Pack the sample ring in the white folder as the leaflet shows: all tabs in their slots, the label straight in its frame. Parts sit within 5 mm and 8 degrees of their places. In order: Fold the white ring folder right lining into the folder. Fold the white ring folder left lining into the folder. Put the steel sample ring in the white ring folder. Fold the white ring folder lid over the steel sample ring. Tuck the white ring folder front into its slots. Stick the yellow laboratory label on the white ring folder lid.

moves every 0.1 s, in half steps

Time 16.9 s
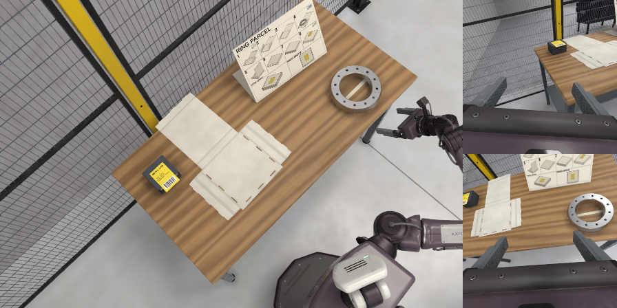C570 R601857399440568542570520568110e659814294 L435891224450525583586525545110e472800159

hold
B503496500
B509485500
R501502504 B517471500
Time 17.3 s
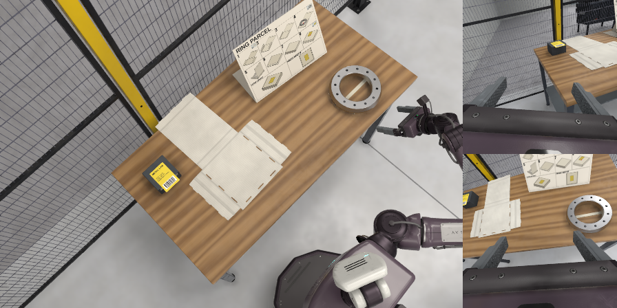C570 R601855401440568543570519569110e660814297 L435892227450525583586524545110e472800162

B523461500
B524459500
B521464500
L499500494 B515476500
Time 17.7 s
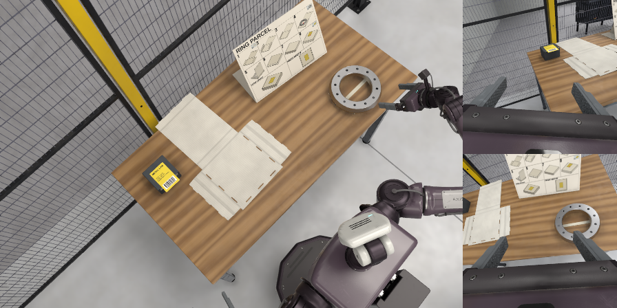C570 R606858425440568541570521568110e664814316 L440891251450526582586525545110e476800181

B506490500
hold
hold
hold
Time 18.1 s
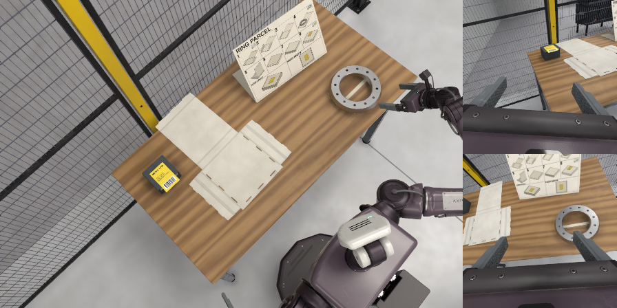C570 R606855422440568543570519568110e664814318 L439892247450525583586524545110e476801184

hold
hold
hold
R500498498
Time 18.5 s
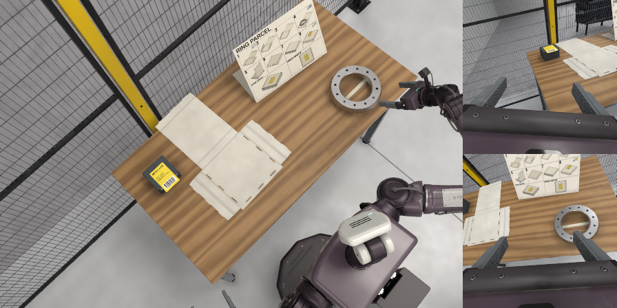C570 R606857425440568542570520568110e664814319 L440891250450526582586525545110e476800184

hold
hold
R476514495499498496478e504518519 L508508529498504498460
R452534494495496491500e507536539 L517516567494510497500
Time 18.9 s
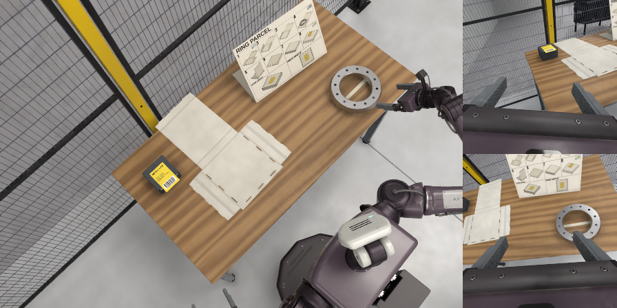C570 R602859423441570541570519569110e665816320 L441893254452526583587524543110e476801184

R434546495491496489500e507536553 L523522590491514495500
R426552494490496487500e500514563 L523526600489516494500
R423552490492496485500 L525528602489516494500
R423550486492494485500 L525528598491516493500
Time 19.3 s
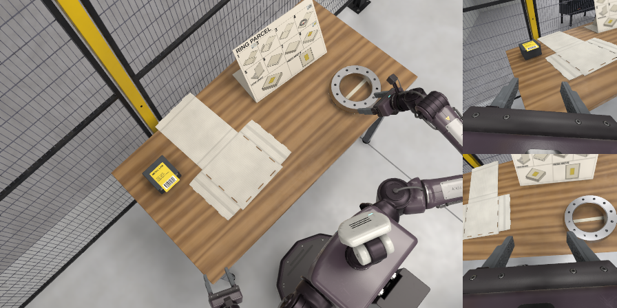C570 R586870421448578534570516570088e665820333 L446899276463535586592523530070e473806184

R423550484492494485500e482482576 L527528598491516493500
R425552486492496485500 L527528598489516494500
R425552488492496485500 L527526598489516494500
R425550488492494487500 L527526600491516493500
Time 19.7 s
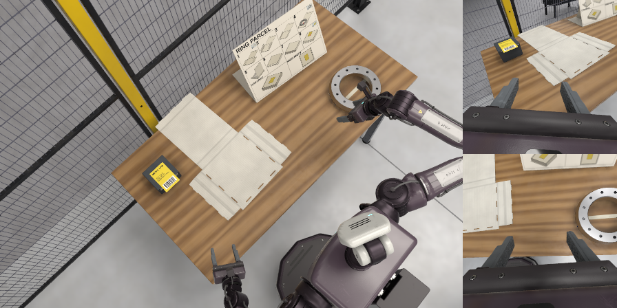C570 R569882419456586526568513572088e659818352 L452905299475543587596521517070e468821184

R425550488490494487500 L527526600491516493500
R425550486492496485500 L527526598489516492500
R425550486492496485500 L526526596489516494500
R427550486492494487500 L526526596491516495500
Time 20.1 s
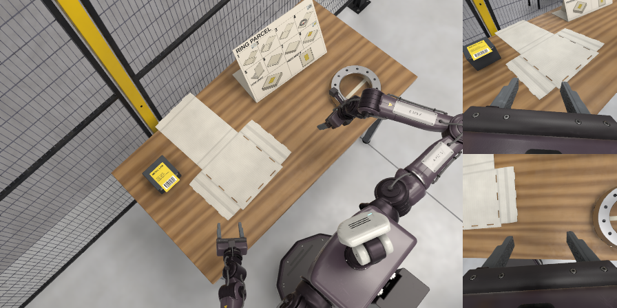C570 R552894417465592518567511574088e647825374 L457911322488550586598517504070e461844190

R427550486492494487500 L528528596491516493500
R425550486492496485500 L529528599489516492500e474590589
R425548486492496485500e397554563 L527526598489516494500e475574602
R425548486492494485500e396544551 L528524596491516495500
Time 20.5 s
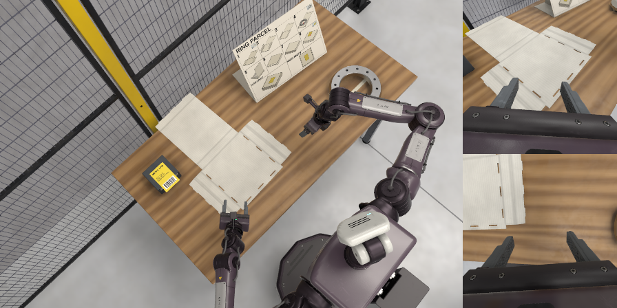C570 R535905414475596511565508576088e627837390 L463918344501557582599512491070e456864209

R425548486492494487500e392528542 L528526594491514495500
R425550484492496487500e391512534 L528526594491514495500
R425546486492496485500e383498527 L528524596489516494500
R425546486492494485500e381488519 L528524596489516492500
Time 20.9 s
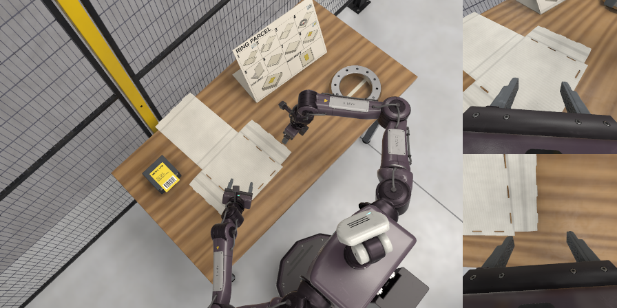C570 R518917412486599503563507578088e603840397 L469923367513563577597506478070e454874234

R425548486492494487500e380486508 L528526596491516493500
R429546487494496487500e379480498 L526524590491516495500
R443536488495496489500e396484490 L521516573492512497500
R459522493497498494500e421490488 L516512550496508497500
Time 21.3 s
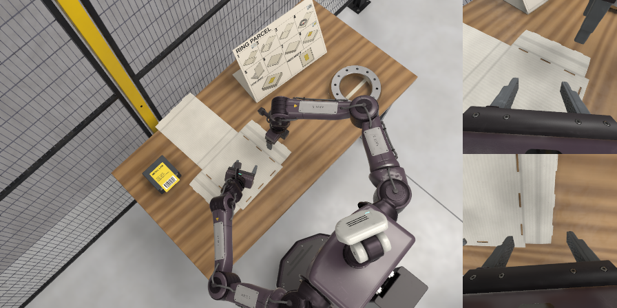C570 R504926410496600497561505579088e579837398 L473929386524567571595500468070e457874259

R481510493498498498500 L509504521498504498500
L504498503
R503498494500500500500
hold
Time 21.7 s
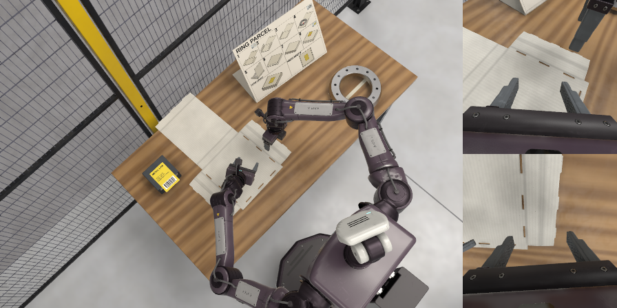C570 R502927409496600496560505580088e574836397 L474929387525567570594500467070e459873264

hold
hold
hold
R503498496
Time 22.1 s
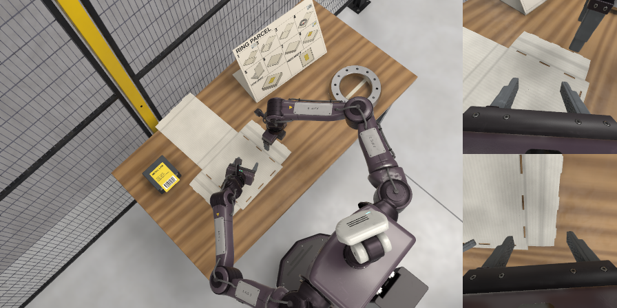C570 R502927410496600496560505580088e574836397 L474929388525567570594500467070e459873264

L501496496
R503496496
hold
R501498496 L501498496
hold
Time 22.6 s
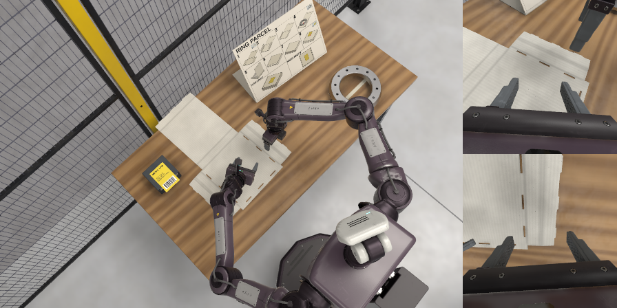C570 R502927409496600496560505580088e574836397 L474929387525567570594500467070e459873263

R500522498 L498524498
R498562500 L496568501
R496588501 L498588502
R496588499 L498572500
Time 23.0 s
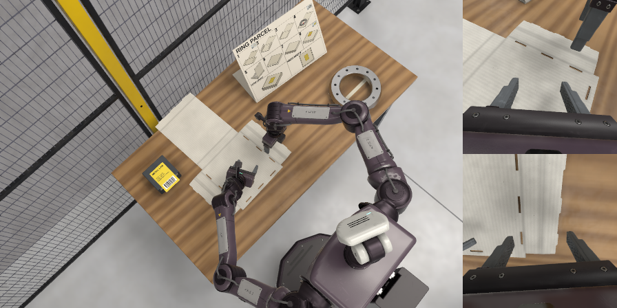C570 R502939410497600496560505580088e571842395 L474941388525567570594499467070e462876266

R498568498 L500552498
R501546494 L501536496
R499524494 L501526494
R497510492 L501530492
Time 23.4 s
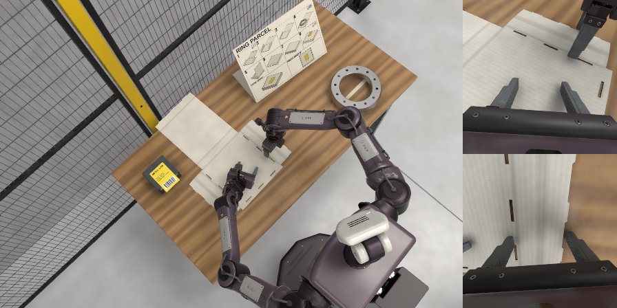C570 R502951409497600496560505580088e568847393 L473949389525565571594500467070e465878268

R493502493 L501534492
R491502493 L499536490
hold
R493500495
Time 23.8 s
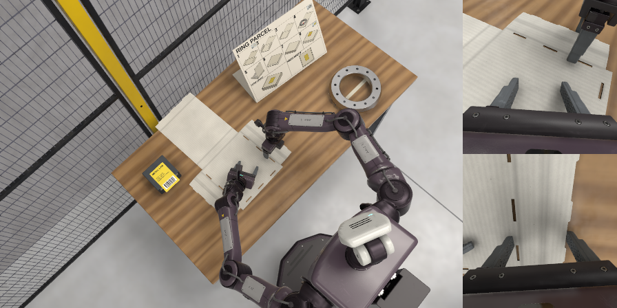C570 R501951408497600497561504579089e566848393 L474949390526564573594500467070e465878269

R493500495503498506500
R492498497514500520500
R492496497518500529500
R493496495520500533500
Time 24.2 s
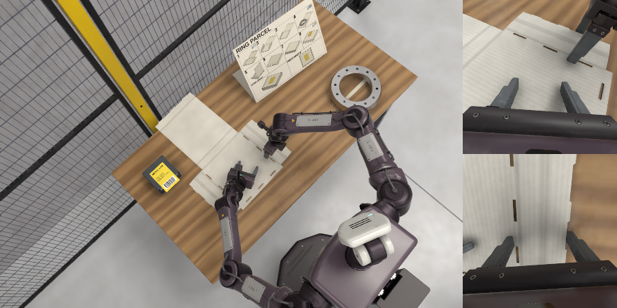C570 R501951409486599507561503580089e576848395 L474949390526564573594500467070e465878269

R493494495520500533500
R493494495520500531500
R493494493520502531500
R493494493520504531500
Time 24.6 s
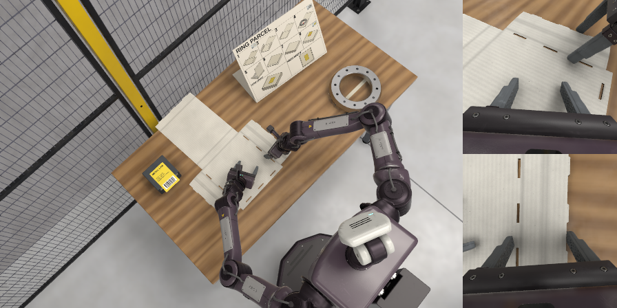C570 R500950409464590523561504579089e590849397 L474949390526564573594500467070e465878269

R491496495518508529500e533506498
R486496496517516524500
R486488496514516518500
R489480492
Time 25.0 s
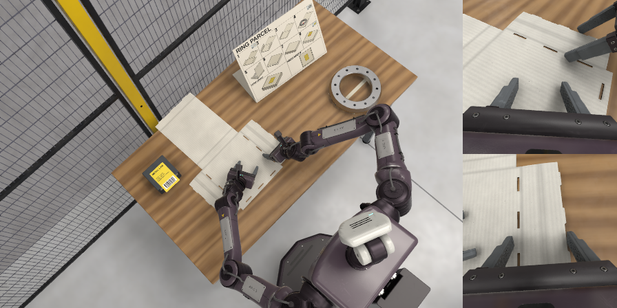C570 R499949409453579539568504573089e595851396 L474949390526564573594500467070e465879269

R487474490
R486476486
R482480482
R481484479
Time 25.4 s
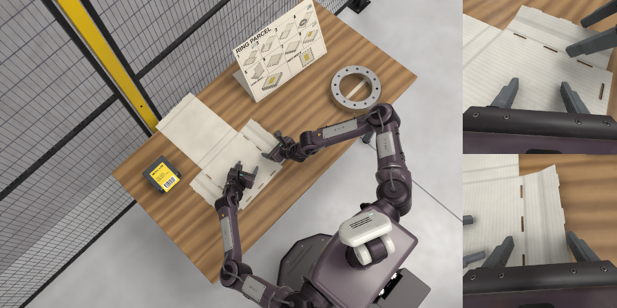C570 R499944409454579541569503572089e596849397 L474949390526564573594500467070e465878269

R481488479497498504500
hold
hold
hold
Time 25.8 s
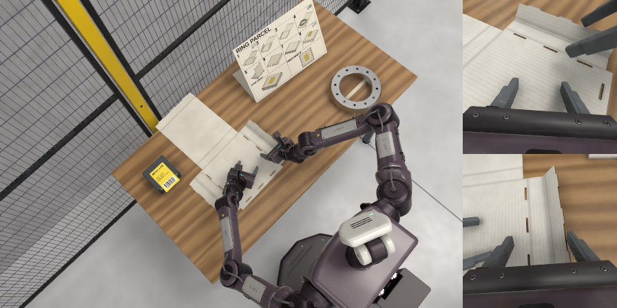C570 R497943407453578541569503572089e595849397 L474949390526564573594500467070e465878269

hold
hold
hold
R493502491
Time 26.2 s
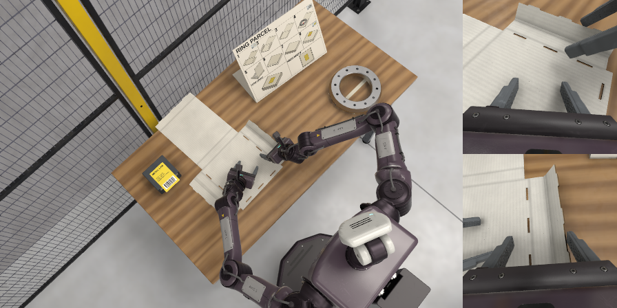C570 R497943407453578541569504572089e595849397 L474949390526564573594500467070e465879269

hold
R493502491498498502460
R495504493498498502460
R495506493498498500460
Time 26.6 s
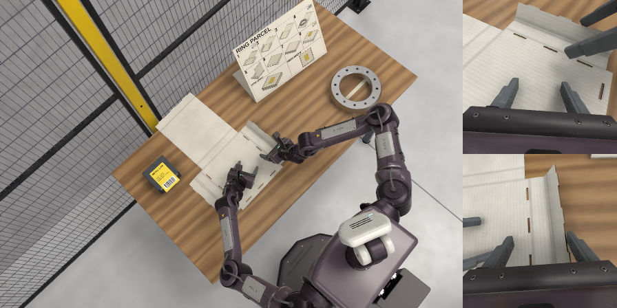C570 R497943407453578541569504573086e595849397 L474949390526564573594500467070e465879269

R497506494498498498460
R500504498503498496460
R507506507507500495460
R513508512509500491460
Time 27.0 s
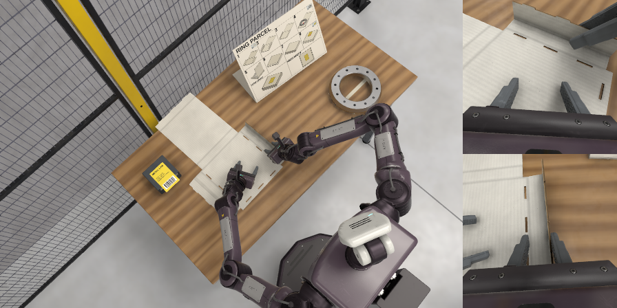C570 R498944408455578543569500573028e594850397 L474949390526564573594500467070e465879269

R513508512509498489472
R511506509509498491500
hold
R505506505
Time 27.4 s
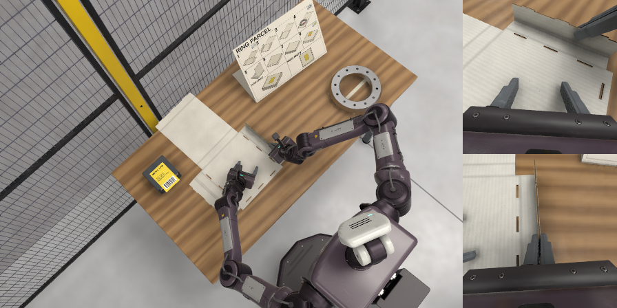C570 R500945410459578547568491573002e593850397 L473949390526564573594500467070e465879269

R509512509
R513516512500500498500
R516520516
R516522516
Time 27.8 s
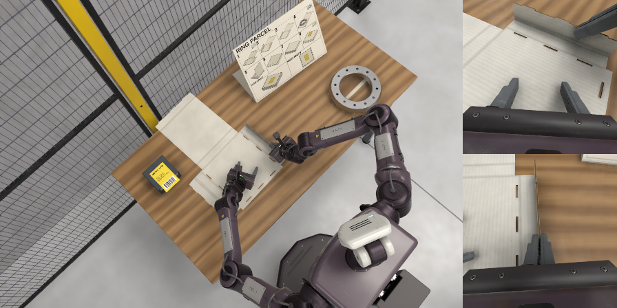C570 R500945411458578546568493573002e594849397 L473949389526564573594500467070e466878269

hold
hold
hold
hold
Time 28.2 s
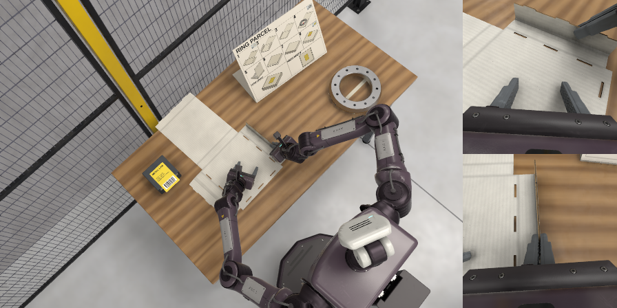C570 R501945411458578546568493573002e594850397 L473949389526564573594500467070e466878269

hold
hold
hold
hold
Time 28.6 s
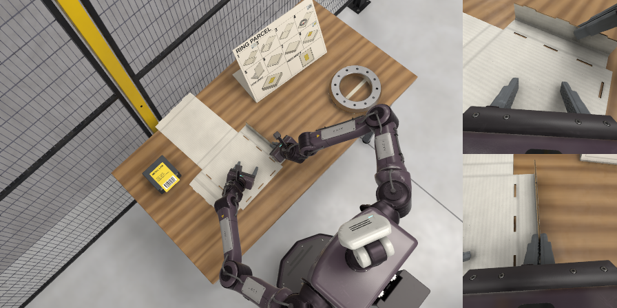C570 R501945411458578546568493573002e594850397 L473949389526564573594500467070e465878269

R502492500505500493500
R493468491507500491500
R488458484507500491500
R484462482507500493500
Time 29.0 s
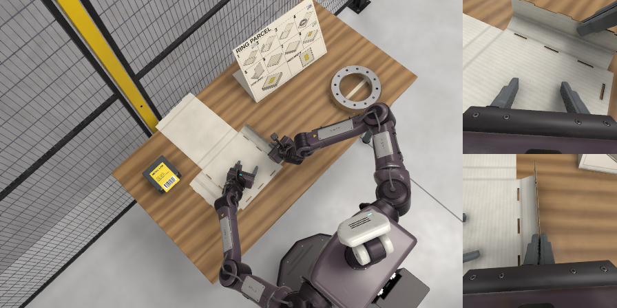C570 R499940410462578550568487572002e592849397 L473949390526564573594500467070e465879269

R481468477507500493500
R477470473507500493500
R475476473505500495500
R475482473504500497500
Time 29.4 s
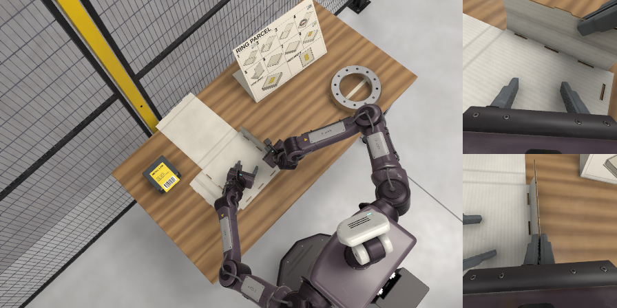C570 R495936404466577554567480571002e584850396 L473949390526564573594500467070e465879269

R479486477
R483488480
R486488484
R489484489
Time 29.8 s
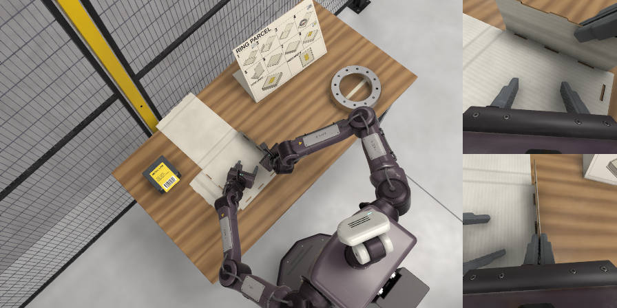C570 R492936402467577555567478571002e580852395 L474949390526564573594500467070e465879269

hold
hold
R493490491500498502530
R493490489500500502500
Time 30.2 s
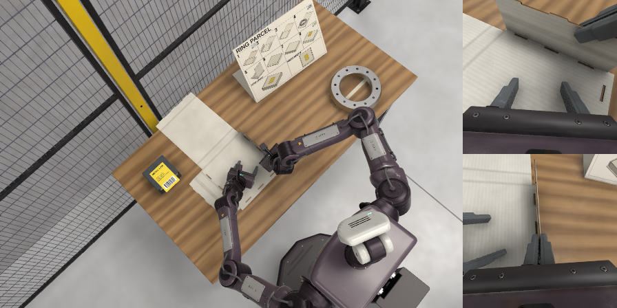C570 R492936401468577555567478571002e580852395 L474949390526564573594500467070e465879269

R493486489
R495480491
R497462496495498505500
R510460503494498503500e523476509
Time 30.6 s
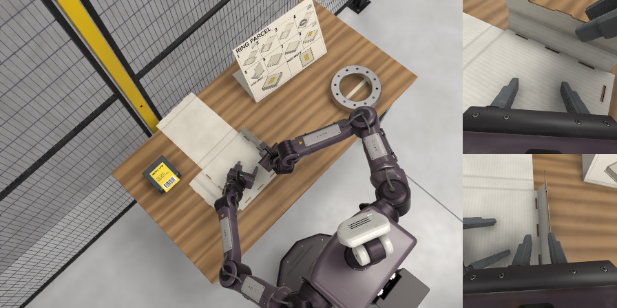C570 R491930400465577554568481571032e581851395 L473949389526564573594500467070e465878269

R525472523500500500500e529476510
R541484544507500493500
R548496551509500489500
R544502548507500491500
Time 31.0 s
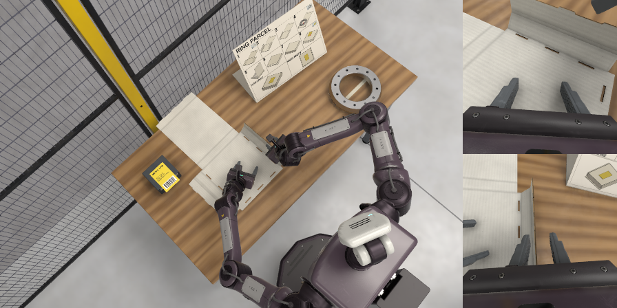C570 R500927409469576557567474570032e588847397 L473949390526564573594500467070e465878269

R532514534505500495500
R519526521
R505532507
R495530493498500502500
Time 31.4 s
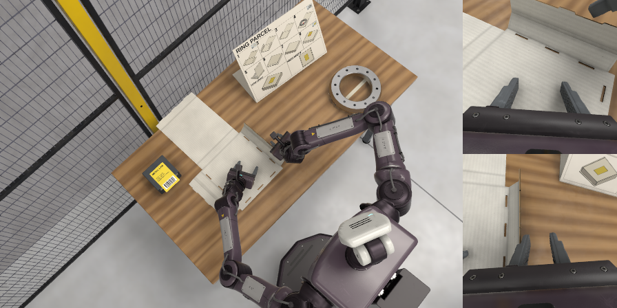C570 R504932413470576558566472570032e592847397 L473949390526564573594500467070e465878269

R481518479491500509500
R471506472486500514500
R468500468484500516500
R470502468482500516500
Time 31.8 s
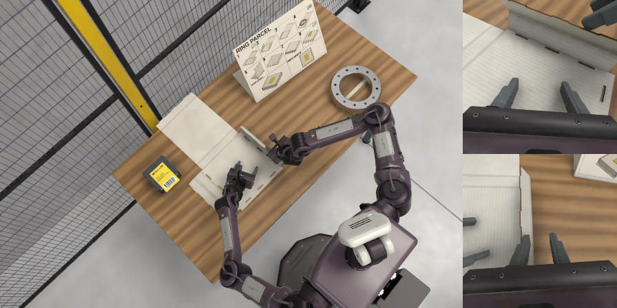C570 R498934407463578550569487572032e592848397 L473949390526564573594500467070e465878269

R472506470482498516500
R475512475484498516500
R481518479491500511500
R486522484
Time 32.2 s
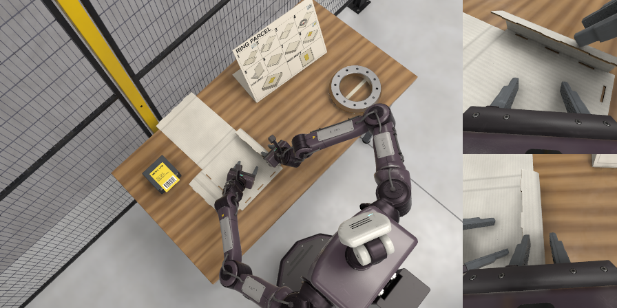C570 R493937402455578543569500572032e592850396 L473949390526564573594500467070e465878269

R489524491
R494526497
R498526502
R500528502
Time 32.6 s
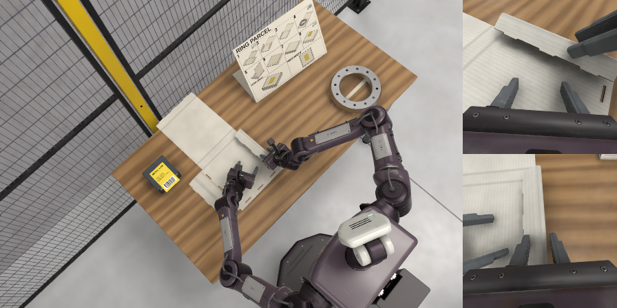C570 R492942401455578543569500572032e590852396 L473949390526564573594500467070e466878269

R502528502
R502526502
R500520502e486500500
R500518498e486504498
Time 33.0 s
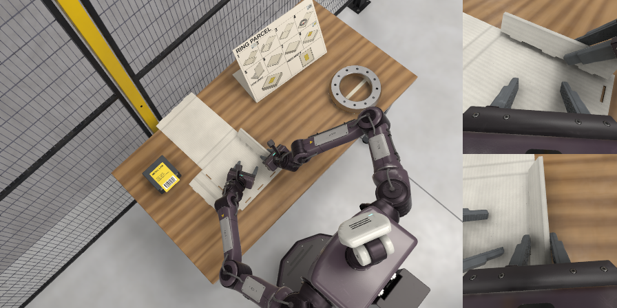C570 R492947401455578543569500573032e588853395 L473949390526564573594500467070e465878269

R498514498
R498510498
R498506500
hold
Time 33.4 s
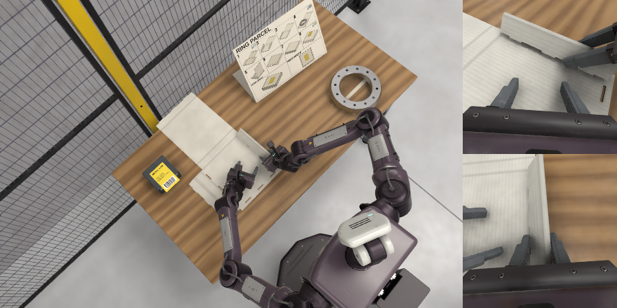C570 R492949401455578543569500573032e587854395 L473949390526564573594500467070e465878269

hold
R500502500500500498490
R500502500500500498490
R500500500500500500490
hold
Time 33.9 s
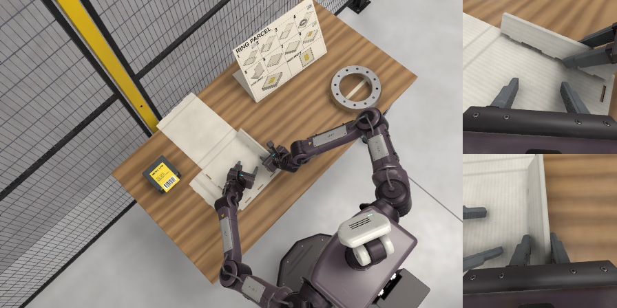C570 R492949401455579543569500572026e587855395 L473949390526564573594500467070e465878269

R498500500500500500490
R498500500500500500490
R498500500500500500490
R498500500500500500490
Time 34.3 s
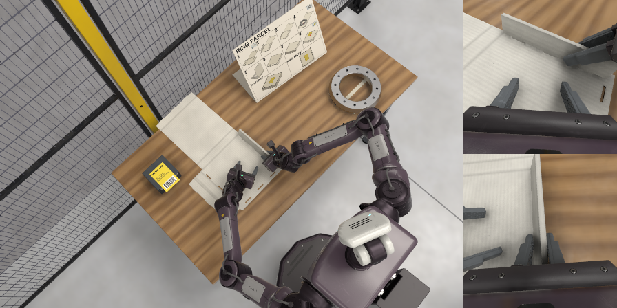C570 R492949401455579543569500572018e588855395 L473949390526564573594500467070e465878269

R496500497500498498491
hold
hold
R493500493500500502500
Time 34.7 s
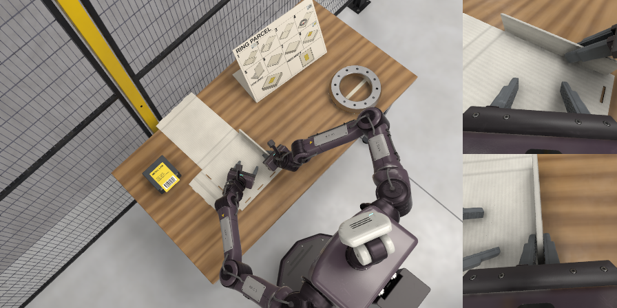C570 R493949402456579543569500572011e588854395 L474949390526564573594500467070e465878269

R495498495497500504500
R497498496495498505500
R496496497493498507500
R498492498493498507500
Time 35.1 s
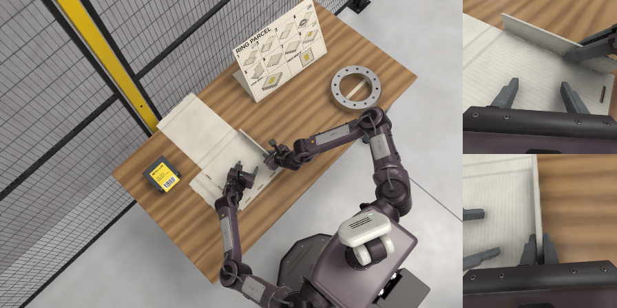C570 R493949402453578541569504572010e590854395 L474949390526564573594500467070e465878269

R498488500493498507500
R498482500493500505500
R500480502495500505500
R500482502
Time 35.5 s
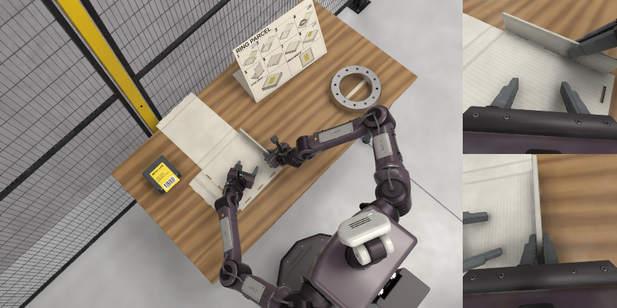C570 R494946402450579537569510572010e593853396 L474949390526564573594500467070e465878269

R500484500
R500488500
hold
hold
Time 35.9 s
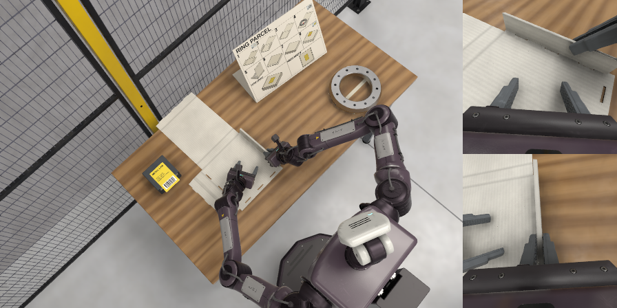C570 R494945403450578536569511572010e594852396 L474949390526564573594500467070e465878269

hold
hold
R498498500502500500497
hold
hold
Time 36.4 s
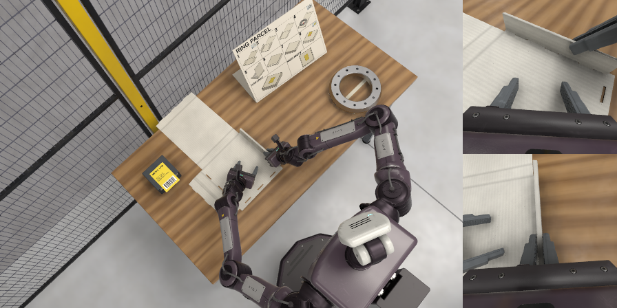C570 R494944403449578537569510572010e594852396 L474949390526564573594500467070e465878269

hold
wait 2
R498500500
R498504500
R498510500
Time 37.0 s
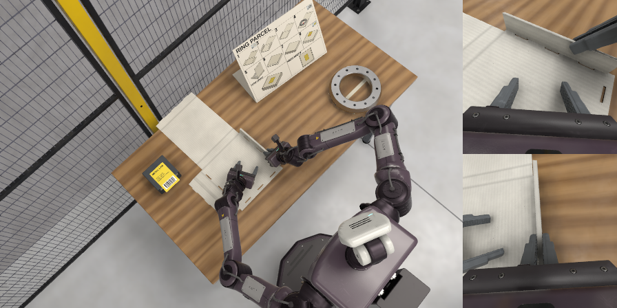C570 R494944403450578537569510572009e594852396 L474949390526564573594500467070e465878269

R498518500
R498526500
R498534500498498498500
R500540500
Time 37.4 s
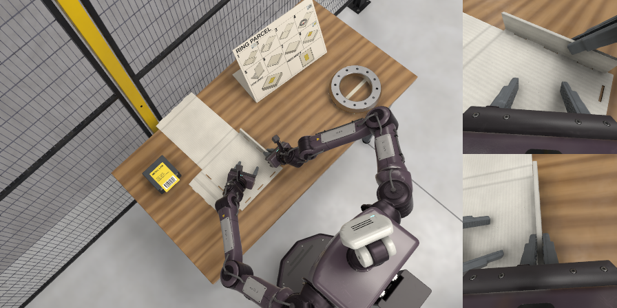C570 R494945403449577538569511572010e594853396 L474949389526564573594500467070e466878270

R500546498
R502548498
R502548498
R503540496499498494500
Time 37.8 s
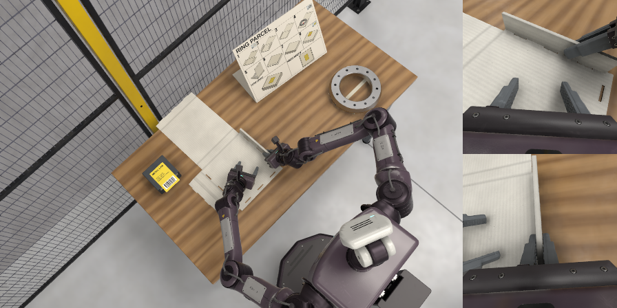C570 R493949403448577538569511571010e592854395 L474949389526564573594500467070e466878269

R503528494504498488500
R503520494508496487500
R501514494508498487500
R501508494508498489500
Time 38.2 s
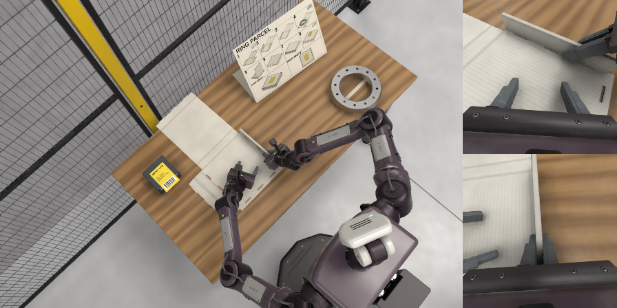C570 R493949403453578542570503572009e589855395 L474949390526564573594500467070e466878269

R501502494505498491500
R501500494
hold
hold
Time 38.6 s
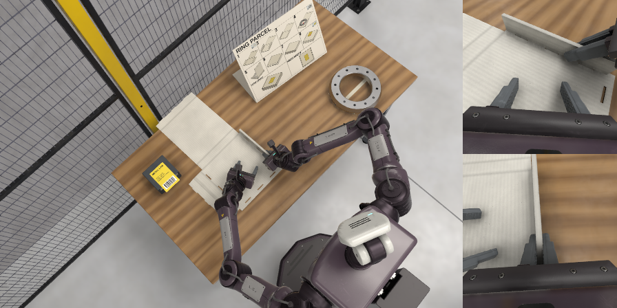C570 R493949403456578544569499572009e588855395 L473949390526564573594500467070e465878269

R503498494498498500540 L502536482492500503518
R503496496496498499540 L503534480
R503492496498498500540 L503528480
R504486497500498500540 L500518482
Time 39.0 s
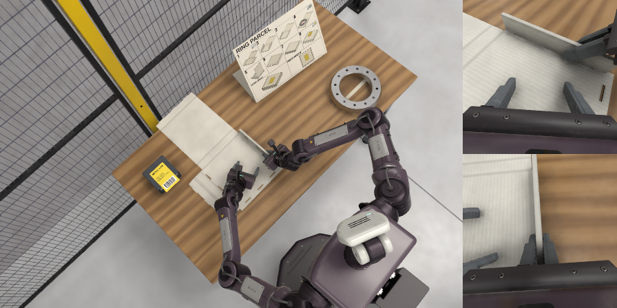C570 R493948403455578543569500572017e589855395 L474949389526564572594500466087e465879268

R504468497500498498540 L500502484492500503500
R504458501500502498540 L500482488
R504452503500516500531e496488503 L488454484496494501500
R507452505502526502500e486494500 L475434473498486500500
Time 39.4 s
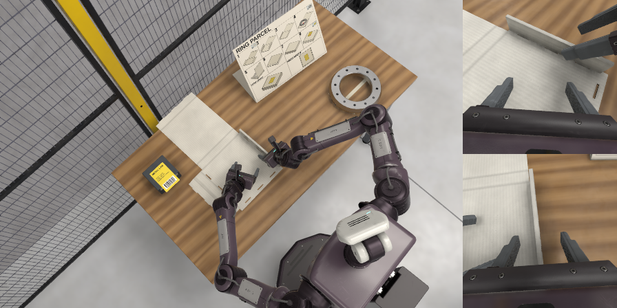C570 R494939404458578546574500567070e591852396 L472942386522567571595500470088e462877265

R500446502503522504500 L470442464500480500500
R493448495503510504500 L468456464500474500500
R485466490503490504500 L470466466500470500500
R480484485503474504500 L470472468500468500500
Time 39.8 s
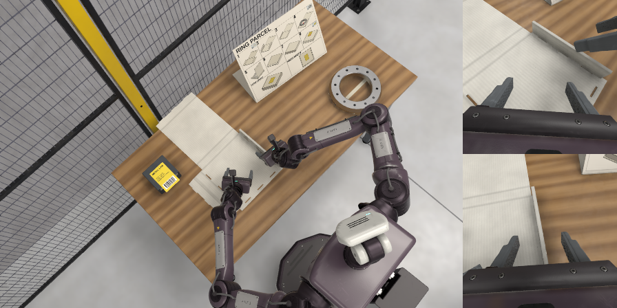C570 R491930402456576548575501567070e591850396 L465933378508567574599500490088e458877253

R478494485501466504500 L468476468496470499500
R478496483501464504500 L468478464492472499500e499502478
R478496483503464504500 L467482461488472498500
R478496481501464504500 L467486459484474496500
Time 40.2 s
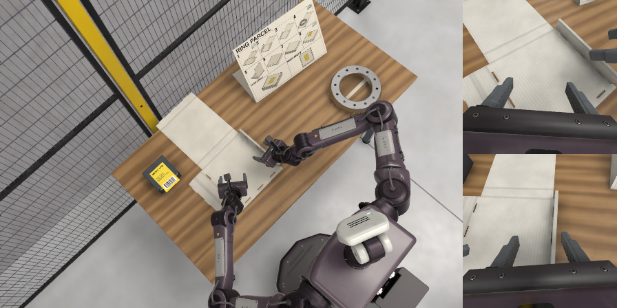C570 R486929399442573535554502584070e594847397 L457929370493572569599499512088e457877246

R480500481501466504500 L469486460480476495500
R480502481501466504500 L469488458478478495500
R480500481501464504500 L471490458477480493500
R482500482501464504500 L471492460475482493500
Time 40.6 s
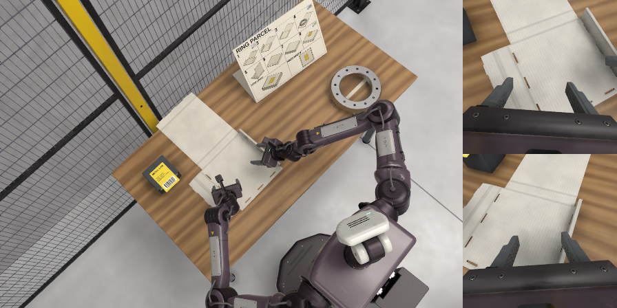C570 R481930395432571519529502596070e596846397 L450926362486583554596497529088e455874247

R483502480502466502500 L473494462475484493500
R483502480502466502500 L479498463475484491500
R481502479499466504500 L480504465475482491500
R483504478499464504500 L484508470475482489500e496478544
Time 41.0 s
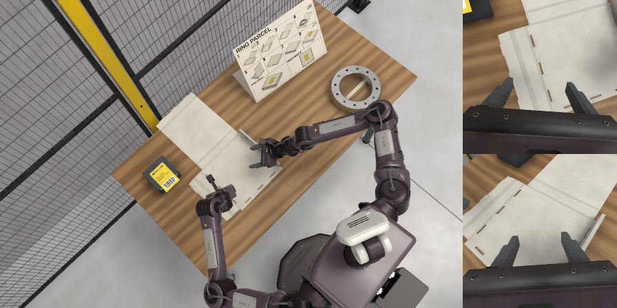C570 R477930391428569501503502600070e594846397 L445927354486592536591498542088e454871254

R483504478501464504500 L490512472476482487500e492470545
R481504477501466504500e466496502 L493516477478484487500e494466546
R479506475502466502500 L496522481478484487500e498466548
R477510473502466502500 L500528486480482485500e503470551
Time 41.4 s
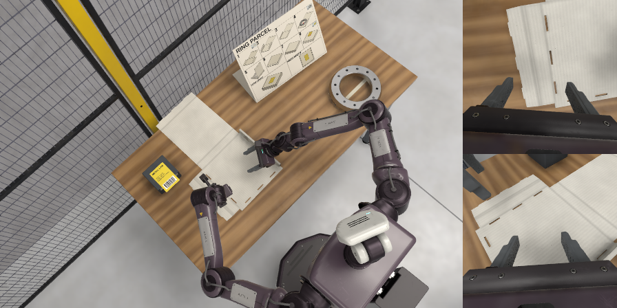C570 R473932386429568482476501597070e589845398 L444931350493598518584496554088e453865263

R472526464502470502500 L502532488480482483500e509474554
R467536459502474502500 L503532490482484484500e515478556
R469538462500484502500 L505524493486488486500e516482548
R476534471 L505516493489490491500e513484540
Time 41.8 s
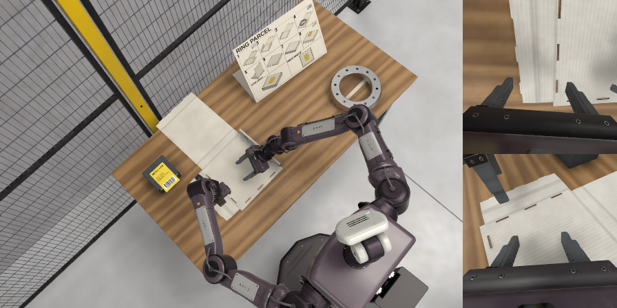C570 R466940379431567471461500592070e578849396 L444937349503600505577494563088e455860273

R488520482 L503508494
hold
L503498496500500500500
hold
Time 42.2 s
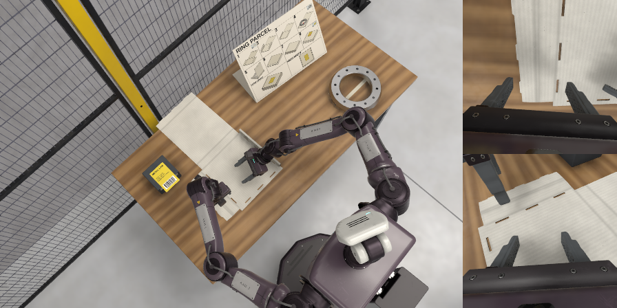C570 R465942377431567471461500592070e576851395 L444938349504600504576495565088e456859275

hold
R496522499 L498534498500502500500e508500515
R494542499500502500500 L494566497e516506520
R496544499 L496560497500502500500
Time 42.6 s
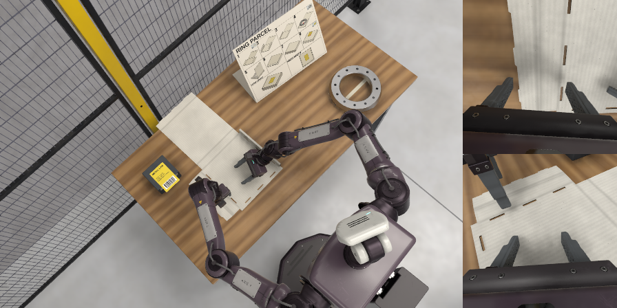C570 R464948378431567472462500593070e573854393 L443947349504600503577495564088e457860276

R500534498 L502536498
R504526497 L506516501
R508532497 L508506503
R510534497 L507502505
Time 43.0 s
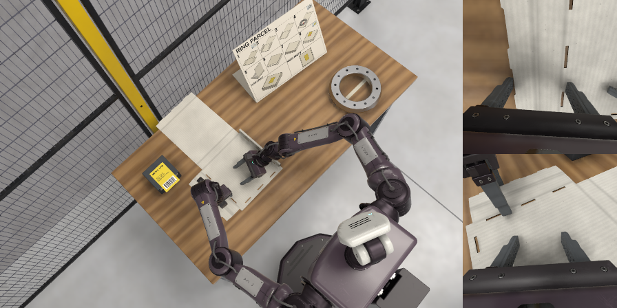C570 R462949378429564471462500593070e572857392 L444951349503600504577495564088e459861278

R510534499 L505502507
hold
L503502504504500501500
L503500506513500508500
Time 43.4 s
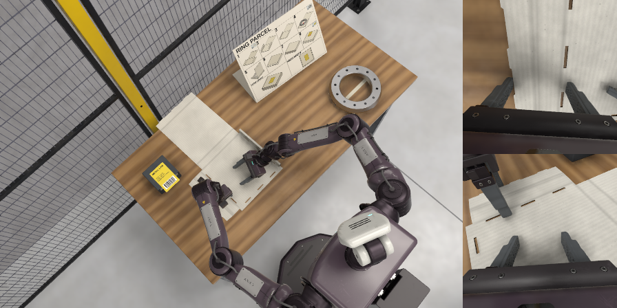C570 R462949378429564471462500592070e571857391 L444951349501600504577496564088e459861279

L503500506524500517500
L503498504532500520500
L503496506532500520500e479528413
L503496506530500520500
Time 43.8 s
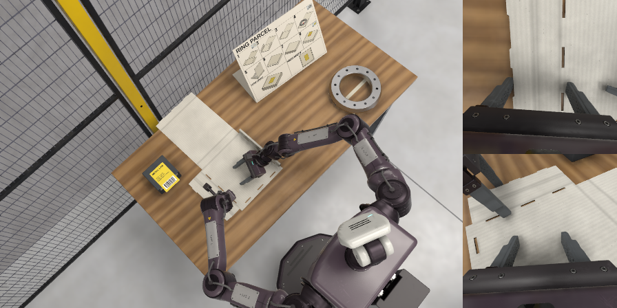C570 R462949378429564471462500593070e571857391 L444950350484596525577496564088e453866262

L503496506530498520500
L505496507531496522500
L505496507529494522500
L505496509526488520500
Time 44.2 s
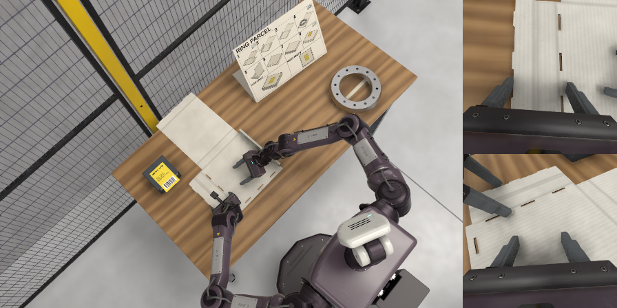C570 R462949378429564471462500593070e571857391 L444949350467585542575496566088e452869248

L502494512522482517500
L503486510513488510500
L507476511
L510472513
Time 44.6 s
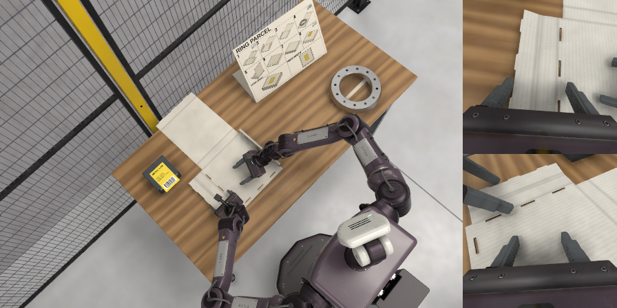C570 R462949378429564471462500593070e571857391 L444946351458579545569496572089e452870246

L514476516
L516482518504502499500
L518484518
L516490518
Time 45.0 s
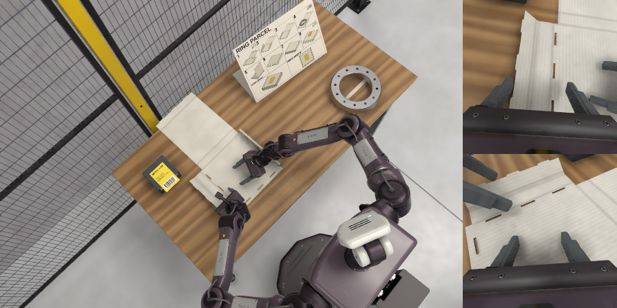C570 R462949378429564471462500593070e571857391 L445943353458579545569496572089e452870247

hold
hold
hold
hold
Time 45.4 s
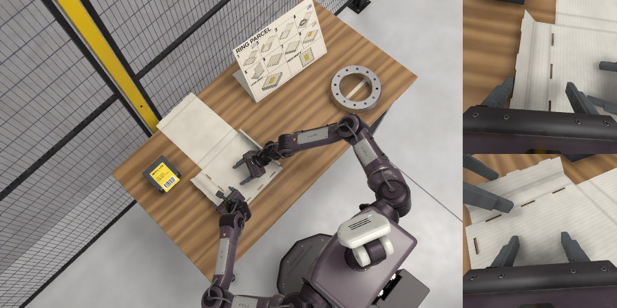C570 R462949378429564471462500593070e571857391 L446943353458578545570496572089e452870248

L507500505
hold
hold
L507504505500502498460
L505506505500500498460
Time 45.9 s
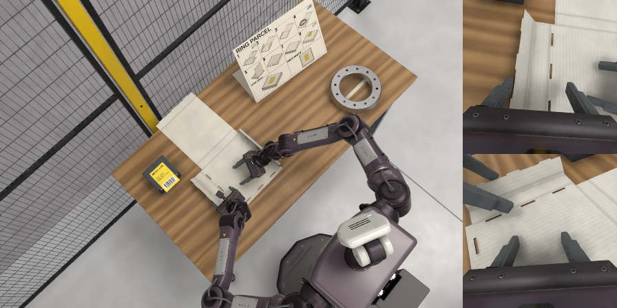C570 R462949378429564471462500593070e571857391 L446943354458579546570496571088e452870248

L505504505500500500460
L504502503498502502500
L499504496496502503460
L489506489493500507460
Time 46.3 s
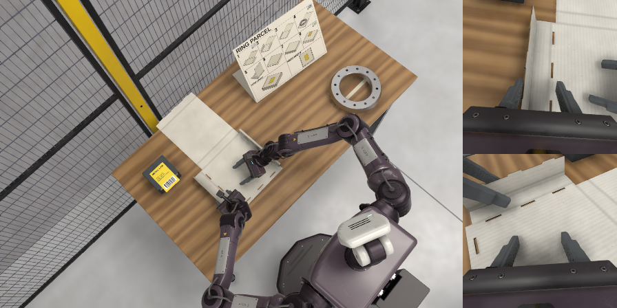C570 R462949378429564471462500593070e571857391 L445944353457579544570499571047e452870248

L486508486489500511460
L486506486489500511468
L491506491
L497506496498502502500
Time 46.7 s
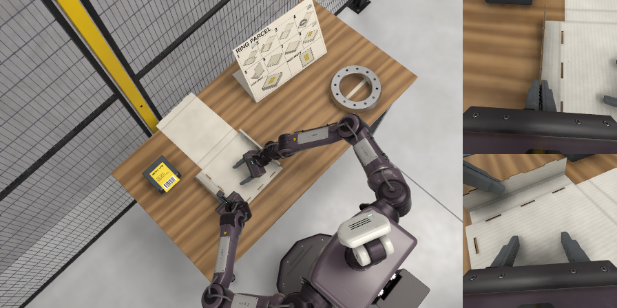C570 R462949378429564471462500593070e571857391 L442944350451578539570508571002e452870249

L493510491
L490514487
L486518484
L484522482
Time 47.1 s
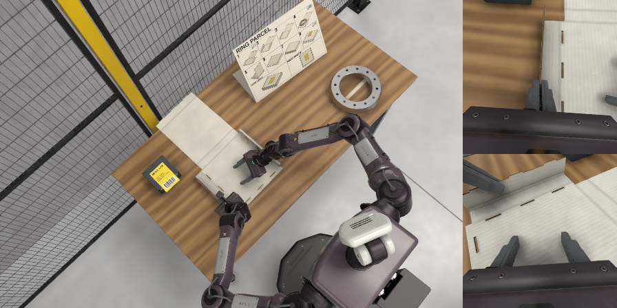C570 R462949378429564471462500593070e571857391 L442945350453578540570506571002e452869248

L484522482
hold
hold
hold
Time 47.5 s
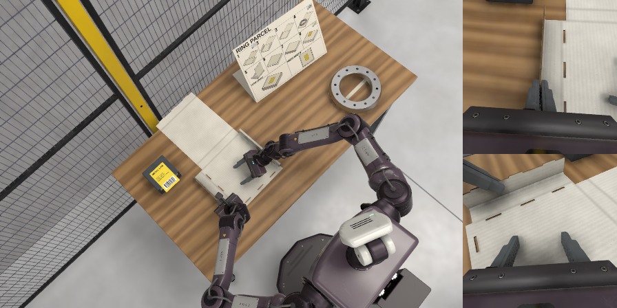C570 R462949378429564471462500593070e571857391 L442945349453578540570506571002e452869247

hold
hold
hold
hold
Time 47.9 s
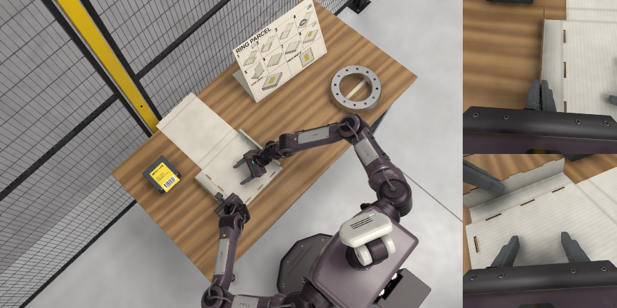C570 R462949378429564471462500593070e571857391 L442945349453578540570506571002e452869247

L498490498491498505500
L509468507489498509500
L515456512491500509500
L518460516493500507500
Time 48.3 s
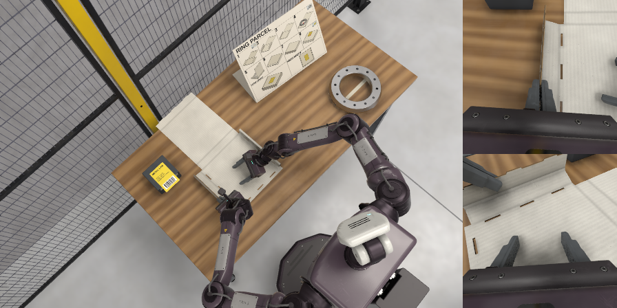C570 R461949378429564471462500592070e571857391 L443941351449578536569513571002e453870251

L521466521493500505500
L523470523495500505500
L525478525495500505500
L527482528
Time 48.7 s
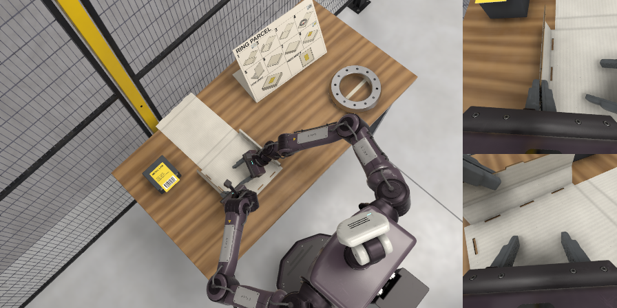C570 R462949378429564471462500593070e572857392 L448936355445577531568520570002e457873259

L525486525
L519490521
L514490514
hold
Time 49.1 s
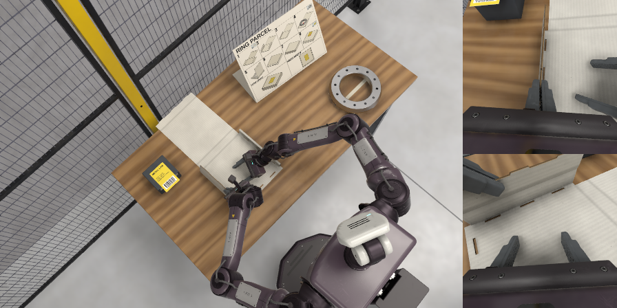C570 R462949378429564471462500593070e572857392 L451936358444577530568522570002e459874263

hold
L509490507502500498530
L509488507
L509486507
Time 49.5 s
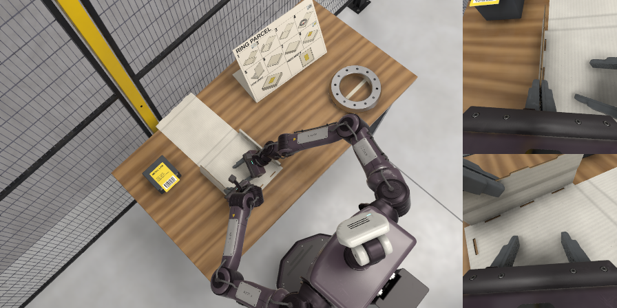C570 R462949378429564471462500593070e572857392 L451936358444577530568522570002e459875263

L507480507
L506466503507502493500
L497470492509500489500
L481480479514500488500
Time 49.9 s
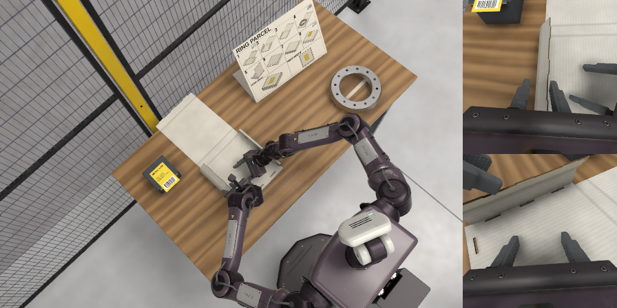C570 R462949378429564471462500593070e572857391 L452929359447578534569515571032e459875261

L470500470514500486500
L473518474512500485500
L486528486512500487500
L502528500
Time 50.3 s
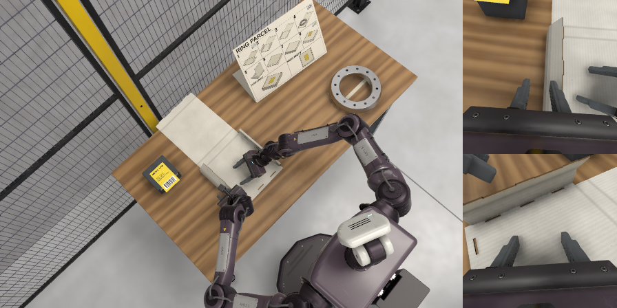C570 R462949378429564471462500593070e572857391 L447932354455579542570501572032e454872249

L513522512
L516522518
L516524518
L512526514
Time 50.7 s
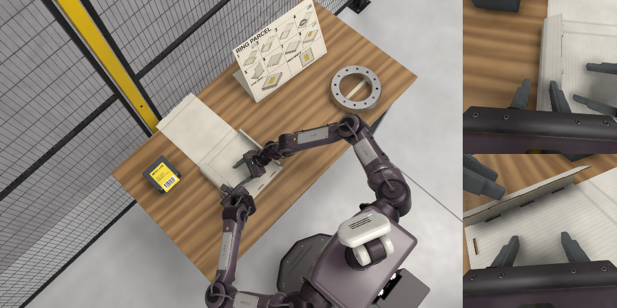C570 R462949378429564471462500593070e571857391 L450937357455579543570501572032e455873252

L507526509
L501528504
L500528500
L498528498
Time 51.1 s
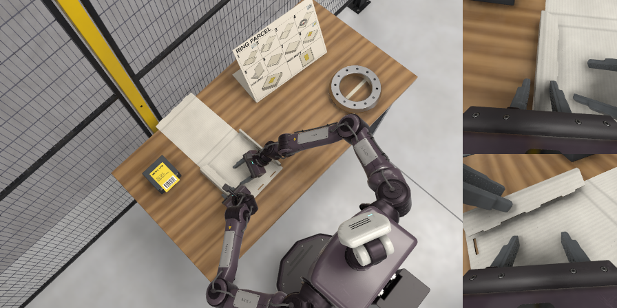C570 R462949378429564471462500593070e571857391 L451942358456579543570500572032e455873254

L498528498
L498524498
L498518500
L500514500
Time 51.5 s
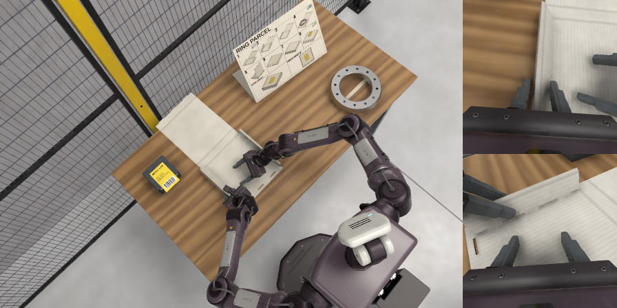C570 R462949378429564471462500593070e571857391 L451947359456579543570500572032e456874254

L500512500
hold
hold
L496504497500500500500
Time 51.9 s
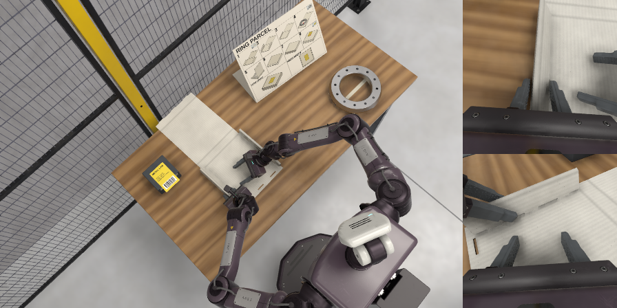C570 R462949378429564471462500593070e571857391 L451948359456579543570500572032e456874255

hold
hold
L496500497498500500477
hold
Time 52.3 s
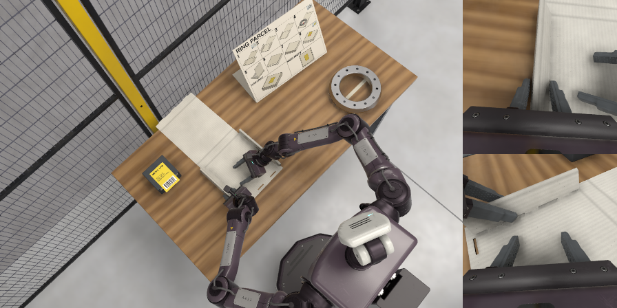C570 R462949378429564471462500593070e571857391 L451949359456579543570500571032e456874255

hold
hold
hold
hold
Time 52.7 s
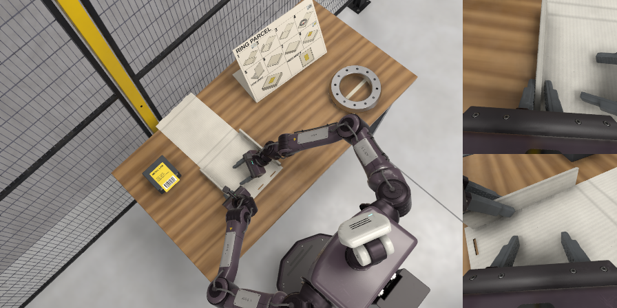C570 R462949378429564471462500593070e571857391 L450949358456579543570500572011e456874254

hold
L505500507502500498500
L505500505
L503498504505502495500
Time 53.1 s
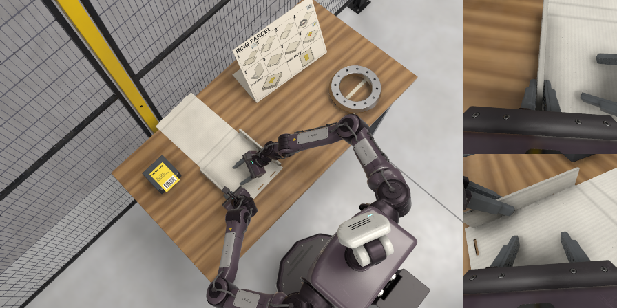C570 R462949377429564471462500592070e571857391 L450949358456579543569499572011e456874254

L502496502507502493500
L502492502509500493500
L500488500509500493500
L498482500507502495500
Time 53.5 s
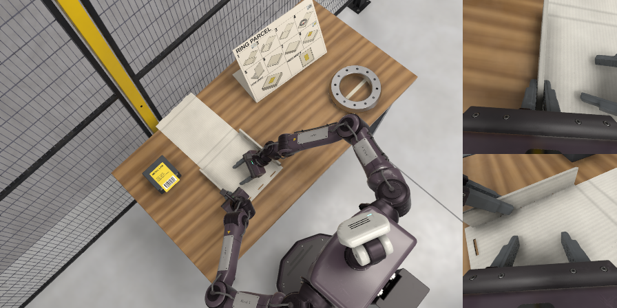C570 R462949378429564471462500592070e572857391 L450948357460579547569492572010e455873250

L498478500504502497500
L498480500
L498482498
hold
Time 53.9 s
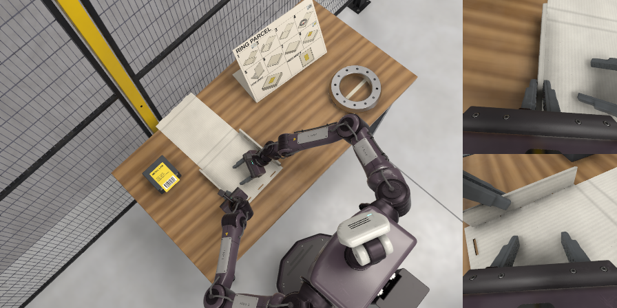C570 R462949378429564471462500593070e572857391 L449945357462579549570490571010e454872248

hold
L500496500
hold
L500496500500500500497
hold
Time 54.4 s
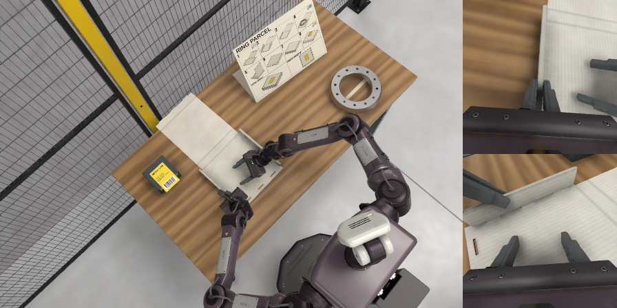C570 R462949378429564471462500593070e572857391 L449944357462579549569490571010e454872248

hold
hold
hold
hold
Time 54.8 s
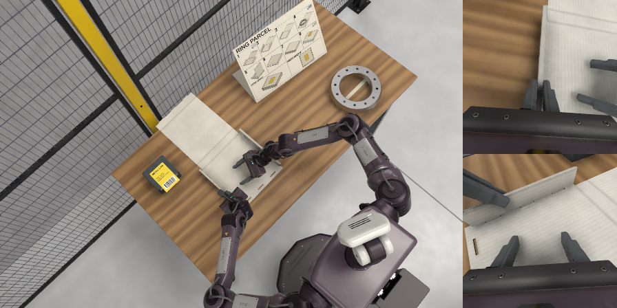C570 R462949378429564471462500593070e572857391 L449944357462579549569490571009e454872248

L500500500
L500502500
L500508500
L500514500
L500522500
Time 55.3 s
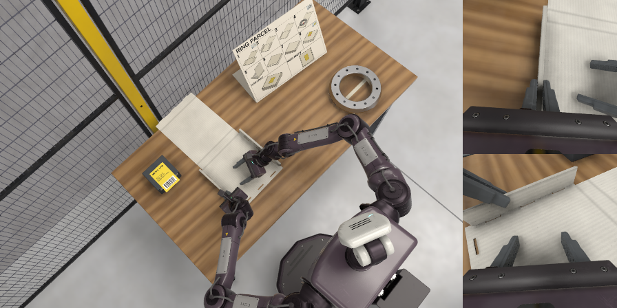C570 R462949378429564471462500593070e571857391 L449944357461578549569490571008e454872248

L500530500
L500536500
L500544500
L500548498
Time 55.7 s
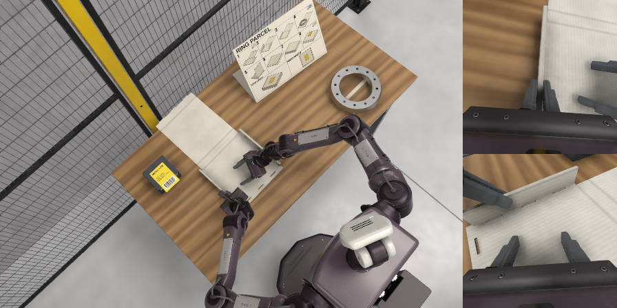C570 R462949377429564471462500593070e571858391 L449946357460577550569489572009e454872249

L502546498
L502544498
L502536498492502501500
L504524499489502507500
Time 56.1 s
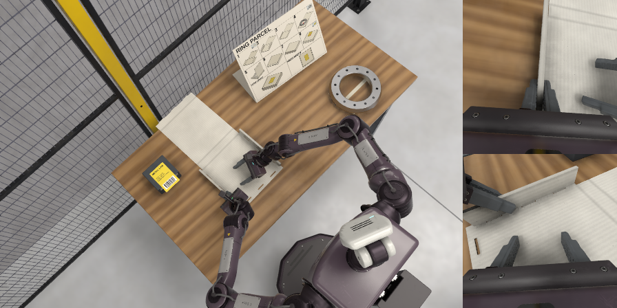C570 R462949377429564471462500593070e571857391 L449949358460577549569491572009e455873250

L504518499487502508500
L506512499487502508500
L506506499489502505500
L506502499494502503500
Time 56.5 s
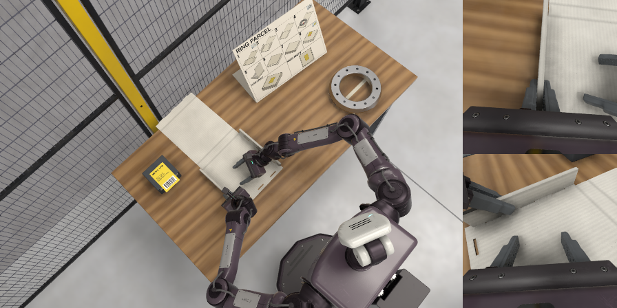C570 R462949378429564471462500592070e571857391 L449949358455578543570500572009e455874253

hold
hold
L504498499498500498540
L502496498500500498540
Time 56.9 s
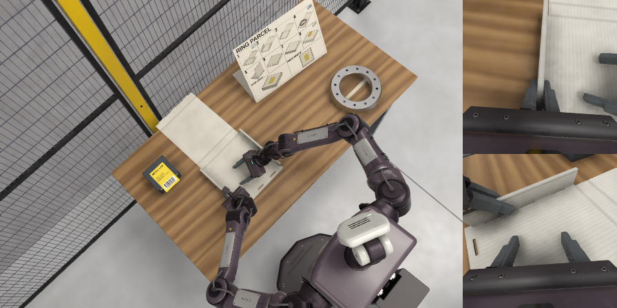C570 R462949378429564471462500593070e572857391 L449949358455579543569500572009e456874254

R516528498 L502494498500502498540
R516518498 L503488496500502500540
R514498498 L503470496500500500540
R510474497 L501456496498500500527
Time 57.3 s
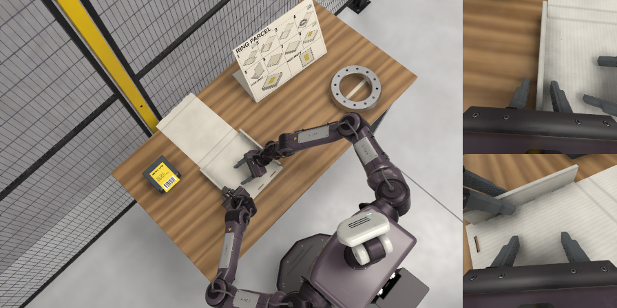C570 R464949378430566471462500593070e573856392 L450946357456579543570500572042e455873252

R503444496 L500446498
R503426496 L503440496500500500500
R503428496 L503446496
R500440498 L501458496
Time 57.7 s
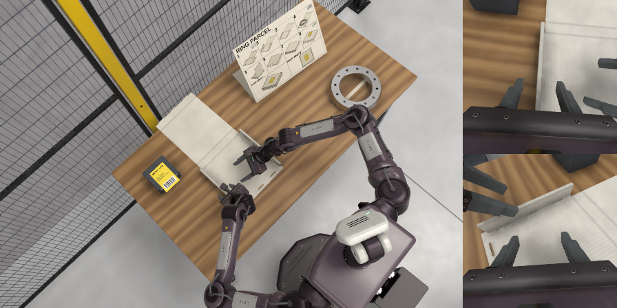C570 R464935378431567472462500593070e577848396 L449933357456579543570500571054e454873251

R500466498 L500478498
hold
hold
hold
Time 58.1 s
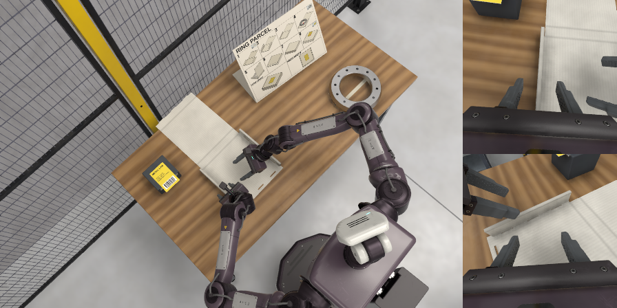C570 R464931378431567472462500593070e578846396 L449931357456579543570500571054e454873251

R502498498
hold
L504500499
L504500499
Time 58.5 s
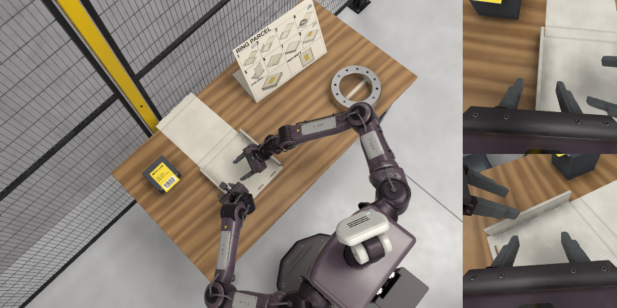C570 R464931378431567472462500593070e578846396 L450931357456579543570500571054e455873251

hold
hold
R502498498 B501498499
B502493497
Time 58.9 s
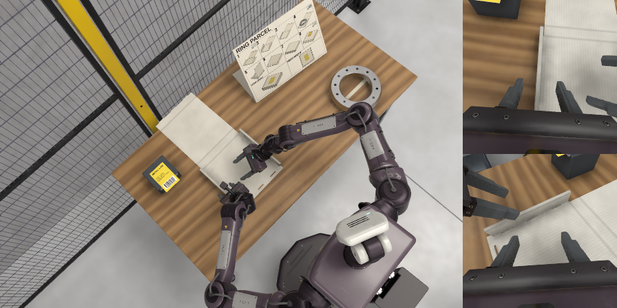C570 R464931378431567472462500593070e579846397 L450931358456579543570500571054e455873252

B503485494
B505477491
B507469488
R505500505500500500500 B508462485
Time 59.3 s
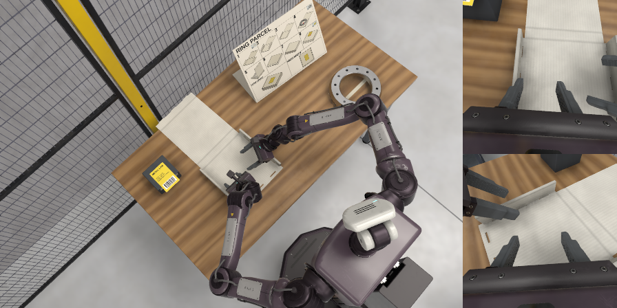C570 R473931391430567474465500594070e587846405 L458931371458579545572500569054e459873263

B509457483
B510452481
B511447479
B512443477
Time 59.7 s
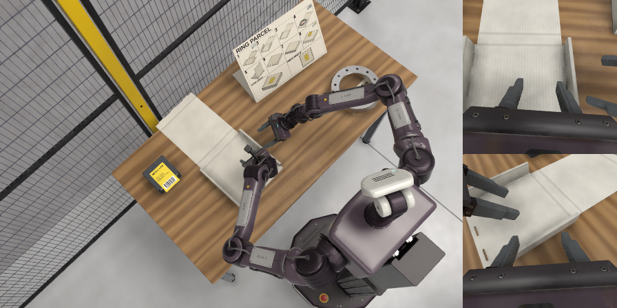C570 R492931416429567479471500596070e605846422 L476931397461579547576500565054e470873288

B512440476
R504500501 B512438476
B513437475
B513437475
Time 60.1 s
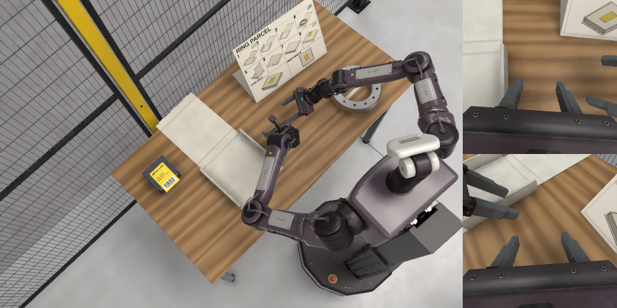C570 R519931446427567484479500598070e631846442 L501931428464579550581500559054e486873319

B512439476
B512441477
B512444477
B511448479
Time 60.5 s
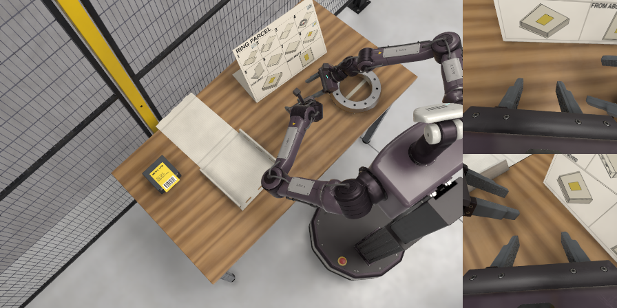C570 R545931472426567489486500599070e657846460 L527931455468579552585500553054e504873348

B510453481
B509459484
B507465486
B506471489
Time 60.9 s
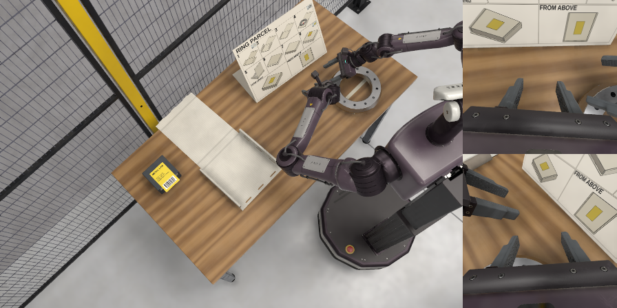C570 R564931488426567493490500600070e677846472 L545931472470579554587500548054e517873367

B504479491
B503487495
hold
hold
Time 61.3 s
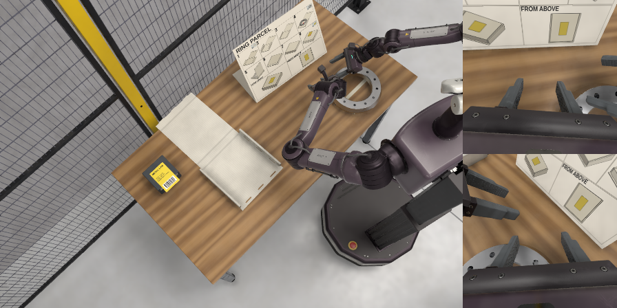C570 R569931492426567494492500600070e684846476 L550931477471579554588500547054e522873374

hold
hold
hold
hold
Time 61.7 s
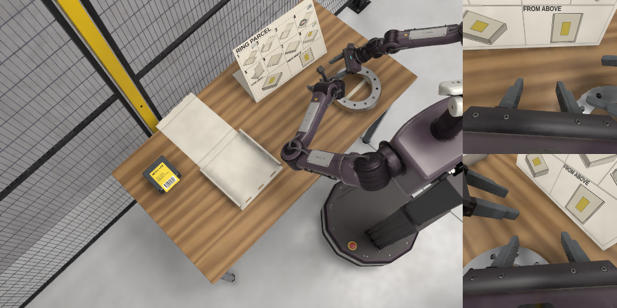C570 R569931492426567494492500600070e683846475 L549931476471579554588500547054e522873374

hold
hold
hold
R516498498490504497484 L508498489499500492500
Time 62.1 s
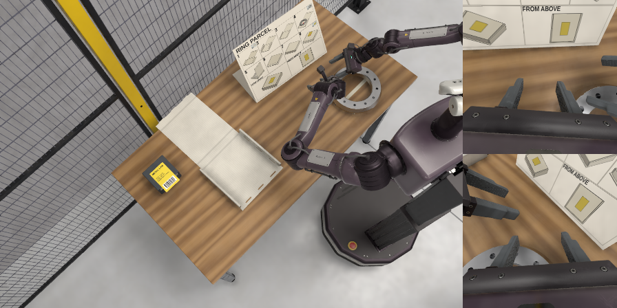C570 R569931492426567493492501600070e683846475 L550931476472579554588499547054e522873374

R534496500481510491500 L515498480500500482500
R546494502475514489500 L521498475499500476500
R552496503474516486500 L524496471500498472500
R554496501472516486500 L526496471500498470500
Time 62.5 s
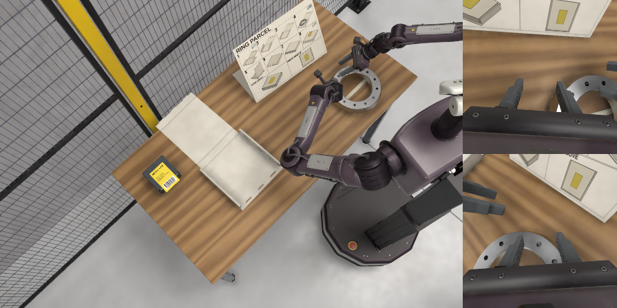C570 R580931493431572488504520598054e689844475 L554931471487583554586482548054e521875369

R552496501470516486500 L524498471500500470500
R552496503470516486500 L524496471500500470500
R552496503470514486500 L524496471500500472500
R554494501470516486500 L524496471498500471500
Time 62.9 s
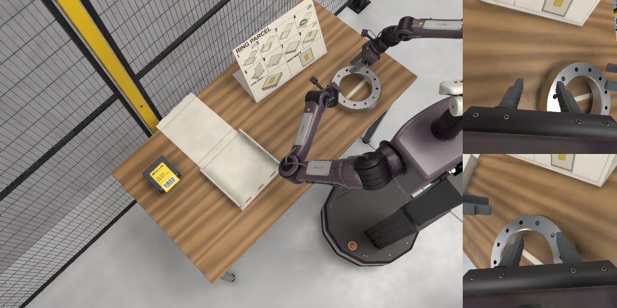C570 R591930494437575478519541589054e694842474 L560930465506584553580464548054e520876361

R554494501472516486500 L526494471498500469500
R554496501472516486500 L526494471500500470500
R552494501470516486500 L526496469500500470500
R552494501470516486500 L524496471500498470500
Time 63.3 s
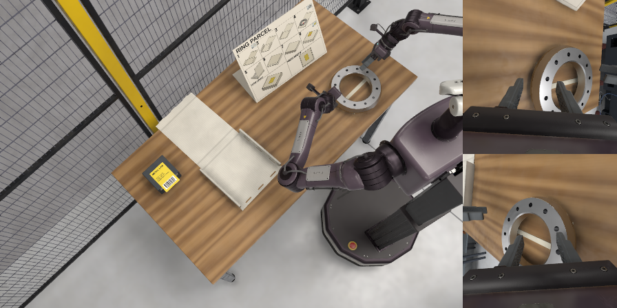C570 R603929495442575469535557574054e698841473 L565929459525581553569447549054e519877354

R552494501470516486500 L524494471500498472500
R552494501470516486500 L524494471500500472500
R550494501471514488500 L522492473500500472500
R542494502477512489500 L519494476499500476500
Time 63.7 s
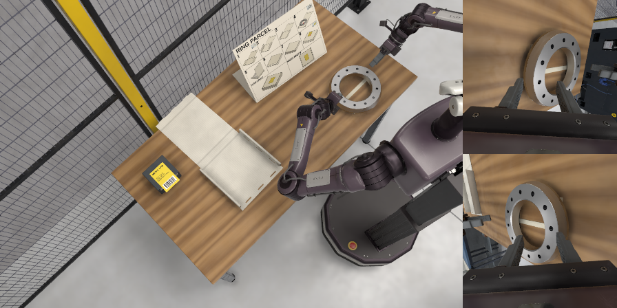C570 R615928495445573459549568555054e700840472 L570928453541574553556434550054e518877346

R530496500483508492500 L515496482500500484500
R514498498 L506498489501500492500
L501498496501500496500
R501498496500500500500
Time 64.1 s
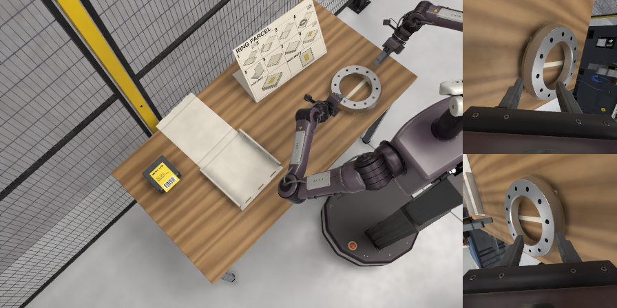C570 R617927496445572457552570550054e700840472 L572927452546572553552430550054e518877343

hold
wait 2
R499500496
hold
hold
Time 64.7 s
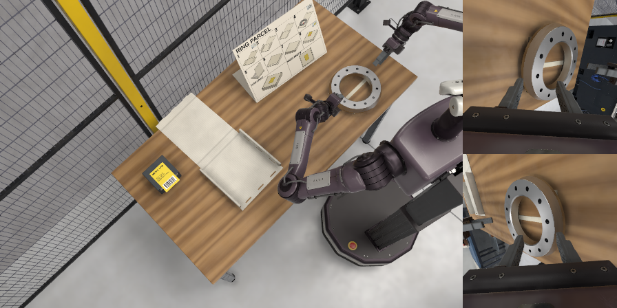C570 R617928495445572457552570550054e700840472 L572927452546572553552430550054e518877343

hold
R500522500491498505500 L507524507505502493500
R500544502485496510500 L516546516510504483500
R496552497482494512500 L514554516513506481500
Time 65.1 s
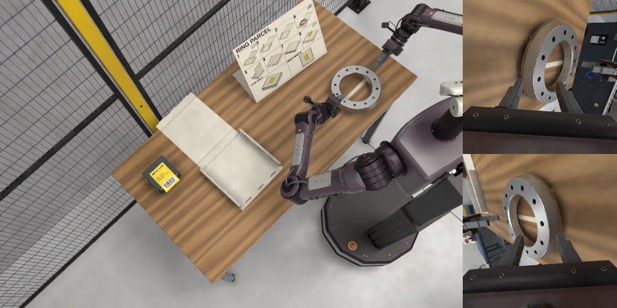C570 R617934496443565450547576545054e695844473 L574934454552565555547424545054e520880343

R491548493485494510500 L511548511510506485500
R491540489489496509500 L509542505508504487500
R492530487493498505500 L510532503507502491500
R492522485497500504500 L511520506
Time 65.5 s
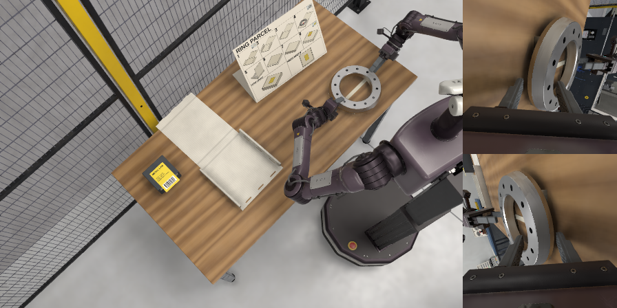C570 R615943494441558443542582540054e685851474 L576943457559557557542418540054e524884344

R490514487 L513512508
R490506487 L513506510
R486500486 L513504512
R487500488 L513504510
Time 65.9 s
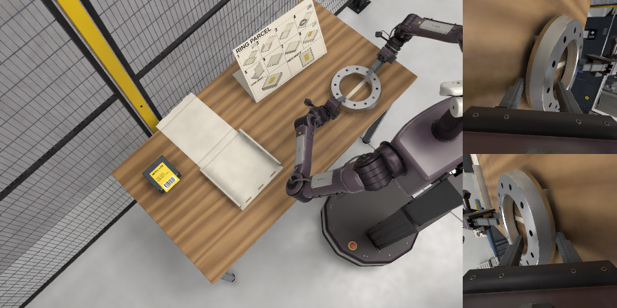C570 R613944492441558444542581540054e684853474 L578944458559558557542419540054e526885347

R489500489498500500500 L511504509
hold
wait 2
R491500489498500502493 L506502503502500498493
hold
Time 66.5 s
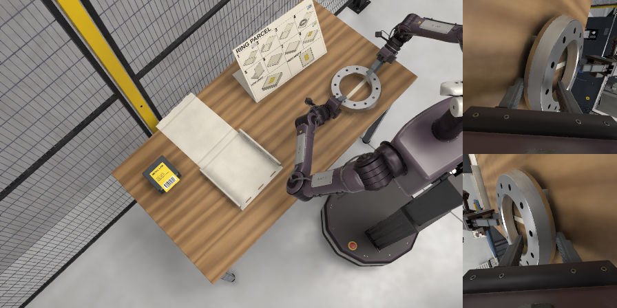C570 R613944492441559444543581541054e685852474 L579944459558559556542419540054e526886348

hold
R491500489497500504504 L506502503503500496504
L509496505503500496493
R488496486497498504493
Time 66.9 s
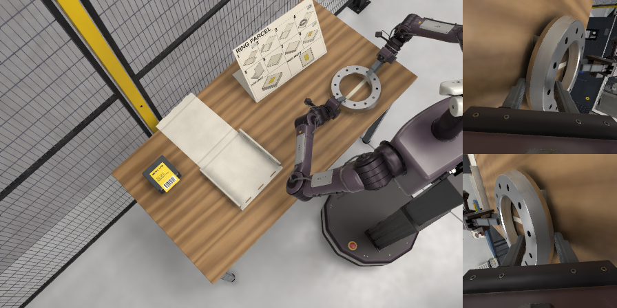C570 R614944492441559445543581541048e685853474 L578944459558559556542419541048e526886347

hold
L509498505504500497504
R488496486496500503504 L511494506504500497504
L511494508504500499504
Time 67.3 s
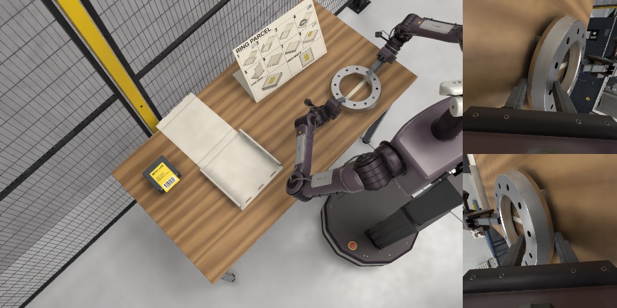C570 R614945493442560445543580541043e685853474 L578945458558559556542419541043e526886347

R486490484496498503493
hold
hold
hold
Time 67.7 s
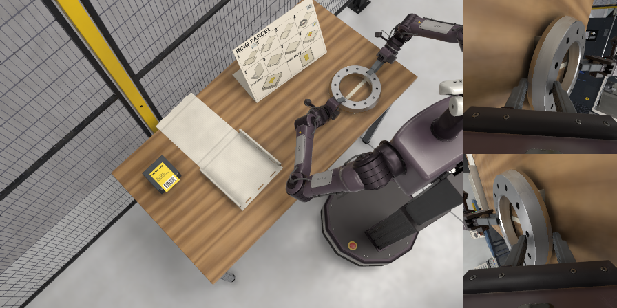C570 R614945493442559444543580541043e685853474 L578945458558558557542419541042e526886347

hold
hold
hold
hold
R481486479 L517488512
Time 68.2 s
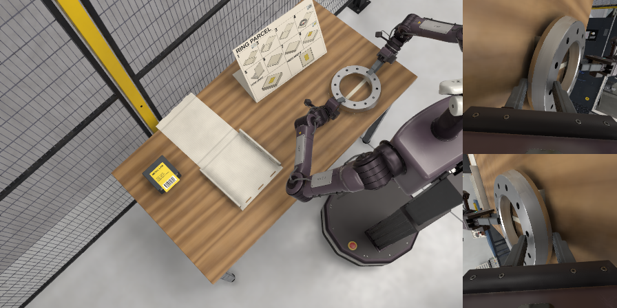C570 R614945493441559444543581540043e685853474 L578945458558558557542419541042e526886346

R475480475 L520482517
R473472472 L524474519
R472460470495498505504 L526462520
R472444470 L526446520507502495504
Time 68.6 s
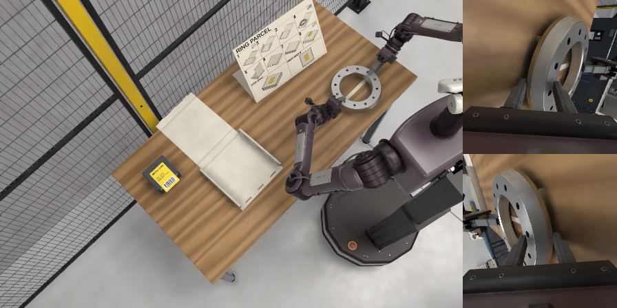C570 R614944492443561445545579541043e688852473 L578945459557562554544422544045e525885347

R469428472 L526428520
R469414474 L524406519513502492504
R469404472 L524398517
R471404474 L526392518
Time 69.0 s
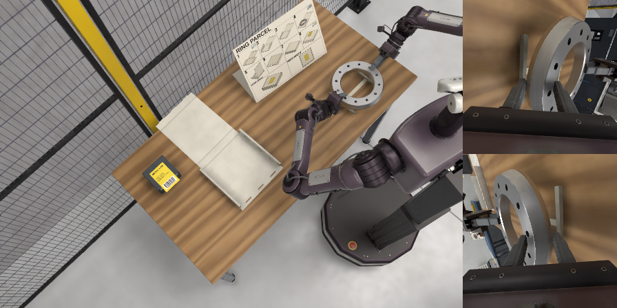C570 R614932492443562446546579541043e694846474 L578934459557563554544422545046e523883347

R471408476 L526394520
R469418476 L526406520
R469430476 L524418519
R469444474 L524434519
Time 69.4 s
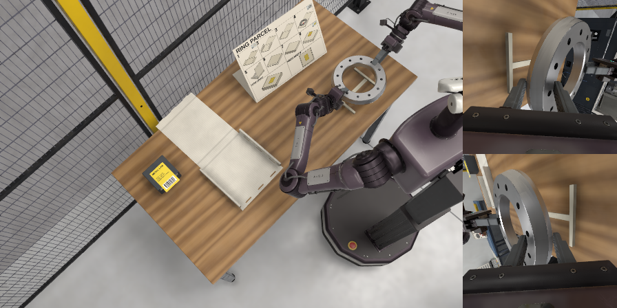C570 R614922492443562445546579541043e698841473 L578923459556563554544422545046e520880347

R471456474 L526446518
R471464474 L526452518
hold
hold
hold
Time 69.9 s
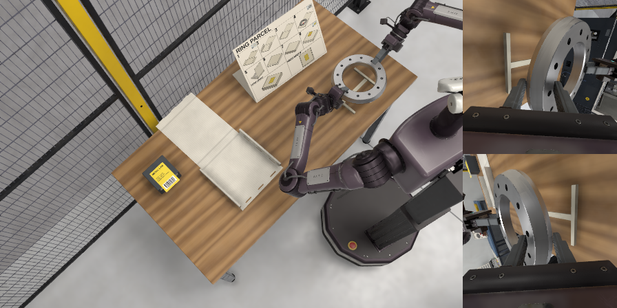C570 R614921492443562445546579541043e698840473 L578922459556563553544422545046e520879348

R483472461 L537460507
R497476449 L551464495
R510480441494498511500 L565468484
R514478439 L567468483
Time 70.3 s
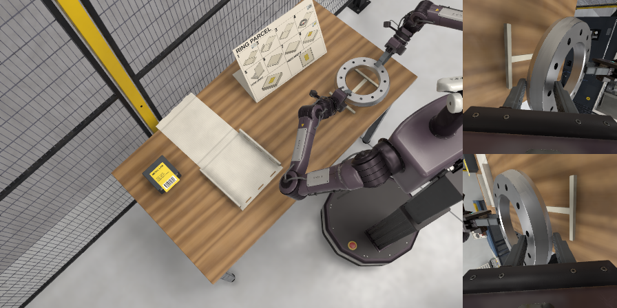C570 R618922488443562446546578541043e704840471 L582924455556563554544422545046e521880345

R507478444 L560466490
R494478453 L549466498513504490500
R480474465
L526460518
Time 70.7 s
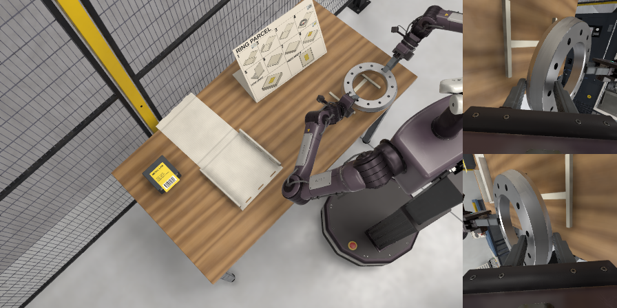C570 R625923483443562446547578541043e710840468 L588925450557563553544422545046e522881342

hold
hold
hold
B501501505
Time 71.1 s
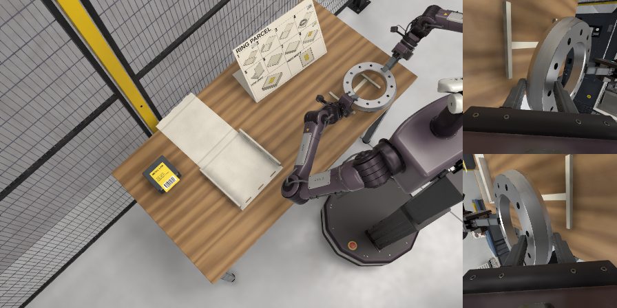C570 R624923484443562446547578541043e710840468 L588925451557563553544422545046e522881342

B504504514
B507507524
B510510534
R461470473 B512513543
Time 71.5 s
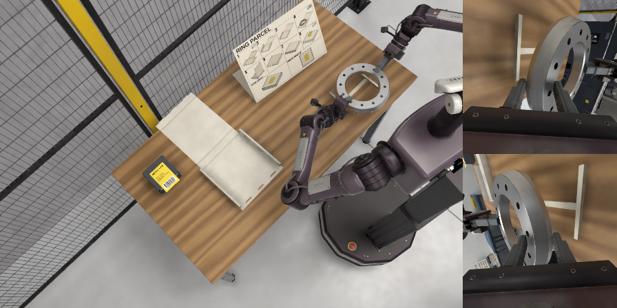C570 R613923483447562443544578544043e699840474 L579925448553563557541422547046e519881335

B514516551
B516518558
B518520564
B519521569
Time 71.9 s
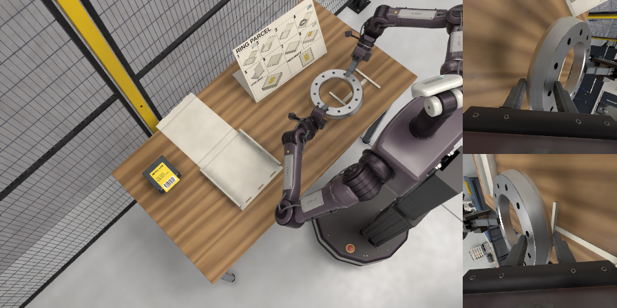C570 R580923479458562434536578551043e667840485 L553925439542563565532422554046e515881317

B519522573
B520523577
B521524579
B521525579
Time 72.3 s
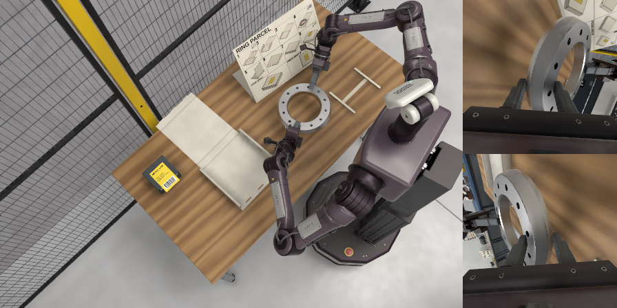C570 R540923465474562426523578558043e623840491 L523925419526563573519422560046e514881292

B521524578
B520523576
B519522572
R497470461487498506500 B518521567
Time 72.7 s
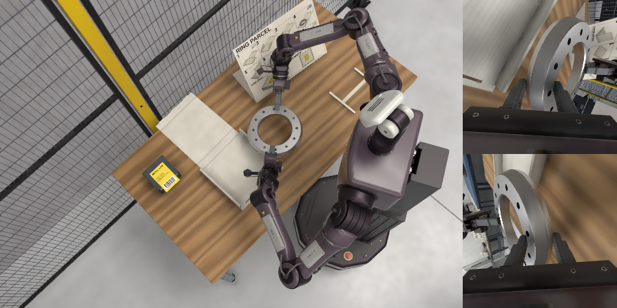C570 R504923441492562422508578562043e580840486 L498925393508563577504422563046e520881267

B517519562
B515517556
B513514548
B511511539
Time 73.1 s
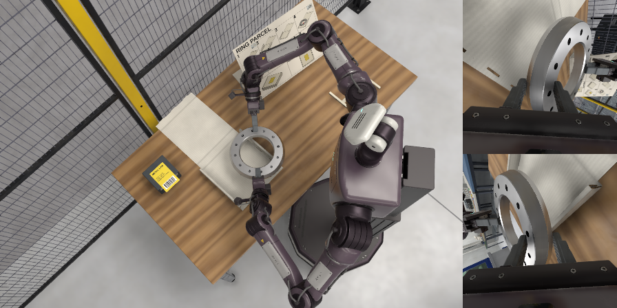C570 R481923419505562422498578562043e548840476 L484925370495563578493422563046e527881250

R505470464 L505456535515502506504 B509509530
B506506521
B503503511
hold
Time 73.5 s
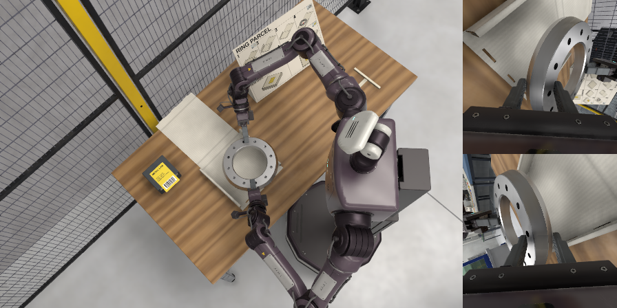C570 R473923408511562422493578562043e537840471 L480925360489563577489423562047e531881244

hold
hold
hold
hold
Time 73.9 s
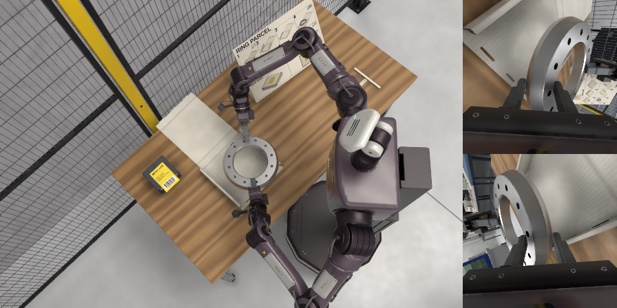C570 R474923410511562422494579562043e537840471 L480925361489563576490423563046e530881244

hold
hold
hold
hold
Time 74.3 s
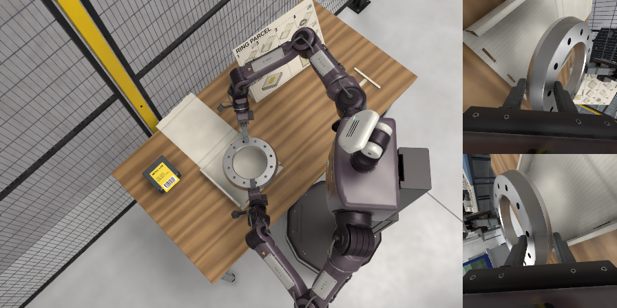C570 R474923409511562422494578562043e537841471 L480925361489563577489423563047e531881244

hold
hold
hold
R487470462 L482458532
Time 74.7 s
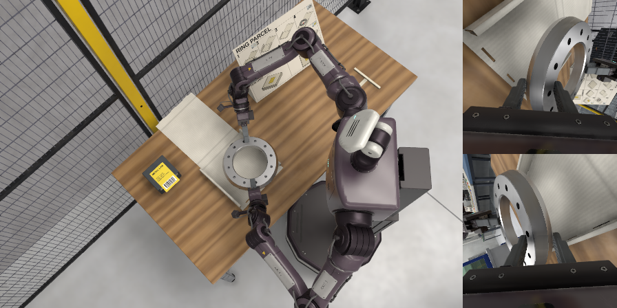C570 R474923409511562422494579562043e537841471 L480925361489563577489423563046e531881244

R468472464 L463458534
R450474465 L445460533517502506500
R446478465488498502500 L441466533
R463484463 L457472533
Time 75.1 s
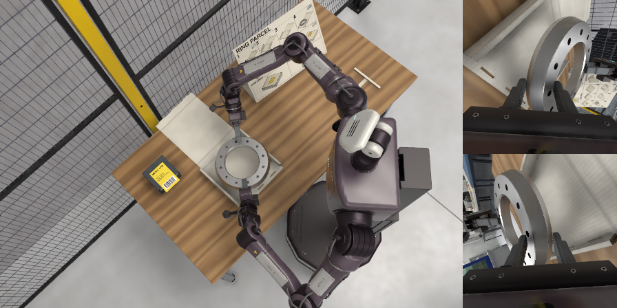C570 R464925410511562422494579561043e528841466 L470927361490563577490422562046e525882249

R487488462 L482474532515502506500
R505482462 L502468531
hold
hold
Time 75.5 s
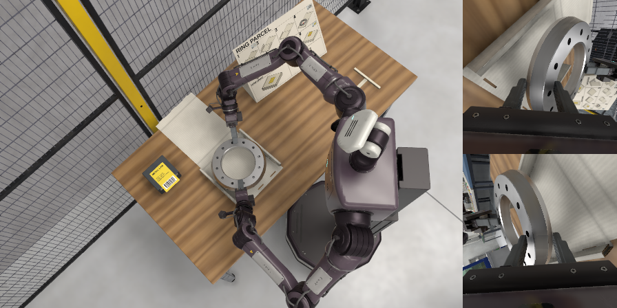C570 R462928410510562422494579562043e525843464 L468929361490563577490422562046e525882250

hold
R499482464 L494466533
R498494466 L493474537
R500508466 L497484538
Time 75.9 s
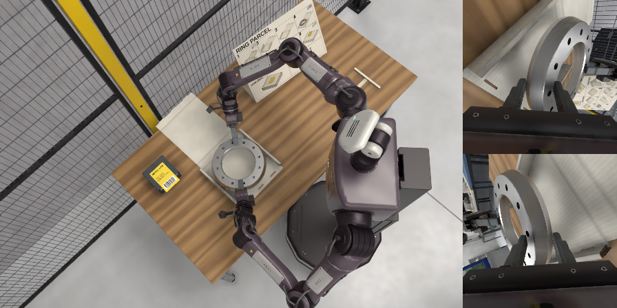C570 R462930410510562422494579562043e524844463 L467932362490563577490422562046e524883251

R503514464 L499490536
R505514462 L502494533
R505508460 L502490533517502506504
R503500460 L500484532
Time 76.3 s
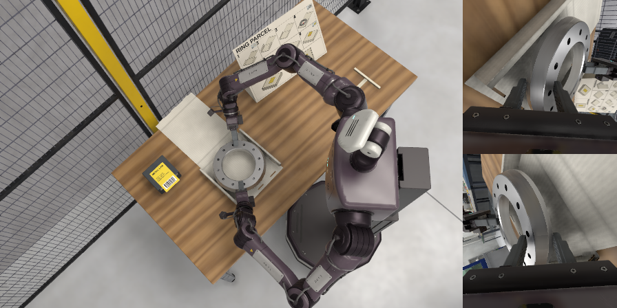C570 R461939411510561422494579561044e522848459 L467940362490563577490423562045e525885253

R503496460 L500478532
R503492460 L500474532
R503488462 L500472532
R503486462 L500472530
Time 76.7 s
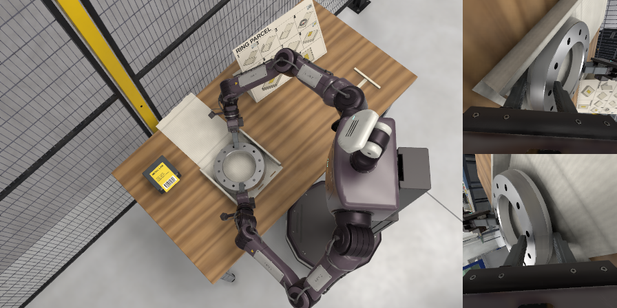C570 R462944411510561422494579561044e520851457 L467944362490563577490422562045e526886254

R503486464 L501476526515502506504
R502490466 L501482522
R504494470 L504488517
R503496474 L504492513510502503504
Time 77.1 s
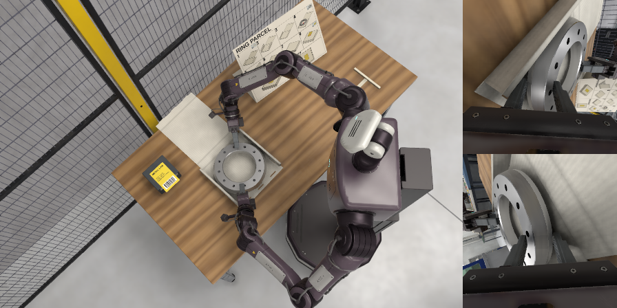C570 R462945411510560421493580560043e519852456 L467945362489560579491420559043e526886253

R503498476 L505496511
L505496511504500501504
R503498476496498499504
L505496511
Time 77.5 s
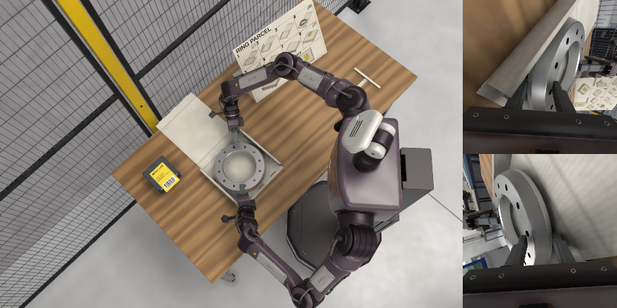C570 R462945411510559420493581558042e518853455 L467945362489558581492418557042e527886253

hold
hold
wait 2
R503494474500498502520 L505494509500500500520
R505492474502498502500 L507494509496500501500
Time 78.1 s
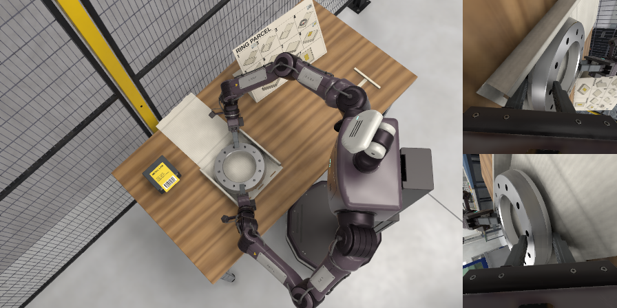C570 R462945411510559420493581558042e519853455 L467945362488558581492418557042e527887253

R506492472508500503500 L507492511490498501500
R506490469515502506500 L504490515484496500500
R506498471521504509500 L504494519476496501500
R504504472521506509500 L504504515470494500500
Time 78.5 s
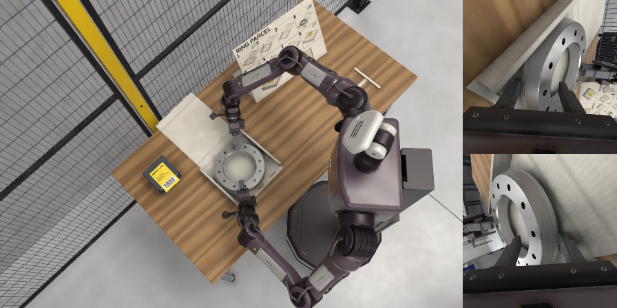C570 R462944409506568427491573568062e523850460 L467944363485567573491425566062e525886255

R504504470523506509500 L504506517469494502500
R506504471527506512500 L506506517469494504500
R506504471528506514500 L506506517469496504500
R506504471526504516500 L506506517467496504500
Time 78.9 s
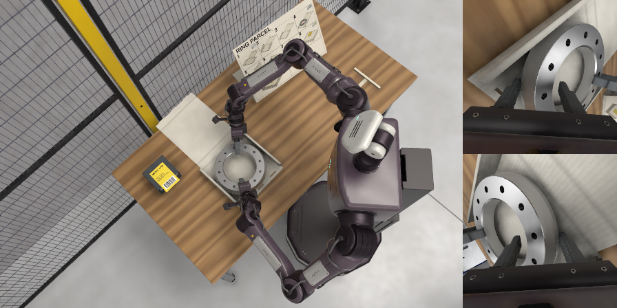C570 R462946407495584446490554584064e528847464 L467945364480583552488445583063e518886262

R506504472524504515500 L506506517469496506500
R505502474524502513500 L506504515473496507500
R505502474521500513500 L506502513477498505500
R505498478515500512500 L507500511481500506500
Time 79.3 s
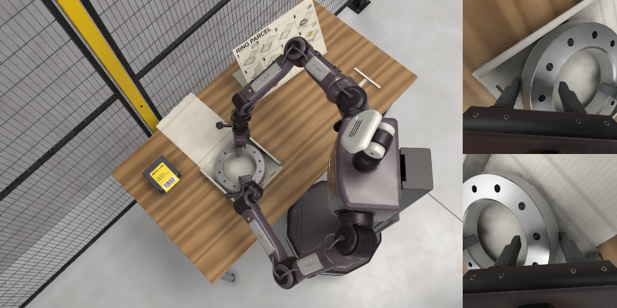C570 R462948407485593467488532594064e529846465 L467947365476593529486467593063e512885273

R504496484507500507500 L507498507489500505500
R504496488499498504500 L506496503497500504500
R503498494 L506496497
R502492500 L507490491
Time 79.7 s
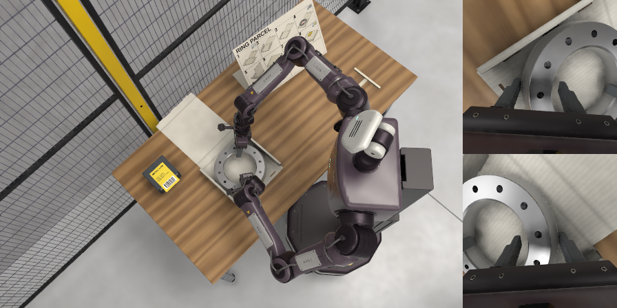C570 R462947407481594472487526596062e529846466 L468947364474594522487474596062e510885276

R501478504 L506476487506500499500
R501460508494500497500 L502460484508500499500
R501444510489500494500 L502446486512502498500
R498436512485498492500 L504438484517502496500
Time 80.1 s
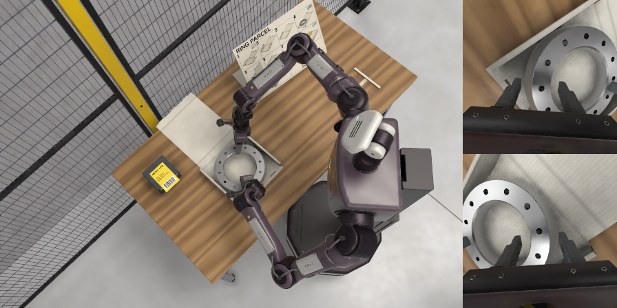C570 R462940409483593467488531594062e532843468 L468940362475593528487468594062e511884271

R500438514483496492500 L504440482519502496500
R500448512483498494500 L504450484516502498500
R501470506491500495500 L501470490510502499500
hold
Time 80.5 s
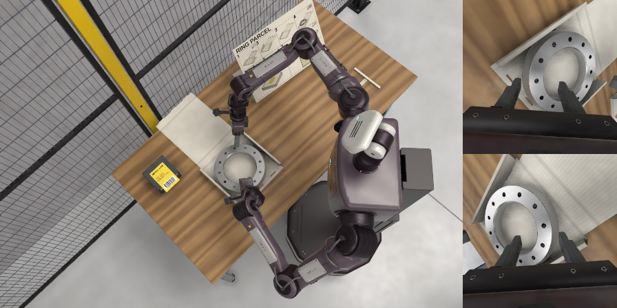C570 R462929412488589457488542590062e535840470 L469929359477589539488458590062e513882264

R500498498 L500498498
Le501506506
hold
hold
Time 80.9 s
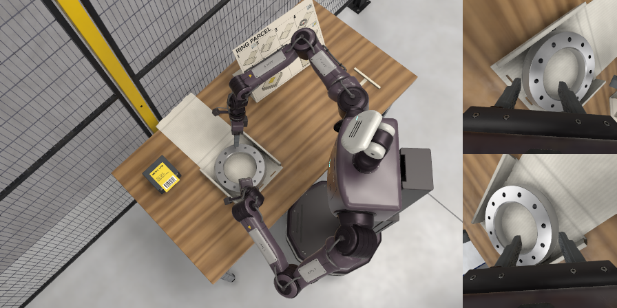C570 R461929412488589457488542590062e534840470 L468929359477589539488458590062e513883265

hold
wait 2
L501498496
L501498496
hold
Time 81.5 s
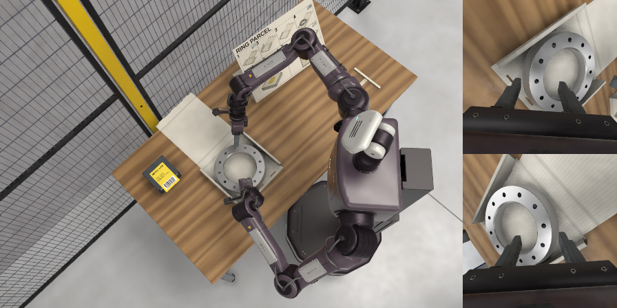C570 R461929412488589457488542590062e534840470 L468929359477589539488458590062e513883264

hold
B501501497
B503506488
B505512474
B509517461
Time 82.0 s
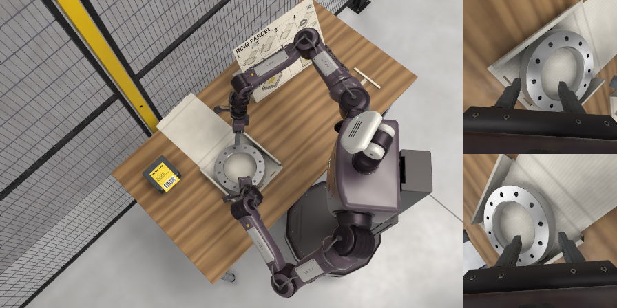C570 R463929415487589457492542590062e538840469 L468929361478589540492458590062e509883265

B512522451
B514527441
B516529434
B517531429
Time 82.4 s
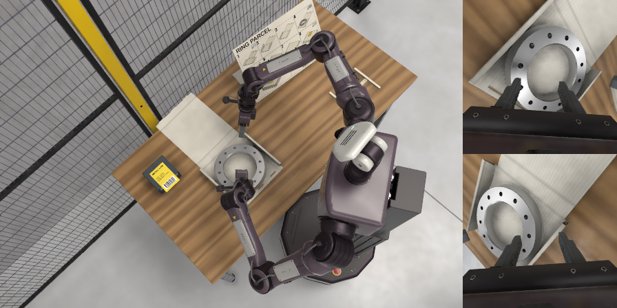C570 R469929424479589460508542590062e553840465 L464929370486589543507458590062e488883268

B517532427
B517532427
B517530430
B516528436
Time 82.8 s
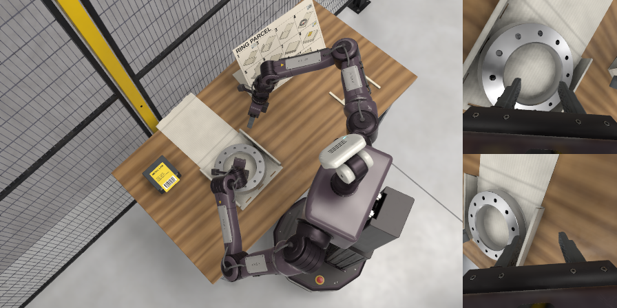C570 R480929434471589466528542586062e571840455 L464929383496589545527458586062e464883278

B514525444
B511520454
B508515465
B504510478
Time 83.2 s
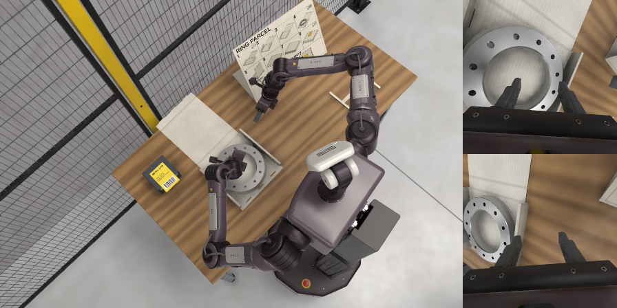C570 R488929439467589470540542582062e581840447 L464929391502589545540458581062e449883288

hold
hold
hold
hold
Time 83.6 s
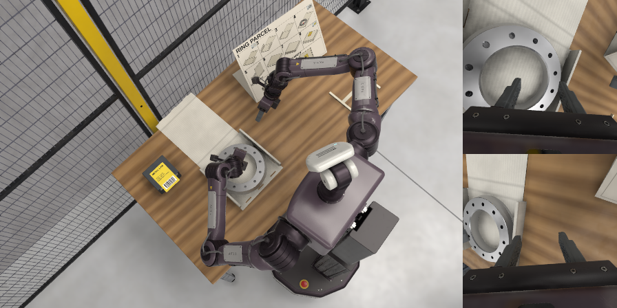C570 R489929440466589471541542581062e582840446 L465929391503589545541458581062e448883289

hold
hold
hold
hold
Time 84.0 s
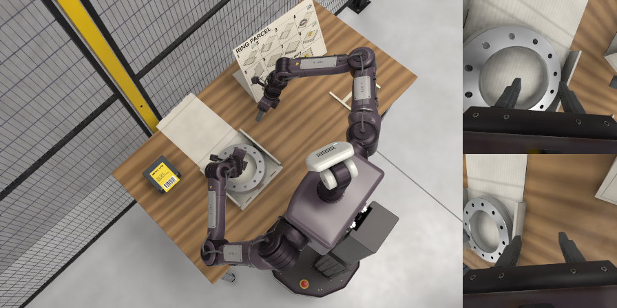C570 R489929440466589471541542581062e582840446 L464929392503589545541458581062e448883289

hold
R479504505507502509460 L469504506499500508460
R455510516514502516460 L434508513496500516460
R441514522517502522460 L411510521495502520460
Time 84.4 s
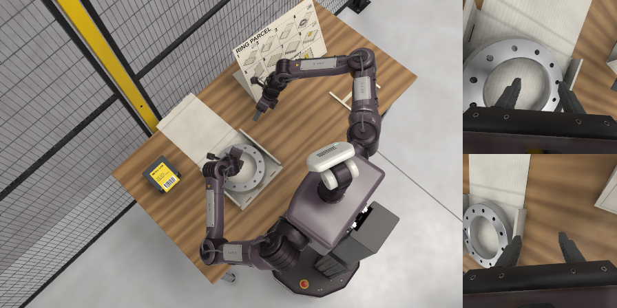C570 R484931442460589476539540583062e581841446 L457930393498590544543461582062e447881290

R434514526521504527500 L398512523495502524500
R432514527523504527460 L394512522495500526500
R432514527523504527460 L396512523495500526460
R432514527522504529471 L396512525494500528465
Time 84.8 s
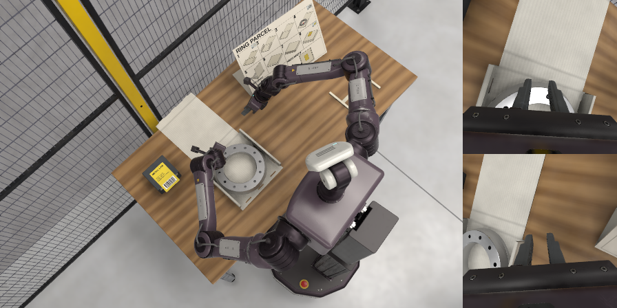C570 R469934448443582490534534588022e577846446 L434933399482590540550474583022e443876296

R432512527522504529500 L396510525494500528500
R432512527522504529500 L394510524495502526500
R432512527523504527500 L394510524497502526500
R432512527523504527500 L394510524497500526500
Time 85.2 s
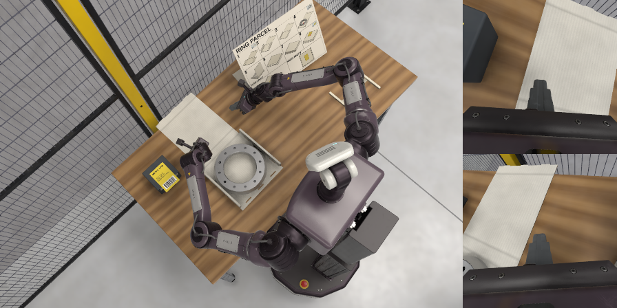C570 R454938454427569504530526592000e571853444 L411936405465587536555488583000e441870303

R434510526523504527500e452538484 L400510523495500526500
R449508520519504523500e456532484 L419506518495500522500
R464504513514502518500 L444502511498500516500
R483500506 L471500504
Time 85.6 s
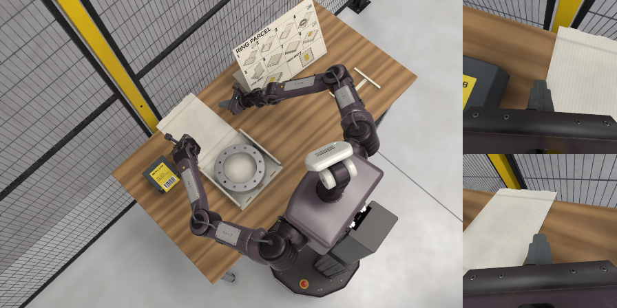C570 R442940459417554514528518594000e563860441 L392939410452582532555499583000e442866312

hold
hold
hold
hold
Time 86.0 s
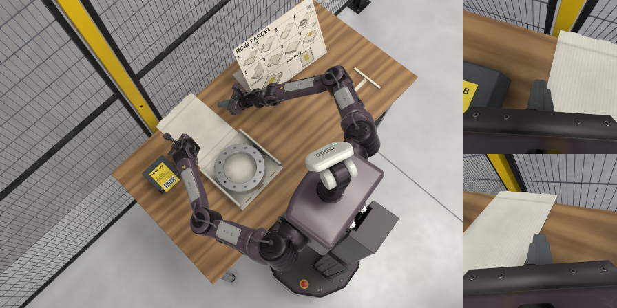C570 R441940460417553514528518594000e563860441 L391938410451581533555500583000e442865312

hold
R498498498
L503498496
R500498498
hold
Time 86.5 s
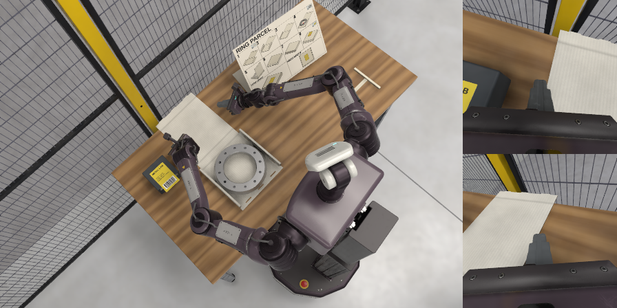C570 R441940460417553514528518594000e562860440 L391939410452581533555500583000e442866312

L503498496
hold
R498502498 L498514500
R496510501 L489542509
R493514505 L487554510500502502500
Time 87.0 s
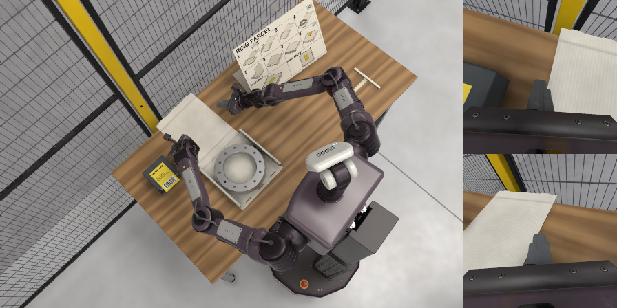C570 R440941460417553514528518594000e561861440 L390943411452581533555500583000e444866316

R491514507 L495542507500506502500
R493512505 L504524503502512500500
R494510501 L510510503502516500500
R496506501502500500500 L509502505502518500500
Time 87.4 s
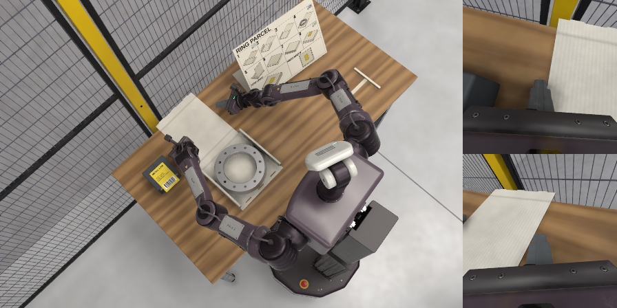C570 R438945462417553514527518594000e558863438 L390950413454581537562500579000e446867318

R493506505 L513502510500518500500
R493508505 L513500510500514500500
R497508504 L511494508504508503500
R498506502 L509484505509502507500
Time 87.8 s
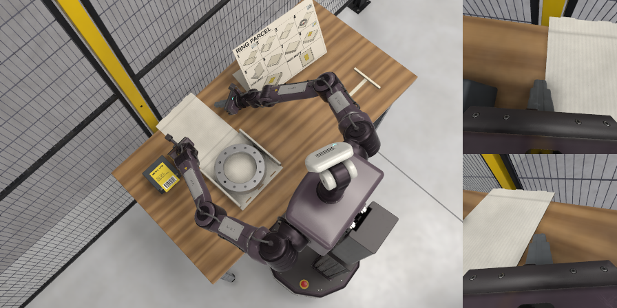C570 R437947463417553514527517595000e555865437 L391950414456580541569501572000e445867317

R495502495500498500500 L509468505515500512500
R493500493500494502500 L512456504520502517500
R493500491500490502500 L514454502522502519500
R492500487500486500500 L516456500522502519500
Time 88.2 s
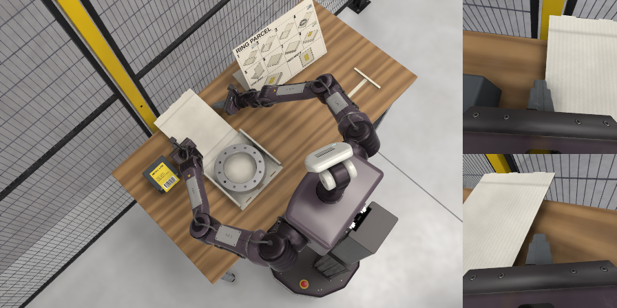C570 R435948462416553511523518596000e553866436 L391943413447568550569501573000e441868306

R488498482500484500500 L518456498522502519500
R488500480500482500500 L518458498520502517500
R487500478500480500500 L518464498517502512500
R488496480500480500500 L516472500513502510500
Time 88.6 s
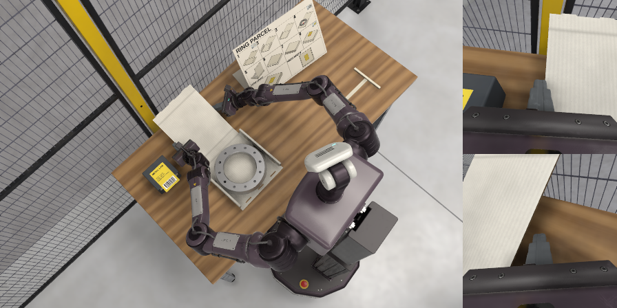C570 R432948458415553499510518598000e549866434 L393936412438554558569501573000e439868298

R488496480500482500500 L514482502
R494492487500488500500 L507486495502502498500
R499482492 L496484481495502491500
R504476497498500500500 L490484466489502489500
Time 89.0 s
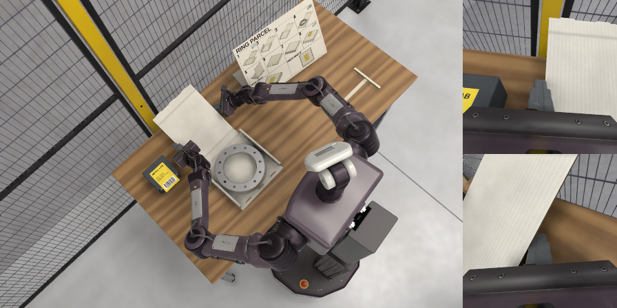C570 R430947456416553491501518598000e546865434 L393933410439554558569500572000e437867295

R505476495 L494484457487506488500
R503480492498502500500 L500488452488510486500
R503482492498502500500 L500488452488508486500
R505480491496500499500 L504486452487508488500
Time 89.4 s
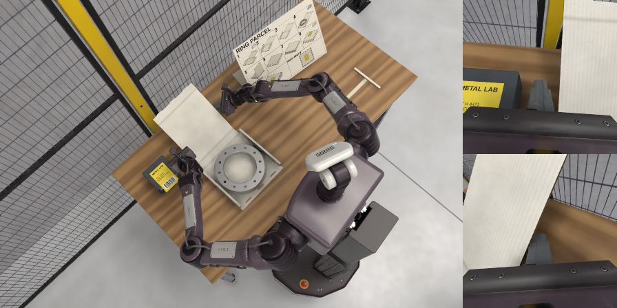C570 R431943455416553491502520598000e549862436 L393930400448565556573500568000e435863286

R505478491496502499500 L508482455487510488500
R505478491 L510480455485510488500
R506476489498502502500 L510478455485508488500
R510472487496502501500 L512480457489510491500
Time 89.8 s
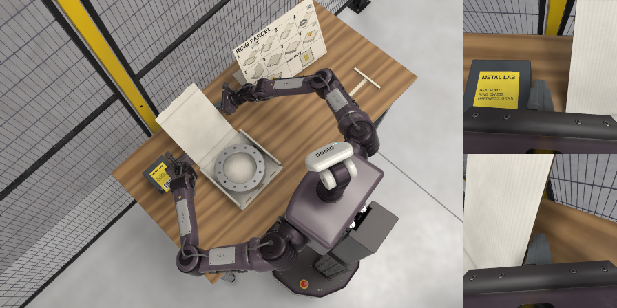C570 R432939454416553491503522597000e552860438 L394926390458574552578500563000e433858279

R517466480494502499500 L513480461495512495500
R521462477494504499500 L510482471498512498500
R524462473494504499500 L506490483500508500500
R526464471494504499500 L505496495500504500500
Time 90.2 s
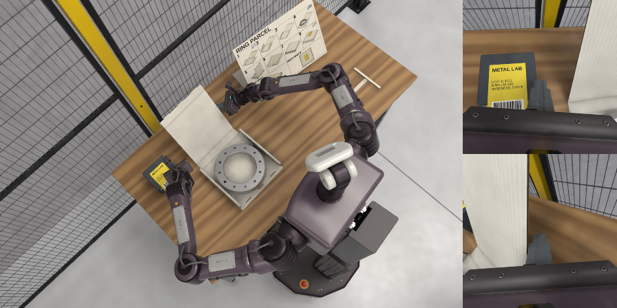C570 R436932449416553491506526596000e560856442 L396923384463576553582500557000e432855272

R528468469492504499500 L504500499
R521478477
R510490487
hold
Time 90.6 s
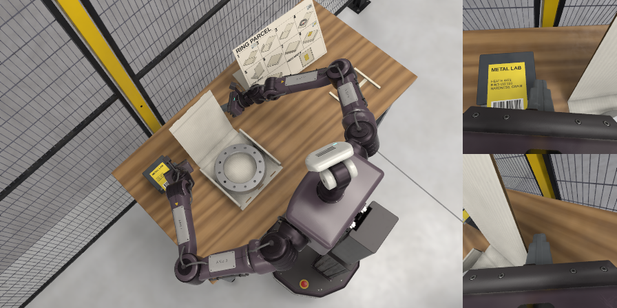C570 R440927445416553491508530595000e566853444 L397923384464577553583500556000e432855272

hold
R507494491500498500500
R516488482502496500500
R526484473506492499500
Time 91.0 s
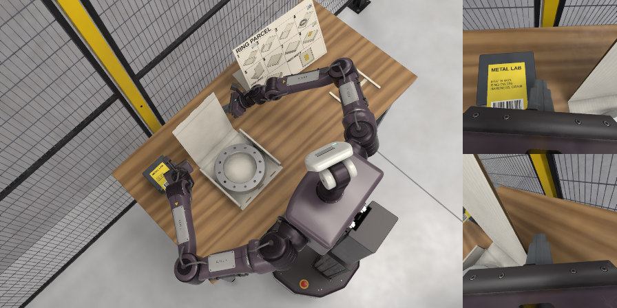C570 R442926443416553490506528596000e568853444 L396924384464577553583500556000e432855272

R533482466506488499500
R537482461508486499500
R542486457510484499500
R542492453510480499500e524482503
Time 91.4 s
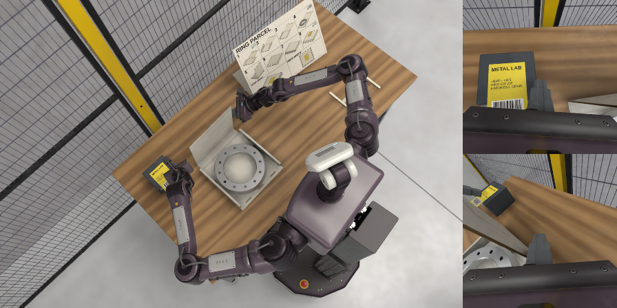C570 R451922435418555484495521598000e575849445 L396923384464577553583500556000e432855272

R547498452512476500500e520482503 L502500500
R553496447514474502500 L513504510498502500500
R558494443516470502500 L526508520496504497500
R549494450516470502500 L533510527496504497500
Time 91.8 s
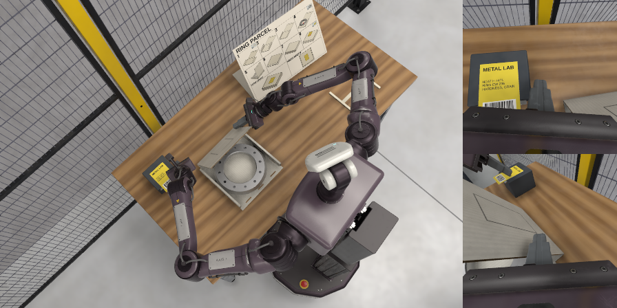C570 R462922423422556473474510596000e582845445 L400925387466578553584500555000e432856275

R535498462514472504500 L535514529496504497500
R528500467514472504500 L536516531494504497500
R527500467512474504500 L536516531494504497500
R526502469508486501500 L538514531496504497500
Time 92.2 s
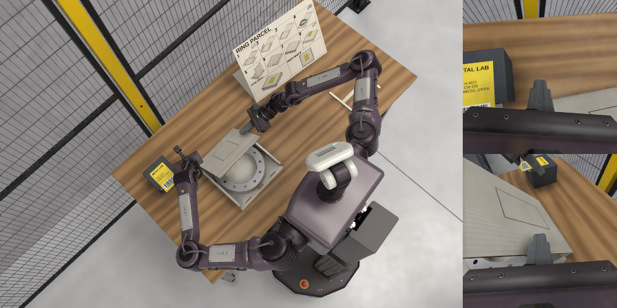C570 R468922416426557464456500590000e585843445 L408929395469580551585500552000e433858283

R526502471502496500500 L542516532494506497500
R526500471 L544516534494506497500
R526498471 L544516536494504497500
R528486467500504498500 L540516533494504497500
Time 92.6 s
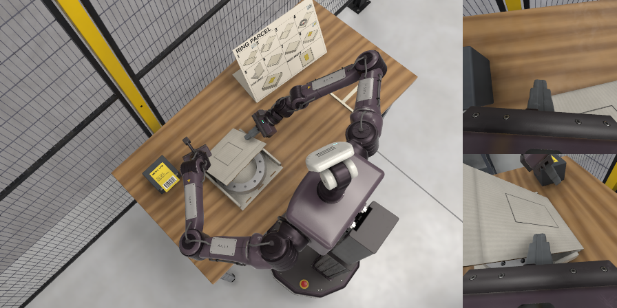C570 R474922410426557464456500590000e589843444 L417933403473583548587500549000e434860293

R531470462500510498500 L536514531496504497500
R532462458502512498500 L535514527496504497500
R532466454503512496500 L537516525494506497500
R526492443503520494500 L535522525494506497500
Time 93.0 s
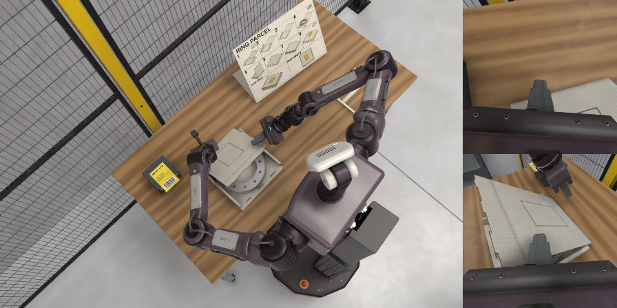C570 R481915401424559473466499594000e598841442 L425937410477586546589500545000e437862302

R519522432503528490500e473518507 L530528520
R517538430502530486500 L519532507
R517536436502530486500 L508528497500500498500
R517530446502524488500 L505516493
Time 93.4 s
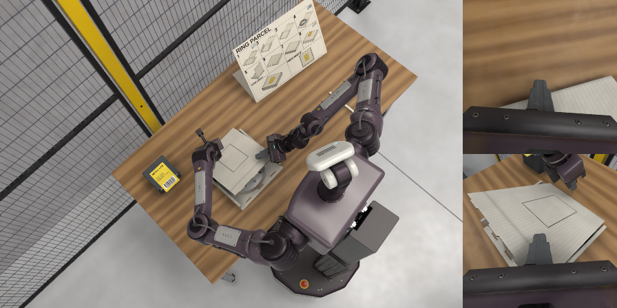C570 R485922388426567491488500599000e590846444 L429943412478587545590500544000e439865306

R516522458499520490500 L505506491
R513518465499518490500 L505500493
R512518467499516490500 L505500495
R512518471499516492500
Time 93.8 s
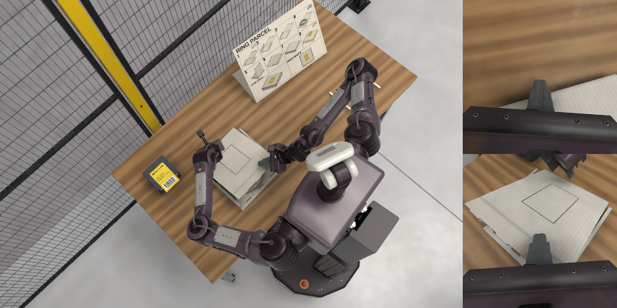C570 R487926383430572502502500600000e583853443 L429944411478587545590500544000e439866305

R514518474499516492500
R514518474499516490500
R513518476497518490500
R518524472496522485500 L501498496
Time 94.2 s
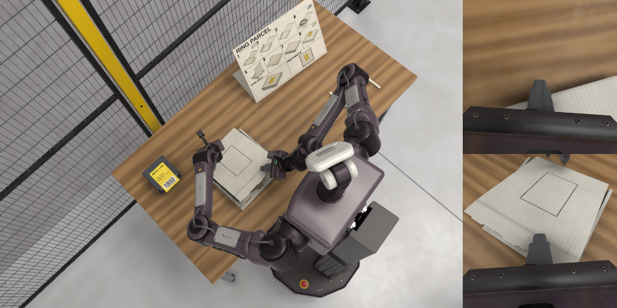C570 R490929378437577511517500599000e576859442 L429944411478587545590500544000e439866305

R520530472496526483500 L501498496
R515526478496524485500
R514522486496520487500
R513522490496516487500
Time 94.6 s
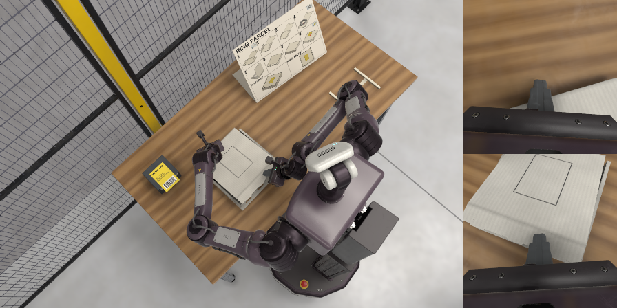C570 R492933375448583518534501594000e578875433 L429944411478587545590500544000e439866305

R513524490496516487500 L503498496
R524540487494520483500 L509498491
R530548484490524481500 L516498482
R524538487489522478500 L521498477
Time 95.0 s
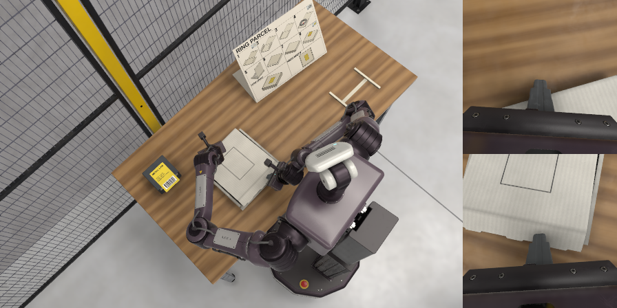C570 R496939372461590521548501588000e586889419 L431944408478587545590499544000e439866303

R515526492488520480500 L523496479
R511524495492514485500 L518496486
R506522499497506494500
R502520500498502498500 L511500493498502500500
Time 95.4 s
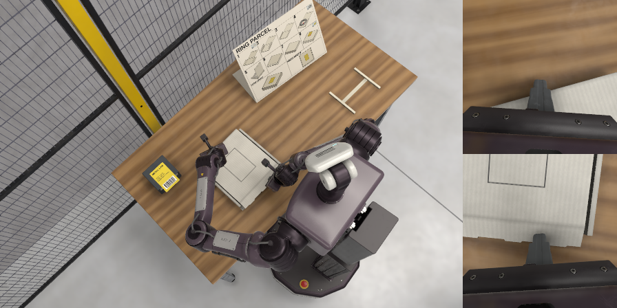C570 R497944371471594519555500583000e592897404 L433943407477586546589500545000e438866301

R502522500
R502520500
R500522502
R502524502 L511500491
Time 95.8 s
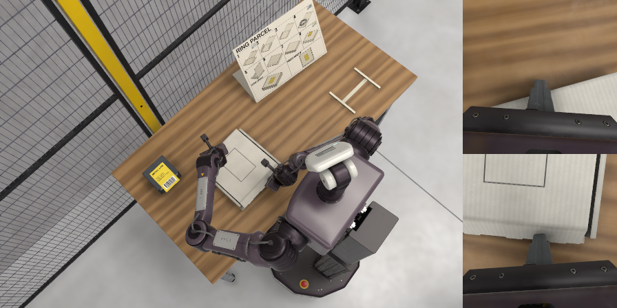C570 R497946372471594519555501583000e591897405 L433943407477586545589501545000e438866301

R502522500 L513500490
R502518500 L518500486
R500514502 L522500483
R500514502 L525502481
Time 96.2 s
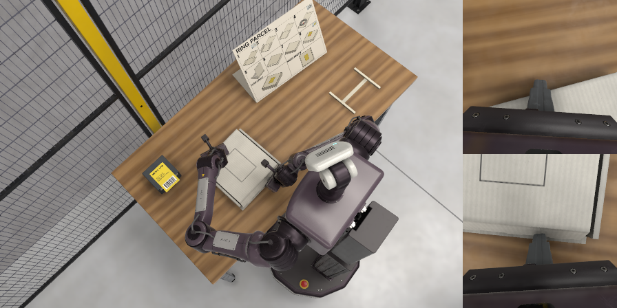C570 R497948372471594518555501583000e590896406 L434943406476585546589501545000e438866300

R497516504 L525502481
R495516507
R492514511
R490510513
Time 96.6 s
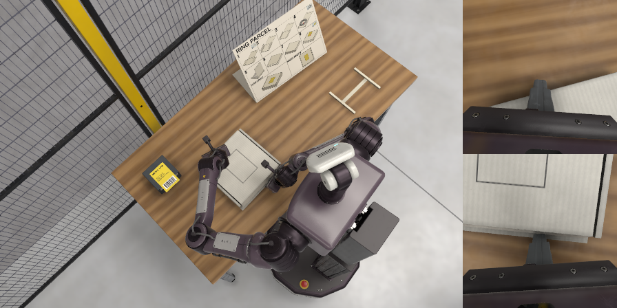C570 R497949371472594518555500583000e591897405 L435943405476585546589501545000e438866299

R492508511 L513506490
hold
hold
hold
R502496500
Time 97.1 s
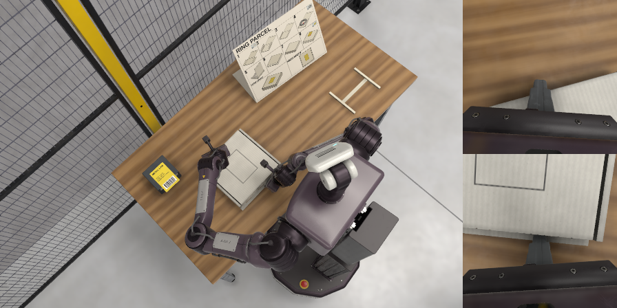C570 R497950372472594518555500583000e591897405 L435943405476586546589500545000e438866299

R507490495504502503500 L511506491
R509474493505500507500
R503460492507500511500
R481448487509500511500
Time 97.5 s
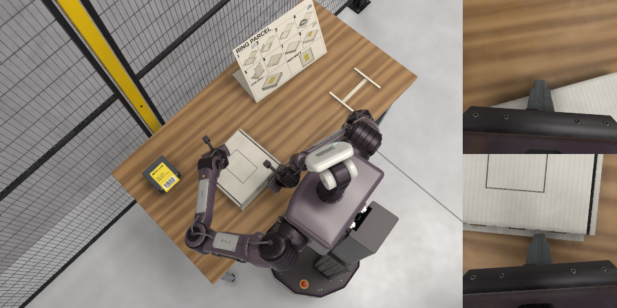C570 R497943371467592522556500583000e588894411 L435943405477586546589500545000e438866299

R460448485507500511500
R458470497503500506500
R470496512
R486514512
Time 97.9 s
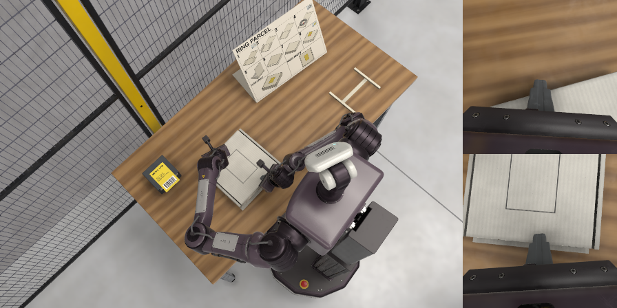C570 R489939372464590524556500583000e582896410 L435943405477586546589500545000e438866299

R497520506
R500516502 L509500495
R500512500 L506494497
L502486502
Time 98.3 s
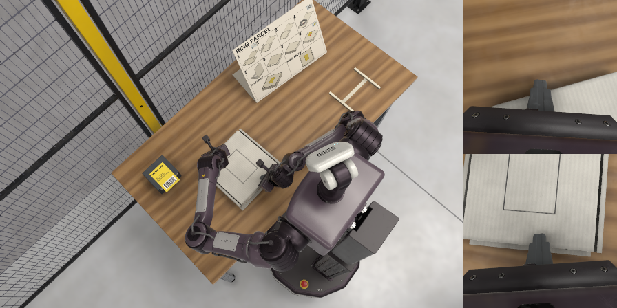C570 R489941372463590524556500583000e581895411 L435942405477586545590501545000e438866299

R502510500 L497474506
R502498498 L493458505
R508482497 L497446504
R533468498497500494500e545514462 L504440497
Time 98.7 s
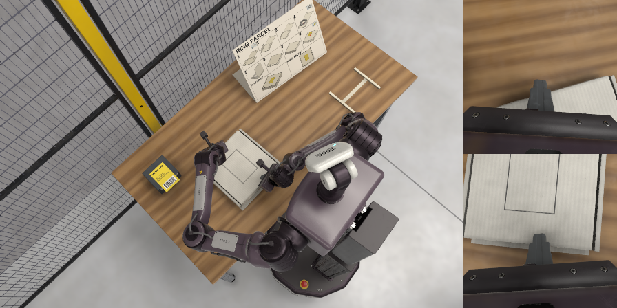C570 R490938372464590524555500583000e582896410 L434933406478586545590500544000e437863300

R556464501493500489500e572516441 L512442487
R547466498495500491500e553512448 L516450486
R521470497e518508470 L514464488
R502482498e502506486 L505484493
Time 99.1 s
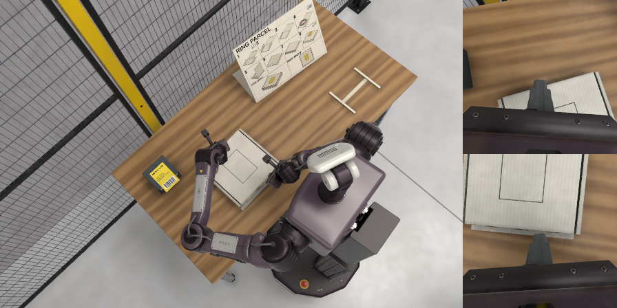C570 R498931372469593521555500583000e593898401 L437923403478586545590500544000e435860299

Re499504494 L498496498
hold
hold
hold
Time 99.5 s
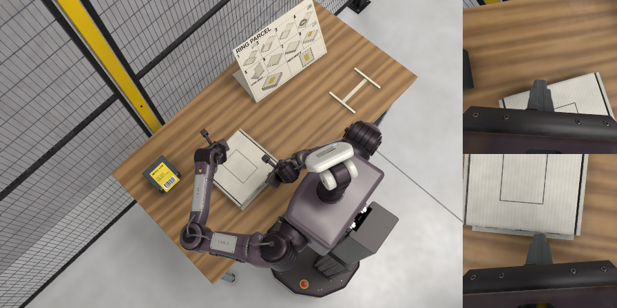C570 R497931372469593521555500583000e592899400 L437923404478587545590500544000e435860299

hold
L502498498
R502500498 L502498500
hold
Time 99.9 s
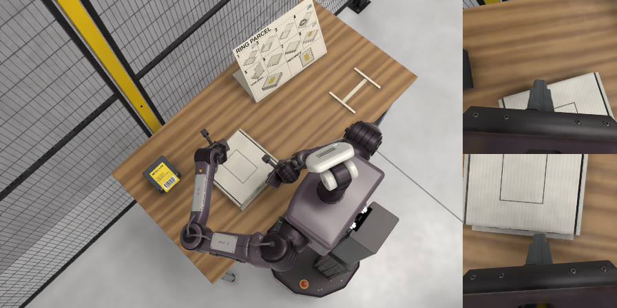C570 R497931372469593521555500583000e592898400 L437923404478587545590500544000e435860299

hold
hold
B500500504
B499501514
B499503528
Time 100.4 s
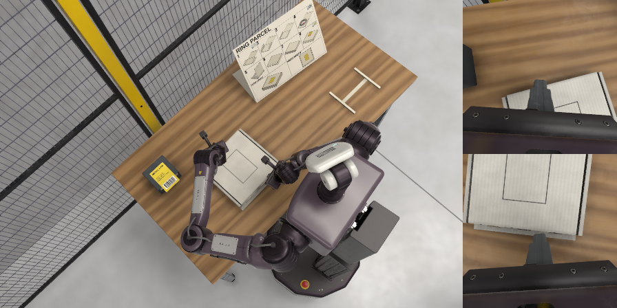C570 R496931370468593520553500585000e591898401 L435923400476587544588500547000e435860297

B498505542
B498506554
B497507563
B497508569
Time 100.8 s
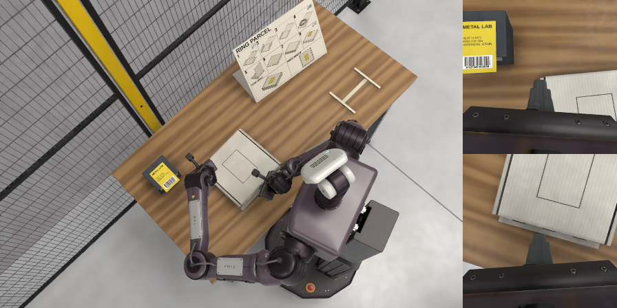C570 R486931357465593514538500593000e577898403 L421923376469587539579500561000e439860276

B496508572
B497507570
B497507565
B497506558
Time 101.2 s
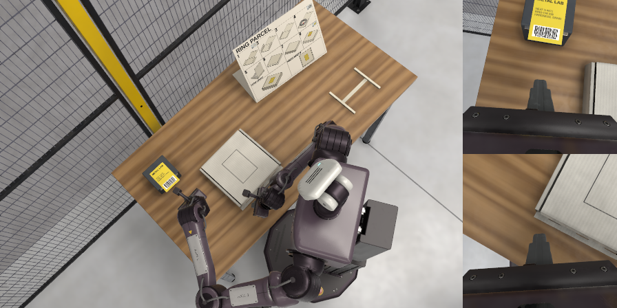C570 R479931339463593507517500598000e557898403 L411923343462587532565500576000e450860249

B498505547
B499503534
B499502520
hold
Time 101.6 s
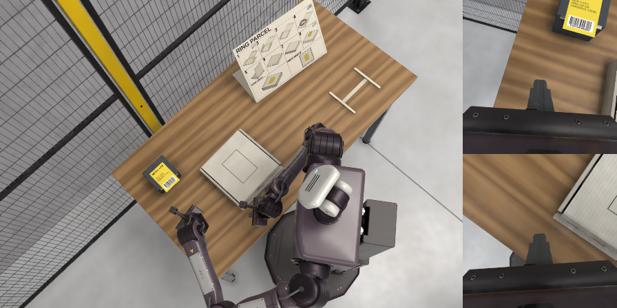C570 R477931330463593504508500600000e547898401 L409923329459586529557500582000e457860237

hold
hold
hold
hold
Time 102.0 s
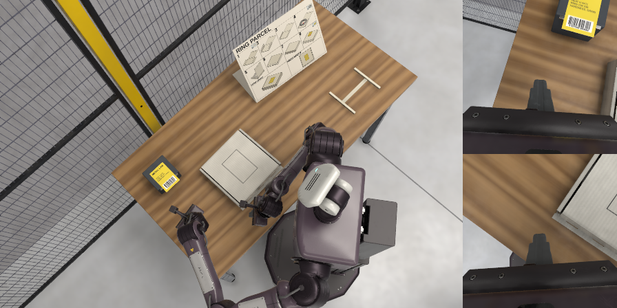C570 R477931331463593503509500600000e547898401 L409923330459587529557500582000e457860237

hold
Re493496507
Re482490518
Re473488523
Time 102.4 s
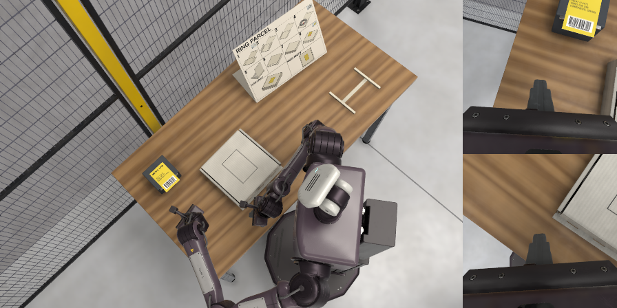C570 R477931331463593503509500600000e545897404 L409923330459586529557500582000e457860237

Re471488520
Re472490516
Re470490514
Re468488512
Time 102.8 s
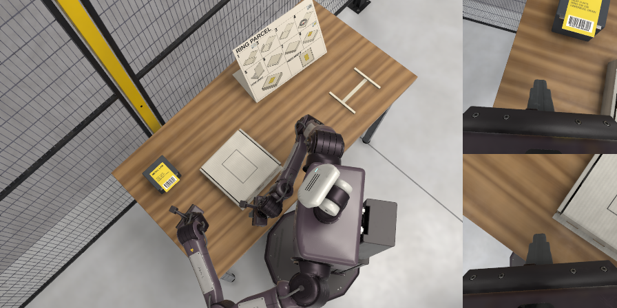C570 R477931331463593503509500600000e538894408 L409923330459587529557500582000e457860237

Re466488510
Re465490505
Re463490503
R500498500500502502524e466490502 L503498496
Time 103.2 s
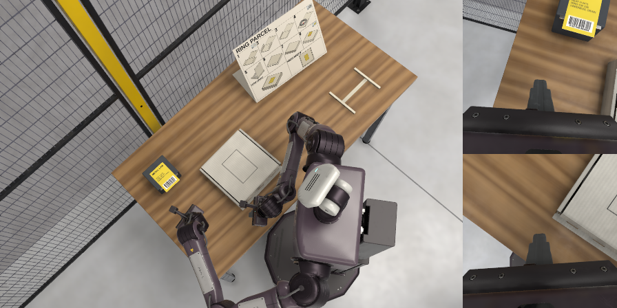C570 R477931331462593503509500600000e529891411 L409923330459587529557500582000e457860237

R488494502495510505500e478492501 L506496489
R475490507493518509500 L507494481502500502500
R464486511490524513500 L508494473502498502500
R460484513488528515500 L508494467502498502500
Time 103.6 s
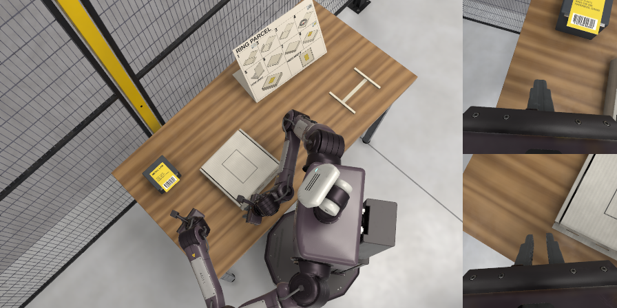C570 R470929333456590504523508597024e525889412 L410922325458586529557500582000e459859233

R458484515488530515500 L506492467501498504500
R456486514488530515500 L506492469
R455486516488530517500 L508494469502498502500
R457484517488530517500 L508494469504498503500
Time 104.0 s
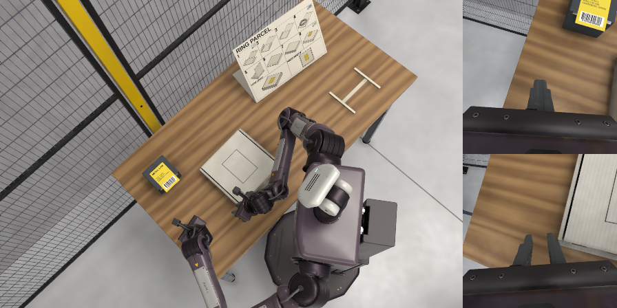C570 R460926337447584507543520588024e521886414 L411921318455584530555500583000e462859225

R458482515488530517500 L508494467
R460484515488530515500 L508492467502500502500
R458484515488530515500 L508492469501498504500
R460484515488530515500 L508492469501498504500
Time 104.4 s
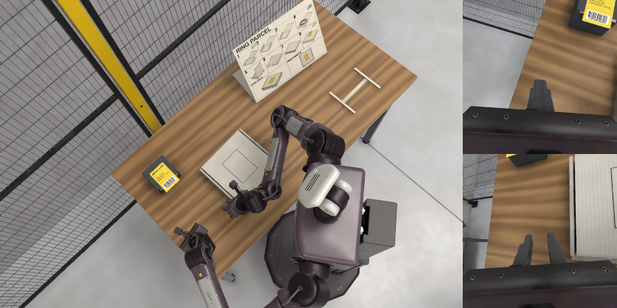C570 R450923340440579512559534573024e514882414 L412919311453583530555500584000e466858217

R459484517488528517500 L508494469
R459484519488528517500e467484494 L508494467502498502500
R459484517488530515500 L508492467501498504500
R460484515488530515500 L506492469
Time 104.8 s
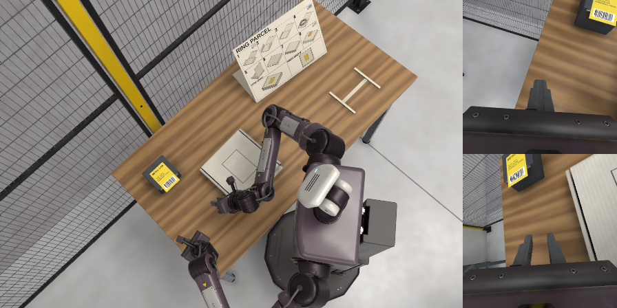C570 R440920344434573519569548555024e506877413 L414918303451581531554501584000e470856210

R459484517488530515500 L506492469502498502500
R459484519488530517500 L508492469504498503500
R461484517488530517500 L508492469
R461482517488530515500 L508494467501498504500
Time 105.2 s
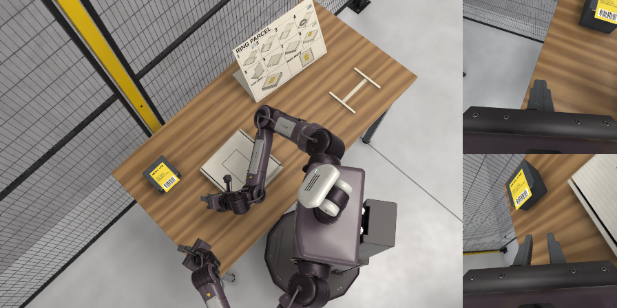C570 R430916348431567528573560533024e499873411 L415917296449580532553500585000e476853203

R459484517488528515500 L508492469
R461484519488528517500 L508492469502498502500
R461484519488530515500 L508494469502500502500
R461484519486530514500 L508494469501500504500
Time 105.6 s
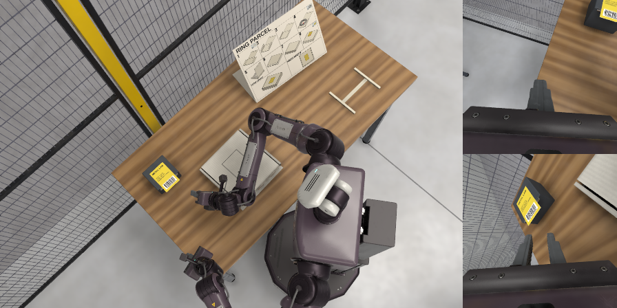C570 R421913352432563538570571510024e493870408 L416915289447578532552500585000e482850197

R463484517486530514500 L508492469501498504500
R463484519488530517500 L510492469502498502500
R461484519488530517500 L508492469502498502500
R461484519488528515500 L508492471502498502500
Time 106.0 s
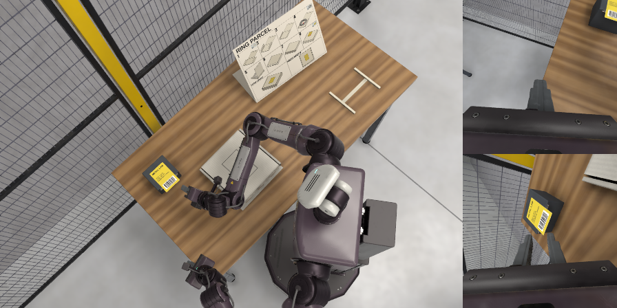C570 R411910356434559547561578487024e489869403 L417914282445577532551500586000e489847192

R463484519488528515500 L508492471502498502500
R465486520488530515500 L508492469501498504500
R468486516488528515500 L508494469
R483490510 L508494473502500502500
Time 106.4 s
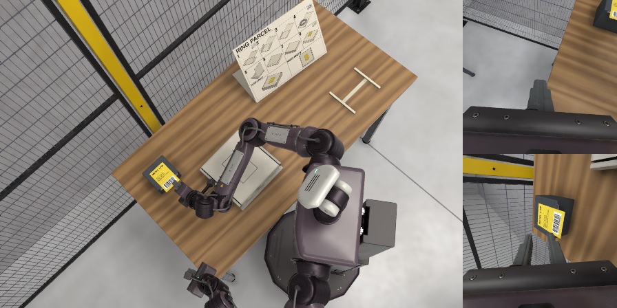C570 R403907359439557555548582469024e485868397 L419913274443575533550500587000e495842188

Re496502487 L506494485
R504498503500500500500
hold
hold
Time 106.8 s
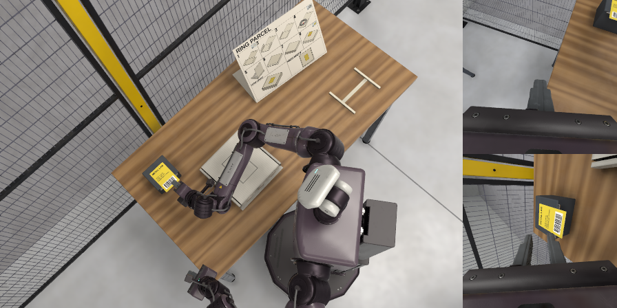C570 R403907359439557556548582469024e484868395 L419912273443575533550500587000e498841187

hold
hold
R504498503 L502498502
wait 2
R504500503500500502500
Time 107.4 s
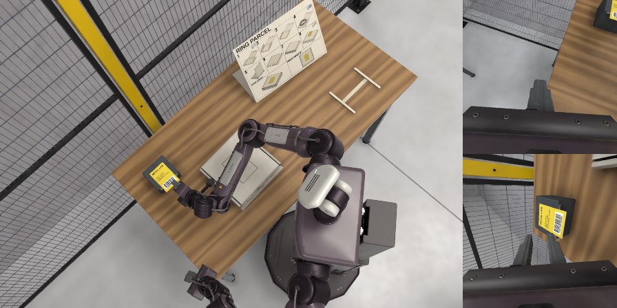C570 R403907360439557556548582469024e484868395 L419912273443575533550500587000e497841187

R500512500505498511500
R494524499509496521500
R490536497512496528500
R491542495514494530500
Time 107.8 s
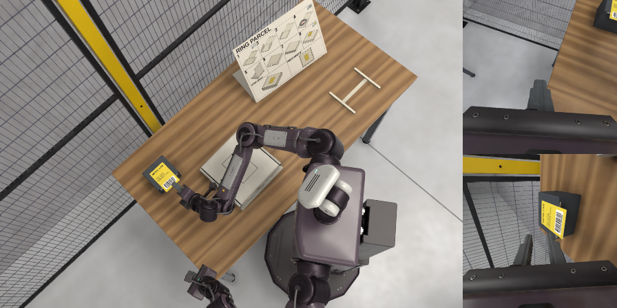C570 R401914359429541558534591477024e482867393 L419912273443575533550500587000e497841187

R492546497516496530500
R496550501518498531500e491514446
R497554504518502529500e501530434
R495554505519506527500e518552424
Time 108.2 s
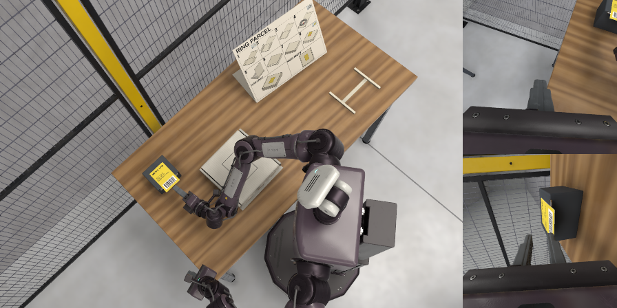C570 R399926359423515562512599490024e480870381 L419912273443575533550500587000e497841187

R490542513514512518500e531562429
R485530520507516509500e531552446
R482516528504514503500
R482506528500510500500 L502498502
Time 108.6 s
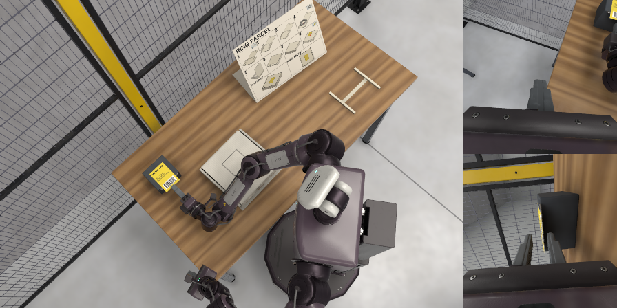C570 R395931363429506570504600496024e486880368 L419912273443575533550500587000e497841187

R485502524
R490500517498502498500
R496498512500502498500
hold
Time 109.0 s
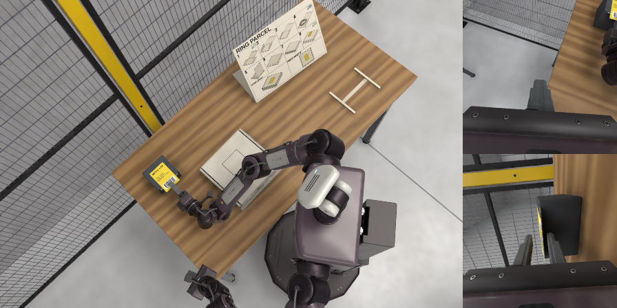C570 R392932366430507572505600495024e486880368 L419912273443575533550500587000e497841187

hold
R504496501500500500476
hold
hold
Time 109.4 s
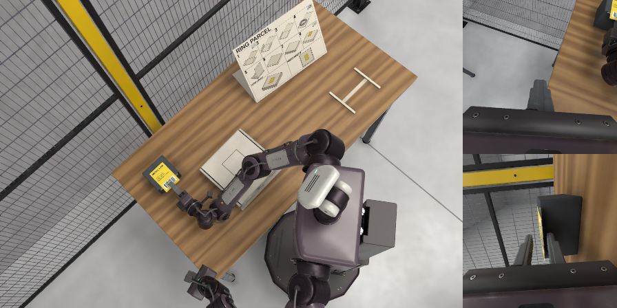C570 R392932366430507572505600495016e486880368 L419912273443575533550500587000e497841187

hold
hold
hold
hold
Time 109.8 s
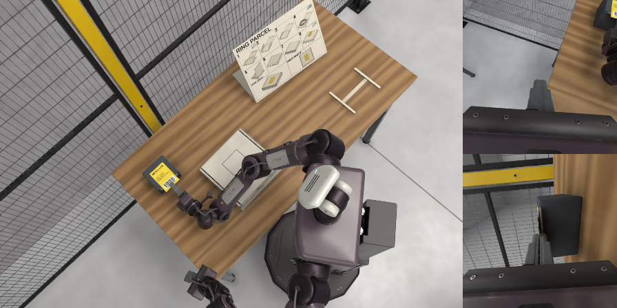C570 R392932366430507572505600495000e486880368 L419912273443575533550500587000e497841187

hold
Re498496502
Re490486513
Re485480520
Re485478520
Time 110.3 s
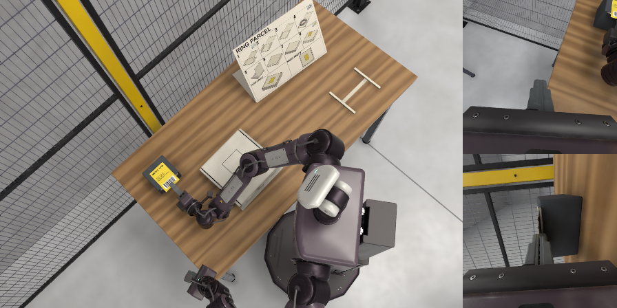C570 R392932366430507572505600496000e484877371 L419913273443575533550500587000e497841187

Re485480518
Re488482515
Re490484513
Re493486509
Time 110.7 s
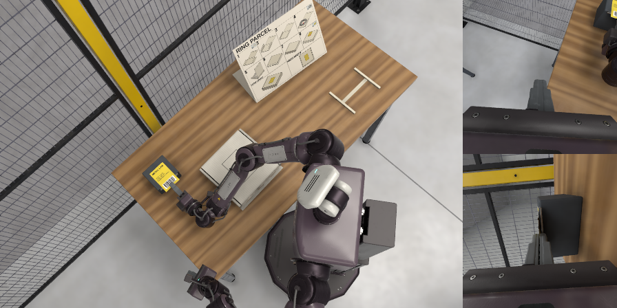C570 R392932366430506572505600496000e481873375 L419913273443575533550500587000e497841187

Re493488505
R502496502
R504488501
R506476499
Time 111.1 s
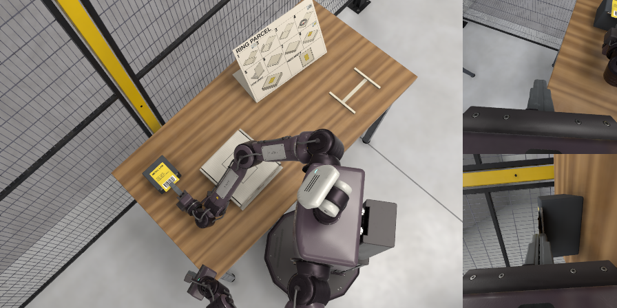C570 R392931366430507572505600496000e480870377 L419913273443575533550500587000e497841187

R511462493
R511448493498498500500
R509436495496492497500
R506432499493488493500
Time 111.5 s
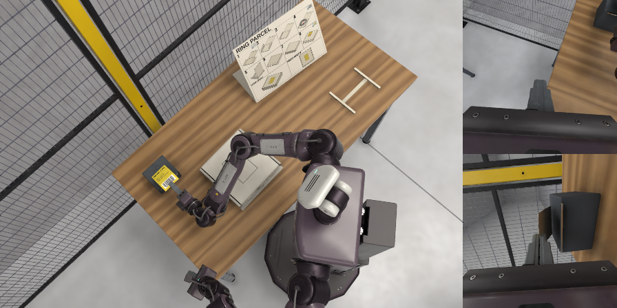C570 R394920364428509569506600494000e477862385 L419913273443575533550500587000e497841187

R506432501491486491500
R504444503491486491500
R502470502495492495500
hold
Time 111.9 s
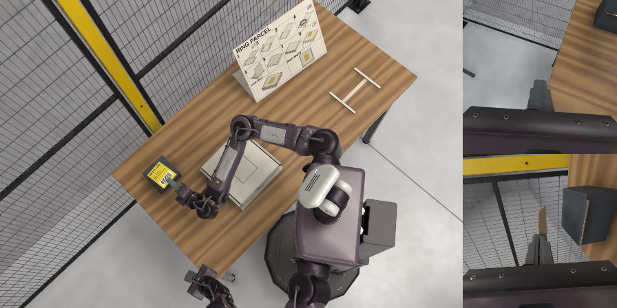C570 R394909365423517562513598489000e478854396 L419912274443575533550500587000e497841187

hold
R502498500
B499500498
R504498503 B497500489
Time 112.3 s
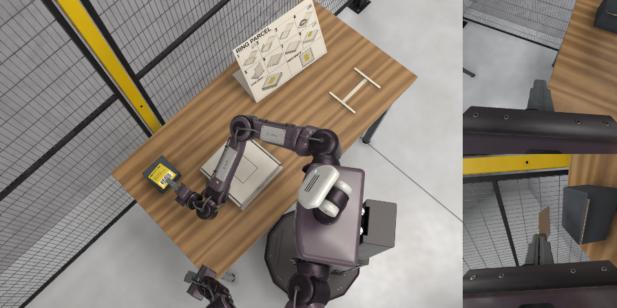C570 R394909364423517562513599489000e478854396 L419913273443575533550500587000e497841187

B493499476
B489499462
B485499450
B482499440
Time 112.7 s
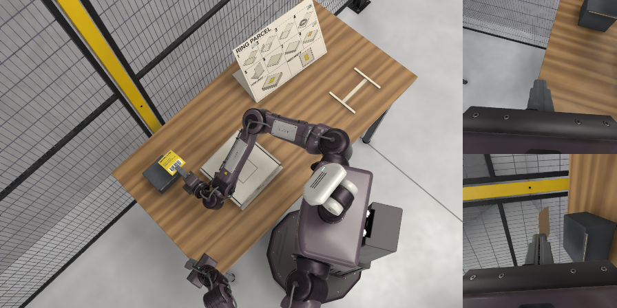C570 R406909381431517570512599488000e493854403 L420913288447575539559500581000e489841193

B480499433
B479499429
B479499428
B480499430
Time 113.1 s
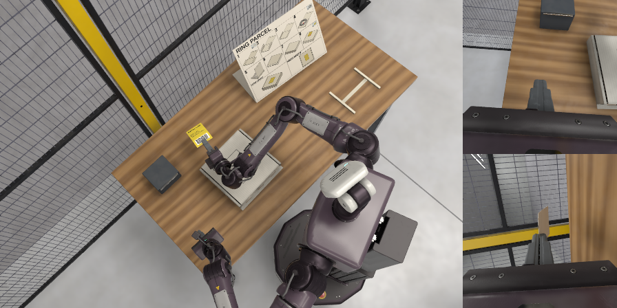C570 R434909409447517583509599485000e523854412 L428912315456575550575500566000e475841207

B481499434
B483499442
B486499452
B489500464
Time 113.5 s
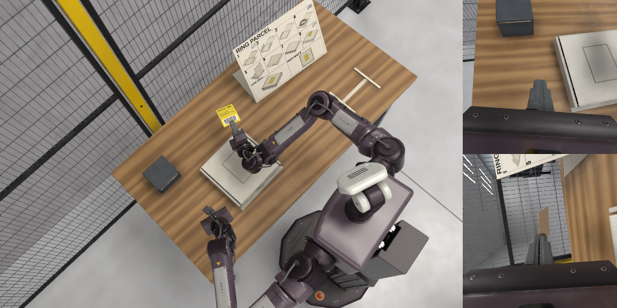C570 R461909427463517591506599484000e550854414 L439912336466575557586500552000e465841222

B493500477
B497500490
hold
hold
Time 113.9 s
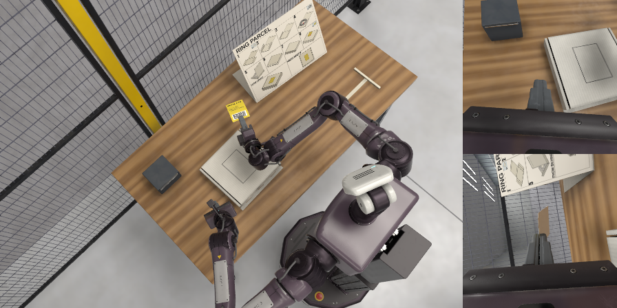C570 R468909430467517593505599484000e556854414 L441913340468575558588500548000e463841225

hold
hold
hold
R502500484494496497500 L506502515500510500500
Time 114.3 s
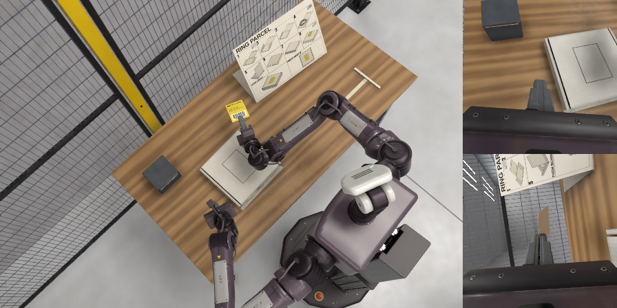C570 R468909430467517593505599484000e556854414 L441912340468575558588500548000e463841225

R500502466489490492500 L506506529500522500500
R500506454485486490500 L507508539500532500500
R499506449483484490500 L508510545500536500500
R499504445481484489500 L510510548502536500500
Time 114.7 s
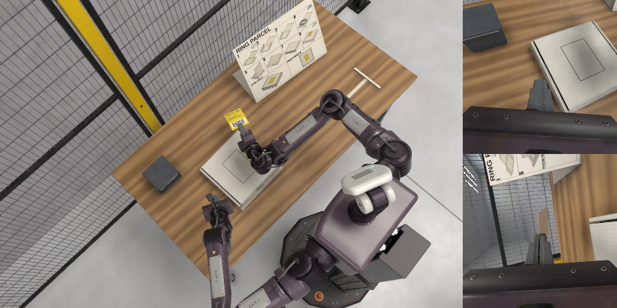C570 R467910421460529587514596474000e560857415 L442915348482575563596500528000e460844230

R499504445481484489500 L510508546502536500500
R501504444483484488500 L510510544500536500500
R501504444483484488500 L510510546500536500500
R499504443481484489500 L510510544500538502500
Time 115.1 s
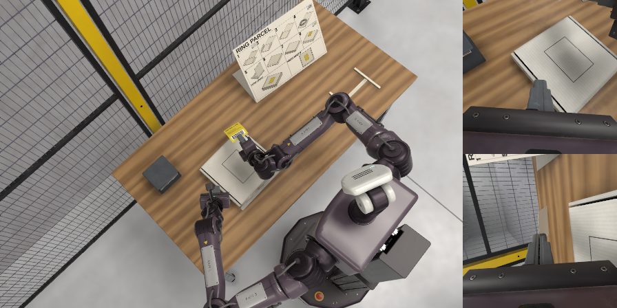C570 R467912408453545576527589464000e565864415 L444917358500575567600500500000e456849239

R499504445481484489500 L508510543500538502500
R501504444483484490500 L510510544500536500500
R502504442483484490500 L511510542500536500500
R502504442481484489500 L509510541502536500500
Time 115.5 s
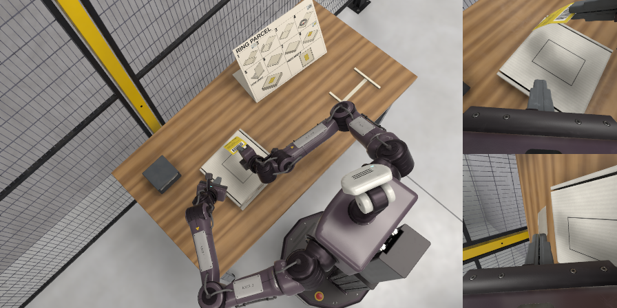C570 R466913396449559563539581456000e570875410 L445920368519575564596500472000e452852253

R501504446483484490500 L509510539502534500500
R502502456487486490500 L510508532500528500500
R502500468491490493500 L507504523500520500500
R504500482494496497500 L504502513500510502500
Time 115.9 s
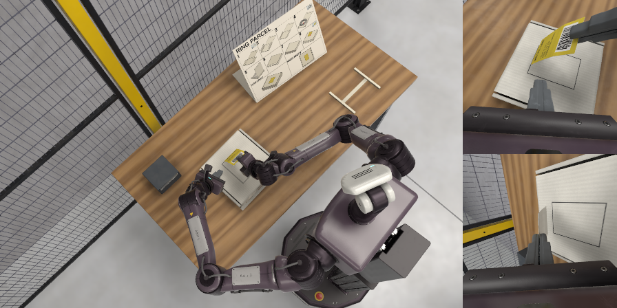C570 R466913386448569551550573452000e573885402 L446922375533574559587500451000e451853265

hold
L502498498500500500500
L502498498
hold
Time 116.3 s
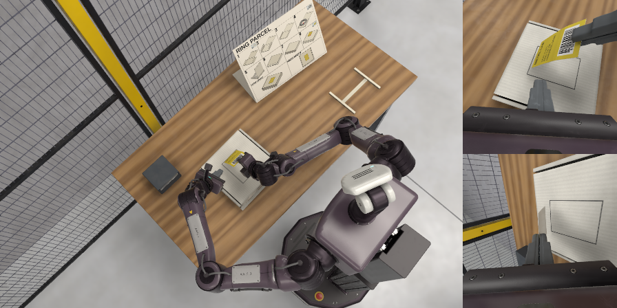C570 R466914385448569550550572452000e573885402 L446922376533574558587500450000e450853266

hold
hold
R502498502
hold
hold
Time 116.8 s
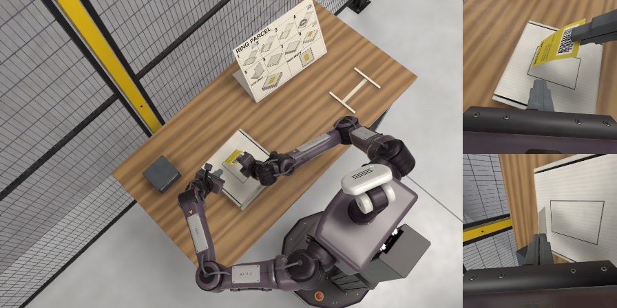C570 R466914385448569550550572452000e573885402 L446922376533574558587500450000e450853266

hold
R499514504496500497500
R497530508495500495500
R499536504
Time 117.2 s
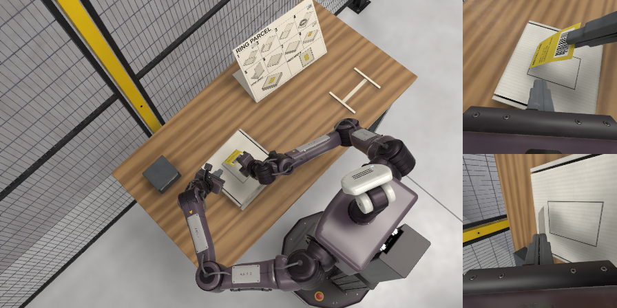C570 R465917386450571549551570450000e574887400 L446922376533574558587500450000e450853266

R504532499
R511528493
R516524486
R520530483
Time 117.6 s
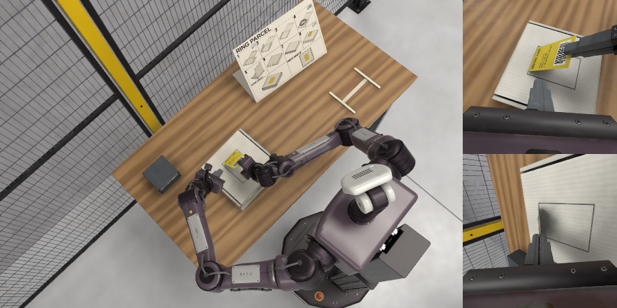C570 R466924385450572549551570450000e574887401 L446922376533574558587500450000e450853266

R522538483
R520540484
R516538486
R511536489
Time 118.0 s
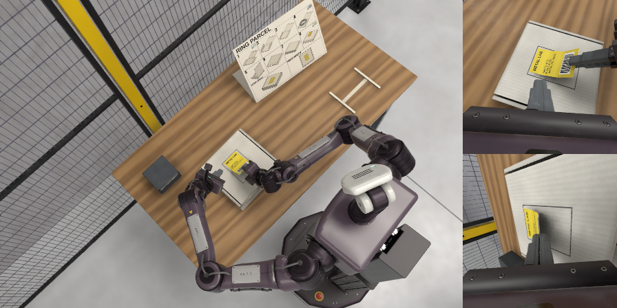C570 R470933381450571549551570450000e574885402 L446922376533574558587500450000e450853266

R509530493
R506516497
hold
hold
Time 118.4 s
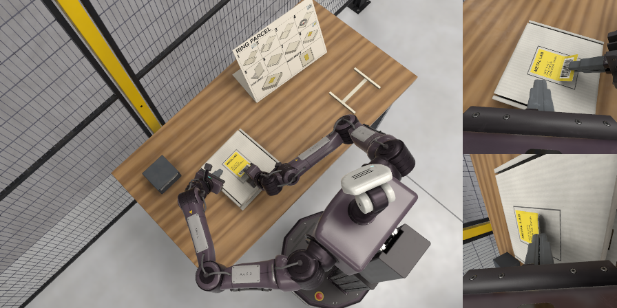C570 R471937380450571549551570450000e574885403 L446922376533574558587500450000e450853266

hold
L512512516
L520526535
L526536546
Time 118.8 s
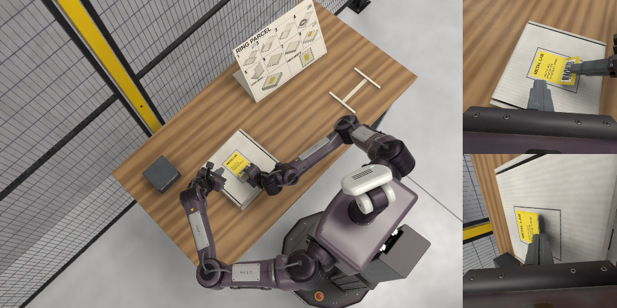C570 R471937380450571549551570450000e574885403 L448925379533574558587500450000e451855270

L529540552
L531544553
L530544548
L526538536
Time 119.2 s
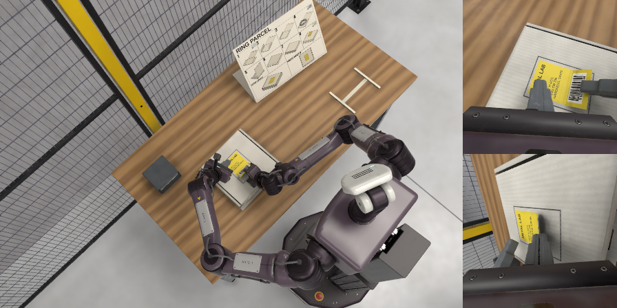C570 R471937380450572548551570450000e574885402 L454935391534574558587500450000e454860282

L519528523
L511518511
L508512503
hold
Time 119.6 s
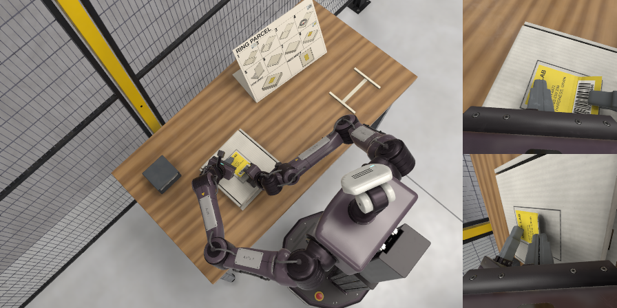C570 R471937380450571549551570450000e574885403 L456940394533574559587500450000e455862286

hold
R502500498498500500514
R502500498498500500510
R502498498500500500500
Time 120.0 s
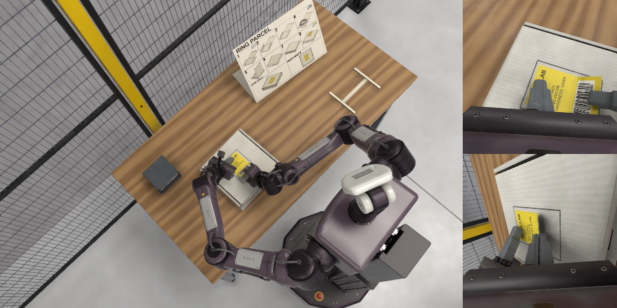C570 R471937380450572548552570450000e574885402 L456940394533574559587501450000e455862286

hold
hold
hold
hold
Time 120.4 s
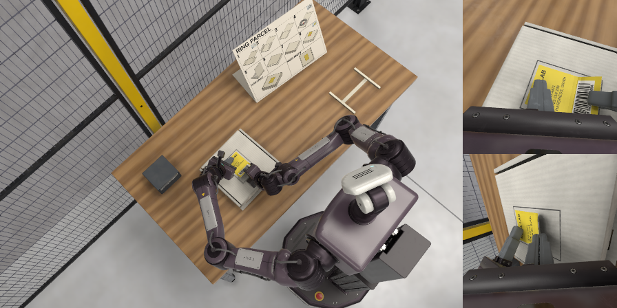C570 R471937380450572548552570450006e574885402 L456940394533574559587501450000e455862286

hold
hold
R504496499
R507494495
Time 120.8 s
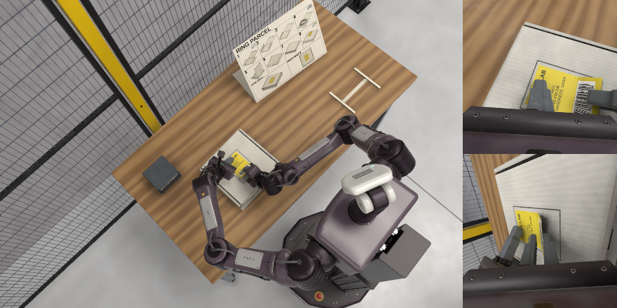C570 R471937380450572548552570450010e574885402 L456940394533574559587500450000e455862286

R516492486
R525488479 L507506495
R536482470 L516506488
R545474462 L525506477
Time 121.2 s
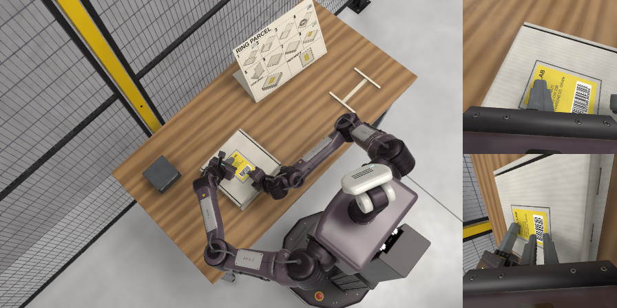C570 R477934374450572548552570450010e575884404 L457940393533574559587501451000e455862284

R556466459500494500500 L534506468
R563462462500488500500 L539506463
R572460475500482500500 L543506461
R574458488500476500500 L543506461
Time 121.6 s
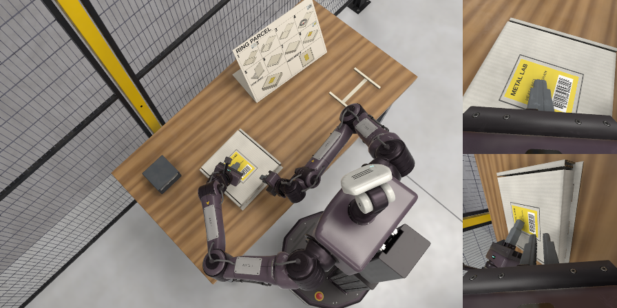C570 R491925368445572542557570456010e579879411 L464940387532573560587502451000e455863276

R572460503500472500500 L541506465496502499500
R569464515502472500500 L537506466
R561468524502476500500 L534506468
R549474525500482500500 L532506470
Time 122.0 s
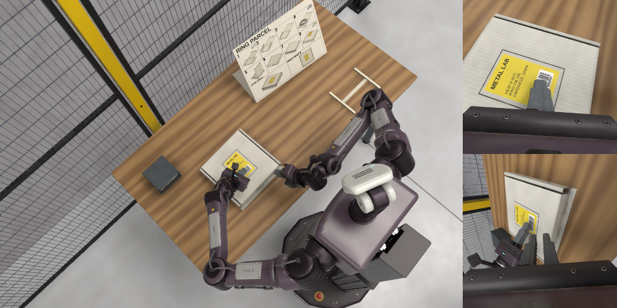C570 R505917372438572531564570468010e597869420 L470940381532574559587502451000e455864269

R528484514500490500500 L523506479
R512496502 L514504486
L505492491
L495474491
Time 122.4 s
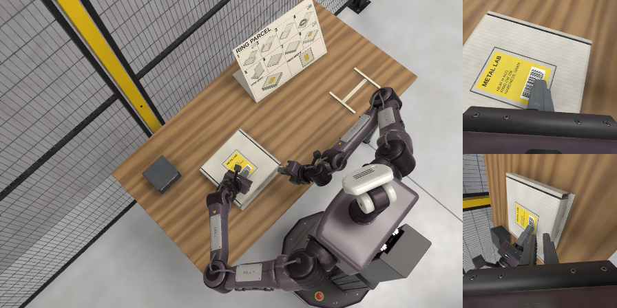C570 R507916373437572529565570470010e605867421 L472939379533575558587501450000e455864267

L469448490
L450434483
L446442483
L454458484
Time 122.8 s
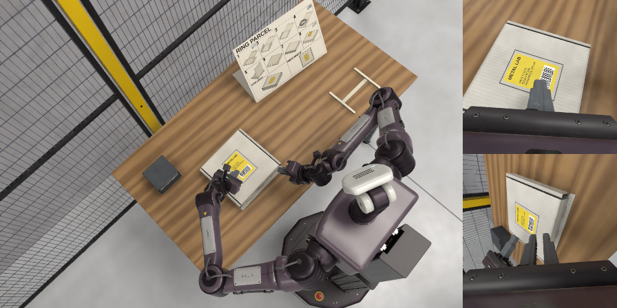C570 R507916373437572529565570470010e605867421 L462927376533574558587500450000e452857264

L457464486
L455462486
L450456479
L451454475
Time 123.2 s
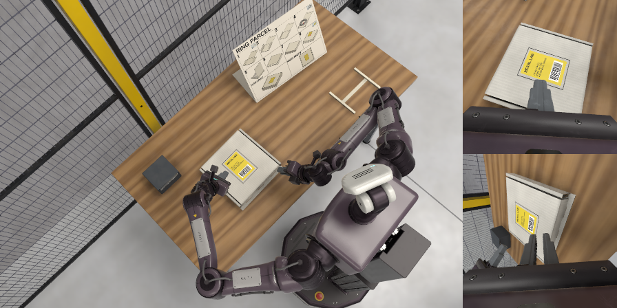C570 R507916373437572529565570470010e605867421 L451918372533574558587501450000e451852261

L470470482
L491490493
hold
hold
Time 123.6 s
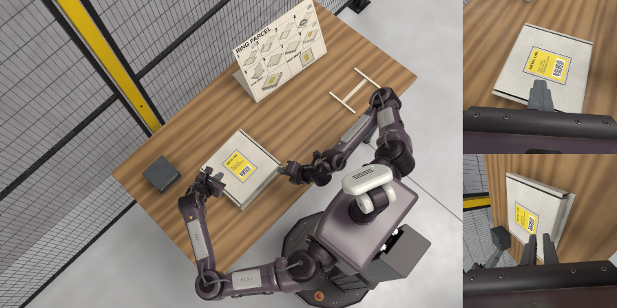C570 R507916373437572529565570470010e605867421 L448916370533574558587500450000e450850260

hold
hold
R503502496
R503502494
hold
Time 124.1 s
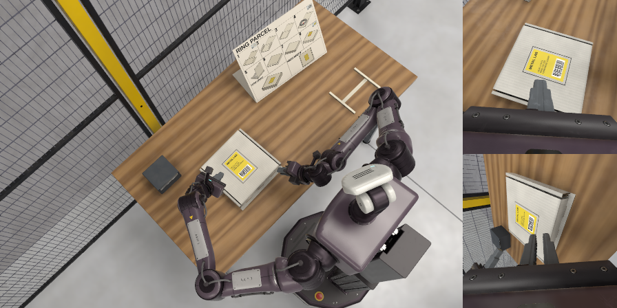C570 R507916372437572530565570470010e604867421 L448916370533574558587500450000e450850260

hold
hold
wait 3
Re500506498
Re494504499
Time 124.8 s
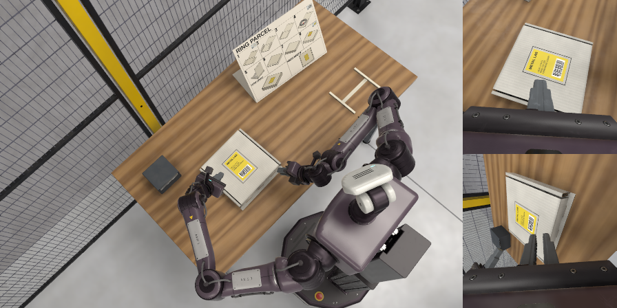C570 R507917372437572529565570470010e604867421 L448916370533574558587500450000e450850260

Re488502500
Re482502500
Re474502501
Re464502501
Re453502502
R506496501500500500540e454506500 L503492496500500500540
R517482510500500500540e479522493 L498476484500500500540
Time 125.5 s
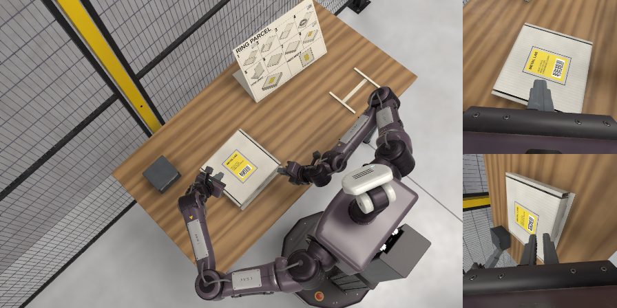C570 R507917372437572530565570470010e604867421 L448915370533574558587500450000e450850260

R504500499500500500540e504506497 L502498498500500500540
R508510499500500498540e510500499 L505510507500500500540
R504504503500500500540e506504501 L505508507500500500540
R504500499500500500540e504506497 L502498502500500500540
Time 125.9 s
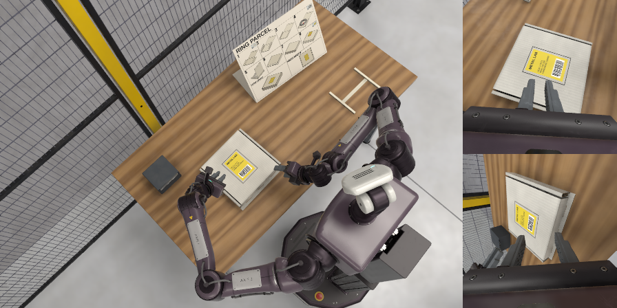C570 R507917372437572529565570470056e604867421 L448915370533574558587500450023e450850260

R504500497500500500540e503506496 L504498499500500500540
R503500496500500500540e502506500 L503498496500500500540
Re502506498 L503498496500500500540
L502498498500500500540
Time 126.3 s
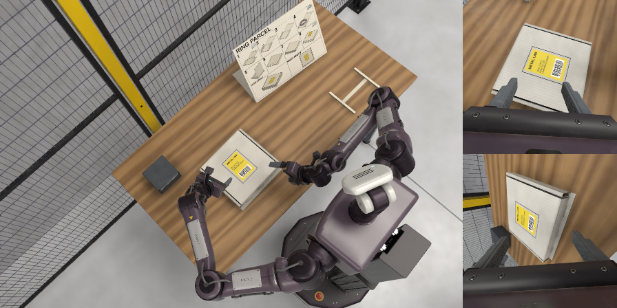C570 R507916372437572530565570470110e604867421 L448915370533574558587500450081e450850260

R504502497 L502500500500500500529
hold
hold
hold
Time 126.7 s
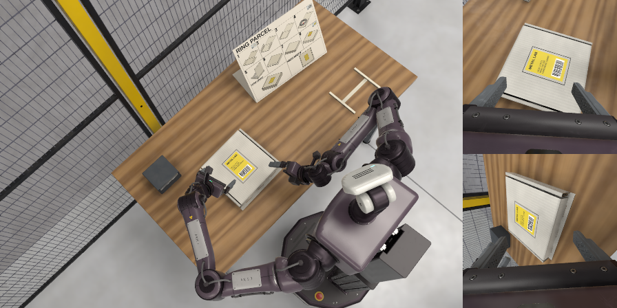C570 R507917372437572529565570470110e604867421 L448916370534574558587500450110e450850260

hold
hold
hold
hold
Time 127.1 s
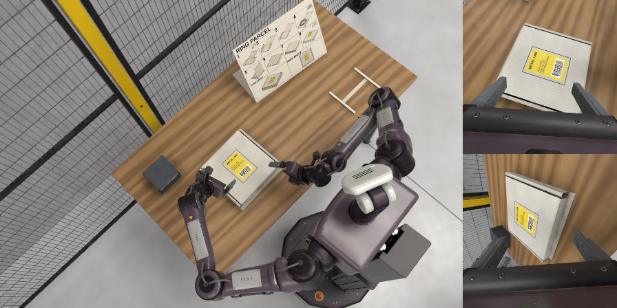C570 R507917372437572529565570470110e604867421 L448916370534574558587500450110e450850260

hold
hold
hold
hold
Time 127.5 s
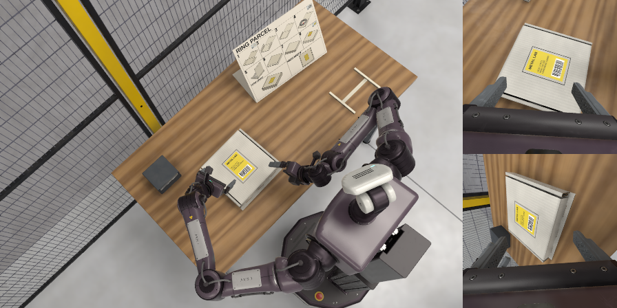C570 R507917372437572529565570470110e604867421 L448916370534574558587500450110e450850260

done
